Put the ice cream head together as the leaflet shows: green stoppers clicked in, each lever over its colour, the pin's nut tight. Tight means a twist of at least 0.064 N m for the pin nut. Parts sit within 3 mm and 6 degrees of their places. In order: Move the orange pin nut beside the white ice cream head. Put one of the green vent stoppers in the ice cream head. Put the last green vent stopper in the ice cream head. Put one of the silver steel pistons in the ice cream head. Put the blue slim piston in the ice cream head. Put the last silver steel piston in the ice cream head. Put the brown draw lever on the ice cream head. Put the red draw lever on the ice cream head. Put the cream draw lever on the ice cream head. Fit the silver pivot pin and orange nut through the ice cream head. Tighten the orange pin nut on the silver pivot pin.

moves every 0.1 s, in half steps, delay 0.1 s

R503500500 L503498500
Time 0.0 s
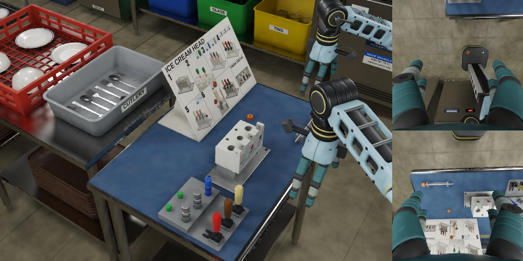C543 R589708535498600501442500419112t519434631i519566631m481566631r481434631e659684538 L562690422501600499558500581112t519566631i519434631m481434631r481566631e596651355

B503500500
B510501500
B520502501
L497502503 B529503502
B538503502
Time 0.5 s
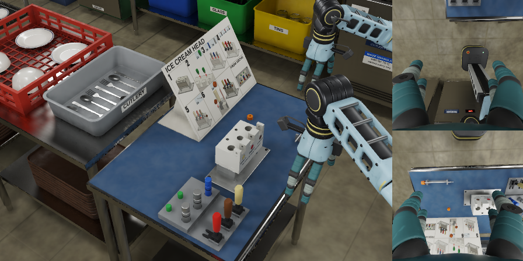C543 R585708537498600501442500418112t519434631i519566631m481566631r481434631e656684539 L559689424501600499558500581112t519566631i519434631m481434631r481566631e592651357

B546503502
B551504502
B554505502
B555505502
R504496496 B554504503
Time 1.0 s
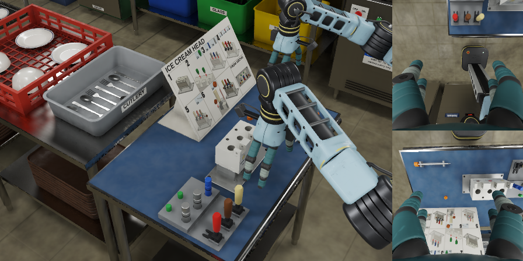C543 R562708550499600501443500418112t519434631i519566631m481566631r481434631e635684551 L537690437502600499557500582112t519566631i519434631m481434631r481566631e573651368

B550504503
B545504502
B539503501
B531502501
B521502501
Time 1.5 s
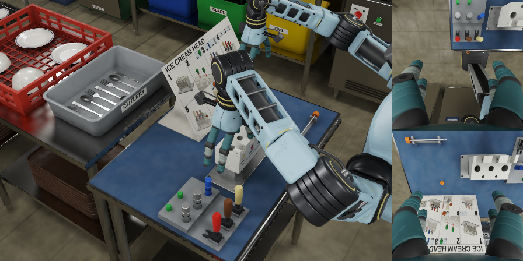C543 R541708561499600501443500418112t519434631i519566631m481566631r481434631e613684564 L516690448502600499557500582112t519566631i519434631m481434631r481566631e553651380

B510501501
hold
hold
hold
hold
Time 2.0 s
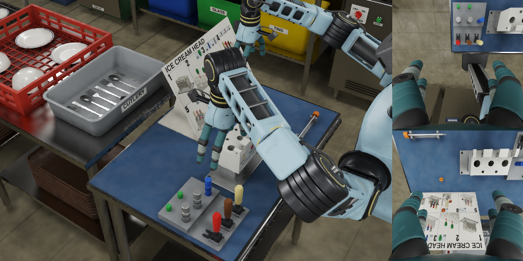C543 R538708562498600501444500417112t519434631i519566631m481566631r481434631e608684567 L514690449501600499557500582112t519566631i519434631m481434631r481566631e548651382

hold
hold
hold
hold
R510512505501498501500t500505500i500495500m500495500r500505500
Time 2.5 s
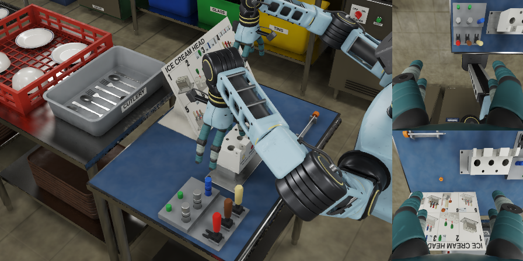C543 R538708562499600501444500417112t519434631i519566631m481566631r481434631e608684566 L513690449502600499557500582112t519566631i519434631m481434631r481566631e548651383

R512530513503494506500t500511500i500489500m500489500r500511500e527504521
R521560529505490509500t500512500i500488500m500488500r500512500e554510540 L501500501
R531584542507486513500t500511500i500489500m500489500r500511500e573522553
R542604551506482516500t500511500i500489500m500489500r500511500
R544616554508480517500t500511500i500489500m500489500r500511500
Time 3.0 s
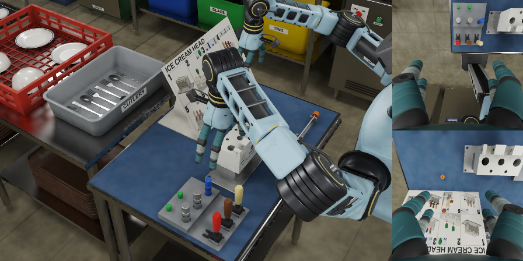C543 R540718567493600504448500414088t519448631i519553632m481553632r481447632e614686572 L513690449502600499557500582112t519566631i519434631m481434631r481566631e548651383

R544622557509480519500t500511500i500489500m500489500r500511500
R542624557509480519500t500511500i500490500m500490500r500510500
R539624557509480519500t500511500i500489500m500489500r500511500
R533624554508480517500t500511500i500489500m500489500r500511500
R516624547507484513500t500510500i500489500m500489500r500511500
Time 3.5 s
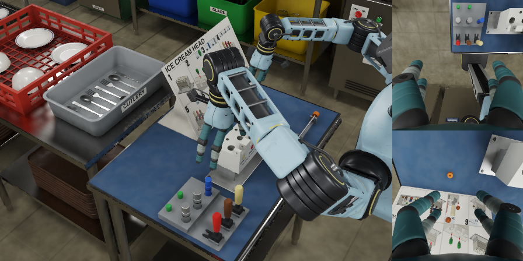C543 R548743579480598509461500408056t519465631i519538632m481538632r481463632e633698581 L513690449502600499557500582112t519566631i519434631m481434631r481566631e548651382

R498624540505490509500t500505499i500494499m500494499r500506499
R479624530t500504499i500494499m500494499r500506499
R469618523503498503500t500503499
R468594516t500506499i500492498m500492498r500508498
R477568510t500501500i500498500m500498500r500502500
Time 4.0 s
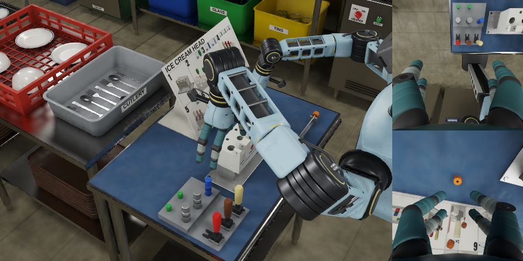C543 R546768586475596509467501406037t519474630i519528631m481528631r481472631e636708581 L513690449501600499557500582112t519566631i519434631m481434631r481566631e548650383

R488538505t500504500i500493499m500493499r500507499
R496518501t500497501i500501501m500501501r500499501
hold
Ri500503501m500503501r500497501
Rt500499500
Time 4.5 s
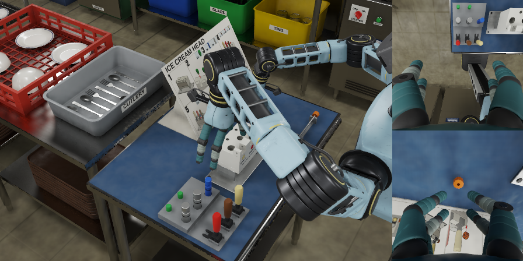C543 R544775587474596510467501406034t519474631i519525631m481525631r481475631e633711580 L513690449501600499557500582112t519566631i519434631m481434631r481566631e548651382

hold
hold
hold
R503496497
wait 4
L500502494501496499500
L495510483500484494500
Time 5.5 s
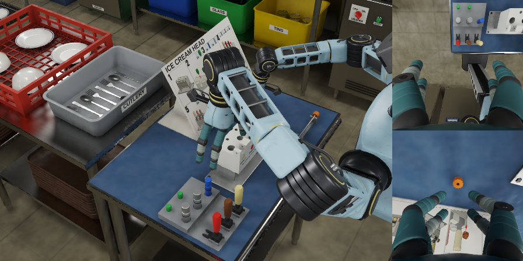C543 R544775587474596510467501406035t519474631i519526631m481526631r481474631e633711580 L513690449502600499557500582112t519566631i519434631m481434631r481566631e548650382

L487524465503466489500e490528480
Re497494500 L480540445504444480500e484546465
L471558427505424473500e481566450
L463576412506404465500e480584440
L452594406507386461500e482604433
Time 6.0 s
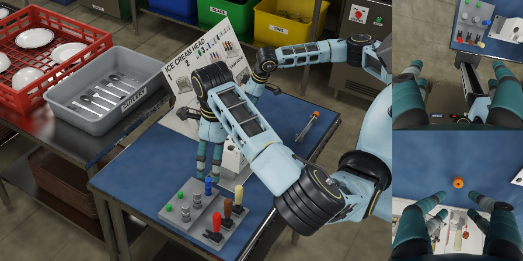C543 R544775587474596510467501406035t519474631i519526631m481526631r481474631e633711580 L510695442511599503533494594112t519566631i519434631m481434631r481566631e546657377

R501498499 L443610408509370456500e483626434
L431626422509364454500e481644444
L424644450506364451500e476654465
L425660490502370446500e462656494
L435672538493380442500e448664529
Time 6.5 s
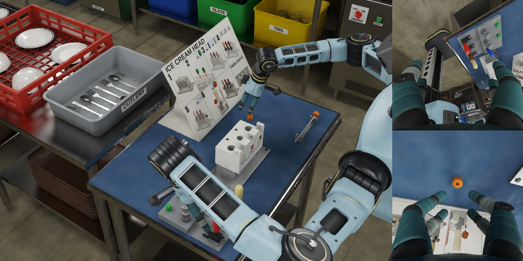C543 R544775587474596510467501406035t519474631i519526631m481526631r481474631e633710580 L498717426528592529446490584112t519566631i519434631m481434631r481566631e542683364

L450674590481392441500e434648561
L464664639471408445500e422626596
L480642679458424454500e414592628
L492614698449436468500e415560649
L500584701443444485500e423526661
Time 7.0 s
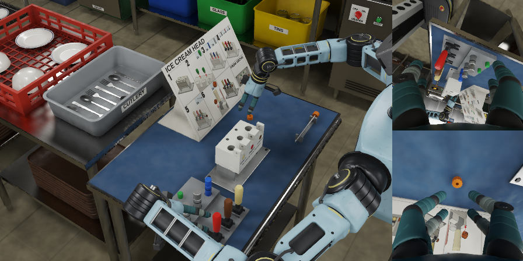C543 R543775587474596510467501406035t519474631i519526631m481526631r481474631e633710580 L487751443536583542407528524112t519566631i519434631m481434631r481566631e530711376

L502556688440450503500e435494660
L499528667443454520500e448470654
L491506641448458532500e463452640
L484490615456462541500e476444625
L479478590466466542500e487444604
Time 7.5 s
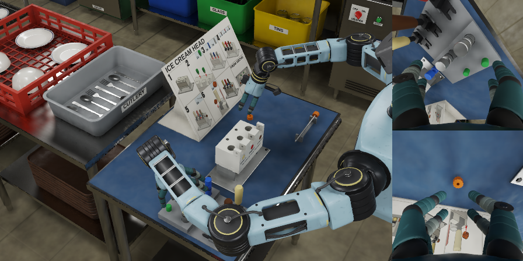C543 R544775587474596510467501406035t519474631i519526631m481526631r481474631e633710580 L485764479527595518407531479112t519566631i519434631m481434631r481566631e516712407

L479474566474472540500e495450580
L481476545483478532500e499460558
L486482523491486522500
hold
L497494503
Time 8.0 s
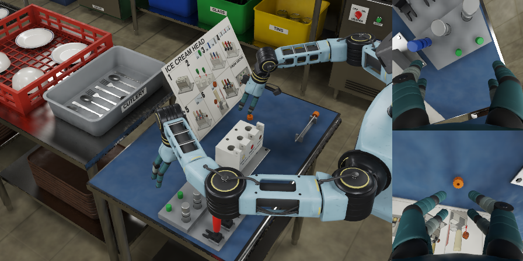C543 R544775587474596510467501406035t519474631i519526631m481526631r481474631e633710580 L481760492502600502409502458112t519566631i519434631m481434631r481566631e515702423

hold
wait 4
L503498497
L504498496
hold
hold
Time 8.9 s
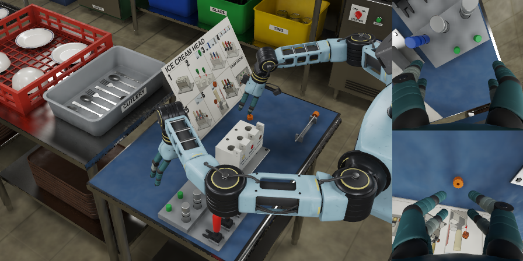C543 R544775587474596510467501406035t519474631i519526631m481526631r481474631e633710580 L480759493499600502410500457112t519566631i519434631m481434631r481566631e515702423

hold
L503504497t500498500i500502500m500502500r500498500
L503508497t500488500i500512500m500512500r500488500
L504516496t500488500i500512500m500512500
L504522496t500489500i500511500m500511500r500489500
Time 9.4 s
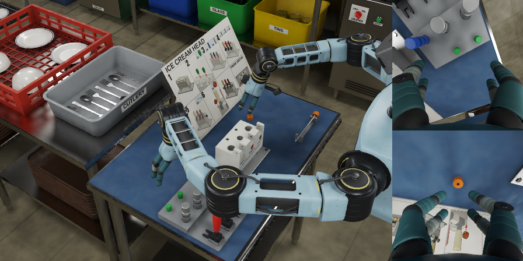C543 R544775587474596510467501406035t519474631i519526631m481526631r481474631e633710580 L480760492499600502410500457103t519559632i519440632m481440632r481560632e515702423

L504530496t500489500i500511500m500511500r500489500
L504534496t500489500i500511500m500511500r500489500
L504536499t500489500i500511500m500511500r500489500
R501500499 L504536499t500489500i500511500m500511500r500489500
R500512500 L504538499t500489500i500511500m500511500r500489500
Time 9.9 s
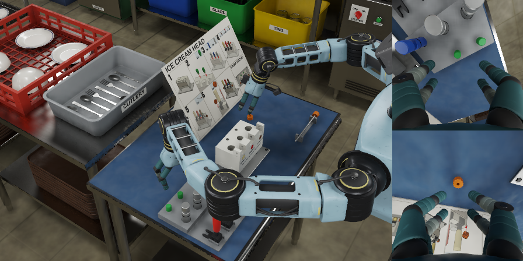C543 R544775587474596510467501406035t519474631i519526631m481526631r481474631e633710580 L481767492500600502410500457071t519542631i519456631m481456631r481544631e515704423

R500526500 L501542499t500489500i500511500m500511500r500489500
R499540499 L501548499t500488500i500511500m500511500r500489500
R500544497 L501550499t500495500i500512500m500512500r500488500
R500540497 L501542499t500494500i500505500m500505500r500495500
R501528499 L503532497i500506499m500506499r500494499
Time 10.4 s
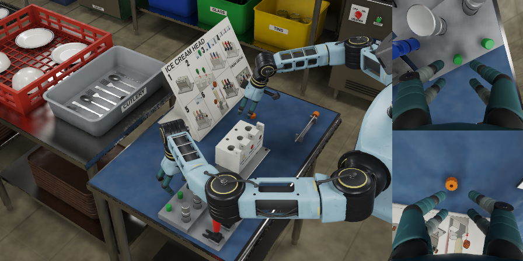C543 R543781587474596510467501406035t519474631i519526631m481526631r481474631e632713579 L481776492500600502410500457040t519528632i519471632m481471632r481529632e515708424

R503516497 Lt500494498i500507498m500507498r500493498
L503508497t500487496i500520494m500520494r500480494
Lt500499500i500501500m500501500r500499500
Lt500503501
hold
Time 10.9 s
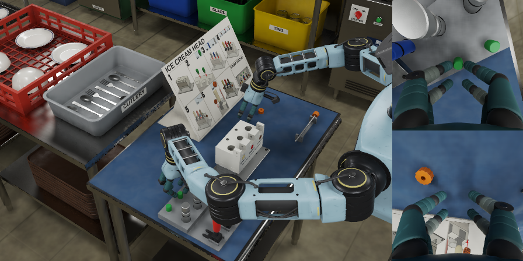C543 R543784587474596510467501406035t519474631i519526631m481526631r481474631e632714579 L481779492499600502410500457021t519519630i519483629m481483629r481518629e516710424

hold
R503490500
R506480503
R515466511
R529458520
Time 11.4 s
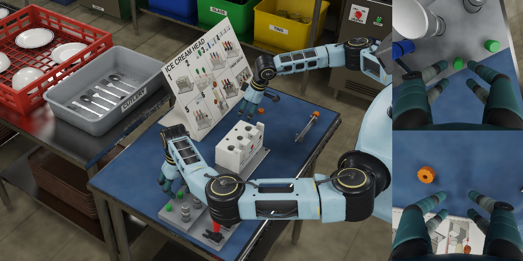C543 R544782588474596510467501406035t519474631i519526631m481526631r481474631e633713579 L481779492500600502410500457032t519524631i519476631m481476631r481524631e516710424

R545458532
R556464541497500500500
R554474538
R543484529
R526494517
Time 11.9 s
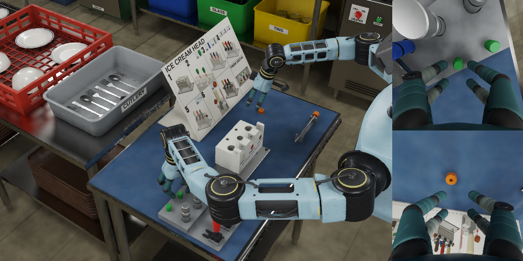C543 R552775594474596509467500406035t519474631i519526631m481526631r481474631e641710581 L481779492499600502410500457032t519524631i519476631m481476631r481524631e516710424

hold
hold
R501498499
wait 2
R503512497
R504526496 L501498499
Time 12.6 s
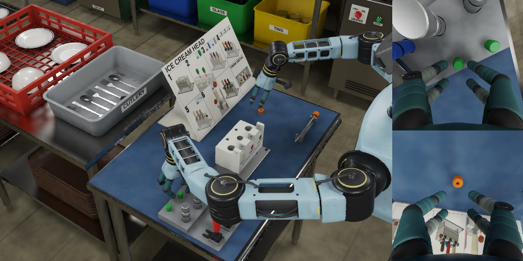C543 R554775596474596509467500406035t519474631i519526631m481526631r481474631e643710582 L481779492499600502410500457032t519524631i519476631m481476631r481524631e516710424

R504540496
R503544497
R501538499
R501528499
R503516497
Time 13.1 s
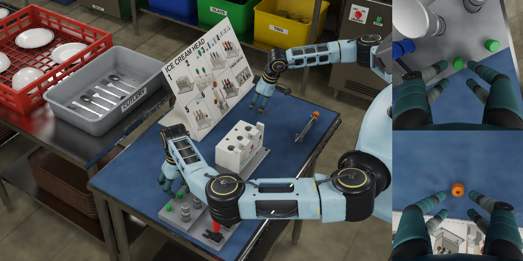C543 R555783596474596509467500406035t519474631i519526631m481526631r481474631e643712581 L481779492499600502410500457032t519524631i519476631m481476631r481524631e516710424

hold
hold
hold
R500502497 L501502499
R500504497t500506500i500494500m500494500r500506500 L501504499t500496500i500504500m500504500r500496500
R500504497t500512500i500488500m500488500r500512500
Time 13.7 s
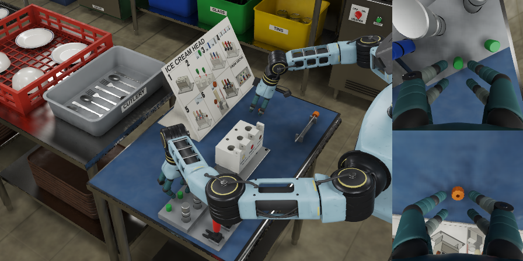C543 R555784596474596509467500406035t519474631i519526631m481526631r481474631e643713581 L481779492499600502410500457031t519523631i519476631m481476631r481524631e516710424

Rt500512500i500488500m500488500r500512500 Lt500496500i500504500m500504500r500495500
Rt500502499i500497499m500497499r500503499 Lt500496500i500504500m500504500r500496500
Rt500503499i500493498m500494498r500506498 Lt500496500i500504500m500504500r500496500
Rt500507497i500488495m500491496r500510496 Lt500496500i500504500m500504500r500496500
Rm500490496 Lt500496500i500504500m500504500r500496500
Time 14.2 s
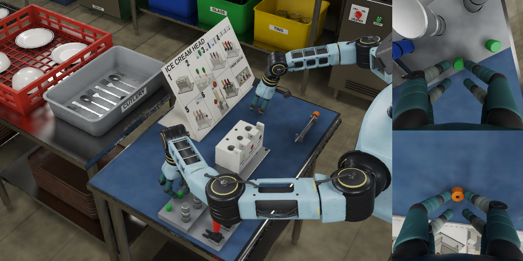C543 R555785596474596509467500406018t519483631i519517631m481516630r481484631e642714581 L481780492499600502410500457020t519517631i519481631m481481631r481518631e516710425

Rt500508497m500492497 Lt500496500i500504500m500504500r500496500
Rm500496499 Lt500496500i500504500m500504500r500496500
Lt500501500i500499500m500504500r500496500
Rt500507498 Lt500499500i500502500m500501500r500499500
Lt500486494i500521490m500518491r500482491
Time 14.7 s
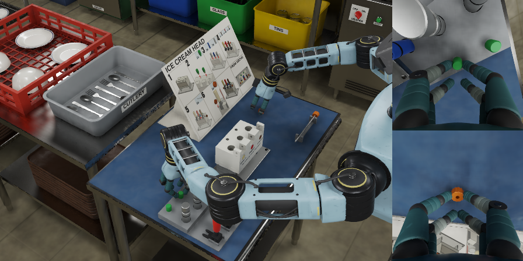C543 R555785596474596509467500406015t519484630i519516631m481507628r481493628e642714581 L481780492499600502410500457014t519514631i519484631m481487631r481513631e516710424

Lt500474485i500538476m500534477r500466477
Lt500468478i500545463m500540465r500460465
Lt500469480m500535470r500465470
Li500545463
hold
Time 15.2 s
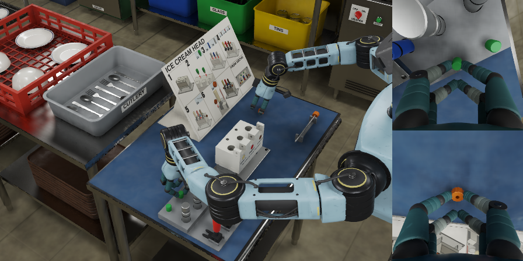C543 R555785596474596509467500406015t519484630i519516631m481507628r481493628e642714581 L481780492499600502410500457010t519511629i519486631m481495627r481504627e516710424

hold
R501494499 L503496497
R501490499 L503490497
R501480499 L502480496
R501470499 L500470497
R501462499 L500462497
R503462497e500482503 L501460499
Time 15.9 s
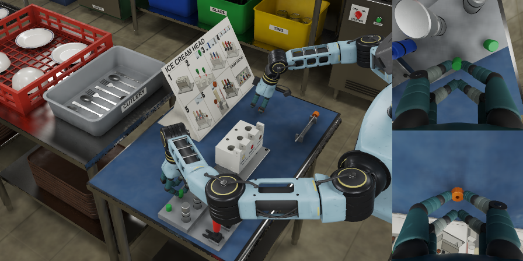C543 R555783596474596509467500406015t519484630i519516631m481507628r481493628e643713581 L481778492499600502410500457010t519511629i519486631m481495627r481504627e516709424

R502472496 L501470499
hold
hold
hold
R501498499
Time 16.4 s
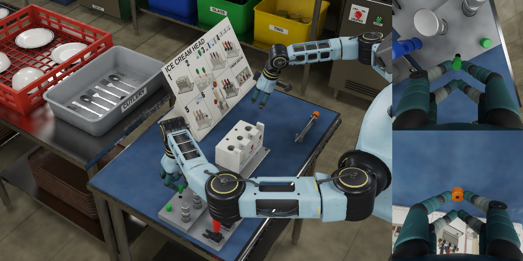C543 R555778596474596509467500406015t519484630i519516631m481507628r481493628e643710582 L481772492499600502410500457010t519511629i519486631m481495627r481504627e515707423

hold
R506496492501498501500 L504492499501500499500
R515496478501494501500 L508484503502500496500
R530492453501488499500 L518468516503500494500
R551488426500480500500 L534450534503500494500
R568484400500474500500 L552434553503500494500t500471482i500545462
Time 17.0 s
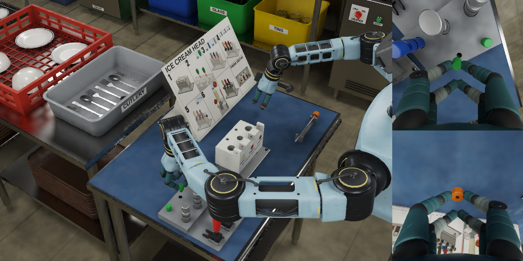C543 R557777592473596509471501404015t519484630i519516631m481507628r481493628e648710582 L482770494502600503410503457010t519511629i519486631m481495627r481504627e515706424

R580484386500468500500 L567424566
R580484377499466499500 L576420574
R573484373499466499500 L577420578
R555484368499468499500 L580430581
R530488361499468499500 L581444585
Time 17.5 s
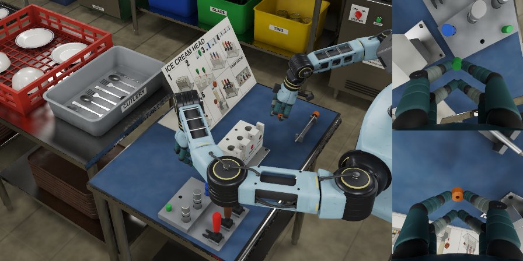C543 R571774571472596504489501401015t519484630i519516631m481507628r481493628e660708582 L494756506503600504410505457010t519511629i519486631m481495627r481504627e516701432

R507490357499468499500e460506504 L585458590
R489494352499470499500 L590476591
R479496353499472499500 L591488593
R476500356497472500500 L594498593
R472506366497476500500 L588502587
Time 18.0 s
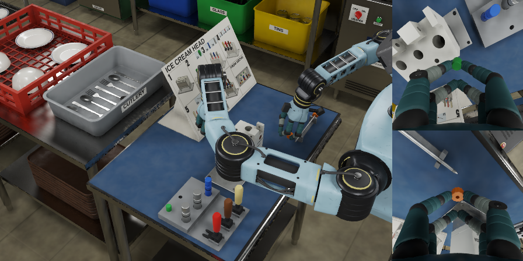C543 R573773543472596498510501401015t519484630i519516631m481507628r481493628e653709582 L511748525504600503410505457010t519511629i519486631m481495627r481504627e522698448

R465512380497480500500 L579506577
R459520394499486501500e395530474 L561508558
R453526405499490501500e401528469 L541510539
R450530413497492503500 L523508519
R451530420497494503500
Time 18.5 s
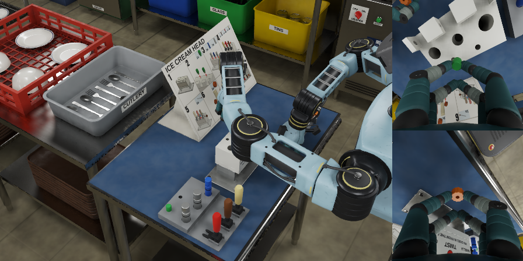C543 R567776519473596494523500403015t519484630i519516631m481507628r481493628e632716578 L526749540504600503410505457009t519511629i519486631m481495627r481504627e532698463

R458528430499494501500 Li500546461
R468522445
R480514464
R491506481500498503500
R498502491
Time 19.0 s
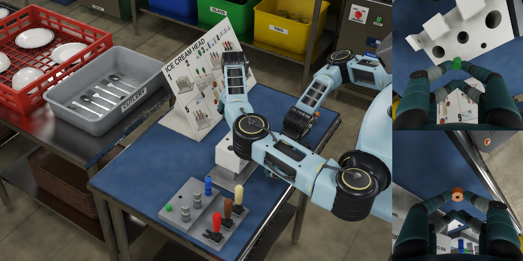C543 R558781506473596492527500404015t519484630i519516631m481507628r481493628e619721571 L527750541504600504410505457009t519511629i519486631m481495627r481504627e532698464

hold
hold
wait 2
R501502499 L499502499
R500508500 L497506500
R500514500 L497508500
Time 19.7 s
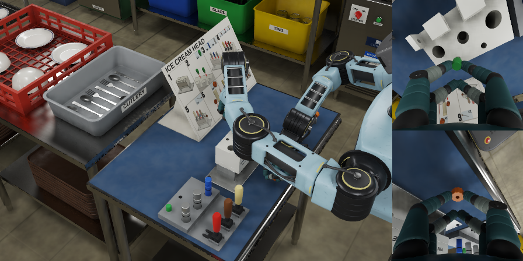C543 R558781505472596492528500404015t519484630i519516631m481507628r481493628e618722571 L527750541504600504410505457009t519511629i519486631m481495627r481504627e532698464

R500520500 L499508499
R499520499 L500508497t500472483
R499516499t500505498i500492497 L502508496
Rt500502499i500497499m500499500r500501500 L502510496
Rt500499500i500501500m500501500r500499500 L500512497
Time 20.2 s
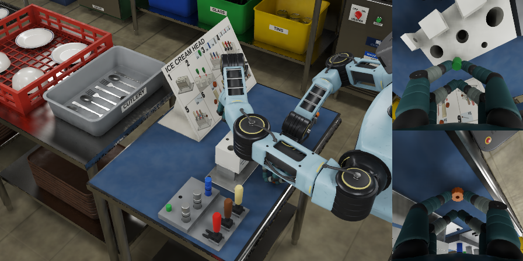C543 R557785506472596492528500404016t519484630i519516631m481507628r481493628e618723570 L526752542504600504410505457009t519511629i519486631m481495627r481504627e533699464

R501498499t500497500i500503500m500503500r500497500 L500514497
R501494499t500495500i500505500m500506500r500495500 L500514497
R501486499t500490500i500510500m500514502r500487502 L500512497
R500476497t500493500i500507500m500514502r500486502 L500510497
R500470497i500504500m500512502r500488502 L500508497
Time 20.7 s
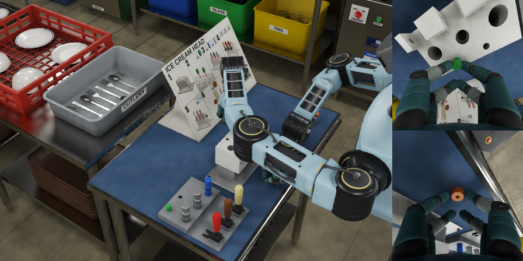C543 R558785506472596492528500404027t519478631i519521631m481513628r481488628e619723570 L526755542504600504410505457009t519511629i519486631m481495627r481504627e533700464

R499470499
R500478500m500504501r500496501 L500506497
Rt500500501
Rr500498501
hold
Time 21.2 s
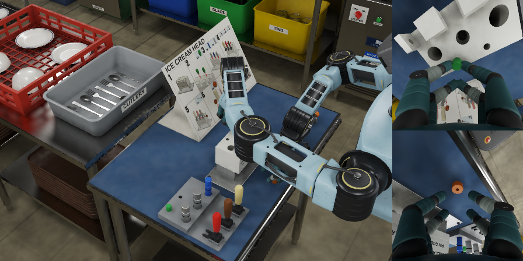C543 R558780506472596492527500404035t519474631i519525631m481524631r481476631e618721571 L527755542504600504410505457009t519511629i519486631m481495627r481504627e533700464

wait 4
R497500497
Lt500472484i500546460
hold
hold
hold
L500502497
L500500497
L500498497
hold
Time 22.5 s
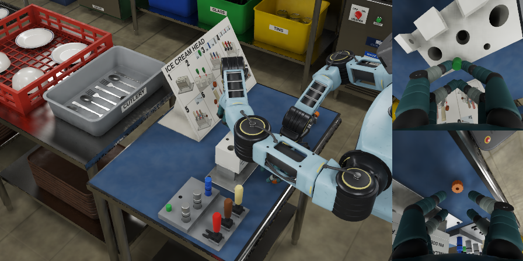C543 R557780506472596492528500404035t519474631i519525631m481525631r481474631e618721571 L527755542504600504410505457010t519511630i519486631m481495627r481504627e533700464

L500496497
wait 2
R508488509 L500498497t500485493i500528484m500520488r500480488
R516478520501498499500e519478518 Lt500500499i500499500m500499500r500499500
R531462548503492497500 L500500497t500502500i500498500m500498500r500502500
R544454571503486494500 Lt500504500i500496500m500496500r500504500
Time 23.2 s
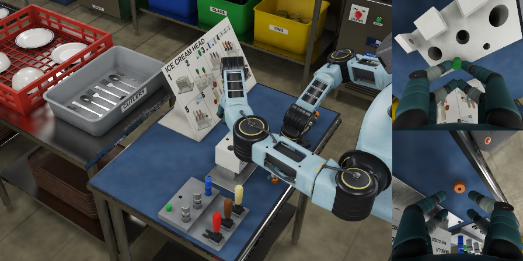C543 R559778508472596492528500404035t519474631i519525631m481525631r481474631e619720572 L526755542504600504410505457013t519513630i519484631m481493628r481506628e533700464

R557452594503476492500 L501502499t500507501i500494500m500492501r500509501
R562454609505468487500 Lt500508501i500494500m500490502r500511502
R566460619505464487500 L503492497t500505501i500497500m500490503r500511503
R564464623505462490500 L499478493t500503500m500491502r500509502
R560468627503462494500 L489464483t500502500
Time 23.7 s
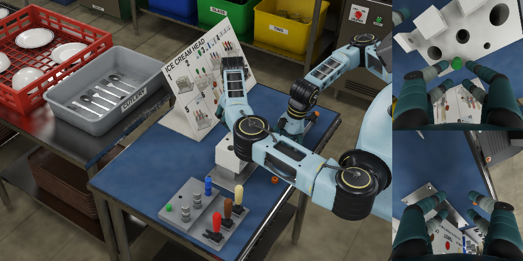C543 R571768531480597490548500412035t519474631i519525631m481525631r481474631e642710582 L526754542504600504410505457027t519521631i519478631m481482630r481518630e533699464

R556470628500462497500 L474458469t500502500i500499500m500495501r500505501
R553472631499464501500 L454466447499500501500
R551474632497466503500 L432478426498500504500t500502500i500498500m500497500r500503500
R550474634496466504500 L415492407i500499500m500498500r500502500
R550474634497466506500 L407502398498500504500
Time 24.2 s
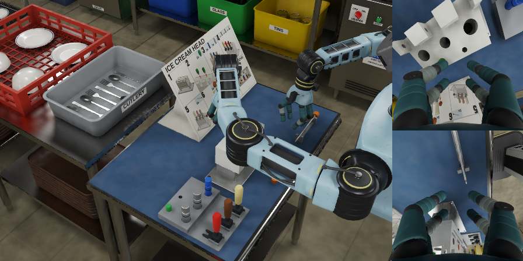C543 R582763558483597483568500427035t519474631i519525631m481525631r481474631e665704581 L517748532502600504410503457032t519524631i519476631m481476631r481524631e525697454

R548476629497466506500 L405510394497500503500
R547478619498468504500 L405518394496500504500
R540482596497474503500 L410530396
R528486569499482501500 L414542397
R517492539 L417552397
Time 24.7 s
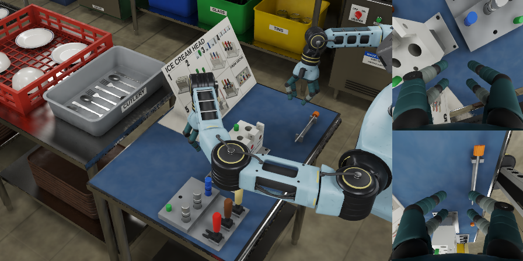C543 R591759581484596477582500442035t519474631i519525631m481525631r481474631e673701579 L498752511500600502410501457032t519524631i519476631m481476631r481524631e517699436

L418556396
R503496503 L419558395
L418556393
L421554399
L425550406
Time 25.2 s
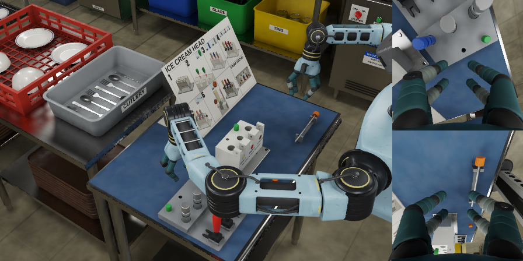C543 R592758583484596477583500444035t519474631i519525631m481525631r481474631e674701579 L481764490500600502410501457032t519524631i519476631m481476631r481524631e515704421

L439540425
L457530444
L477516467
hold
hold
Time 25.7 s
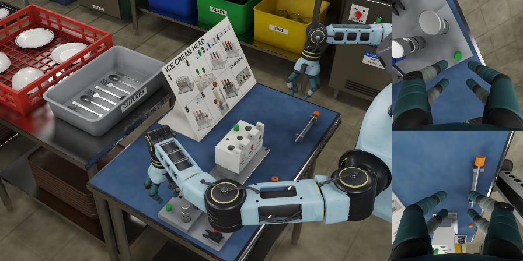C543 R592758583484596477583500443035t519474631i519525631m481525631r481474631e674701579 L472770480500600502410501457032t519524631i519476631m481476631r481524631e515706416

L501500499
hold
hold
L503512500
L504528499
L504540499
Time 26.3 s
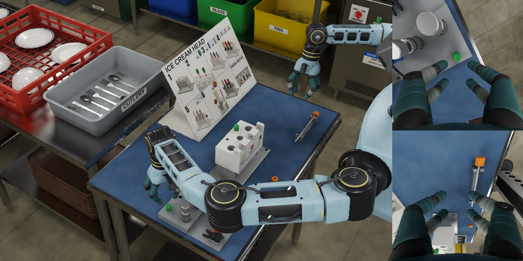C543 R592758583484596477583500444035t519474631i519525631m481525631r481474631e674701579 L472771480500600502410500457032t519524631i519476631m481476631r481524631e515706416

L501546499
L501538499
L501530499t500496500i500505500m500505500r500495500
L501518499
L501510499t500496500i500505500r500495500
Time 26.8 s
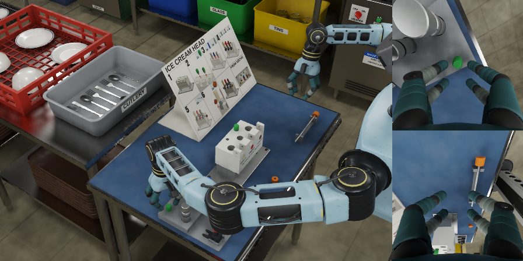C543 R592758583484596477583500444035t519474631i519525631m481525631r481474631e674701579 L472779480500600501410500457026t519521631i519479631m481479631r481521631e515709417

L501506499t500496500i500505500m500505500r500495500
Lt500496500i500505500m500505500r500495500
L501494499t500496500i500505500m500505500r500495500
L501482499t500496500i500505500m500505500r500495500
L501464499t500496500i500505500m500505500r500495500
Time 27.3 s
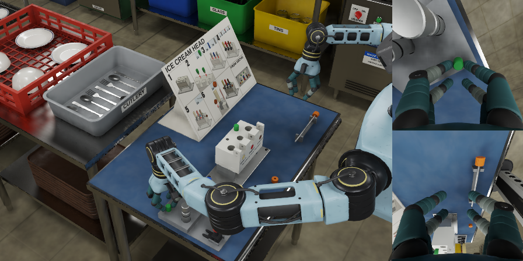C543 R592758583484596477583500443035t519474631i519525631m481525631r481474631e674701579 L472780480500600502410500457016t519517631i519485631m481485631r481515631e515710418

L502454496t499500500i500502499m500501500r500499500
L502462496t500488495i500520490m500518491r500482491
L502478496t500476487i500537476m500533478r500467478
Lt500468479i500544463m500540465r500460465
Lt500469480i500543464m500535469r500465469
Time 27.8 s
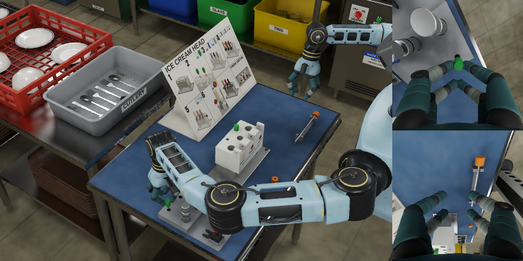C543 R592758583484596477583500444035t519474631i519525631m481525631r481474631e674701579 L472773480499600502410500457010t518514630i519488630m481495627r481505627e515707416

Li500544464m500535470r500465470
Lt501470482i500544463
L504492502
L508484506
L519468521500500497500
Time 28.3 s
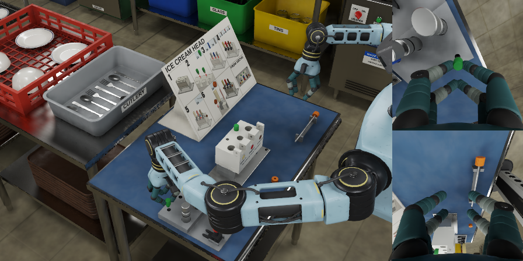C543 R592758583484596477583500444035t519474631i519525631m481525631r481474631e674701579 L472773480500600502410500457010t519513629i519488630m481495627r481505627e515707416

L535454538
L553444557
L569442575
L578440588
L582440593
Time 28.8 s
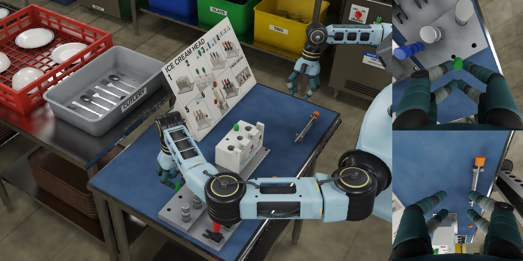C543 R592758583484596477583500444035t519474631i519525631m481525631r481474631e674701579 L481764490500600502410501457010t519513629i519488630m481495627r481505627e515704420

L582440593
L584442591500500497500
L584446591e515472578
L588452590
L591462590
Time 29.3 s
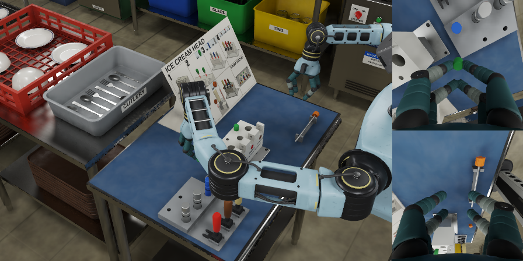C543 R592758583484596477583500444035t519474631i519525631m481525631r481474631e674701579 L498752510501600501410502457010t519513629i519488630m481495627r481505627e516700434

L594476587
L591490582
L581502570
L563508554
L542510534
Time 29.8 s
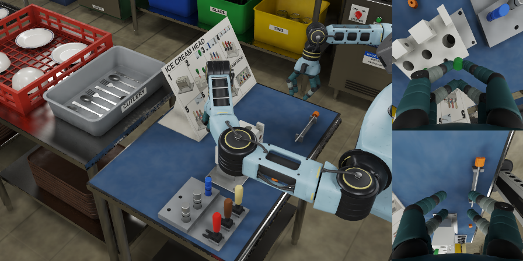C543 R592758583484596477583500444035t519474631i519525631m481525631r481474631e674701579 L515749527501600501410502457010t519513629i519488630m481495627r481505627e522697450

L525508518
hold
hold
hold
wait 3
L499498496
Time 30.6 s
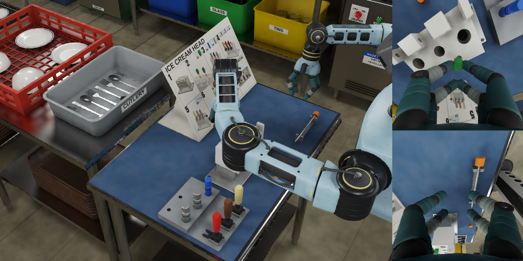C543 R592758583484596477583500443035t519474631i519525631m481525631r481474631e674701579 L519750531502600501410502457010t519513629i519488630m481495627r481505627e525698454

hold
Lt499471482i501544462
hold
hold
L502502496
L500506494501500499500
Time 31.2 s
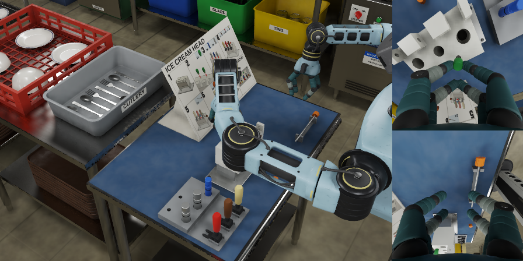C543 R592758583484596477583500443035t519474631i519525631m481525631r481474631e674701579 L519750531502600501410502457010t518513629i519488630m481495627r481505627e525698454

L500508494
L499510496
L500508497501500499500
L500510497
L503510497
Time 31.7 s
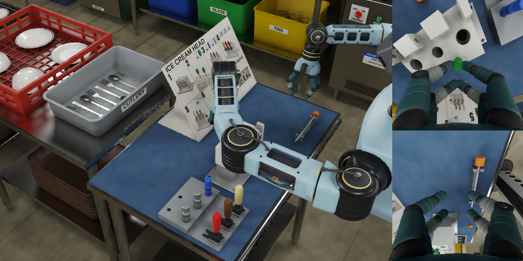C543 R592758583484596477583500444035t519474631i519525631m481525631r481474631e674701579 L519752530503600502410503457010t518513629i519488630m481495627r481505627e525698453

L502512496
L502512496
L500512497
L500512497
L500510497
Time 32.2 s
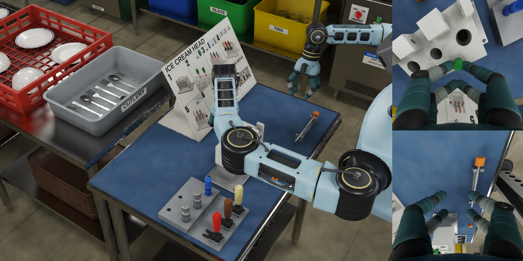C543 R592758583484596477583500443035t519474631i519525631m481525631r481474631e674701579 L519755530503600502410503457010t518513629i519488630m481495627r481505627e525700453

hold
hold
L500504497
hold
hold
L500500497
L500498497
L500496497
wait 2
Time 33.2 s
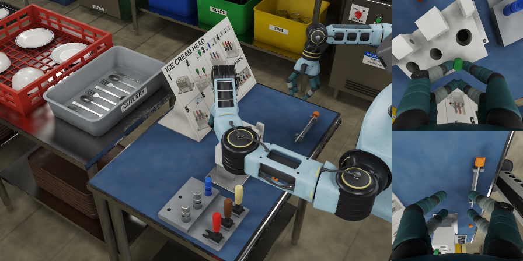C543 R592758583484596477583500444035t519474631i519525631m481525631r481474631e673701579 L519755531503600502410504457010t518513629i519488630m481495627r481505627e525700454

L502496496
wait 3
Lt500484493i501527485m500520488r500480488
L502498496t500499500i500500499m500499500r500499500
L502500496t500502500i500498500m500498500r500502500
Lt500504500i500496500m500496500r500504500
Lt500506500i500494500m500492501r500509501
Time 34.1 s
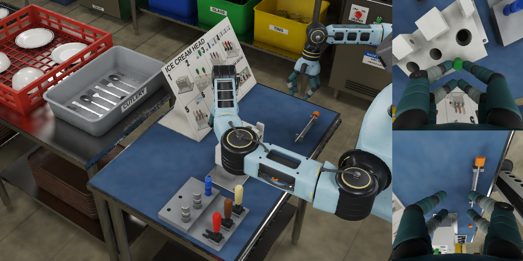C543 R592758583484596477583500444035t519474631i519525631m481525631r481474631e674701579 L519755530503600502410503457015t518515630i519485631m481493628r481507628e525700453

Lt500508501i500493500m500490502r500511502
L500490497t500504501i500495500m500490502r500511502
L500478497500502500500t500502501i500496500m500491502r500509502
L498460491503508500500
L496450484508520500500t500502500i500497500m500494501r500505501
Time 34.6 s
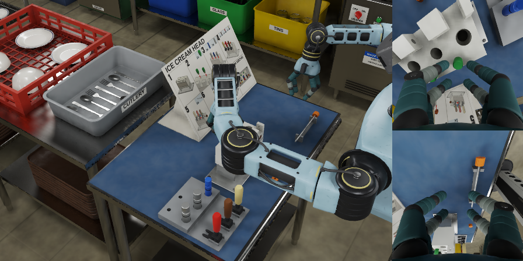C543 R592758583484596477583500444035t519474631i519525631m481525631r481474631e674701579 L519753530503600502410503457028t518522631i519478631m481481630r481520630e525700453

L490454471518538499500i500498500
R500498497 L483466461524554500500t500503500i500498500m500496500r500504500
L479480454531566498500
L477488448534574499500t500503500i500497500m500497500r500504500
L477490448535578500500t500502500i500498500
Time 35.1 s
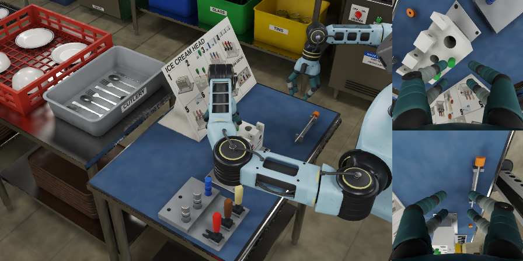C543 R592758583484596477583500444035t519474631i519525631m481525631r481474631e674701579 L517746525505599516401507488034t518525631i519475631m481475631r481525631e519698443

L475494447535580500500t500502500i500498500m500497500
L475494447535578500500
L474498442534574499500i500499500
L469506428527562500500
L463518412521546499500
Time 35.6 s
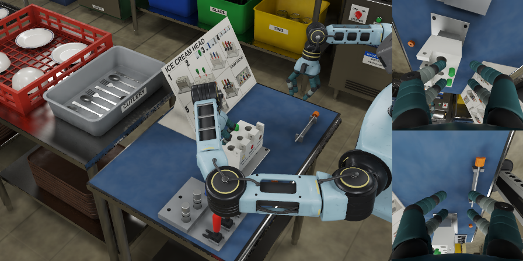C543 R592758584484596477583500444035t519474631i519525631m481525631r481474631e674701579 L512745516519592533410503542038t518527631i519473631m481472631r481527631e515703424

L456532393511528500500
L454544382
L453548378
L455546381
L463538401
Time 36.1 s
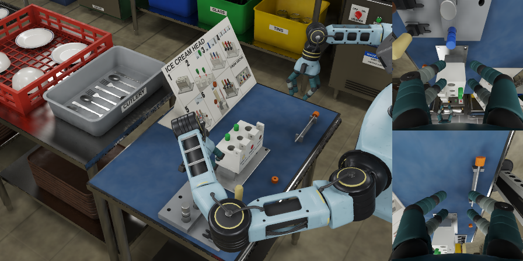C543 R592758583484596477583500443035t519474631i519525631m481525631r481474631e674701579 L502753492524590536418499557039t518527631i519473631m481472631r481527631e517708400

L473526427
L485514457
L492506480
L499502493500500500500
hold
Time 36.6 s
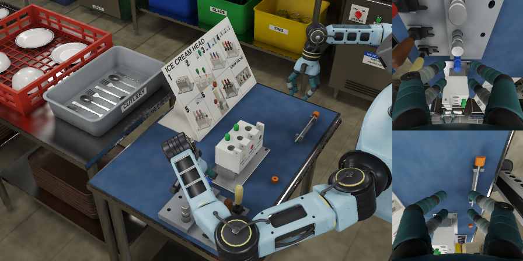C543 R592758583484596477583500443035t519474631i519525631m481525631r481474631e673701579 L499756482525590536418500557039t518527631i519473631m481472631r481527631e520708393

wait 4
L501498501
hold
hold
hold
L503514497
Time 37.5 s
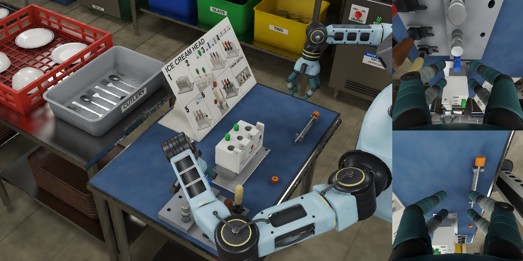C543 R592758583484596477583500444035t519474631i519525631m481525631r481474631e673701579 L499756483525590536418500557039t518527631i519473631m481472631r481527631e519708394

L503528497
L503542497
L500544497
L500540497
L501530499t500494500i500506500m500505500r500495500
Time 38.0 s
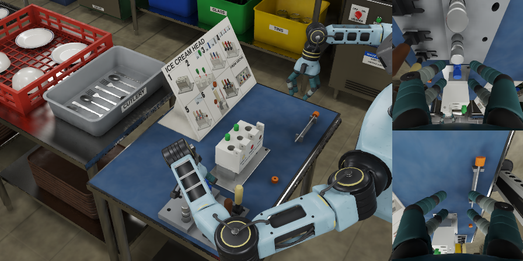C543 R592758583484596477583500443035t519474631i519525631m481525631r481474631e673701579 L499763482525590536418500557039t518527631i519473631m481472631r481527631e520710394

L501520499500500500500t500488500i500512500m500511500r500489500
Lt500488500i500512500m500511500r500489500
L501506499i500510500m500511500r500489500
Lt500501500i500500499m500504500r500495500
L501496499i500500499m500504500r500496500
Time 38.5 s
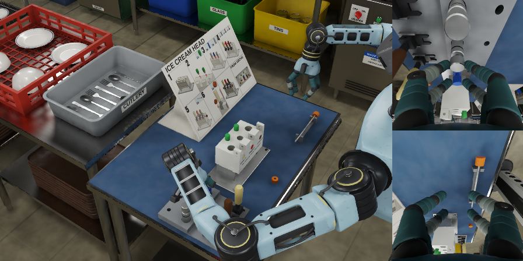C543 R592758583484596477583500443035t519474631i519525631m481525631r481474631e673701579 L499766483525590536418500557022t518518632i519481632m481485631r481514631e520711394

L501484499t500491497i500513496m500508497r500492497
L501466499t500477490i500532485m500527486r500474485
L503454497t500467481i500545469m500539471r500461470
L503460497t500466479i500548464m500535471r500465470
Lt500472484i500543471m500528479r500472479
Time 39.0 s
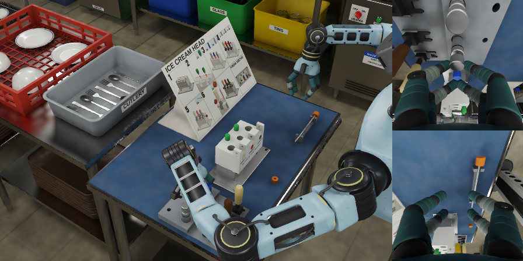C543 R592758583484596477583500444035t519474631i519525631m481525631r481474631e673701579 L499761482525590536418500557017t518515630i519482631m481495627r481504627e520710394

Lt500474486i500542473m500526481r500474481
Lt500471484i500545468m500530477r500471477
Lt500469481i500548463m500533472r500467472
L501498499
L501488499
L501472499499500499500
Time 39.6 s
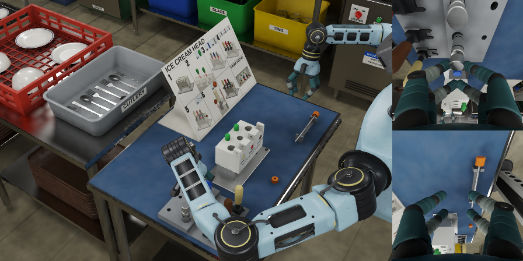C543 R592758583484596477583500444035t519474631i519525631m481525631r481474631e673701579 L499760482525590536418500557017t518515630i519482631m481495627r481504627e520709393

L500444500
L500412503496500498500
L507392510494500497500e486464526
Re499496501 L519388526494500497500e483462540
L535404550e481466556
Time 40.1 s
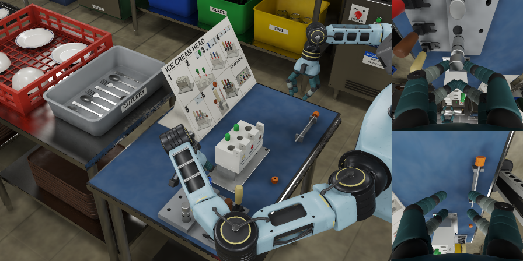C543 R592758583484596477583500444035t519474631i519525631m481525631r481474631e673701579 L499748483526590535418502557017t518515630i519482631m481495627r481504627e519706395

L556430576497502500500
L572456596
L583470608
L589478614
L590484616
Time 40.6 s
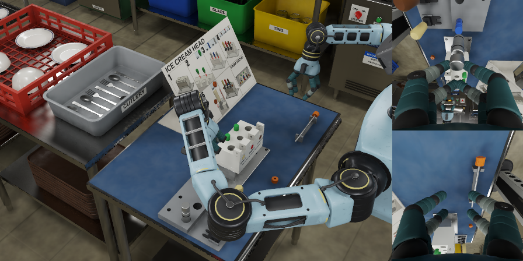C543 R592758583484596477583500443035t519474631i519525631m481525631r481474631e673701579 L509734498526591532418504557017t518515630i519482631m481495627r481504627e515701408

L591490617
L591496617
L590500616501498499500
L589500617
L583502611
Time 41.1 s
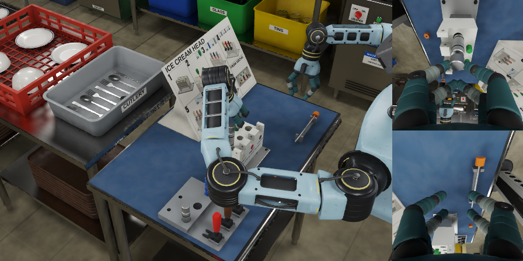C543 R592758583484596477583500444035t519474631i519525631m481525631r481474631e673701579 L527732522527591531418504557017t518515630i519482631m481495627r481504627e516699430

L575506599
L559510576
L539510548
L520506525
hold
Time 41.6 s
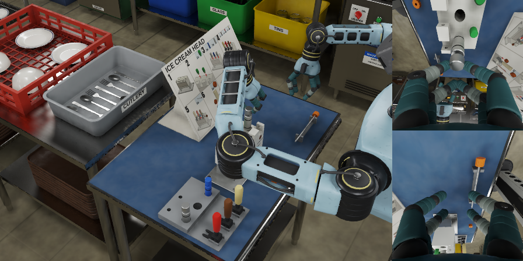C543 R592758584484596477583500443035t519474631i519525631m481525631r481474631e673701579 L541734542527591531418505557017t518515630i519482631m481495627r481504627e522698449

hold
L501500499
Lt501470483i500548462
hold
hold
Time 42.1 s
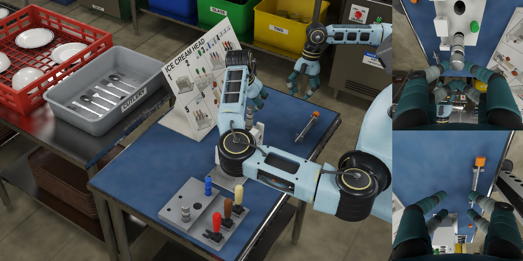C543 R592758583484596477583500444035t519474631i519525631m481525631r481474631e673701579 L542734543527591532418504557017t518515630i519482631m481495627r481504627e523698450

L499502496
L499504496499500499500
L500506497
L500506497
L500506497
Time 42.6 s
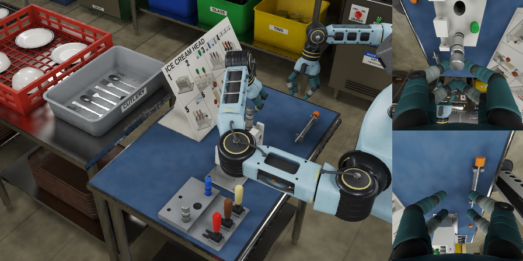C543 R592758583484596477583500443035t519474631i519525631m481525631r481474631e673701579 L542735543527591532418505557017t519515630i519482631m481495627r481504627e523699450

L500508497
L500510494
L502512496
hold
hold
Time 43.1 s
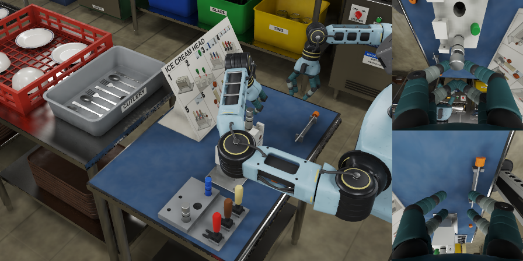C543 R592758584484596477583500444035t519474631i519525631m481525631r481474631e673701579 L542737543527591532418505557017t519515630i519482631m481495627r481504627e523700450

hold
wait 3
L500498494
hold
hold
hold
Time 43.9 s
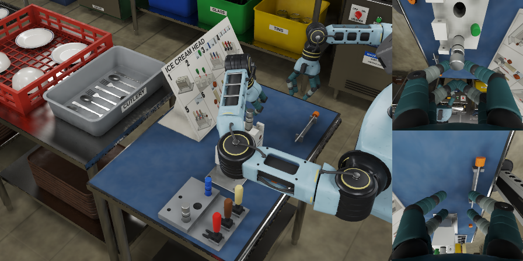C543 R592758584484596477583500444035t519474631i519525631m481525631r481474631e674701579 L542738543527591532418505557017t519515630i519482631m481495627r481504627e523700450

L502506496
L500518497
L500536497
L501550499499500499500
L503554497t499470483i501548461
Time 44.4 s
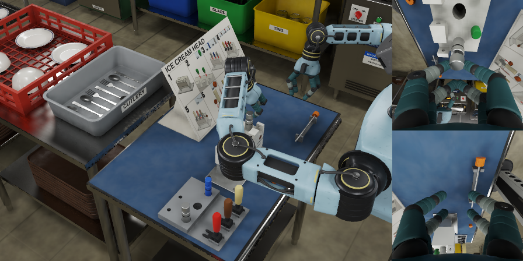C543 R592758584484596477583500443035t519474631i519525631m481525631r481474631e674701579 L542742543527591532418505557017t519515630i519482631m481495627r481504627e523701450

L503550497
L503538497
L500524497t500477489i501540474m500526481r500474481
Lt500492497i500516494m500510495r500490495
Lt500501500i500499500m500499500r500501500
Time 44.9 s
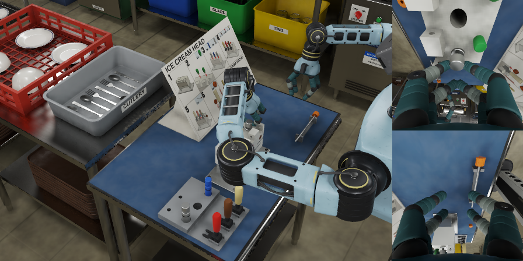C543 R592758583484596477583500444035t519474631i519525631m481525631r481474631e674701579 L542750543528591531418506557017t518515630i519482631m481495627r481504627e523706450

L502498496t500503500i500497500m500497500r500503500
L502494496t500504500i500495500m500495500r500505500
L500486494t501509500i500493499m500488502r500513502
L498478491t501509501i500495500m500486503r500515503
L488470478501500501500t500504501i500498500m500488503r500513503
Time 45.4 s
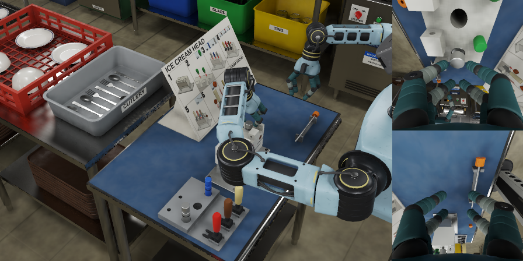C543 R592758584484596477582500443035t519474631i519525631m481525631r481474631e673701579 L542749543528591531418506557034t519524630i519475631m481484629r481515629e523705449

L475468461t500501501m500492502r500509502
L455474433504500502500m500495501
L439482410504500502500r500503501
L428492395504500502500
L423496389504500502500
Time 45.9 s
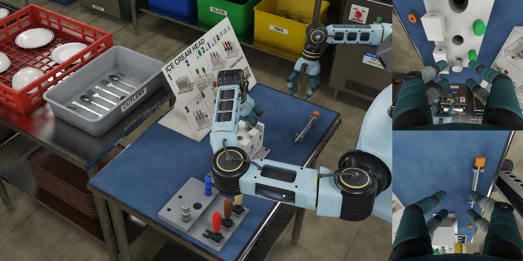C543 R592758583484596477583500444035t519474631i519525631m481525631r481474631e673701579 L533744531526590534418503557035t519525631i519475631m481476631r481524631e517704436

L421502388503500503500r500501500
L421508388503502503500
L424520391
L427534394
L432548400500500500500
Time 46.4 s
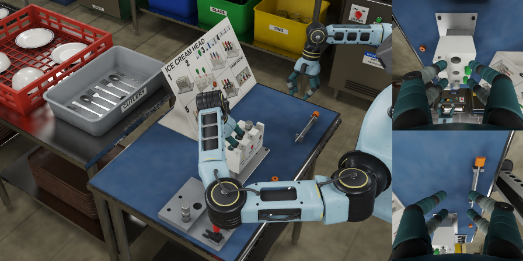C543 R592758583484596477583500443035t519474631i519525631m481525631r481474631e674701579 L519746511525590536418500557035t519525631i519475631m481475631r481525631e515706418

L439554410
L451548429e509506445
L464536449
L481520471
L492508486
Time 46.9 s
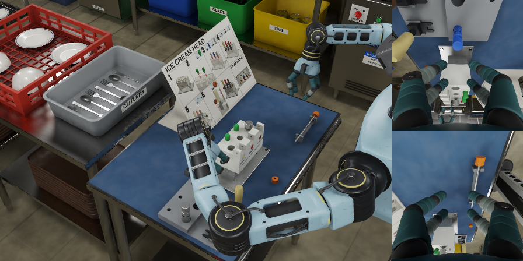C543 R592758583484596477583500443035t519474631i519525631m481525631r481474631e673701579 L508755495525590536418500557035t519525631i519475631m481475631r481525631e517708402

hold
hold
hold
L501514499
L501530499
L503544497
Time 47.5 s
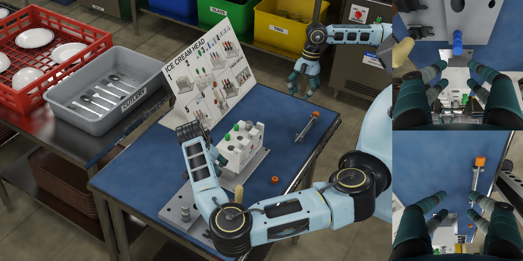C543 R592758583484596477583500444035t519474631i519525631m481525631r481474631e673701579 L507757495525590536418500557035t519525631i519475631m481475631r481525631e517708402

L503548497
L503540497
L503532497t500494500i500506500m500505500r500494500
L501520499t500488500i500512500m500511500r500488500
Lt500487500i500512500m500511500r500488500
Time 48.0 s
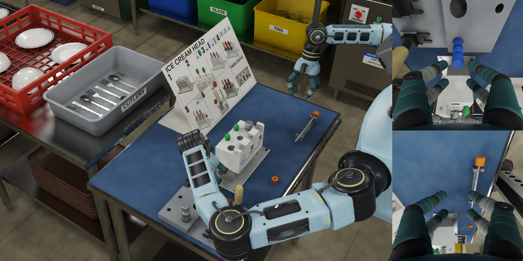C543 R592758583484596477583500444035t519474631i519525631m481525631r481474631e673701579 L508765495525590536418500557029t519523631i519477631m481477631r481523631e517711402

L500506497t500494500i500506500m500506500r500494500
Lt500491495i500515493m500513494r500487494
L500496497t500479488i500534480m500529483r500471482
L500484497t500469480i500545464m500540468r500460468
L501466499i500544465m500532474r500468473
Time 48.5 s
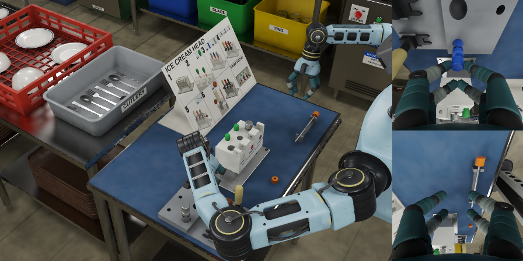C543 R592758583484596477583500443035t519474631i519525631m481525631r481474631e673701579 L507766495525590536418500557014t519514630i519485631m481495626r481505626e517712402

L501454499t500469481i500545464m500532474r500468474
L501460499
hold
hold
hold
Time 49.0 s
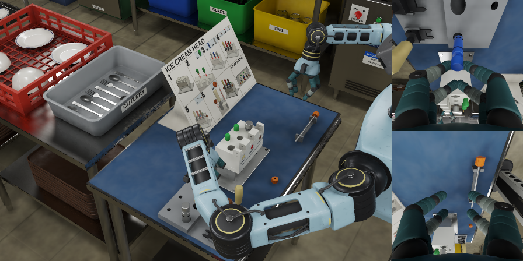C543 R592758583484596477583500444035t519474631i519525631m481525631r481474631e673701579 L507760495525590536418500557013t519514629i519485631m481495626r481505626e517710402

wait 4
L501500499
hold
hold
L503484503499500499500
L505464509
L515434522496500498500
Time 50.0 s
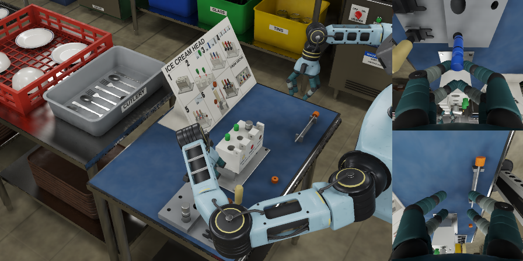C543 R592758583484596477583500444035t519474631i519525631m481525631r481474631e673701579 L507759495525590536418501557013t519514629i519485631m481495626r481505626e517710402

L528410537496500498500
L545394551
L555390563t500470482i500545463
L563406575
L570426585
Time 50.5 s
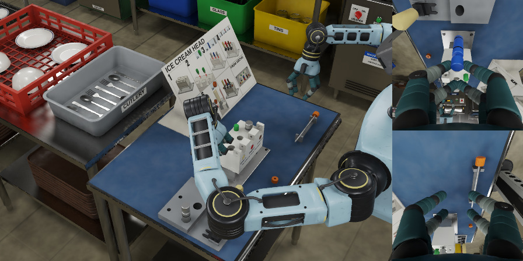C543 R592758583484596477583500444035t519474631i519525631m481525631r481474631e673701579 L514740504526590534418503557013t519514629i519485631m481495626r481505626e515704410

L578456597
L582478604
L578496599
L569506586
L550510563501500499500
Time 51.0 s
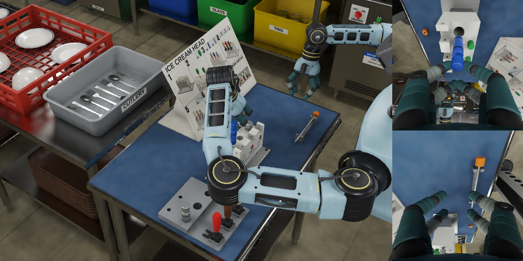C543 R592758584484596477583500444035t519474631i519525631m481525631r481474631e673701579 L529733524526591533418503557013t519514629i519485631m481495626r481505626e515700429

L531510540
L515508516
hold
hold
hold
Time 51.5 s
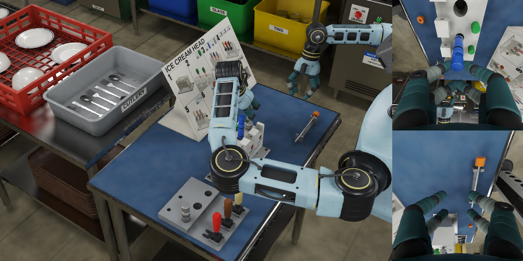C543 R592758583484596477583500444035t519474631i519525631m481525631r481474631e673701579 L535735531527590533418504557013t519514629i519485631m481495626r481505626e518700438

hold
L500502500
L499504501
L500506500
L500506500
L501508499
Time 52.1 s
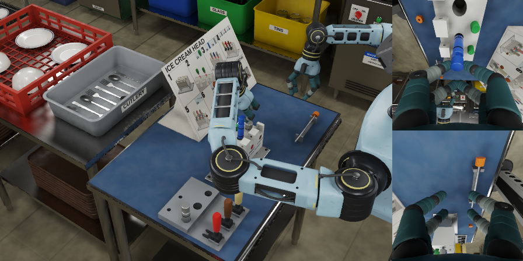C543 R592758584484596477582500443035t519474631i519525631m481525631r481474631e674701579 L534736532527590533418504557013t519514629i519485631m481495626r481505626e518700438

L500508497
L502512496t500471483i500546462
L502512496
L502510496
hold
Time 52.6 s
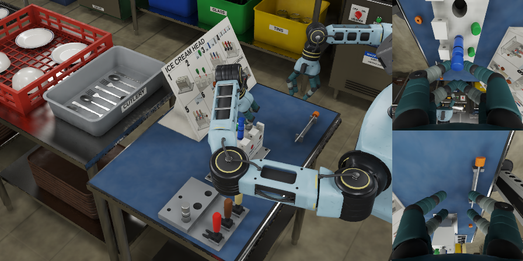C543 R592758583484596477583500444035t519474631i519525631m481525631r481474631e673701579 L535738532527590533418504557013t519514629i519485631m481495626r481505626e518701438

hold
hold
L500508497
L500518497
L500538497
L500552497501500499500
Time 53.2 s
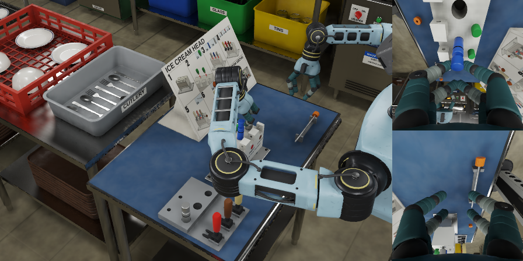C543 R592758584484596477583500443035t519474631i519525631m481525631r481474631e674701579 L534741532527590533418503557013t519514629i519485631m481495626r481505626e518703438

L499558496
L500552497
L502540496
L503524497t500477489i500538474m500526482r500474482
Lt500492497i500515494m500509495r500490495
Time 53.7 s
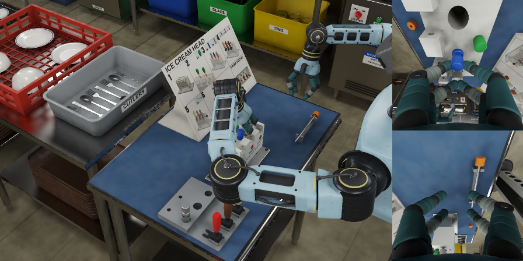C543 R592758583484596477583500444035t519474631i519525631m481525631r481474631e673701579 L534751532527590534418504557013t519514630i519485631m481495626r481505626e518707437

L500502497t500501500i500499500m500499500r500501500
L500498497t500503500i500497500m500497500r500503500
L500496497t500500499i500500499m500500499r500500499
L499488496t500501500i500499500m500499500r500501500
L498478491t500506500i500494500m500493501r500508501e497484497
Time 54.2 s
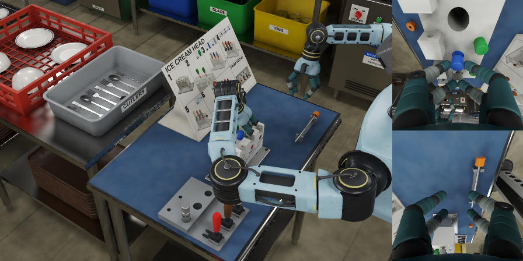C543 R592758584484596477583500443035t519474631i519525631m481525631r481474631e674701579 L534751532527590534418504557018t519517630i519482631m481493626r481507627e518708437

L487468477t500510501i500491500m500487503r500513503
L472464458t500508501i500493500m500487503r500513503
L450470431501500501500t500506501i500494500m500487503r500513503
L433480409503500503500i500497500m500490502r500509502
L422492395503500503500r500507501
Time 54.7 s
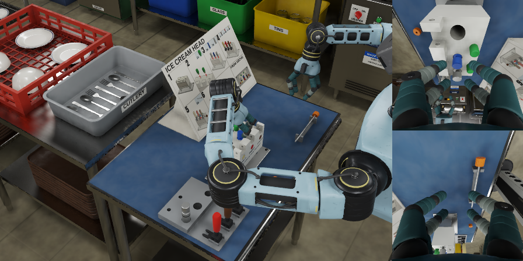C543 R592758584484596477583500444035t519474631i519525631m481525631r481474631e673701579 L528745523526590535418502557038t519527631i519473631m481477630r481523630e515705428

L417502386503500503500m500496501r500504501
L420512383
L421518382
L423526384
L423530384
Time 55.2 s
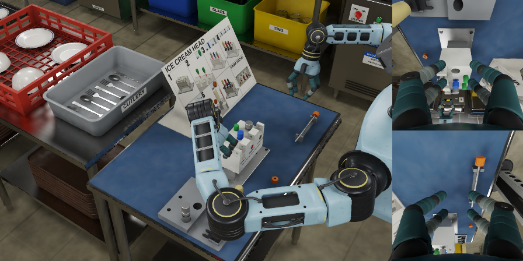C543 R592758583484596477583500443035t519474631i519525631m481525631r481474631e674701579 L511747501525590536417500556039t519527631i519473631m481473631r481527631e516706406

L421534385
L423532386
L425532389
L431530398
L444524416
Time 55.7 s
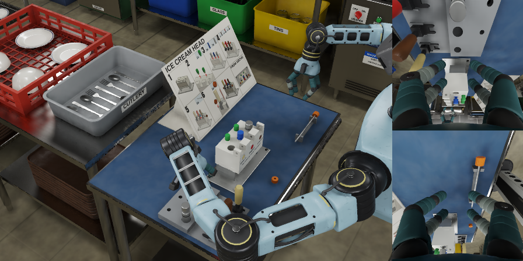C543 R592758583484596477583500443035t519474631i519525631m481525631r481474631e673701579 L497753480525590536418501557039t519527631i519473631m481473631r481527631e519707393

L459518437
L477510464
hold
hold
hold
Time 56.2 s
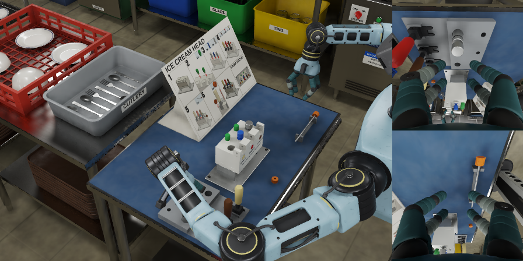C543 R592758583484596477583500443035t519474631i519525631m481525631r481474631e673701579 L490757470525590536418501557039t519527631i519473631m481473631r481527631e522707388

hold
L501512499
L503526500
L503538500
L501542499501500501500
L501538499
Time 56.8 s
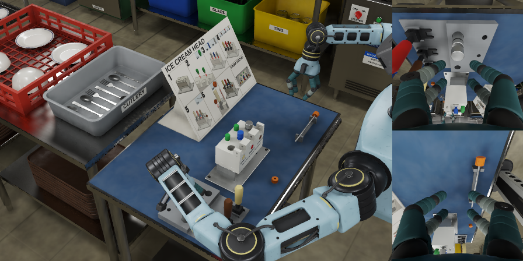C543 R592758583484596477583500444035t519474631i519525631m481525631r481474631e673701579 L490761470525590536418501557039t519527631i519473631m481473631r481527631e522708388

L501530499t500494500i500506500m500506500r500494500
L501520499t500488500i500512500m500512500r500488500e498498504
L501510499t500488500i500512500m500512500r500488500
L501504499t500494500i500506500m500505500r500494500
Lt500491496i500515494m500514494r500485494
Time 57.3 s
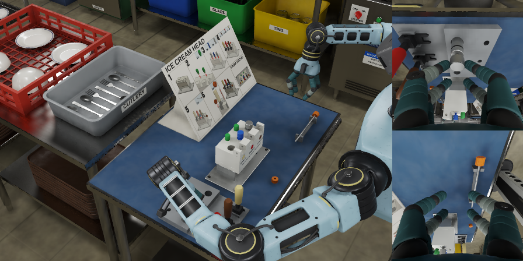C543 R592758583484596477583500444035t519474631i519525631m481525631r481474631e673701579 L490766470525590536418500557022t519518631i519480632m481483631r481516631e522708388

L503494497t500479489i500534481m500530482r500470482
L501484499t500469481i500546466m500541468r500459468
L501466499i500545466m500532474r500468474
L501456499t499469482i500547465m500532475r500468475
L501460499
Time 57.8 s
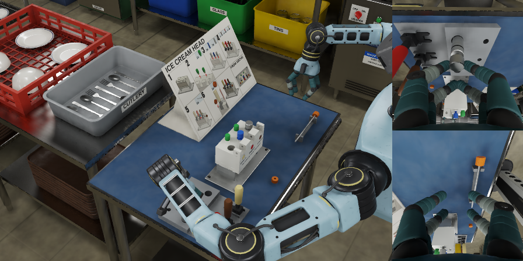C543 R591758583484596477583500444035t519474631i519525631m481525631r481474631e673701579 L490763470525590536418500557017t519515629i519482631m481495625r481504626e522708388

Li500547464
hold
hold
hold
L504486504499500499500
L509472513494500497500
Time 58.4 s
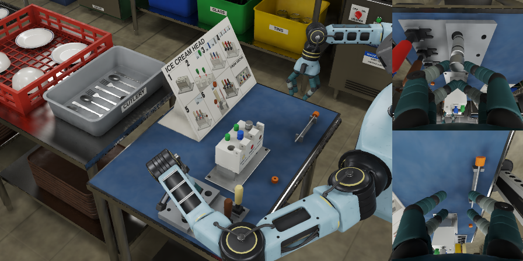C543 R591758583484596477583500443035t519474631i519525631m481525631r481474631e673701579 L490759470525590536418500557017t518515629i519482631m481495626r481504626e522707388

L521452535492500497500
L536438557492502497500
L555434577
L568434592
L578436599
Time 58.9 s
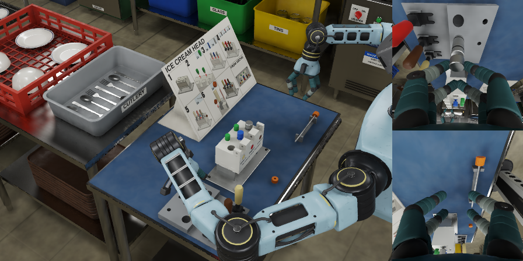C543 R591758583484596477583500443035t519474631i519525631m481525631r481474631e673701579 L496749480527591532418504557017t518515629i519482631m481495626r481504626e518705396

L579436604
L581436605
L582438604t501470483i499547464r500468474
L583448603e491476590
L583460603
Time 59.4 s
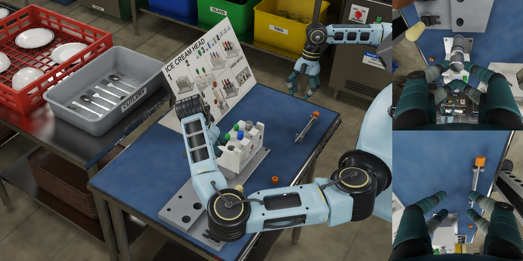C543 R592758583484596477583500444035t519474631i519525631m481525631r481474631e673701579 L510738499527591531418505557017t518515629i519482631m481495626r481504626e515702409

L578480594
L569496581
L549504559
L530508535
L514506515
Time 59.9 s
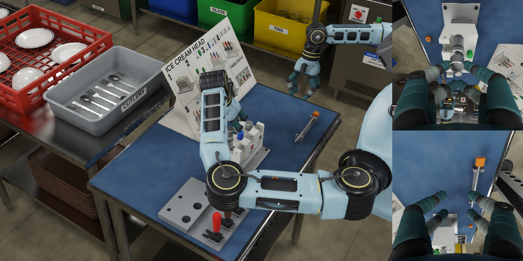C543 R592758584484596477583500444035t519474631i519525631m481525631r481474631e673700579 L525734518527591531418505557017t519515629i519482631m481495626r481504626e515699426

hold
Li499547463r500468473
hold
hold
L501502501
L501506501
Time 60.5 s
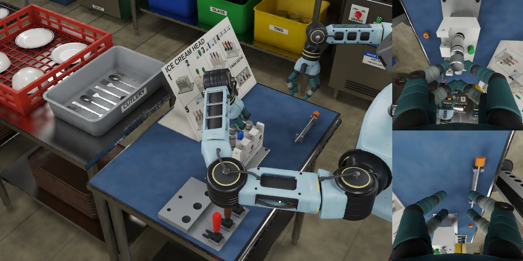C543 R592758584484596477583500443035t519474631i519525631m481525631r481474631e673700579 L527735520527591532418504557017t519515629i519482631m481495626r481504626e515700428

L501508501
L500508500
L500506497
L500508497
L502510496
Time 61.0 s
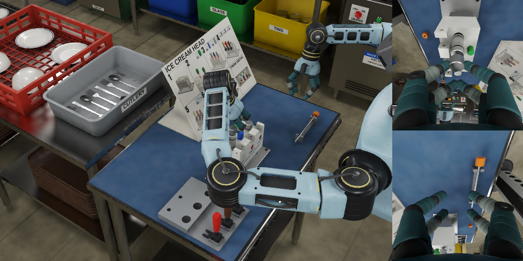C543 R592758584484596477583500444035t519474631i519525631m481525631r481474631e673700579 L527737521527591532418504557017t519515629i519482631m481495626r481504626e515700428

L500512497
L500510497
hold
hold
hold
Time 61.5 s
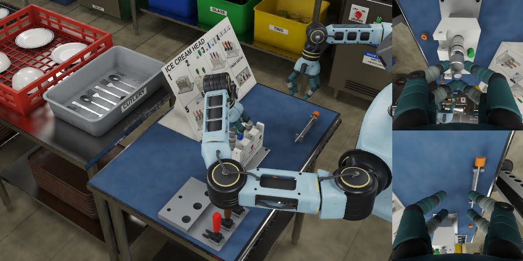C543 R592758583484596477583500444035t519474631i519525631m481525631r481474631e673700579 L526739521527591532418504557017t519515629i519482631m481495626r481504626e515701428

hold
L502506496
L500516497501500499500t500471484i499547462
L499536496
L499550496504500499500
L499556496
L502552496504500499500
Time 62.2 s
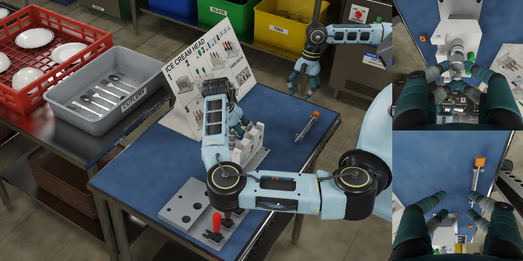C543 R592758584484596477583500443035t519474631i519525631m481525631r481474631e673700579 L526745521528590533418504557017t519515629i519482631m481495626r481504626e515705427

L500538497
L501524499t500477489i499539475m500525482r500475482
L501510499t500492497i500515494m500509495r500491495
Lt500501500i500499500m500499500r500501500
L501498499t500503500i500497500m500497500r500503500
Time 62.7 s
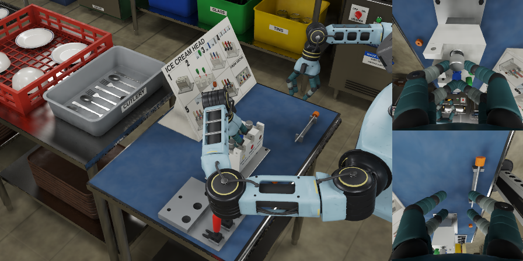C543 R592758583484596477583500444035t519474631i519525631m481525631r481474631e673700579 L526751521528590534418504557018t519515630i519482631m481495626r481505627e516707426

L501496499t500501500i500499500m500499500r500500499
L502486496t500502500i500499500m500499500r500501500
L499476490t500506500i500495500m500492501r500508501
L491466473504500499500t500509501i500490500m500485503r500516503
L481464450507500499500i500492500m500484503r500517503
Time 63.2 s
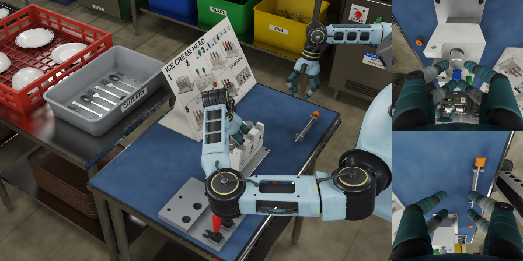C543 R592758584484596477583500444035t519474631i519525631m481525631r481474631e673700579 L526750521528590534418504557025t519520630i519478631m481491627r481508627e516707426

L471472418510498499500i500497500m500487503r500513503
L466484390513498499500t499502501m500492502r500508502
L476498370m500495501r500505501
L486510361507500499500
L495516355
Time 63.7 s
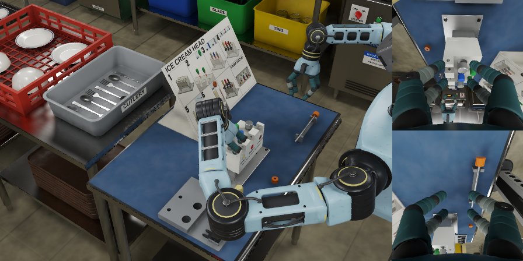C543 R592758583484596477583500444035t519474631i519525631m481525631r481474631e673700579 L521745505528587541417500556040t519527631i519472631m481474631r481526631e516706407

L500518356
L503520359
L504520366
L503516391
L503512421
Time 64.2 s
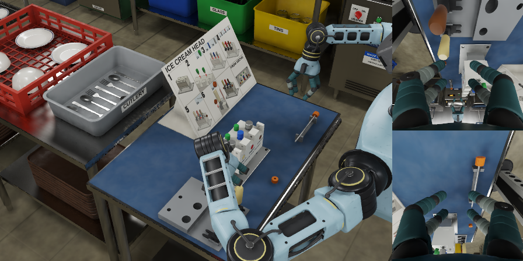C543 R592758583484596477583500444035t519474631i519525631m481525631r481474631e673700579 L521748475527586542417499556040t518528631i519472631m481473631r481528631e529703376

L502508455
L502504479
hold
hold
hold
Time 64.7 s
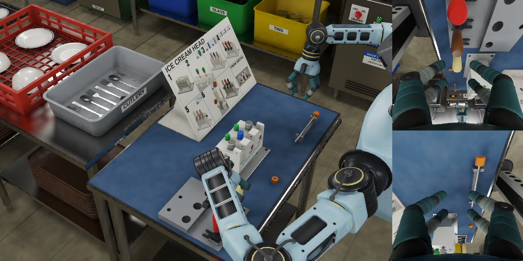C543 R592758583484596477583500443035t519474631i519525631m481525631r481474631e673700579 L521750467528586542418500557040t518528631i519472631m481473631r481528631e532702372

L502512496
L501526499
L501540499
L500544500500498500500
L501538499
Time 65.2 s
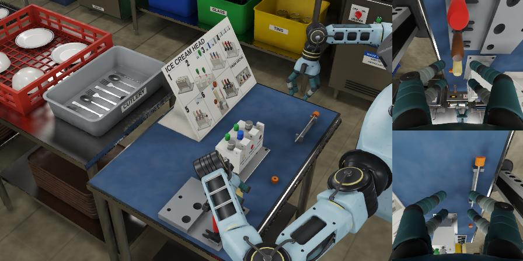C543 R592758583484596477583500443035t519474631i519525631m481525631r481474631e673700579 L521754467528586541418500557040t518528631i519472631m481473631r481528631e532703372

L501530499t500493500i500506500m500505501r500495501
L503518497t500487500i500512500m500511501r500489501
L501510499t500487500i500512500m500511500r500488500
Lt500494500i500510500m500511500r500489500
Lt500499500i500500499m500506500
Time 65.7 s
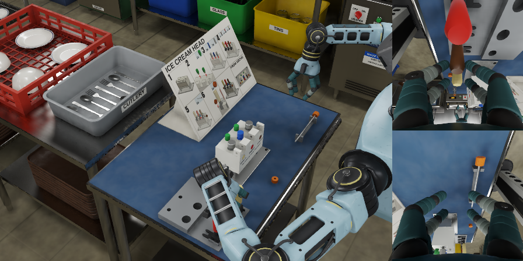C543 R592758583484596477583500444035t519474631i519525631m481525631r481474631e673700579 L521759467528586542417500556022t518518632i519480631m481480631r481520632e532703372

L501494499t500491497i500511496m500509497r500491497
L501484499t500478490i500529486m500525486r500475486
L501468499t500469483i500542473m500536474r500464474
L504456499t500472484i500541474m500528479r500472479
L504462499t501474486i500541475m500525483r500475483
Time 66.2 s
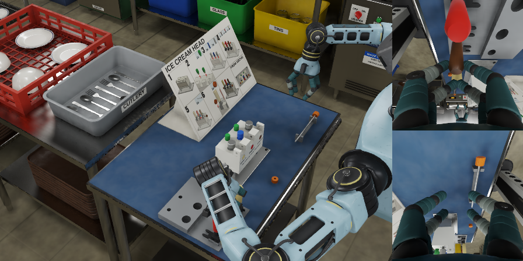C543 R591758583484596477583500444035t519474631i519525631m481525631r481474631e673700579 L521757467528587541417500556018t518514631i519481631m481495627r481505627e532703372

Li500542474m500525482r500475482
Lt500473485i500543472m500527480r500473480
hold
L501498499
hold
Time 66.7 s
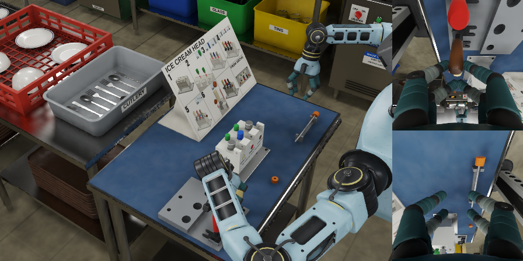C543 R592758583484596477583500443035t519474631i519525631m481525631r481474631e673700579 L521753467528587542417500556017t518514630i519481631m481495627r481505627e532702372

L501490499
L500476500
L499448499499502499500
L497418500
L497392500499502496500
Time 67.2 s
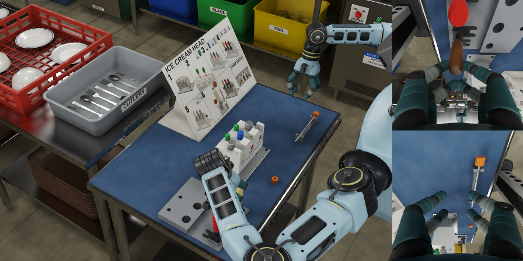C543 R592758583484596477583500444035t519474631i519525631m481525631r481474631e673700579 L521750467528587541417500556017t518514630i519481631m481495627r481505627e532702372

L501378504499502496500
L512386519499502496500
L525410539499502496500e463488548
L545442564e458490561
L563472586
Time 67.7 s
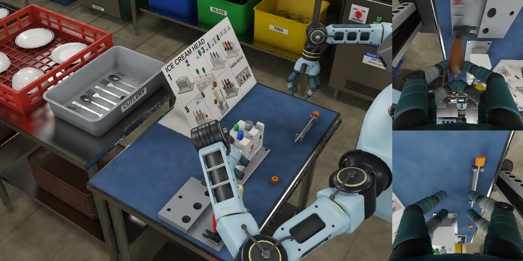C543 R592758583484596477583500443035t519474631i519525631m481525631r481474631e673700579 L522728470531586540418503557017t518514630i519481631m481495627r481505627e528700377

L576494601
L582502610
L584506613
L584504615e464498617
L584506615
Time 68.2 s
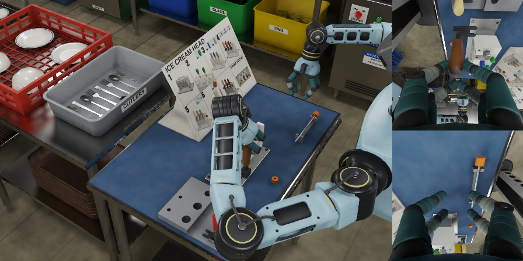C543 R592758583484596477583500444035t519474631i519525631m481525631r481474631e673700579 L535725490532586539418504557017t518514630i519481631m481495627r481505627e518699395

L584506615
L584506615
L582506612
L575506605t501474486i500544471
L564506593
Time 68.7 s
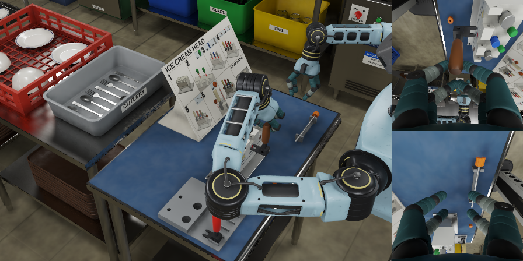C543 R592758583484596477583500443035t519474631i519525631m481525631r481474631e673701579 L552727513532586539418504558017t518514630i519481631m481495627r481505627e515698421

L546504574
L529504549
L514502527
Li500543472m500527481
hold
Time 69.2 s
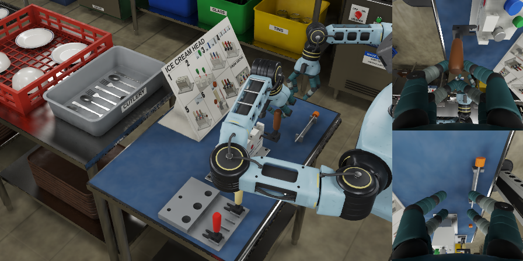C543 R592758584484596477583500443035t519474631i519525631m481525631r481474631e673701579 L561728528532586539418504557017t519514630i519481631m481495627r481505627e517697437

hold
hold
L499500501501502501500
L497502503501504501500
L496502504
L494502503
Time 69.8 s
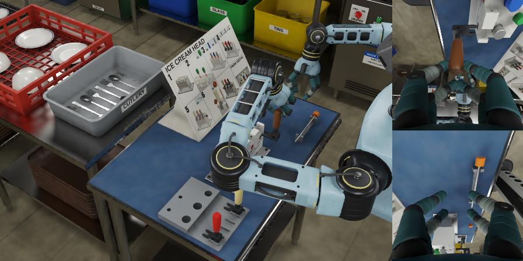C543 R592758584484596477583500443035t519474631i519525631m481525631r481474631e673701579 L561728530532586540419503558017t519514630i519481631m481495627r481505627e518697438

L493500501
L491500502t499475487r500474481
L490500504
L487500507
L490500504
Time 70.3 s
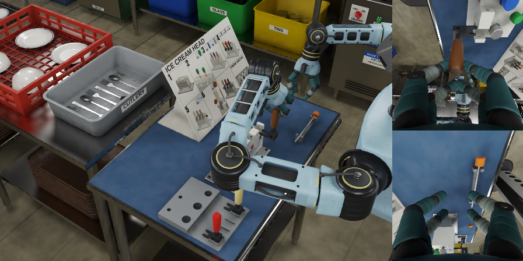C543 R592758583484596477583500444035t519474631i519525631m481525631r481474631e673701579 L560728531532586539419503559017t518514630i519481631m481495627r481505627e518698438

hold
hold
hold
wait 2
L494500503499498499500
L487500507500496497500
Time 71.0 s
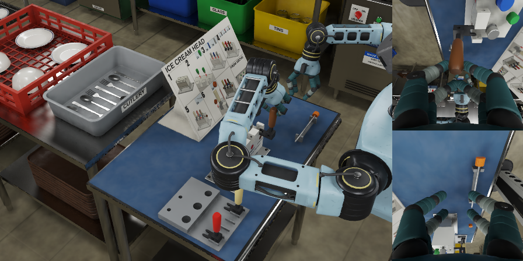C543 R592758583484596477583500444035t519474631i519525631m481525631r481474631e673701579 L558729532532586540419503559017t518514630i519481631m481495627r481505627e518698439

L478502512500496497500
L472502517
L468502518
L469500520
L471500519
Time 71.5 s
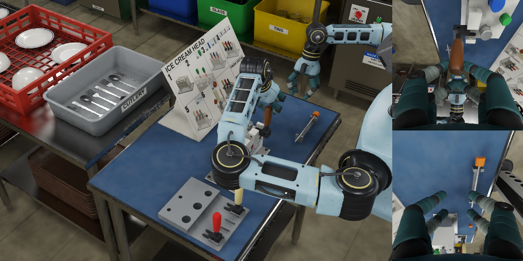C543 R592758583484596477583500443035t519474631i519525631m481525631r481474631e673701579 L554729535533586540418505557017t518514630i519481631m481495627r481505627e518698440

L474498516
L480498510
L486498508
hold
hold
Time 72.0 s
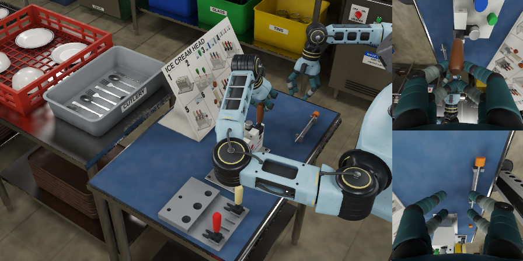C543 R592758584484596477583500444035t519474631i519525631m481525631r481474631e673701579 L549729538533586540418505557017t518514630i519481631m481495627r481505627e519698442

hold
L500498497
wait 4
L500500497
Lt501475488i500543471m500526481
Lt501481492i500535481m500521487r500479487
Lt500493497i500513495m500507496r500493496
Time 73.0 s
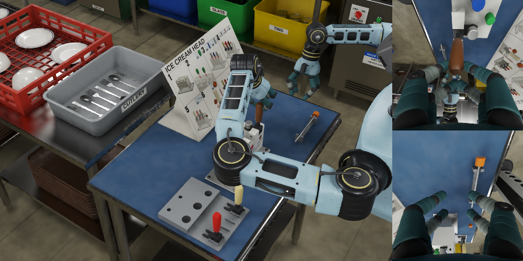C543 R592758583484596477583500444035t519474631i519525631m481525631r481474631e673701579 L548729539532586540418504557017t518514630i519481631m481495627r481505627e519698443

L502498496t499501500i500499500m500499500r500501500
L502496496t499503500i500496500m500497500r500503500
L500494494t500504500i500495500m500495500r500505500
L496488490t501510499i500490499m500486502r500514502
L490482480t501506500i500495500m500488503r500512503
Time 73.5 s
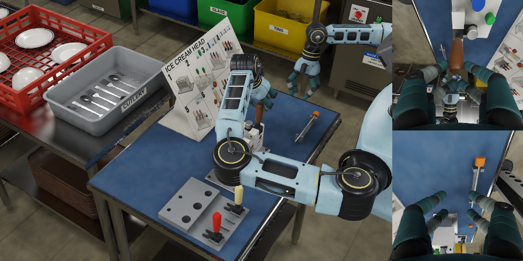C543 R592758584484596477583500444035t519474631i519525631m481525631r481474631e673701579 L548729539532586540418504557024t518518631i519477631m481492627r481508627e519698443

L479480459t500506500i500496500m500487503r500514503
L469482436i500501500m500491502r500510502
L460496409m500493501
L452512389499500501500
L449528376499500501500
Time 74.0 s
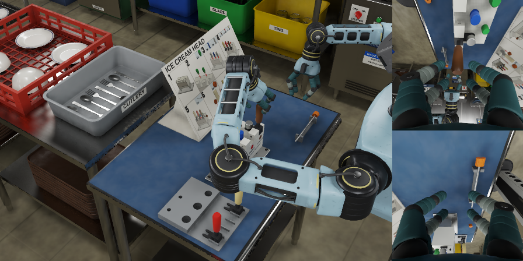C543 R592758584484596477583500444035t519474631i519525631m481525631r481474631e673701579 L544726530532586540418504557037t518526631i519472631m481476631r481524631e517698434

L446536370t501501500m500498500r500502500
L446540368
L448542366499502501500t500501500i500499500
L449544368
L450544369500500503500
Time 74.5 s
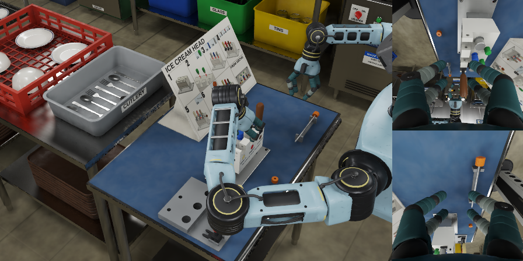C543 R592758583484596477583500443035t519474631i519525631m481525631r481474631e673701579 L533733505531586541418503557038t519527631i519473631m481473631r481527631e515703408

L449544368
L449544368t500501500m500499500r500501500
L449544368499502501500
L449544368
L450542372
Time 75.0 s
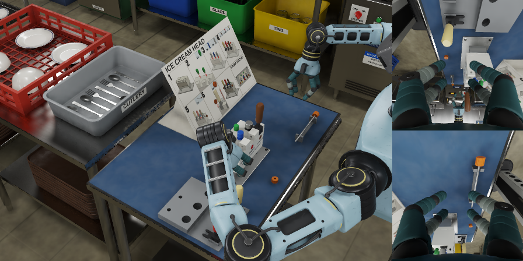C543 R592758583484596477583500443035t519474631i519525631m481525631r481474631e673701579 L522742479530586542417501556039t518527631i519472631m481473631r481528631e524703382

L453538381499500501500
L460530404
L472522428
L483512458499500501500
hold
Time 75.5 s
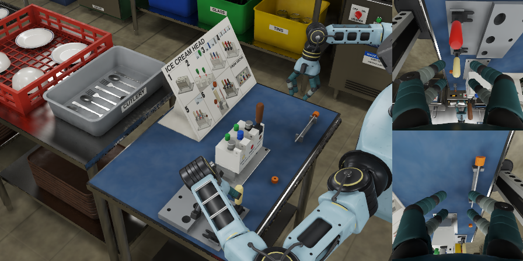C543 R592758583484596477583500443035t519474631i519525631m481525631r481474631e673701579 L513749457529586542418501557040t518528631i519472631m481472631r481528631e536700367

hold
hold
hold
L504514499
L506528500
L504542499
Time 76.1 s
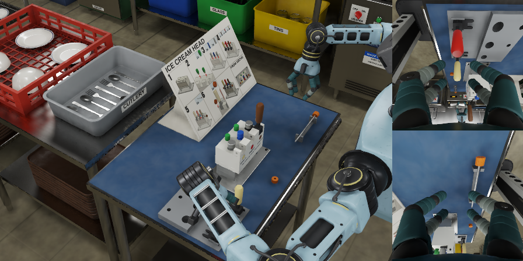C543 R592758583484596477583500444035t519474631i519525631m481525631r481474631e673701579 L512750455529586541418501557040t518528631i519472631m481472631r481528631e537699366

L501544499
L501540499
L501532499t500495500i500506500m500505500r500495500
L501520499t500489500i500512500m500511500r500489500
L501510499t500489500i500512500m500511500r500489500
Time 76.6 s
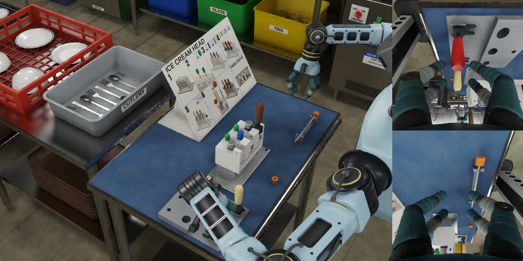C543 R591758583484596477583500444035t519474631i519525631m481525631r481474631e673701579 L512758455529586541418501557038t518527631i519473631m481473631r481527631e537700367

L501504499t500490500i500510500m500511500r500489500
Lt500492497i500514495m500513496r500487496
L501494499t500480490i500532482m500528484r500471484
L501484499t500470481i500545466m500539470r500461470
L503466500t500470481i500545465m500532474r500468474
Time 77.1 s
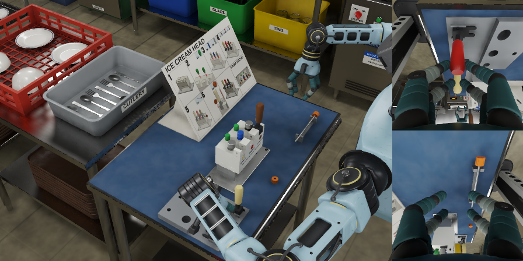C543 R592758583484596477583500443035t519474631i519525631m481525631r481474631e673701579 L512760455529587541418501557019t518517630i519482631m481493627r481507627e537701367

L503454500t501468481i500546464m500531475r500469475
L503460500t501469483
hold
hold
hold
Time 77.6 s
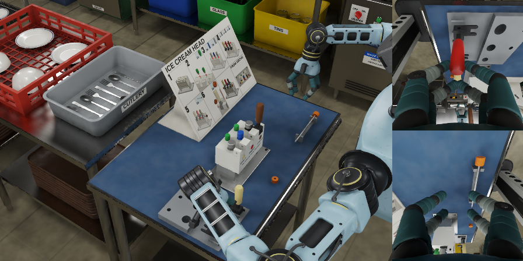C543 R592758583484596477583500443035t519474631i519525631m481525631r481474631e673701579 L513753455529587541418500557017t519516629i519483631m481495625r481505626e537700367

hold
L501484499
L501464499500502500500
L500430497499502499500
L499404499500504497500
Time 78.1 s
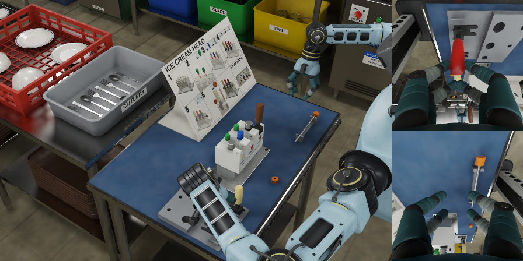C543 R592758583484596477583500444035t519474631i519525631m481525631r481474631e673701579 L512750455529587541418501557017t519516629i519483631m481495625r481505626e537699367

L500384503499504496500
L505382512499506496500
L520400531499504496500
Re500500503 L537426553e461496541
L559458579500502497500
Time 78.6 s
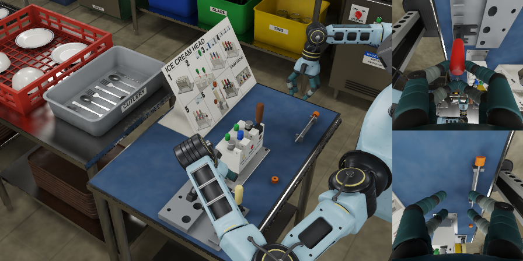C543 R591758583484596477583500443035t519474631i519525631m481525631r481474631e673701579 L514727459532586539419503559017t519516629i519483631m481495625r481505626e532699371

L574482598
L583498608t499470483i501547463
L586506614
L586506614
L587506613e453502600
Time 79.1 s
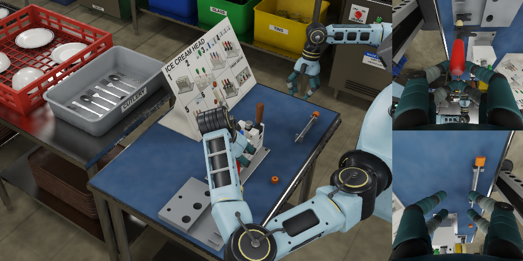C543 R592758583484596477583500444035t519474631i519525631m481525631r481474631e673701579 L528726478533586538420504560017t518516629i519483631m481495625r481505626e524699382

L587506613
L586508614
L584508615
L580508614
L569508602
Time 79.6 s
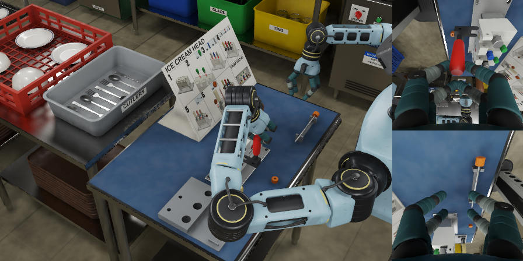C543 R592758583484596477583500443035t519474631i519525631m481525631r481474631e673701579 L546727504533586538420504560016t518516629i519483631m481495625r481505626e515700410

L557506589
L538504562
L522500542
hold
hold
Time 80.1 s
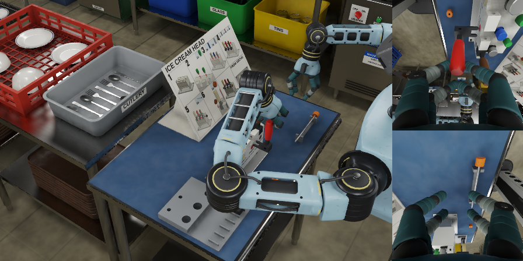C543 R592758584484596477583500444035t519474631i519525631m481525631r481474631e673701579 L554728517533586538420504560016t518516629i519483631m481495625r481505626e515699423

L501500499
hold
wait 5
L497500500497498500500
L496500501494494500500
L494502503
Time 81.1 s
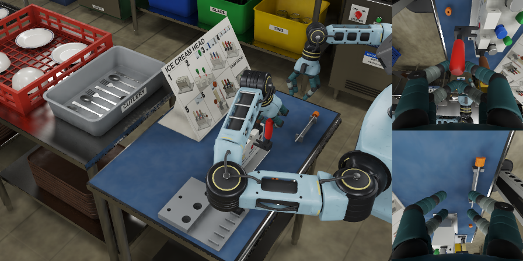C543 R592758583484596477583500443035t519474631i519525631m481525631r481474631e673701579 L554728517533586539420504560016t518516629i519483631m481495625r481505626e515699425

L493502504496496501500
L493500504
L493500504
L491500505
L488500505
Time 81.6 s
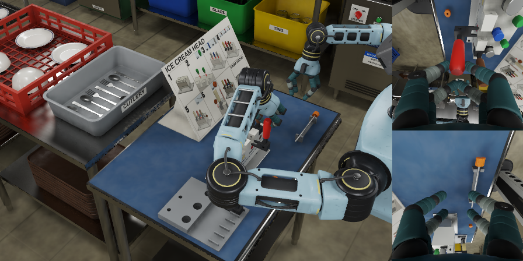C543 R592758584484596477583500444035t519474631i519525631m481525631r481474631e673701579 L552729519532587537418505557016t518516629i519483631m481495625r481505626e515699426

L490500504t501470484i500547462
hold
hold
hold
L496500501500502503500
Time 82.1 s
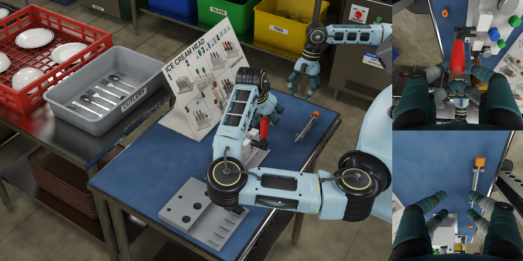C543 R592758584484596477583500444035t519474631i519525631m481525631r481474631e673701579 L551729520532587537418505558016t519516629i519483631m481495625r481505626e515699427

L490500507498504504500
L481500515
L474500519
L468500521
L467500520
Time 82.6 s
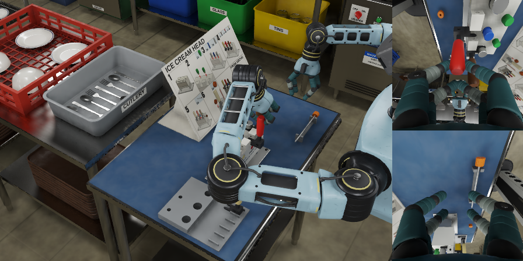C543 R592758584484596477582500443035t519474631i519525631m481525631r481474631e673701579 L548729523531588536419505559016t519516629i519483631m481495625r481505626e516698429

L470500517
L474500516
L481500512
L486498508
L491498502
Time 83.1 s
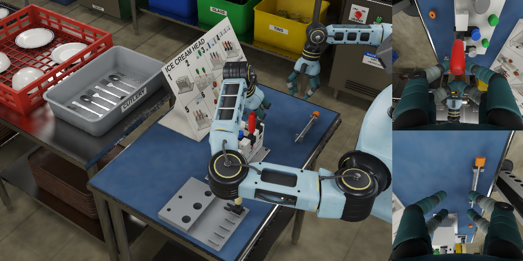C543 R592758584484596477583500444035t519474631i519525631m481525631r481474631e673701579 L542730527531588536419505559016t519516629i519483631m481495625r481505626e516699433

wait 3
L500500497
hold
hold
L500500497t500477489i501539474m500524483r500475483
Lt500492497i500515494m500509495r500491495
L500498497t500501500i500499500m500499500r500501500
L500496497t500503500i500497500m500497500r500503500
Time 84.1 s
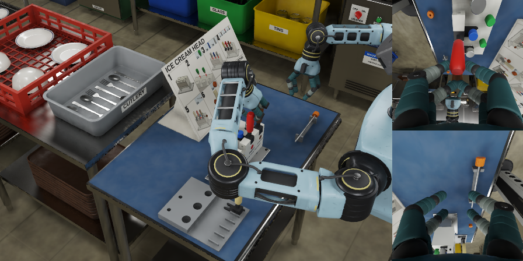C543 R592758583484596477583500444035t519474631i519525631m481525631r481474631e673701579 L541730527531588536419504559018t519517630i519483631m481495626r481505626e516699433

L500494497t500505500i500495500m500496500r500504500
L496490493t500509501i500493500m500487503r500513503
L492484483t500508501m500486504r500514504
L483482464t500504501m500486504r500514504
L477488442t500501501m500490503r500510503
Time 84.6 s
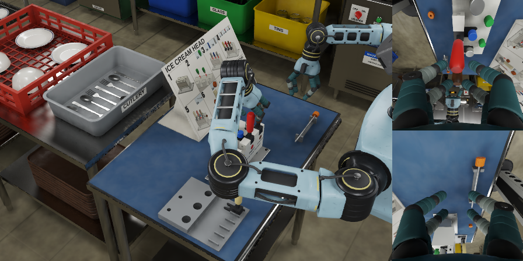C543 R592758584484596477583500444035t519474631i519525631m481525631r481474631e673701579 L540728525531588536419504559036t519526631i519474631m481480629r481520630e516698431

L474508418501500501500i500499500m500493502
L475532398503498500500t500501500i500499500m500495501r500505501
L476552386503498500500i500499500r500503500
L477562380503498500500i500498500m500498500
L477568377503498500500t500501500i500499500
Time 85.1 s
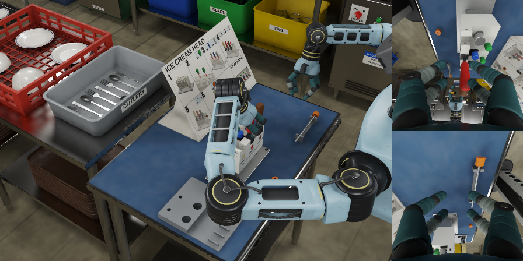C543 R592758583484596477583500444035t519474631i519525631m481525631r481474631e674701579 L535732509530587538419503558038t519527631i519473631m481473631r481527631e514701416

L477570377m500499500r500501500e531516365
L478568382501498501500
L481564390501500501500
L487550412501500501500
L491536435
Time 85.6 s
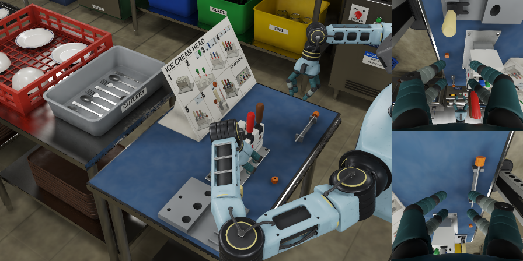C543 R592758583484596477583500444035t519474631i519525631m481525631r481474631e673701579 L530746486529587541418500557039t519528631i519472631m481472631r481527631e521704389

L495520462500500500500
hold
hold
hold
hold
hold
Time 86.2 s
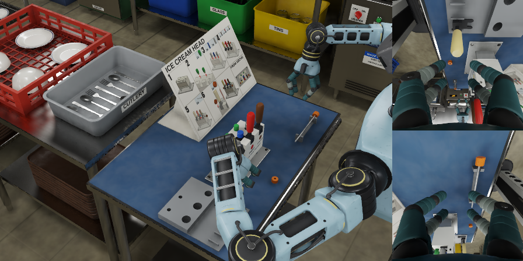C543 R592758583484596477583500444035t519474631i519525631m481525631r481474631e673701579 L529749479529587541418500557039t519528631i519472631m481472631r481528631e525704381

hold
L503500500
hold
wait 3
L503512497500502500500
L504526496
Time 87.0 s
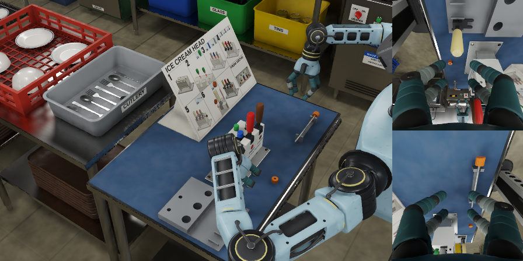C543 R592758583484596477583500444035t519474631i519525631m481525631r481474631e673701579 L529750480529587541418500557039t519528631i519472631m481472631r481528631e525704381

L504540496
L502546496
L500540497
L500532497t500494500i500506500m500506500r500494500
L501520499t500488500i500512500m500512500r500488500
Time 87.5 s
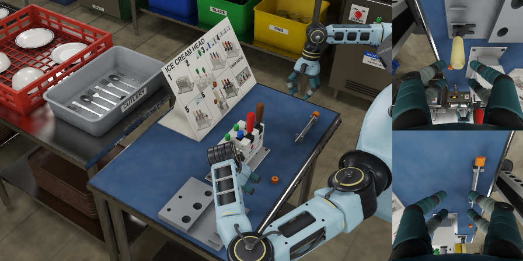C543 R592758583484596477583500443035t519474631i519525631m481525631r481474631e673701579 L530757479529587541418501558039t519528631i519473631m481472631r481527631e525706381

Lt500488500i500512500m500512500r500488500
L501506499t500497500i500503500m500503500r500497500
L503502497t500491496i500516494m500515494r500485494
L503494497t500478489i500534481m500531482r500469482
L501482499t500468480i500546465m500543467r500457467
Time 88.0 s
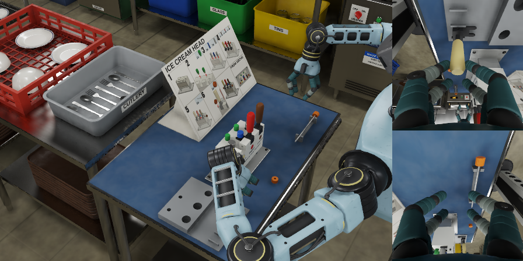C543 R592758583484596477583500443035t519474631i519525631m481525631r481474631e673701579 L530760479529587541418500558020t519517630i519482631m481488629r481512629e525707381

L501464499t500470482m500532475r500468474
L501454499t500469482i500546465m500531475r500469475
L503462497i500547464
hold
L501492499500502500500
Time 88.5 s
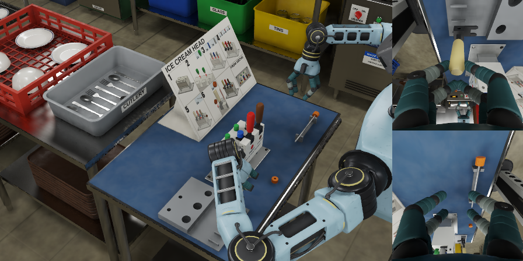C543 R592758583484596477583500444035t519474631i519525631m481525631r481474631e673701579 L530753479529587541418500558017t519515629i519483631m481495625r481505626e525705381

hold
hold
L501498499
R506502497 L501492501
R510508496 L503480506497502497500
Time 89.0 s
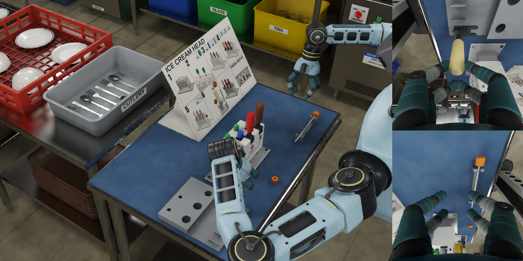C543 R592758583484596477583500444035t519474631i519525631m481525631r481474631e673701579 L530753479529587540419500558017t519515629i519483631m481495625r481505626e525705381

R520516495m500501501 L509464519496504496500
R531528493 L520446536495504494500
R543538493m500501500 L535432555496504496500
R550546492 L549422571
R553548492 L560422580e464480593
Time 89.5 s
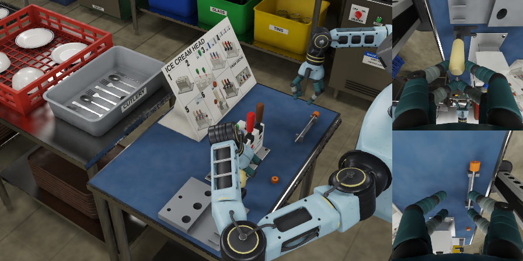C543 R597763582484596477582500443035t519474631i519525631m481526631r481474631e677701578 L533744486533587537420504560017t519515629i519483631m481495625r481505626e522705388

R551548491 L563422583t500471484
R543540490 L559432579
R534530490 L548444570
R523518492 L536462557
L522480539
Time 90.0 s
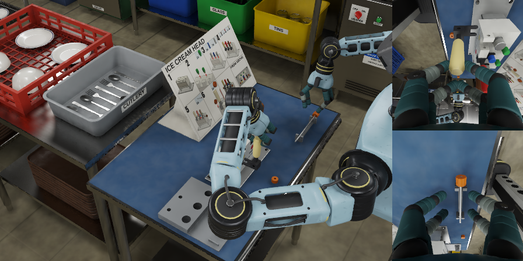C543 R605772581484596477582500443035t519474631i519525631m481526631r481474631e684700574 L544730502533587536420505560017t519515629i519483631m481495625r481505626e515701407

L512492522
hold
L501498501
hold
hold
hold
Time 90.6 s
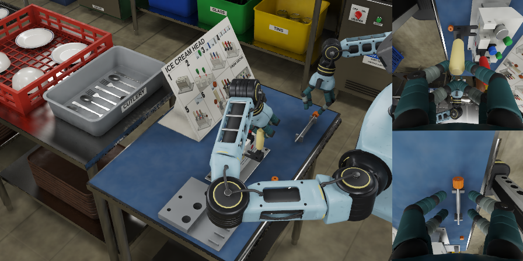C543 R606772581484596477583500444035t519474631i519525631m481526631r481474631e685699574 L546728507533587537420505560017t519515629i519483631m481495625r481505626e515700413

L499500499
L497502500
L494502500
L493502501i500547463
L491502502
L493500504
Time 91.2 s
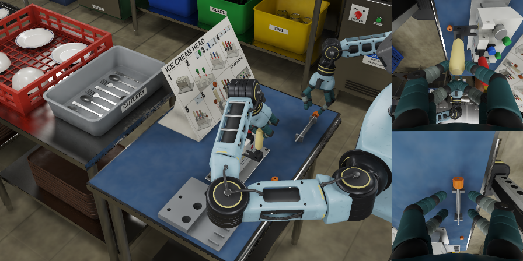C543 R606772581484596477583500443035t519474631i519525631m481526631r481474631e685699574 L545729507533587537420505560017t519515629i519483631m481495625r481505626e515700414

L491500505
L488500505
L490500504
hold
hold
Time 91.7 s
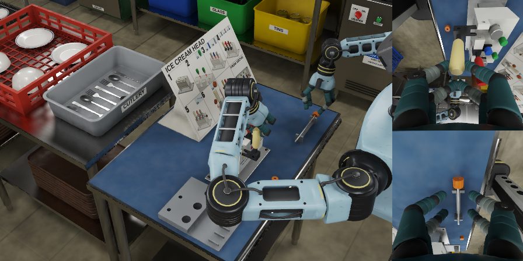C543 R606772581484596477583500444035t519474631i519525631m481526631r481474631e685699574 L543729509533587537420505560017t519515629i519483631m481495625r481505626e515700415

L500500497
hold
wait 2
L493498501
L487500507
L478500512
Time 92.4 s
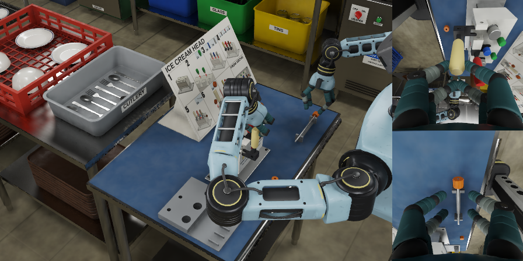C543 R606772581484596477583500443035t519474631i519525631m481526631r481474631e685699574 L542729509533587537420505560017t519515629i519483631m481495625r481505626e515700415

L472502517
L469500520
L469500520i501547462
L471498519
L474498516
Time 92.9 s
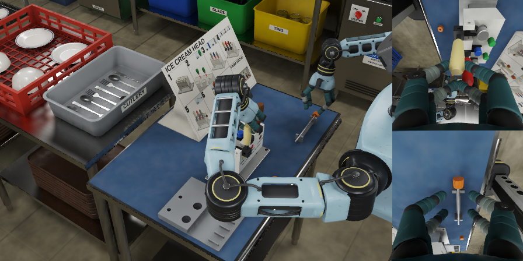C543 R606772581484596477583500444035t519474631i519525631m481526631r481474631e685699574 L537730513533587537420505560017t519515629i519483631m481495625r481505626e514700418

L478498512
L484500509
hold
hold
hold
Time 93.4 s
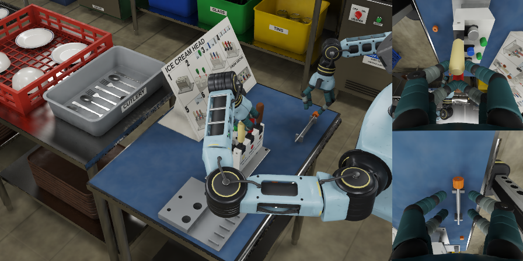C543 R606772581484596477583500444035t519474631i519525631m481526631r481474631e685699574 L533730516533587537420505560017t519515629i519483631m481495625r481505626e515700421

hold
hold
hold
L499498496
Lt499471485i501547461
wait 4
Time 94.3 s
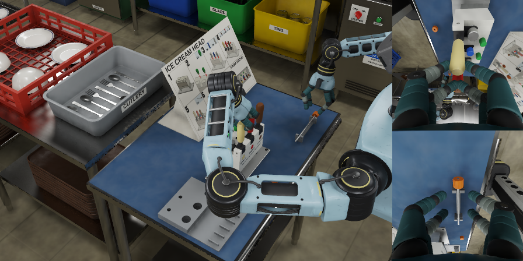C543 R606772581484596477583500444035t519474631i519525631m481526631r481474631e685699574 L533730516533587537420505560017t518516630i519483630m481495625r481505626e515700421

L502500496t500475488i501542470m500526482r500474482
L502502496t500480492i501536478m500519489r500480488
Lt500487496i501525487m500512494r500488494
Lt500495499i500509497m500504498r500496498
L500498497t500500499i500499500m500499499r500501499
Lt500502499i500497500m500498499r500503499
L500494497t500505500i500496500m500496500r500504500
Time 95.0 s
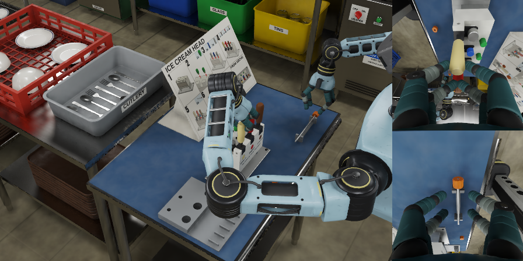C543 R606772581484596477583500443035t519474631i519525631m481526631r481474631e685699574 L533730516533587537420505560021t518518630i519481631m481493626r481507626e515700421

L496488490t500509501i500493500m500487503r500512503
L491482481500498500500m500485504r500514504
L485480460500488500500t500504501i500496500m500486504r500514504
L483482440497476500500m500491502
L482498416493458501500r500506501
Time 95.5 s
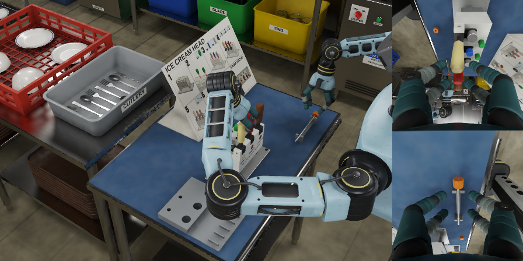C543 R606772581484596477583500444035t519474631i519525631m481526631r481474631e685699574 L531727512532587538418505557036t518526631i519474631m481479630r481521630e514700419

L488514405489442502500m500497501r500503501
L502536411486430502500m500498501
L520554430484422501500
R501500499 L547570465484422501500r500501500
L569582499484422501500e495504529
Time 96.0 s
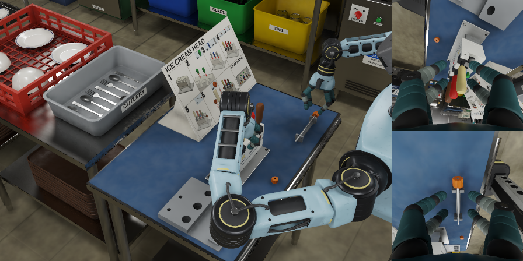C543 R606772581484596477583500443035t519474631i519525631m481526631r481474631e685699574 L530733496513590541402506517036t518526631i519474631m481474631r481526631e517699401

Re500502500 L587590526484424501500e485508579
L596594539484424501500
L599598542484424501500
L596598542486426502500
L582594539489434502500
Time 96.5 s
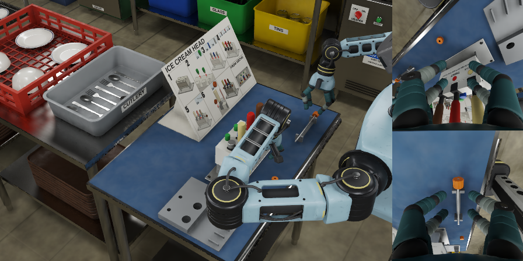C543 R606772581484596477583500444035t519474631i519525631m481526631r481474631e685700574 L547752501492595531407504464036t518526631i519474631m481474631r481526631e515701415

L566586537491446502500e528570613
L545580534496462501500e535596576
L526580531497476500500e533592548
L509570524500486500500
L501556518
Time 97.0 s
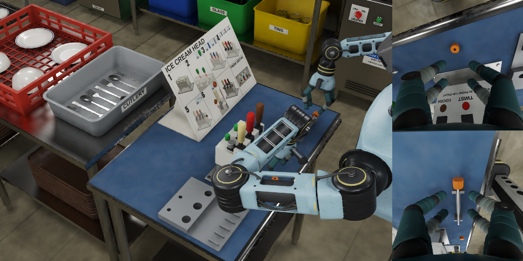C543 R606773581484596477583500444035t519474631i519525631m481526631r481474631e685700574 L557771509482596521423500436036t518526631i519474631m481474631r481526631e521718438

L498534510
hold
L499506499
hold
hold
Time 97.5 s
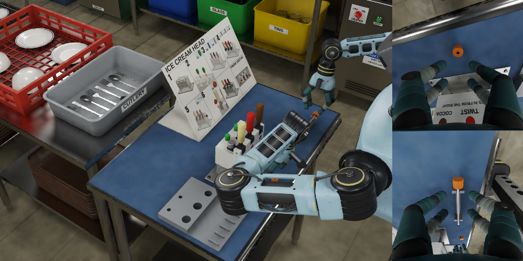C543 R606772581484596477583500443035t519474631i519525631m481526631r481474631e685700574 L557775511482596522424500435036t518526631i519474631m481474631r481526631e522720438

hold
R500512497501498501500 L499512499
R502528496 L499526499499500499500
R502540496 L499540499e510528496
R502544496 L501544499e514540492
R500536497 L501538499e514538492
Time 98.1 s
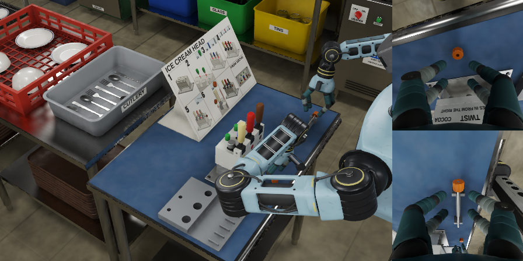C543 R606776581484596477583501444035t519474631i519525631m481526631r481474631e685700574 L557779511482596521424500435036t518526631i519474631m481474631r481526631e522722438

R500526497 L502528496
R503516497 L502516496
hold
hold
R500498497
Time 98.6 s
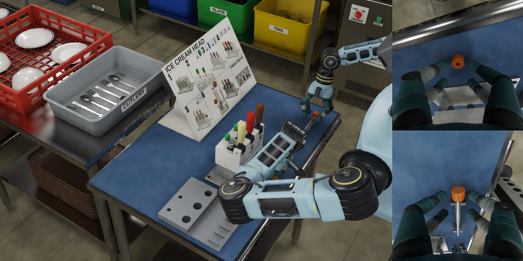C543 R607782581484596477583501444035t519474631i519525631m481526631r481474631e683701575 L557784511483596521424500435036t518526631i519474631m481474631r481526631e524727437

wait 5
R500496497
hold
hold
hold
hold
R502502496 L502502496
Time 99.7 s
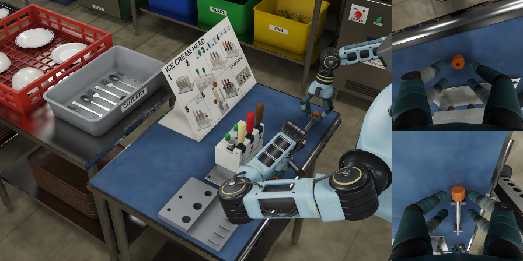C543 R607781581484596477583501444035t519474631i519525631m481526631r481474631e683701575 L557784511483596521424500435036t518526631i519474631m481474631r481526631e524727437

R502504496t500507500i500495500m500494500r500506500 L502504496t501494500i500506500m500506500r500494500
R502504496t500513500i500489500m500488500r500512500 L503504494t501488500i500512500m500512500r500488500
Rt500513500i500489500r500512500 L502502496t500488500i500512500m500512500r500488500
Rt500506499i500490500m500490500r500506499 Lt500494500i500506500m500506500r500494500
Rt500501499i500501500m500495500r500505500 Lt500497498i500505498m500505498r500496498
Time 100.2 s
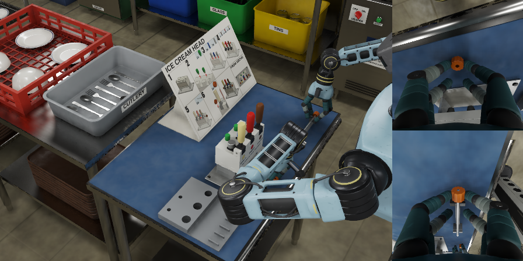C543 R607782581484596477583501444017t519485632i519518631m481516631r481485631e683701575 L557785511483596521424500435019t519517632i519482632m481484631r481516631e524727437

Rt500509497i500490496m500492497r500509497 Lt500494497i500511495m500508496r500493496
Rt500522490i500472485m500476486r500527486 Li500512495m500508496r500492496
Rt500531482i500457471m500463472r500538471 Lt500492498i500512496m500508497r500492498
Rt500532480i500455467m500466473r500534472 Lr500495499
Rt500530482i500457469m500470476r500531475
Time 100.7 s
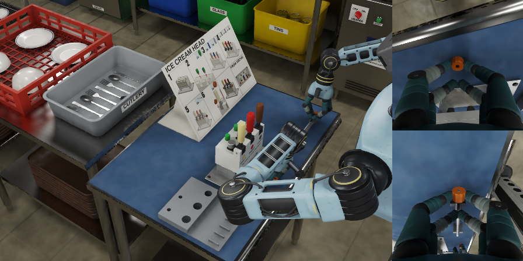C543 R607782581484596477583501444013t519487630i519517631m481505627r481496627e683701575 L557785511483596521424500435017t519516631i519483631m481493627r481508628e524727437

Rt500529483i500457470m500470477r500530476
Ri500458471m500471478r500530477
Rt500528484
Rr500529477
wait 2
R501494499 L500496497
R501490499 L500490497
R501478499496500501500 L500480497
R500468497493500504500 L502470496
R501454499488500508500 L501458499
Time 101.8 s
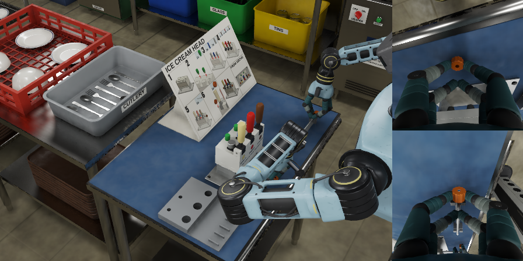C543 R607781581484596477583501444013t519487630i519517631m481505627r481496627e684701575 L557784511483596521424500435017t519516631i519483631m481494628r481507628e524727437

R501448499485500511500 L500450497
R501458499487500509500 L501460499
L500476497
R500490497
hold
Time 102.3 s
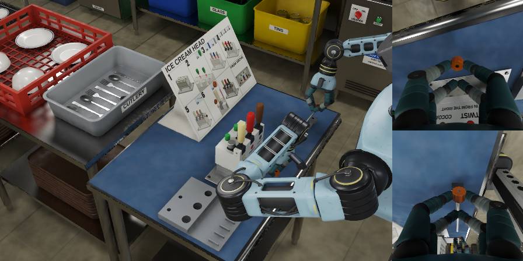C543 R607773581479593469583501444013t519488630i519517631m481505627r481496627e686699573 L557776511483596521424500435017t519516631i519483631m481494628r481507628e523724437

hold
hold
R496494496
R489490497
R478484493
R466480493501498499500
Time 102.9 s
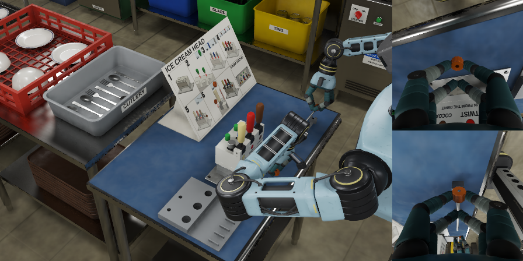C543 R606772580478592469583501444013t519488630i519517631m481505627r481496627e686699573 L557776511483596521424500435017t519516631i519483631m481494628r481507628e523724438

R454472488
R444466486
R437460485
R431458484501498501500
R430460483
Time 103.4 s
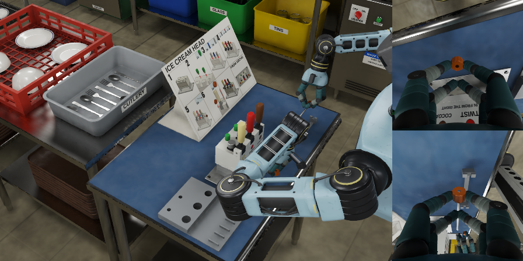C543 R597767579479593469583500445013t519488630i519517631m481505627r481496627e680701577 L557776511482596521424500435017t519516631i519483631m481494628r481507628e523724438

R430464483
R433468483
R437470485501500499500e440500517
R445474485
R455478487
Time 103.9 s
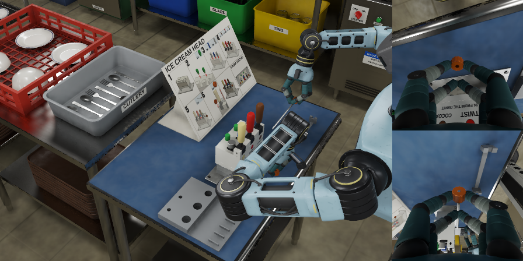C543 R583760576480593469584500446013t519488630i519517631m481505627r481496627e668703581 L557776511482596521424500435017t519516631i519483631m481494628r481507628e523724438

R468484489t500527485i500458470r500529478
R478488493
R487492495
hold
hold
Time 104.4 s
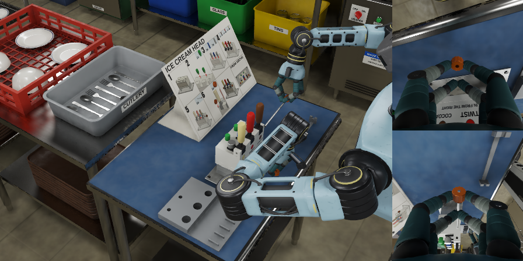C543 R576757575480593470584500446013t519487630i519517631m481505627r481496627e661702582 L557776511483596521424500435017t519516631i519483631m481494628r481507628e523724438

hold
R500494494499500501500
R500490494497500503500
R497482494496500504500
R497478494494500505500
R497478494
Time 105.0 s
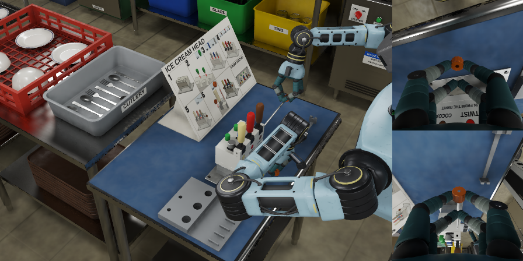C543 R576756574479593469584500446013t519487630i519517631m481505627r481496627e662702582 L557776511483596521424500435017t519516631i519483631m481494628r481507628e523724438

R499482493496500504500
R498488491
R496494490 Lt500493497i499512496
R495498488 Li499512496
R495498488 Li499512496
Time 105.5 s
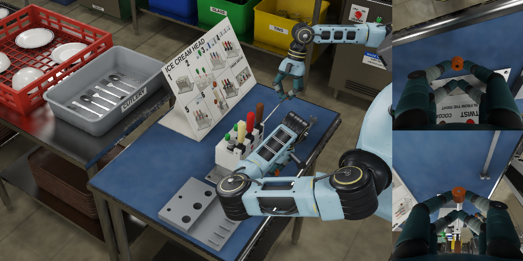C543 R575753573477591466584501446013t519487630i519517631m481505627r481496627e662702582 L557776511483596521424500435017t519516631i519483631m481494628r481507628e523724438

R493498487 Li499512496
R493498487 Li499512496
R491498484 Li499512496
R492498483 Li499512496
R493498487 Li499512496
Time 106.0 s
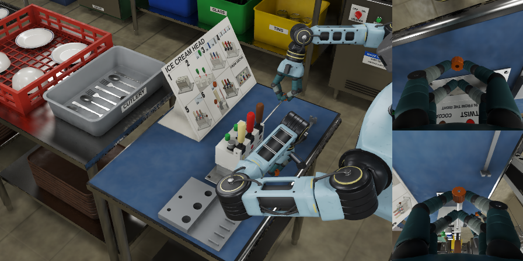C543 R573753571477591466584501446013t519487630i519517631m481505627r481496627e661702582 L557776511483596521424500435016t519515631i519483631m481494628r481507628e523724438

R498498491 Li498512496
Li498512496
Ri500457469 Li498512496
Li498512496
Li498512496
R499498496 Li498512496
R496498490 Li498512496
R491498484 Li498512496
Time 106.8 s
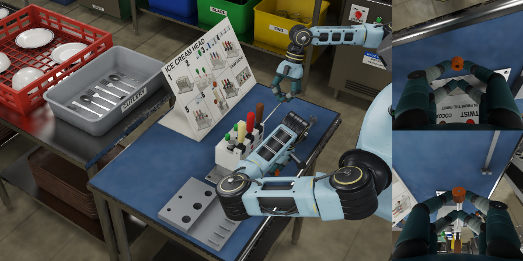C543 R572753570477591466584501446013t519487630i519517631m481505627r481496627e660702582 L557776511483596521424500435016t519515631i519483631m481494628r481507628e523724438

R485500475500502500500 Li498512496
R480500467 Li498512496
R476500462499504499500 Li498512496
R474500456497504500500 Li498512496
R469498452497502503500 Li498512496
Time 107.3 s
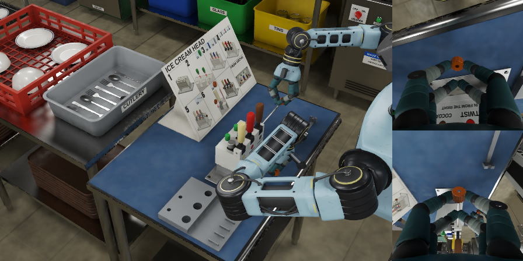C543 R569753566477591466583501445013t519487630i519517631m481505627r481496627e657703583 L557776511483596521424500435016t519515631i519483631m481494628r481507628e523724438

R468498451493500507500 L496496493501498499500i498512496
R467496449487500509500t500526486m500471479 L489492485502496496500i498512496
R469496452477500516500 L474482469505492490500i498512496
R473496459465500524500 L459470453506488483500i498512496
R479494465453500532500 L440458435508482476500i498512496
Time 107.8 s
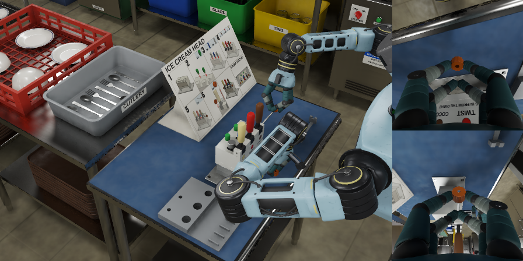C543 R563753556473588460583500444013t519487630i519517631m481505627r481496627e652705583 L556775509484596521425502434016t519515631i519483631m481494628r481507628e522724435

R482494468446500539500 L426448419510476469500i498512496
R483494470440502541500e530530494 L419444415510472464500i498512496
R481496471439502543500 L417446416512470459500i498512496e501462347
R481498474439502546500i500462472m500472479 L422452430515468454500i498512496e511464365
R484500474440500547500i500464473m500473480r500528479 L430462448516466450500i498512496
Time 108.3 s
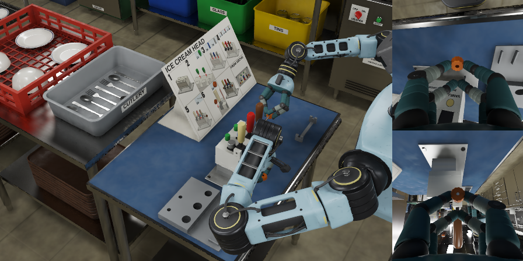C543 R557751547454555431583500444007t519488630i519512629m481505627r481496627e658711581 L541765493503596528442524423016t519515631i519483631m481494628r481507628e519717402

R488504475450498555500t500524487i501466475m500473481r500527480 L438472468519464444500i498512496
R492504477466494567500t500523488i501467476m500474482r500526481 L444482484521462440500i498512496
R498506477489492583500i501467477 L449488495522460436500i498512496
R504508478513490600500i501468478m500475483r500525482 L453492499522460436500i498512496
R507508478535490609500i501468478 L456492500522460436500i498512496
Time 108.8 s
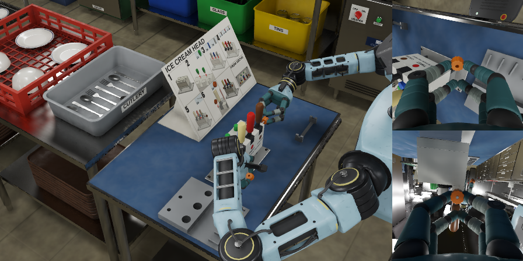C543 R555751542443512419581522446007t519488630i519511629m481505627r481496627e659724578 L530760488531584545479552417016t519515630i519483631m481494628r481507628e524716388

R508510479550490614500 L456494500522460436500i498512496
R508512482565494615500t499521490i501468479m500476484r500525483 L457496501522460436500i498512496
R506516483573496615500 L460498507522460436500i498512496
R508518488576498615500 L468500516524460437500i498512496
R506518489579498615500t500522489i501469479r500524483e501532480 L479506525522460439500i498512495
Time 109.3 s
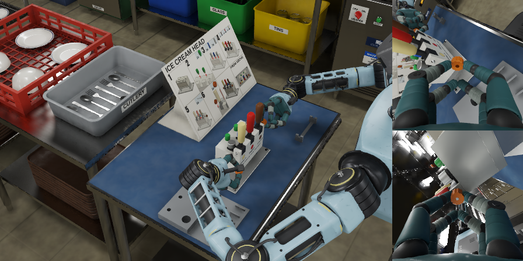C543 R555754539444500417544584470007t519488630i519511629m481505627r481496627e660732574 L522758490547560565523563426016t519515630i519483631m481494628r481507628e526718384

R503518492577500614500t500521489i501470480m500477485r500523484e498530480 L490508531521462443500i498512495
R502518493576500609500t500520490i501470481m500478486r500523485 L500512535519466447500i498512495
R500516494567500596500t500520490i501471481 L504510531516472458500i498511496
R500512497552500574500 L506510524511480468500i497511496
R500508497535500550500 L506506516506488480500i497511496
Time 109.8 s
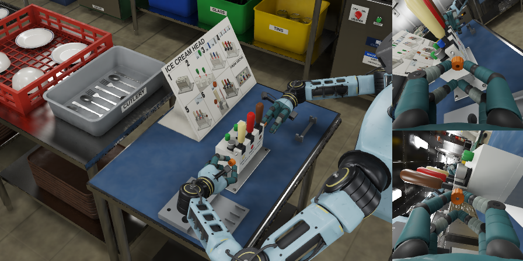C543 R554757539445501417470593520007t519488630i519512629m481505627r481495627e660738570 L520759497546530583563555445016t519516631i519484631m481494628r481507628e529725384

L504504507505494490500i497511496
Li497511496
Li497511496
R505502493503498500500i501470481 Li497511496
Ri501470481 Li497511496
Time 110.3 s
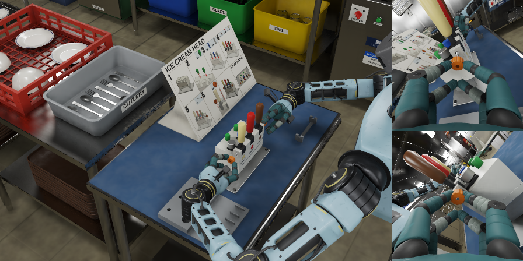C543 R554758539444500417451581533008t520488630i519512629m481505627r481495627e660740568 L520760499544523587571550450016t519516631i519484631m481494628r481507628e530728385

Ri501470481 Li497511496
Ri502470481 Li497511496
Ri502470481 Li497511496
Rt497520490i502470481r500522485 L504498499i497511496
Ri502470481 L504496499i497511496
Ri502470481 Li497511496
Ri502470481 Li497511496
Ri503470482 L503498497i497511496
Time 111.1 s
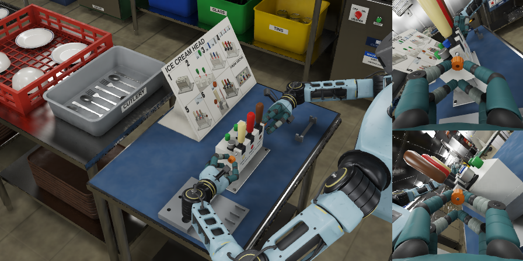C543 R554758539444500417451580533008t520488630i519512629m481505627r481495627e660740568 L520760499544524587571551450016t519515631i519484631m481494628r481507628e530728385

Ri503470482 Li497511496
Ri503470482 Li497511496
Ri503470482 Li497511496
Ri503470482 L504498499i497511496
Ri503470482 L507498502i497511496
Ri503470482 L508498506500498500500i497511496
Ri504471482 L509498510i497511496
Ri504471482 L509498510i497511496
Ri504471482 L509498510i497511496
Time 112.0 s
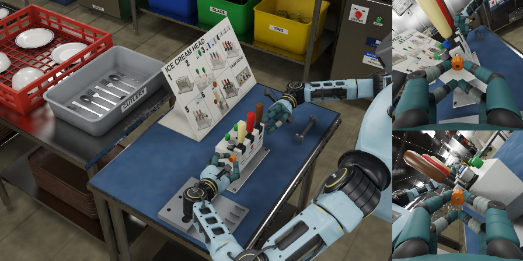C543 R554758539444500417451580533008t520488630i519512629m481505627r481495627e660740568 L521760500543524587571550451016t519515631i519484631m481494628r481507628e530728385

Ri504470482 L510498507i497511496
R505502493i504470482 L508498506i497511496
Rt497521490i504471482 Li497511496
Ri504471482 Li497511496
Ri504471482 L503498497i497511496
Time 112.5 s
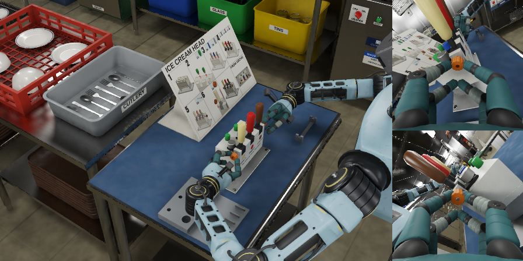C543 R554758539444500417451580533008t520488631i519512629m481505627r481495627e660740568 L523760502543524587571550451016t519515631i519484631m481494628r481507628e530729386

Ri505471483 Li497511496
Rt498520490i505471483m500479487r500522486 Li497511496
Ri505472483r500521486 Li497511496
Ri505472483m500480487 Li497511496
Ri505472484r500521487 L503498500i497511496
Ri505472484m500480488 L506498503506502497500i497511496
Ri505472484 L508500506510506493500i497511496
Ri506472484 L507502507517512489500i496511496
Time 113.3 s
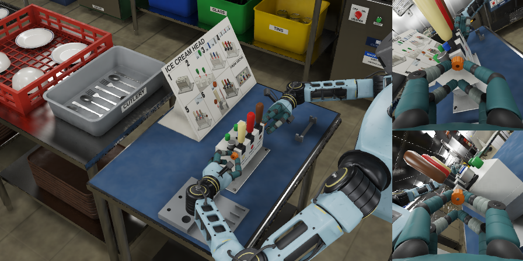C543 R554758539444500417451580533008t520488631i519512629m481505627r481495628e659741568 L523760503544522587571551451016t519516631i519484631m481494628r481507628e530729387

Ri506472484 L505504509523516484500i496511496
Ri506473484 L504504507525518483500i496511496
Ri506473484 L504502504523516484500i496511496
Rt497519490i506473484 L504500502517512489500i496511496
Ri506473484 Li496511496
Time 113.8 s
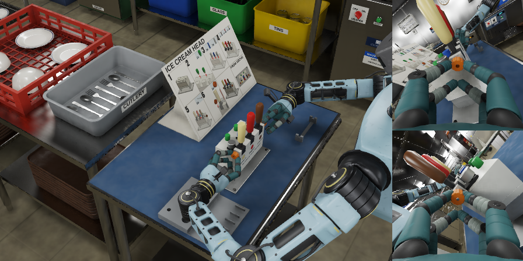C543 R554758539444500417451580533008t520488631i519512629m481506627r481495628e660740568 L524760505555503583571550451016t519516631i519484631m481494628r481507628e531737395

Rt497520490i506473484 Li496511496
Ri506472483m500479487 Li496511496
Ri507472483r500521486 Li496511496
Ri507472483 Li496511496
R505502493500500497500i507472484 L501498499503500503500i496511496
R506498492490498480500i507472484 L500496500513500520500i496511496
R507496490472498458500i507473484 L497494503528500542500i496511496
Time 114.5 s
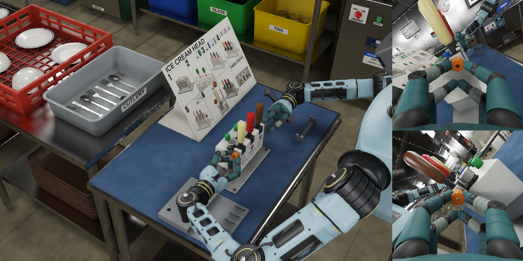C543 R554758539444500417453582532008t519488631i519512629m481506627r481495628e660740568 L524760505556501583570553452016t519516631i519484631m481494628r481507628e531738396

R507490490452498427500i507473484 L496490504549500571500i496511496
R507486490436498404500i507473484m500480488r500521487 L494486505565500595500i496511496
R505482493425498389500i507473484m500480487 L494480505578500608500i496511496
R502480496420498383500t500520490i507473484m500479487r500521486 L496476504580500614500i496511496
R499480499419498382500i507472484r500522486 L500476500582500615500i496511496
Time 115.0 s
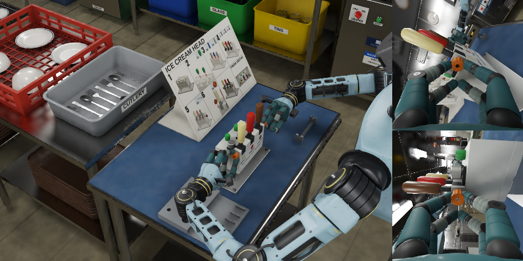C543 R555756539445500417503600498007t517489630i519512629m481506627r481495628e660737571 L522758506556500583528594480016t519515630i519484631m481494628r481507628e532740398

R496480501417498380500i507472484e486464523 L504476496582498615500i496511496
R493484504417500380500i507472484 L507478493583498617500i496511496
R490488507419500379500i506473484 L510478493583500617500i496511496
R486494508419500379500t503522489i506473484 L512482492581500618500i496511496
R484500509417498378500i506474485r500521486 L515484489580500617500i496511496
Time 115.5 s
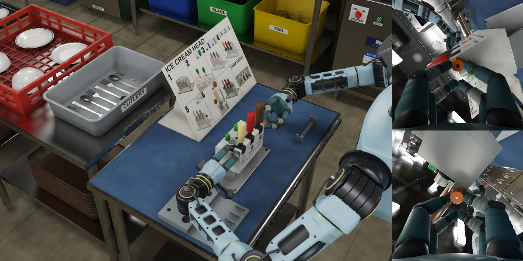C543 R555752539444497417570552451006t514488631i519510628m481506627r481495628e659730575 L523753506556499583451580535016t519516631i519484630m481494628r481507628e536744398

R482510513417498378500 L516488488582500615500i496510496
R482520513417498375500t505520490i500481489m500480489r500520488 L516494488582500615500i496510496e534530499
R484526512419498373500t505516492i500485492m500483491r500518490 L518500487582500615500i496510496e535532500
R488534511419498373500t505510496i500490495m500487494r500514493 L518502487580500617500i496510496e537532502
R494538508420498375500t504502499i500495498m500491496r500510496 L516508488580500617500i496510496
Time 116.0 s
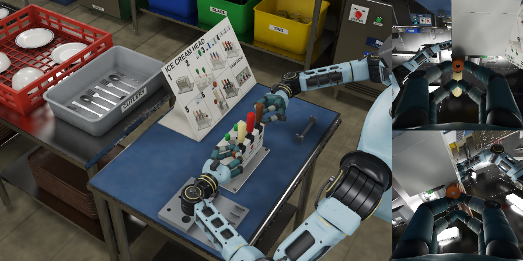C543 R551748541443496418575457450000t514499627i519503626m481506628r481495628e653726577 L526750503557498582418493557016t518516631i519484630m481494628r481507628e541749398

R501542504419498376500t504499501i500498500m500495498r500506498 L518510487580500617500i496510496
R509542498419498376500t504496502i500500501m500498499r500503499 L518514487581500618500i496511496
R514538492417498378500t504496502i500501501m500500501r500501500e486486505 L516514488581500618500t501493498i495511496
R520536487419498379500t504495502i500502501m500501501r500499500 L515516489581500618500i495511496
R525530483417498380500t504496502i500501501m500502501r500498501 L512516492583500617500i495511496
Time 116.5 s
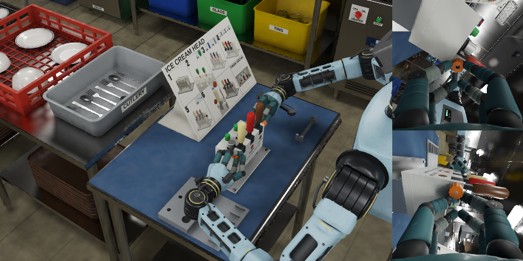C543 R547753544441499419509401494000t514497629i519510630m481508629r481494629e649723579 L528753502558499581461412528016t519516631i519484630m481494628r481507628e549755398

R529522479417498380500t504496502i500500501r500498501 L510518493583500617500i495510496
R529512479417498380500t504499500i500498499m500502501r500498501 L507516493583500617500i495509497
R526508478419498382500 L503518497581500618500i496509497
R521506481420498383500i500494498m500502501r500498501 L500518500579500615500i496510496
R515506486429500397500t501504499 L497516503569500602500i496511496
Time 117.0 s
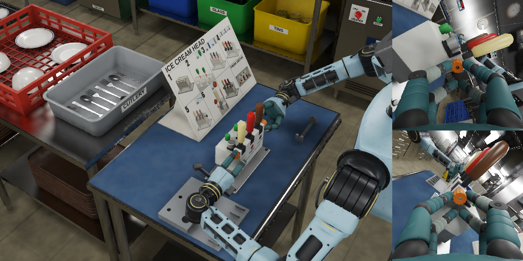C543 R550758543442501419436437544016t518487632i519520633m481510630r481492630e649720580 L529757501558501582540412473015t520514630i519484631m481494628r481507628e554759403

R512504489443500417500t500505499i501491498m500500499r500500499 L496514504556502582500i496512495
R509504492464500449500t500506498i501489497m500498499r500502499 L496510498536502551500i496511495
R506500495481500474500t500505498i501490497m500499499 L497508494t499495498i496511496
Ri501491497r500500501 L499506493505500509500i496511496
Ri501491497m500501500r500499500 Li496511496
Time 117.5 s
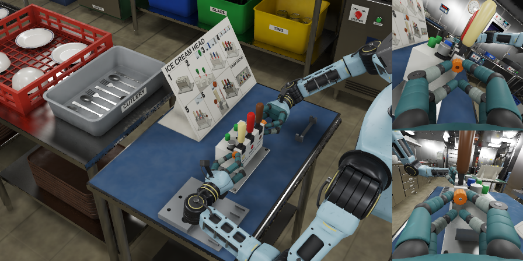C543 R551759542443502418418488556016t518488632i519520633m481509630r481492630e648718580 L528759502557501582571450451015t520515631i519484630m481494628r481507628e555760407

Ri502491497 Li497511496
Ri502490497m500500501r500500499 Li497511496
Rt500507497i502487496m500497499r500503498 Lt499494498i497511496
Rt500509497i502484495m500494498r500506498 Li497511496
R501500499t500504499i501492498m500497499r500503500 Lt499497499i498505499m500501500r500499500
Rt500499500i500501500m500502500r500498501 Lt500499500i500499500m500501500r500501500
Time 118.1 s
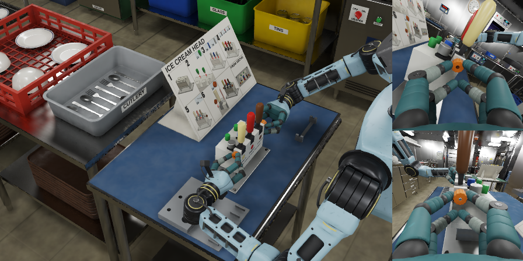C543 R551759542443502418418489556015t518488632i519520632m481508629r481494629e648718580 L528759502557501582572451451015t520515631i519485630m481494628r481507628e555760407

R503500500t500497500i500503500m500505501r500495501 Lt500502500i500498500m500498500r500502500
R504500502t500496500i500505500m500507501r500493501 L503504497t500504500i500496500m500496500r500504500
R503498503508500512500t500488499i500509499m500512501r500487501 L504500499492500488500t499508499i500493499m500488501r500510501
R498498504521500529500i500506499m500511501r500487501e494500500 L507496499479500471500t499508500i500492500m500487502r500512502
R494496505540500555500t501493500i500500499m500509501e493504498 L509490495461500443500t499504500i500496500m500488502r500511502e498496491
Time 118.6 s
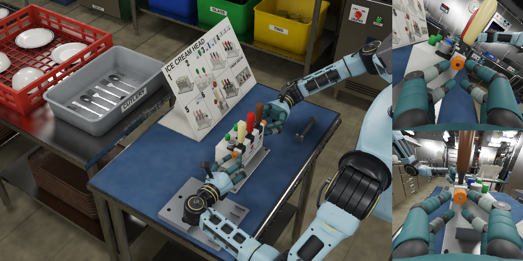C543 R552759542443502418419485556030t518480632i519526632m481517630r481485630e648718580 L528759501557501582570448452027t520522631i519479630m481487628r481514629e555760407

R490494507557500583500t501498500r500494500 L510486493443500417500m500492502r500508502e495494483
R487490507571500601500m500503500r500497500 L509482492431500398500e491490478
R487486507577500611500 L509480492423500389500m500497501e484486474
R491484505580500614500 L506478495421500385500
R494482505580500617500 L503478497420500383500
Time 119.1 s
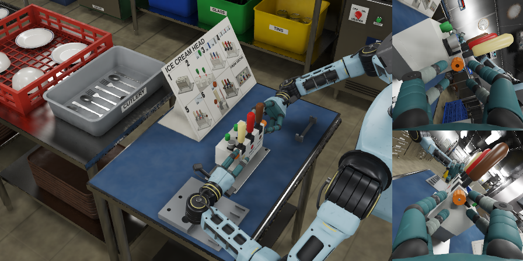C543 R550757543442501419455416531033t519475631i519525632m481524631r481477631e648721579 L529756500558501581515402490032t519524631i519476631m481477631r481523631e553758402

R497480503580500617500 L497478500420500383500
R500478500580500617500 L494478503420502383500
R503478497580500617500 L491482505420500383500
R506480495580500617500 L490484507418500385500
R510480493580500617500 L487486507418500385500
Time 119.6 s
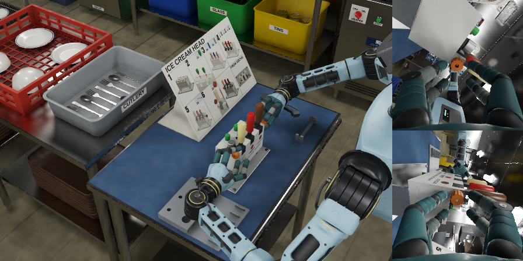C543 R551753543442499419533408477033t519475631i519525632m481524631r481476631e651724578 L528752502558499581440432542032t519524631i519476631m481476631r481523631e547753398

R512484492580500617500e519508497 L486488508418500385500
R515486489580500617500 L484494509420500383500
R515490489582500615500 L483498511420500383500
R518492487580500617500 L483502511420500386500
R518496487580500617500 L484506509420500386500e473478509
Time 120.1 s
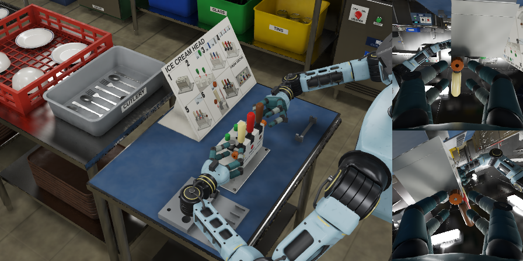C543 R553752541443498418580474445033t519475631i519525632m481524631r481476631e655725578 L524751504557498582419514557032t519524631i519476631m481476631r481523631e541749397

R518500487580500617500 L486510508418500385500
R517504489580500617500 L490514507418500385500
R517510489580500617500 L491518505418500385500
R515512489580500617500 L496520504418500385500
R512516489580500617500 L499520501418500385500
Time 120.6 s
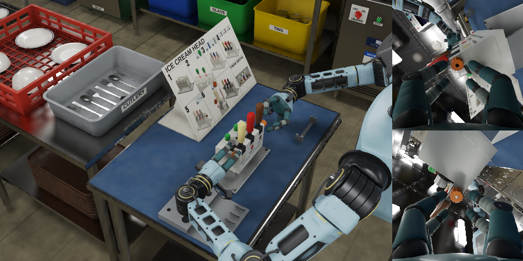C543 R556754539445499417556574462033t519475631i519525632m481524631r481476631e660731574 L522755506556499583473594519032t519524631i519476631m481476631r481523631e535743398

R509516492580500617500e506528483 L501520499418500385500
R506518495573500606500e502526485 L503520497427500394500
R504514499563500592500 L503516494436500410500
R503512497545500567500 L504510496455500436500
R501506499527500538500 L504504496473500462500
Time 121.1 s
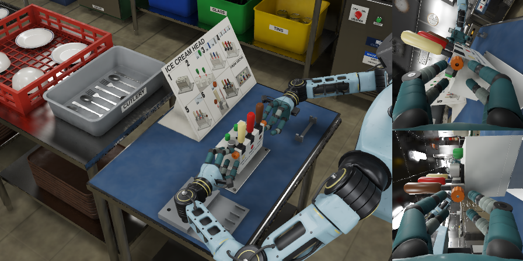C543 R556757539445500416495600503033t519475631i519525632m481524631r481476631e661735572 L522758505556501583537589474032t519524631i519476631m481476631r481523631e532741398

R501502499
hold
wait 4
R503500500 L500500500
hold
hold
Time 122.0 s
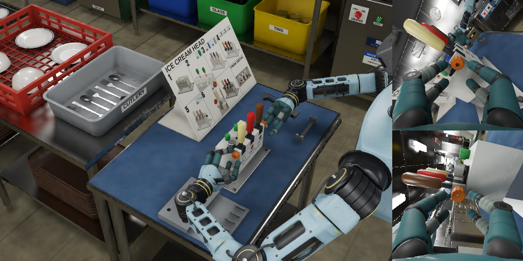C543 R556757539445501417484598511033t519475631i519525632m481524631r481476631e661736571 L522759505556501583547582468032t519524631i519476631m481476631r481523631e532740397

hold
R499500499 L503498500
R497500497t500507499i500493499m500494500r500505500 L504498502t500495500i500505500m500505500r500495500
Rt500513499i500487499m500488500r500511500 Lt500488500i500511500m500511500r500489500
Rt500512500r500511500 Lm500511500r500489500
Rt500507498i500487496m500488496r500512496 Lt500497499i500504499m500505499r500495499
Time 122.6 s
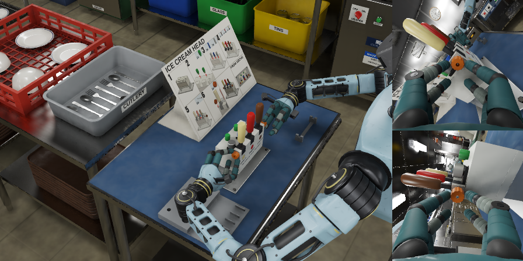C543 R555757539445501417484598511018t519483631i519518631m481517631r481482631e660737571 L522759506556501583547582468020t519517631i519482631m481482631r481517631e532740398

Rt500517491i500473485m500475486r500526486 Lt500488494i500521491m500519491r500481491
Rt500528482i500459470m500463472r500537472 Lt500476486i500537476m500533477r500467477
R500498500497500497500t500530480i500457466m500467472r500533472 L501498499503500503500t500469480i500544466m500539468r500461468
R501494499485500481500t500532480i500456465m500467473r500533473 L500494500513500520500t500471482i500543467m500532474r500468474
R503490500471500459500r500532474 L500490500531500542500t500471483i500544467m500532474r500468474
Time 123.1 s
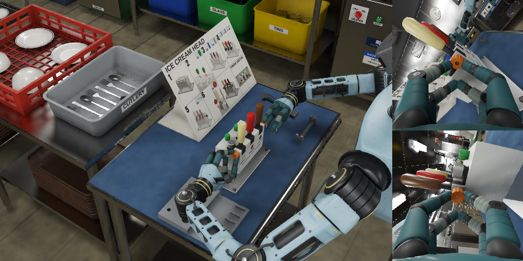C543 R555757539445500416485598511013t519486629i519515630m481505626r481495626e660737571 L522759506556501583546583468012t519513628i519485630m481495626r481505626e532740398

R504484499452500430500t499531482 L501482499549500571500
R501480501436500407500 L503478497567500593500
R498478504427500394500 L506476495575502608500
R497480506421500388500 L510474493580502614500
R493482507421502385500 L515476489580502617500
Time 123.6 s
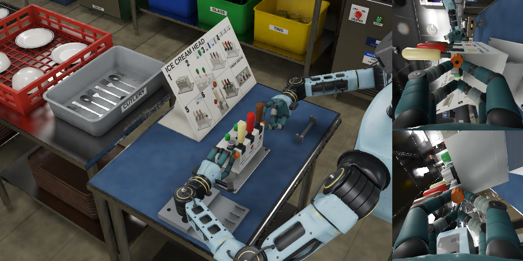C543 R555754539445499416544584469013t518486630i519515630m481504626r481495626e660732574 L521755507555499583487599509011t518513628i519486630m481495626r481505626e534742399

R491484508420502383500e481470518 L518480487580500617500e525526501
R488488511420500383500e477472516 L519484485580500617500
R487492512418500385500e473476514 L522490483580500617500
R484498512421500385500 L522496483580502617500
R484502512421500385500 L522500483580502617500
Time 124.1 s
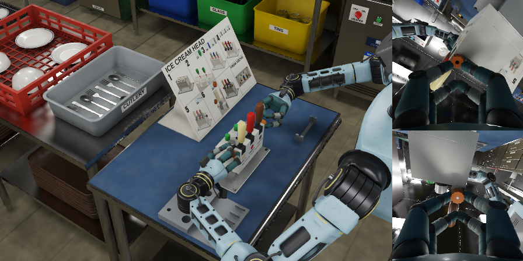C543 R553752541444498417582511444013t518486630i519515630m481504626r481495626e657727576 L523750506556498583429550549011t518513628i519486630m481495626r481505626e538746398

R484506512420500383500 L522506483580500617500
R485510511420500383500 L520512484580500617500
R487514509420500383500 L519516485580500617500
R490518507420500383500 L516520485580500617500
R493520507420500383500 L513524488580498617500
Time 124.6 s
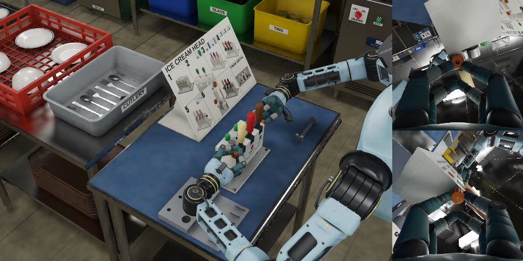C543 R550752543442498419546417468013t517486630i519515630m481504626r481495626e650724578 L528750502558498581431446548011t518513629i519486629m481495626r481505626e545752398

R496520504420500383500 L510526491580498617500
R499522501420500383500e481482506 L503528494580498617500
R503522500420500383500 L500528497580498617500
R506522497420500383500 L494528500580498617500
R509520495421498388500t502531482i499456465 L490526504579498612500
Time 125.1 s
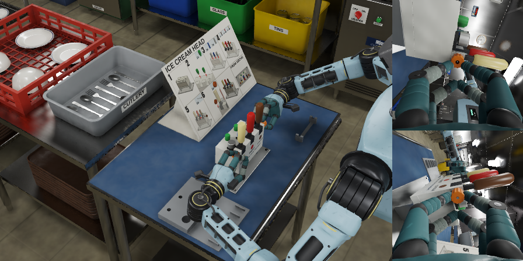C543 R549755544441500419476404517013t517486630i519515630m481504626r481495626e647722579 L531754500559500581491401507010t518513629i519486630m481495626r481505626e551757400

R512516495431498401500i499456465 L488522505569498599500
R512512495445498420500i498456465 L487516507558498580500
R507506496465500448500i498456465 L488508505537498553500
R504502499i498456465
R503500500i498456465
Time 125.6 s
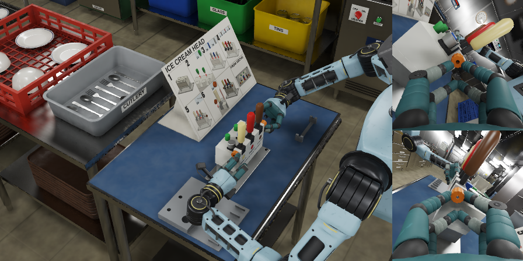C543 R549758543442502418430447548013t519486630i519515630m481504626r481495626e646720580 L530758501558501581546418467010t518513629i519487629m481495626r481505626e555759404

Ri498456465
Ri499456465
Ri499456465
Ri499456465 L493498501504498507500
Ri499456465 L491500502511498517500
Ri499456465 L490500504519498526500
Ri499456465 L490500504523500531500e503506519
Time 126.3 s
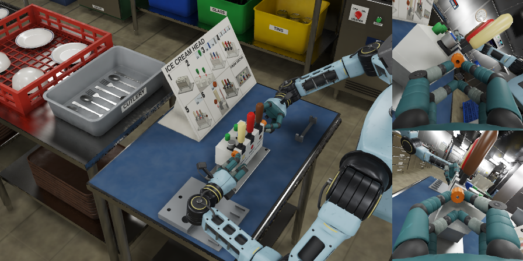C543 R549758543442502419429449549013t519486630i519515630m481504626r481495626e647720580 L530759501558501581551421465010t519513629i519487629m481495626r481505626e555760405

Ri499456465 L490500504520500528500
Ri499456465
Ri499456465
Ri499456465
Ri499456465
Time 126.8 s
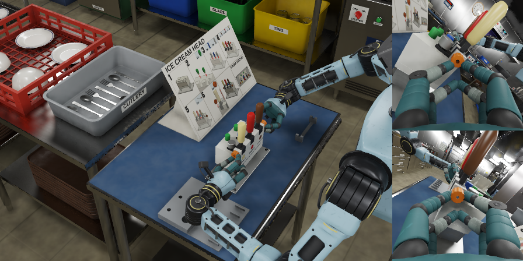C543 R549758543442502419429449549013t519486630i519515630m481504626r481495626e647720580 L530760501559502581562434457010t519513629i519487629m481495626r481505626e555760407

Ri499456465 L494494503503498500500
Ri499456465
Ri499456465
Ri499456465 L494494503503498503500
Ri499456465 L494496503508498512500
Ri499456465 L491496502516498520500
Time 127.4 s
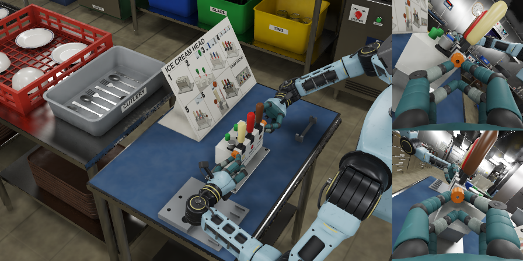C543 R549758543442502419429449549013t519486630i519515630m481504626r481495626e647720580 L530760501558502581562435457010t519513629i519487629m481495626r481505626e555761407

Ri499456465 L490498504521498529500
Ri499456465 L490496504523498531500
Ri499456465 L491496502519498523500t499471482i501541468
Ri499456465
Ri499456465 Lt501477485i500537470
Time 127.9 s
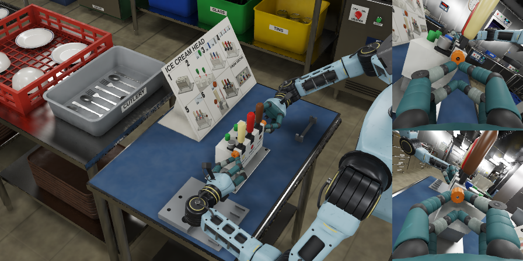C543 R549759543442502419429449549013t519486630i519515630m481504626r481495626e647720580 L529762501558502582572451450000t517507626i519492628m481495626r481505626e556761408

Rt499530482i499456465 Lt502485491m500534473r500466473
Ri499456465 Lt502489495i500530477m500530478r500470478
Ri499456465 Lt502492497i500526482m500526483r500474483
Ri499456465 L500486503t501525508i500481504m500481504r500519504
Ri499456465 L500492500m500481504
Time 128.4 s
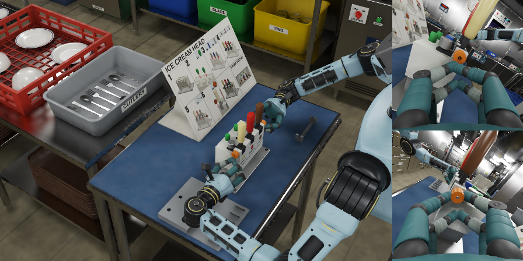C543 R549758543442502418429449549013t518486630i519515630m481504626r481495626e647720580 L528762501557502582573453450000t516500624i519493628m481494627r481506627e556761408

Ri499456464 L500494500t501526508
Ri499456464 L501496499501500501500t502522506r500511502
Ri499456464 L500500500t503510502
Ri499456464 L496498498t502501500
Ri499456464 L499492499492500491500t501497499
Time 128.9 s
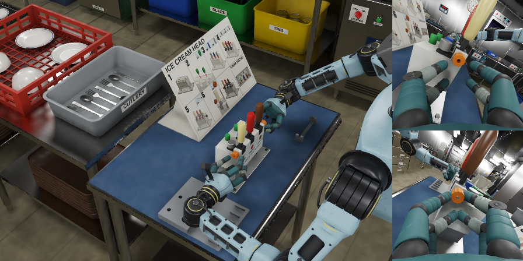C543 R549758543442502418429449549013t518486630i519515630m481504626r481495626e647720580 L527761501557501582573454450036t519528632i519476631m481477631r481523631e555761408

Ri499456464 L504486499483500475500t500496499
Ri499456464 L511484498467500452500
Ri499456464 L513482496452500430500
Ri499456464 L514482495440500414500
Ri499456464 L512482495435500405500
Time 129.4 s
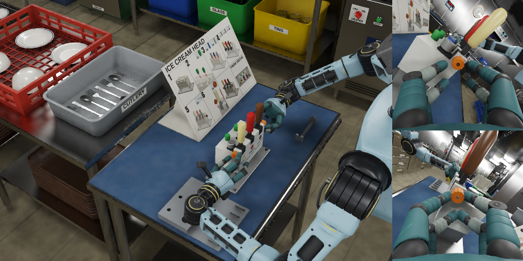C543 R549758543442502418429449549013t518486630i519515630m481504626r481495626e647720580 L529758501558501582552422465032t519524631i519476631m481476631r481524631e555760405

Ri498456464 L510482496439500410500
Ri498456464 L507484499447500421500
Ri498455464 L504488499461500443500
Ri498455464 L503492500
Ri498455464 L501496499491500487500
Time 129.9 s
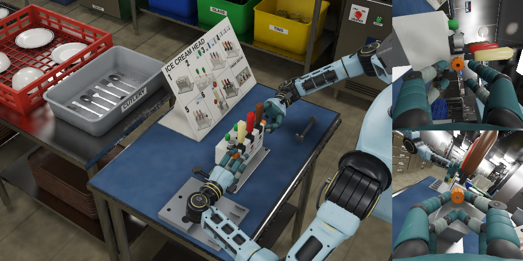C543 R549758543442502418429449549013t518486630i519515630m481504626r481495626e647720580 L530755501558500581505400497032t519524631i519476631m481476631r481524631e552758401

Ri498455463
Ri498455463
Ri498456463
Ri498456463 Lt500494500i500506500m500505500r500494500
Ri498456463 L503498500t500488500i500512500m500511500r500488500
Ri498455464 L504498502t500488500i500512500m500511500
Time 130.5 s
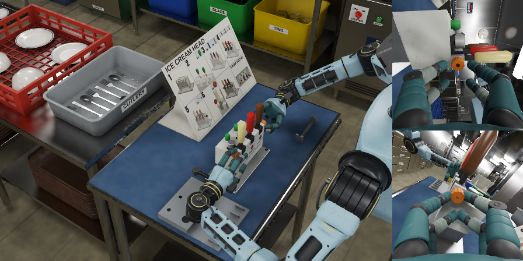C543 R549758543442502418429449549013t518486630i519515630m481504626r481495626e647720580 L529755501558500581504400498027t519521631i519478631m481478631r481522631e552758401

Ri498455463 Lt500496499i500507498m500507498r500493498
Ri498455463 Lt500487493i500522489m500519490r500481490
Ri498455463 Lt500476485i500538474m500533477r500467476
Ri498455463 Lt500469480i500544465m500537470r500463469
Ri498455463 Lt500470482i500542467m500531475r500469475
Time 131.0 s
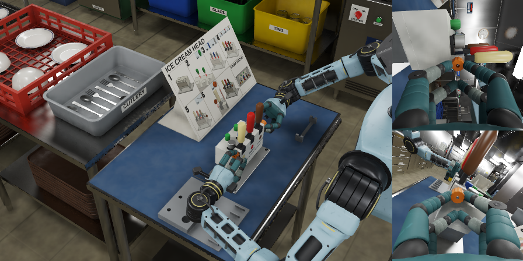C543 R549758543442502418429449549013t519486630i519515630m481504626r481495626e647720580 L530755501558500581504400498014t519515630i519485630m481495626r481505626e552758401

Ri498455463 Lt500469482i500544466m500532475r500468475
Ri498455463
Ri498455463 Lt500470482r500468474
Ri498455463 L501500499504500504500
Ri498455463 L501502499512500516500
Ri498455463 L501504499519500526500
Ri498455463 L501506499523500533500
Ri498455463 L501504499520500528500e508508514
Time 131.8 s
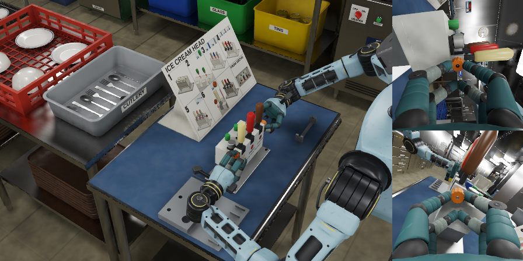C543 R549758543442502418429449549013t519486630i519515630m481504626r481495626e647720580 L530756501558501581511401493014t519515629i519485630m481495626r481504626e553758402

Ri498455463 L501502499513500518500
Ri498455463
Ri498455463
Ri498455463
Ri498455463
R503500500t501524488i498463475m500474481r500526481 Lt500477488i500536477m500525482r500474482
Rt500508497i499486494m500490495r500510495 L500500497t500492497i500514494m500509495r500490495
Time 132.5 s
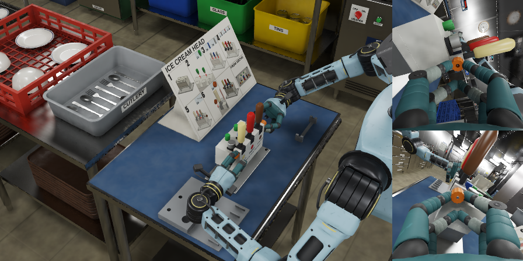C543 R549758543442502418429449549013t518486630i519515630m481504626r481495626e647720580 L530756501558501581523404484013t519515629i519485630m481495626r481504626e554759403

R504500502t500499500i500501500m500501500r500499500 Lt500501500i500499500m500499500r500501500
Rt500497500i500503500m500503500r500497500 L499500496t500503500i500497500m500497500r500503500
R504500504t500495500i500504500m500505500r500495500 L499498496t500504500i500495500m500496500r500505500
R508498509t500486501i500512500m500517503r500484503 L493498490t499513501i500487500m500484503r500517503
R514498515t500488501i500512500m500518504r500482504 L488498481t499514501m500482504r500518503
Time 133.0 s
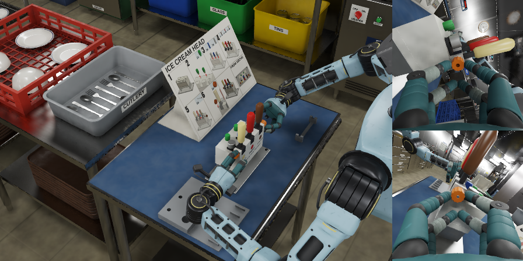C543 R550759544442502418429449549022t518481630i519519631m481509627r481491627e647720580 L530756501558501581523404484022t519519630i519481630m481491627r481509627e554759403

R523492528t500492500i500508500m500516503r500484503 L480494467t499508501i500492500m500484503r500516503
R531484542t500498500m500510502r500490502 L471486453m500490502r500510502
R540472555r500494501 L463474442m500494501r500506501
R546462561m500503501 L457462436
R543460556m500502500 L463462442
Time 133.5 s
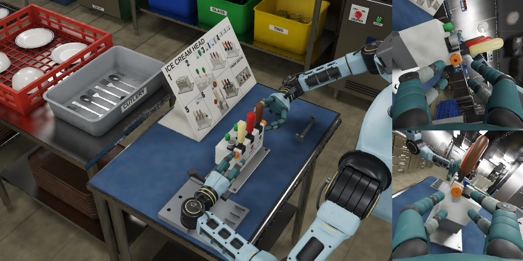C543 R554757550442502418429449549042t518471631i519529631m481527631r481473631e651718580 L525755494558501582523404484042t518529631i519471631m481473631r481527631e552757400

R534466542 L471466453
R520480525 L484478471
hold
R503496503 L497496494
hold
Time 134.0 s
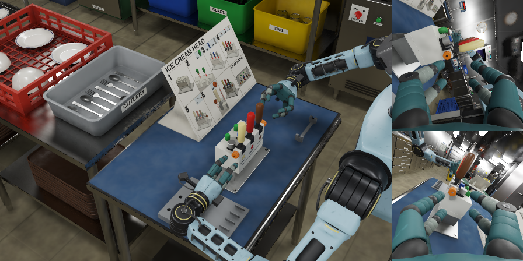C543 R560751559442502419429449549041t518471631i519529631m481529631r481472631e656714581 L519749486558501582523404484042t518529631i519471631m481472631r481528631e550755396

hold
hold
hold
hold
hold
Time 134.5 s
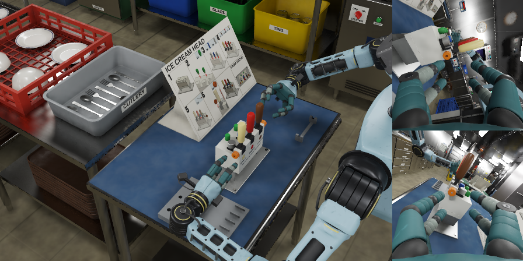C543 R560751559442502418429449549041t518471631i519529631m481529631r481472631e655714581 L519749486558501581523404484042t518529631i519471631m481472631r481528631e550754396

hold
hold
hold
hold
hold
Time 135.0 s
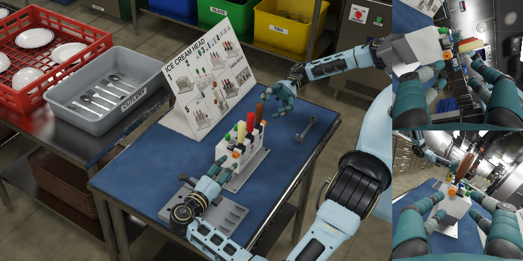C543 R560751559442502418429449549041t518471631i519529631m481529631r481472631e655714581 L519749486558500581523404484042t518529631i519471631m481472631r481528631e550754396

done
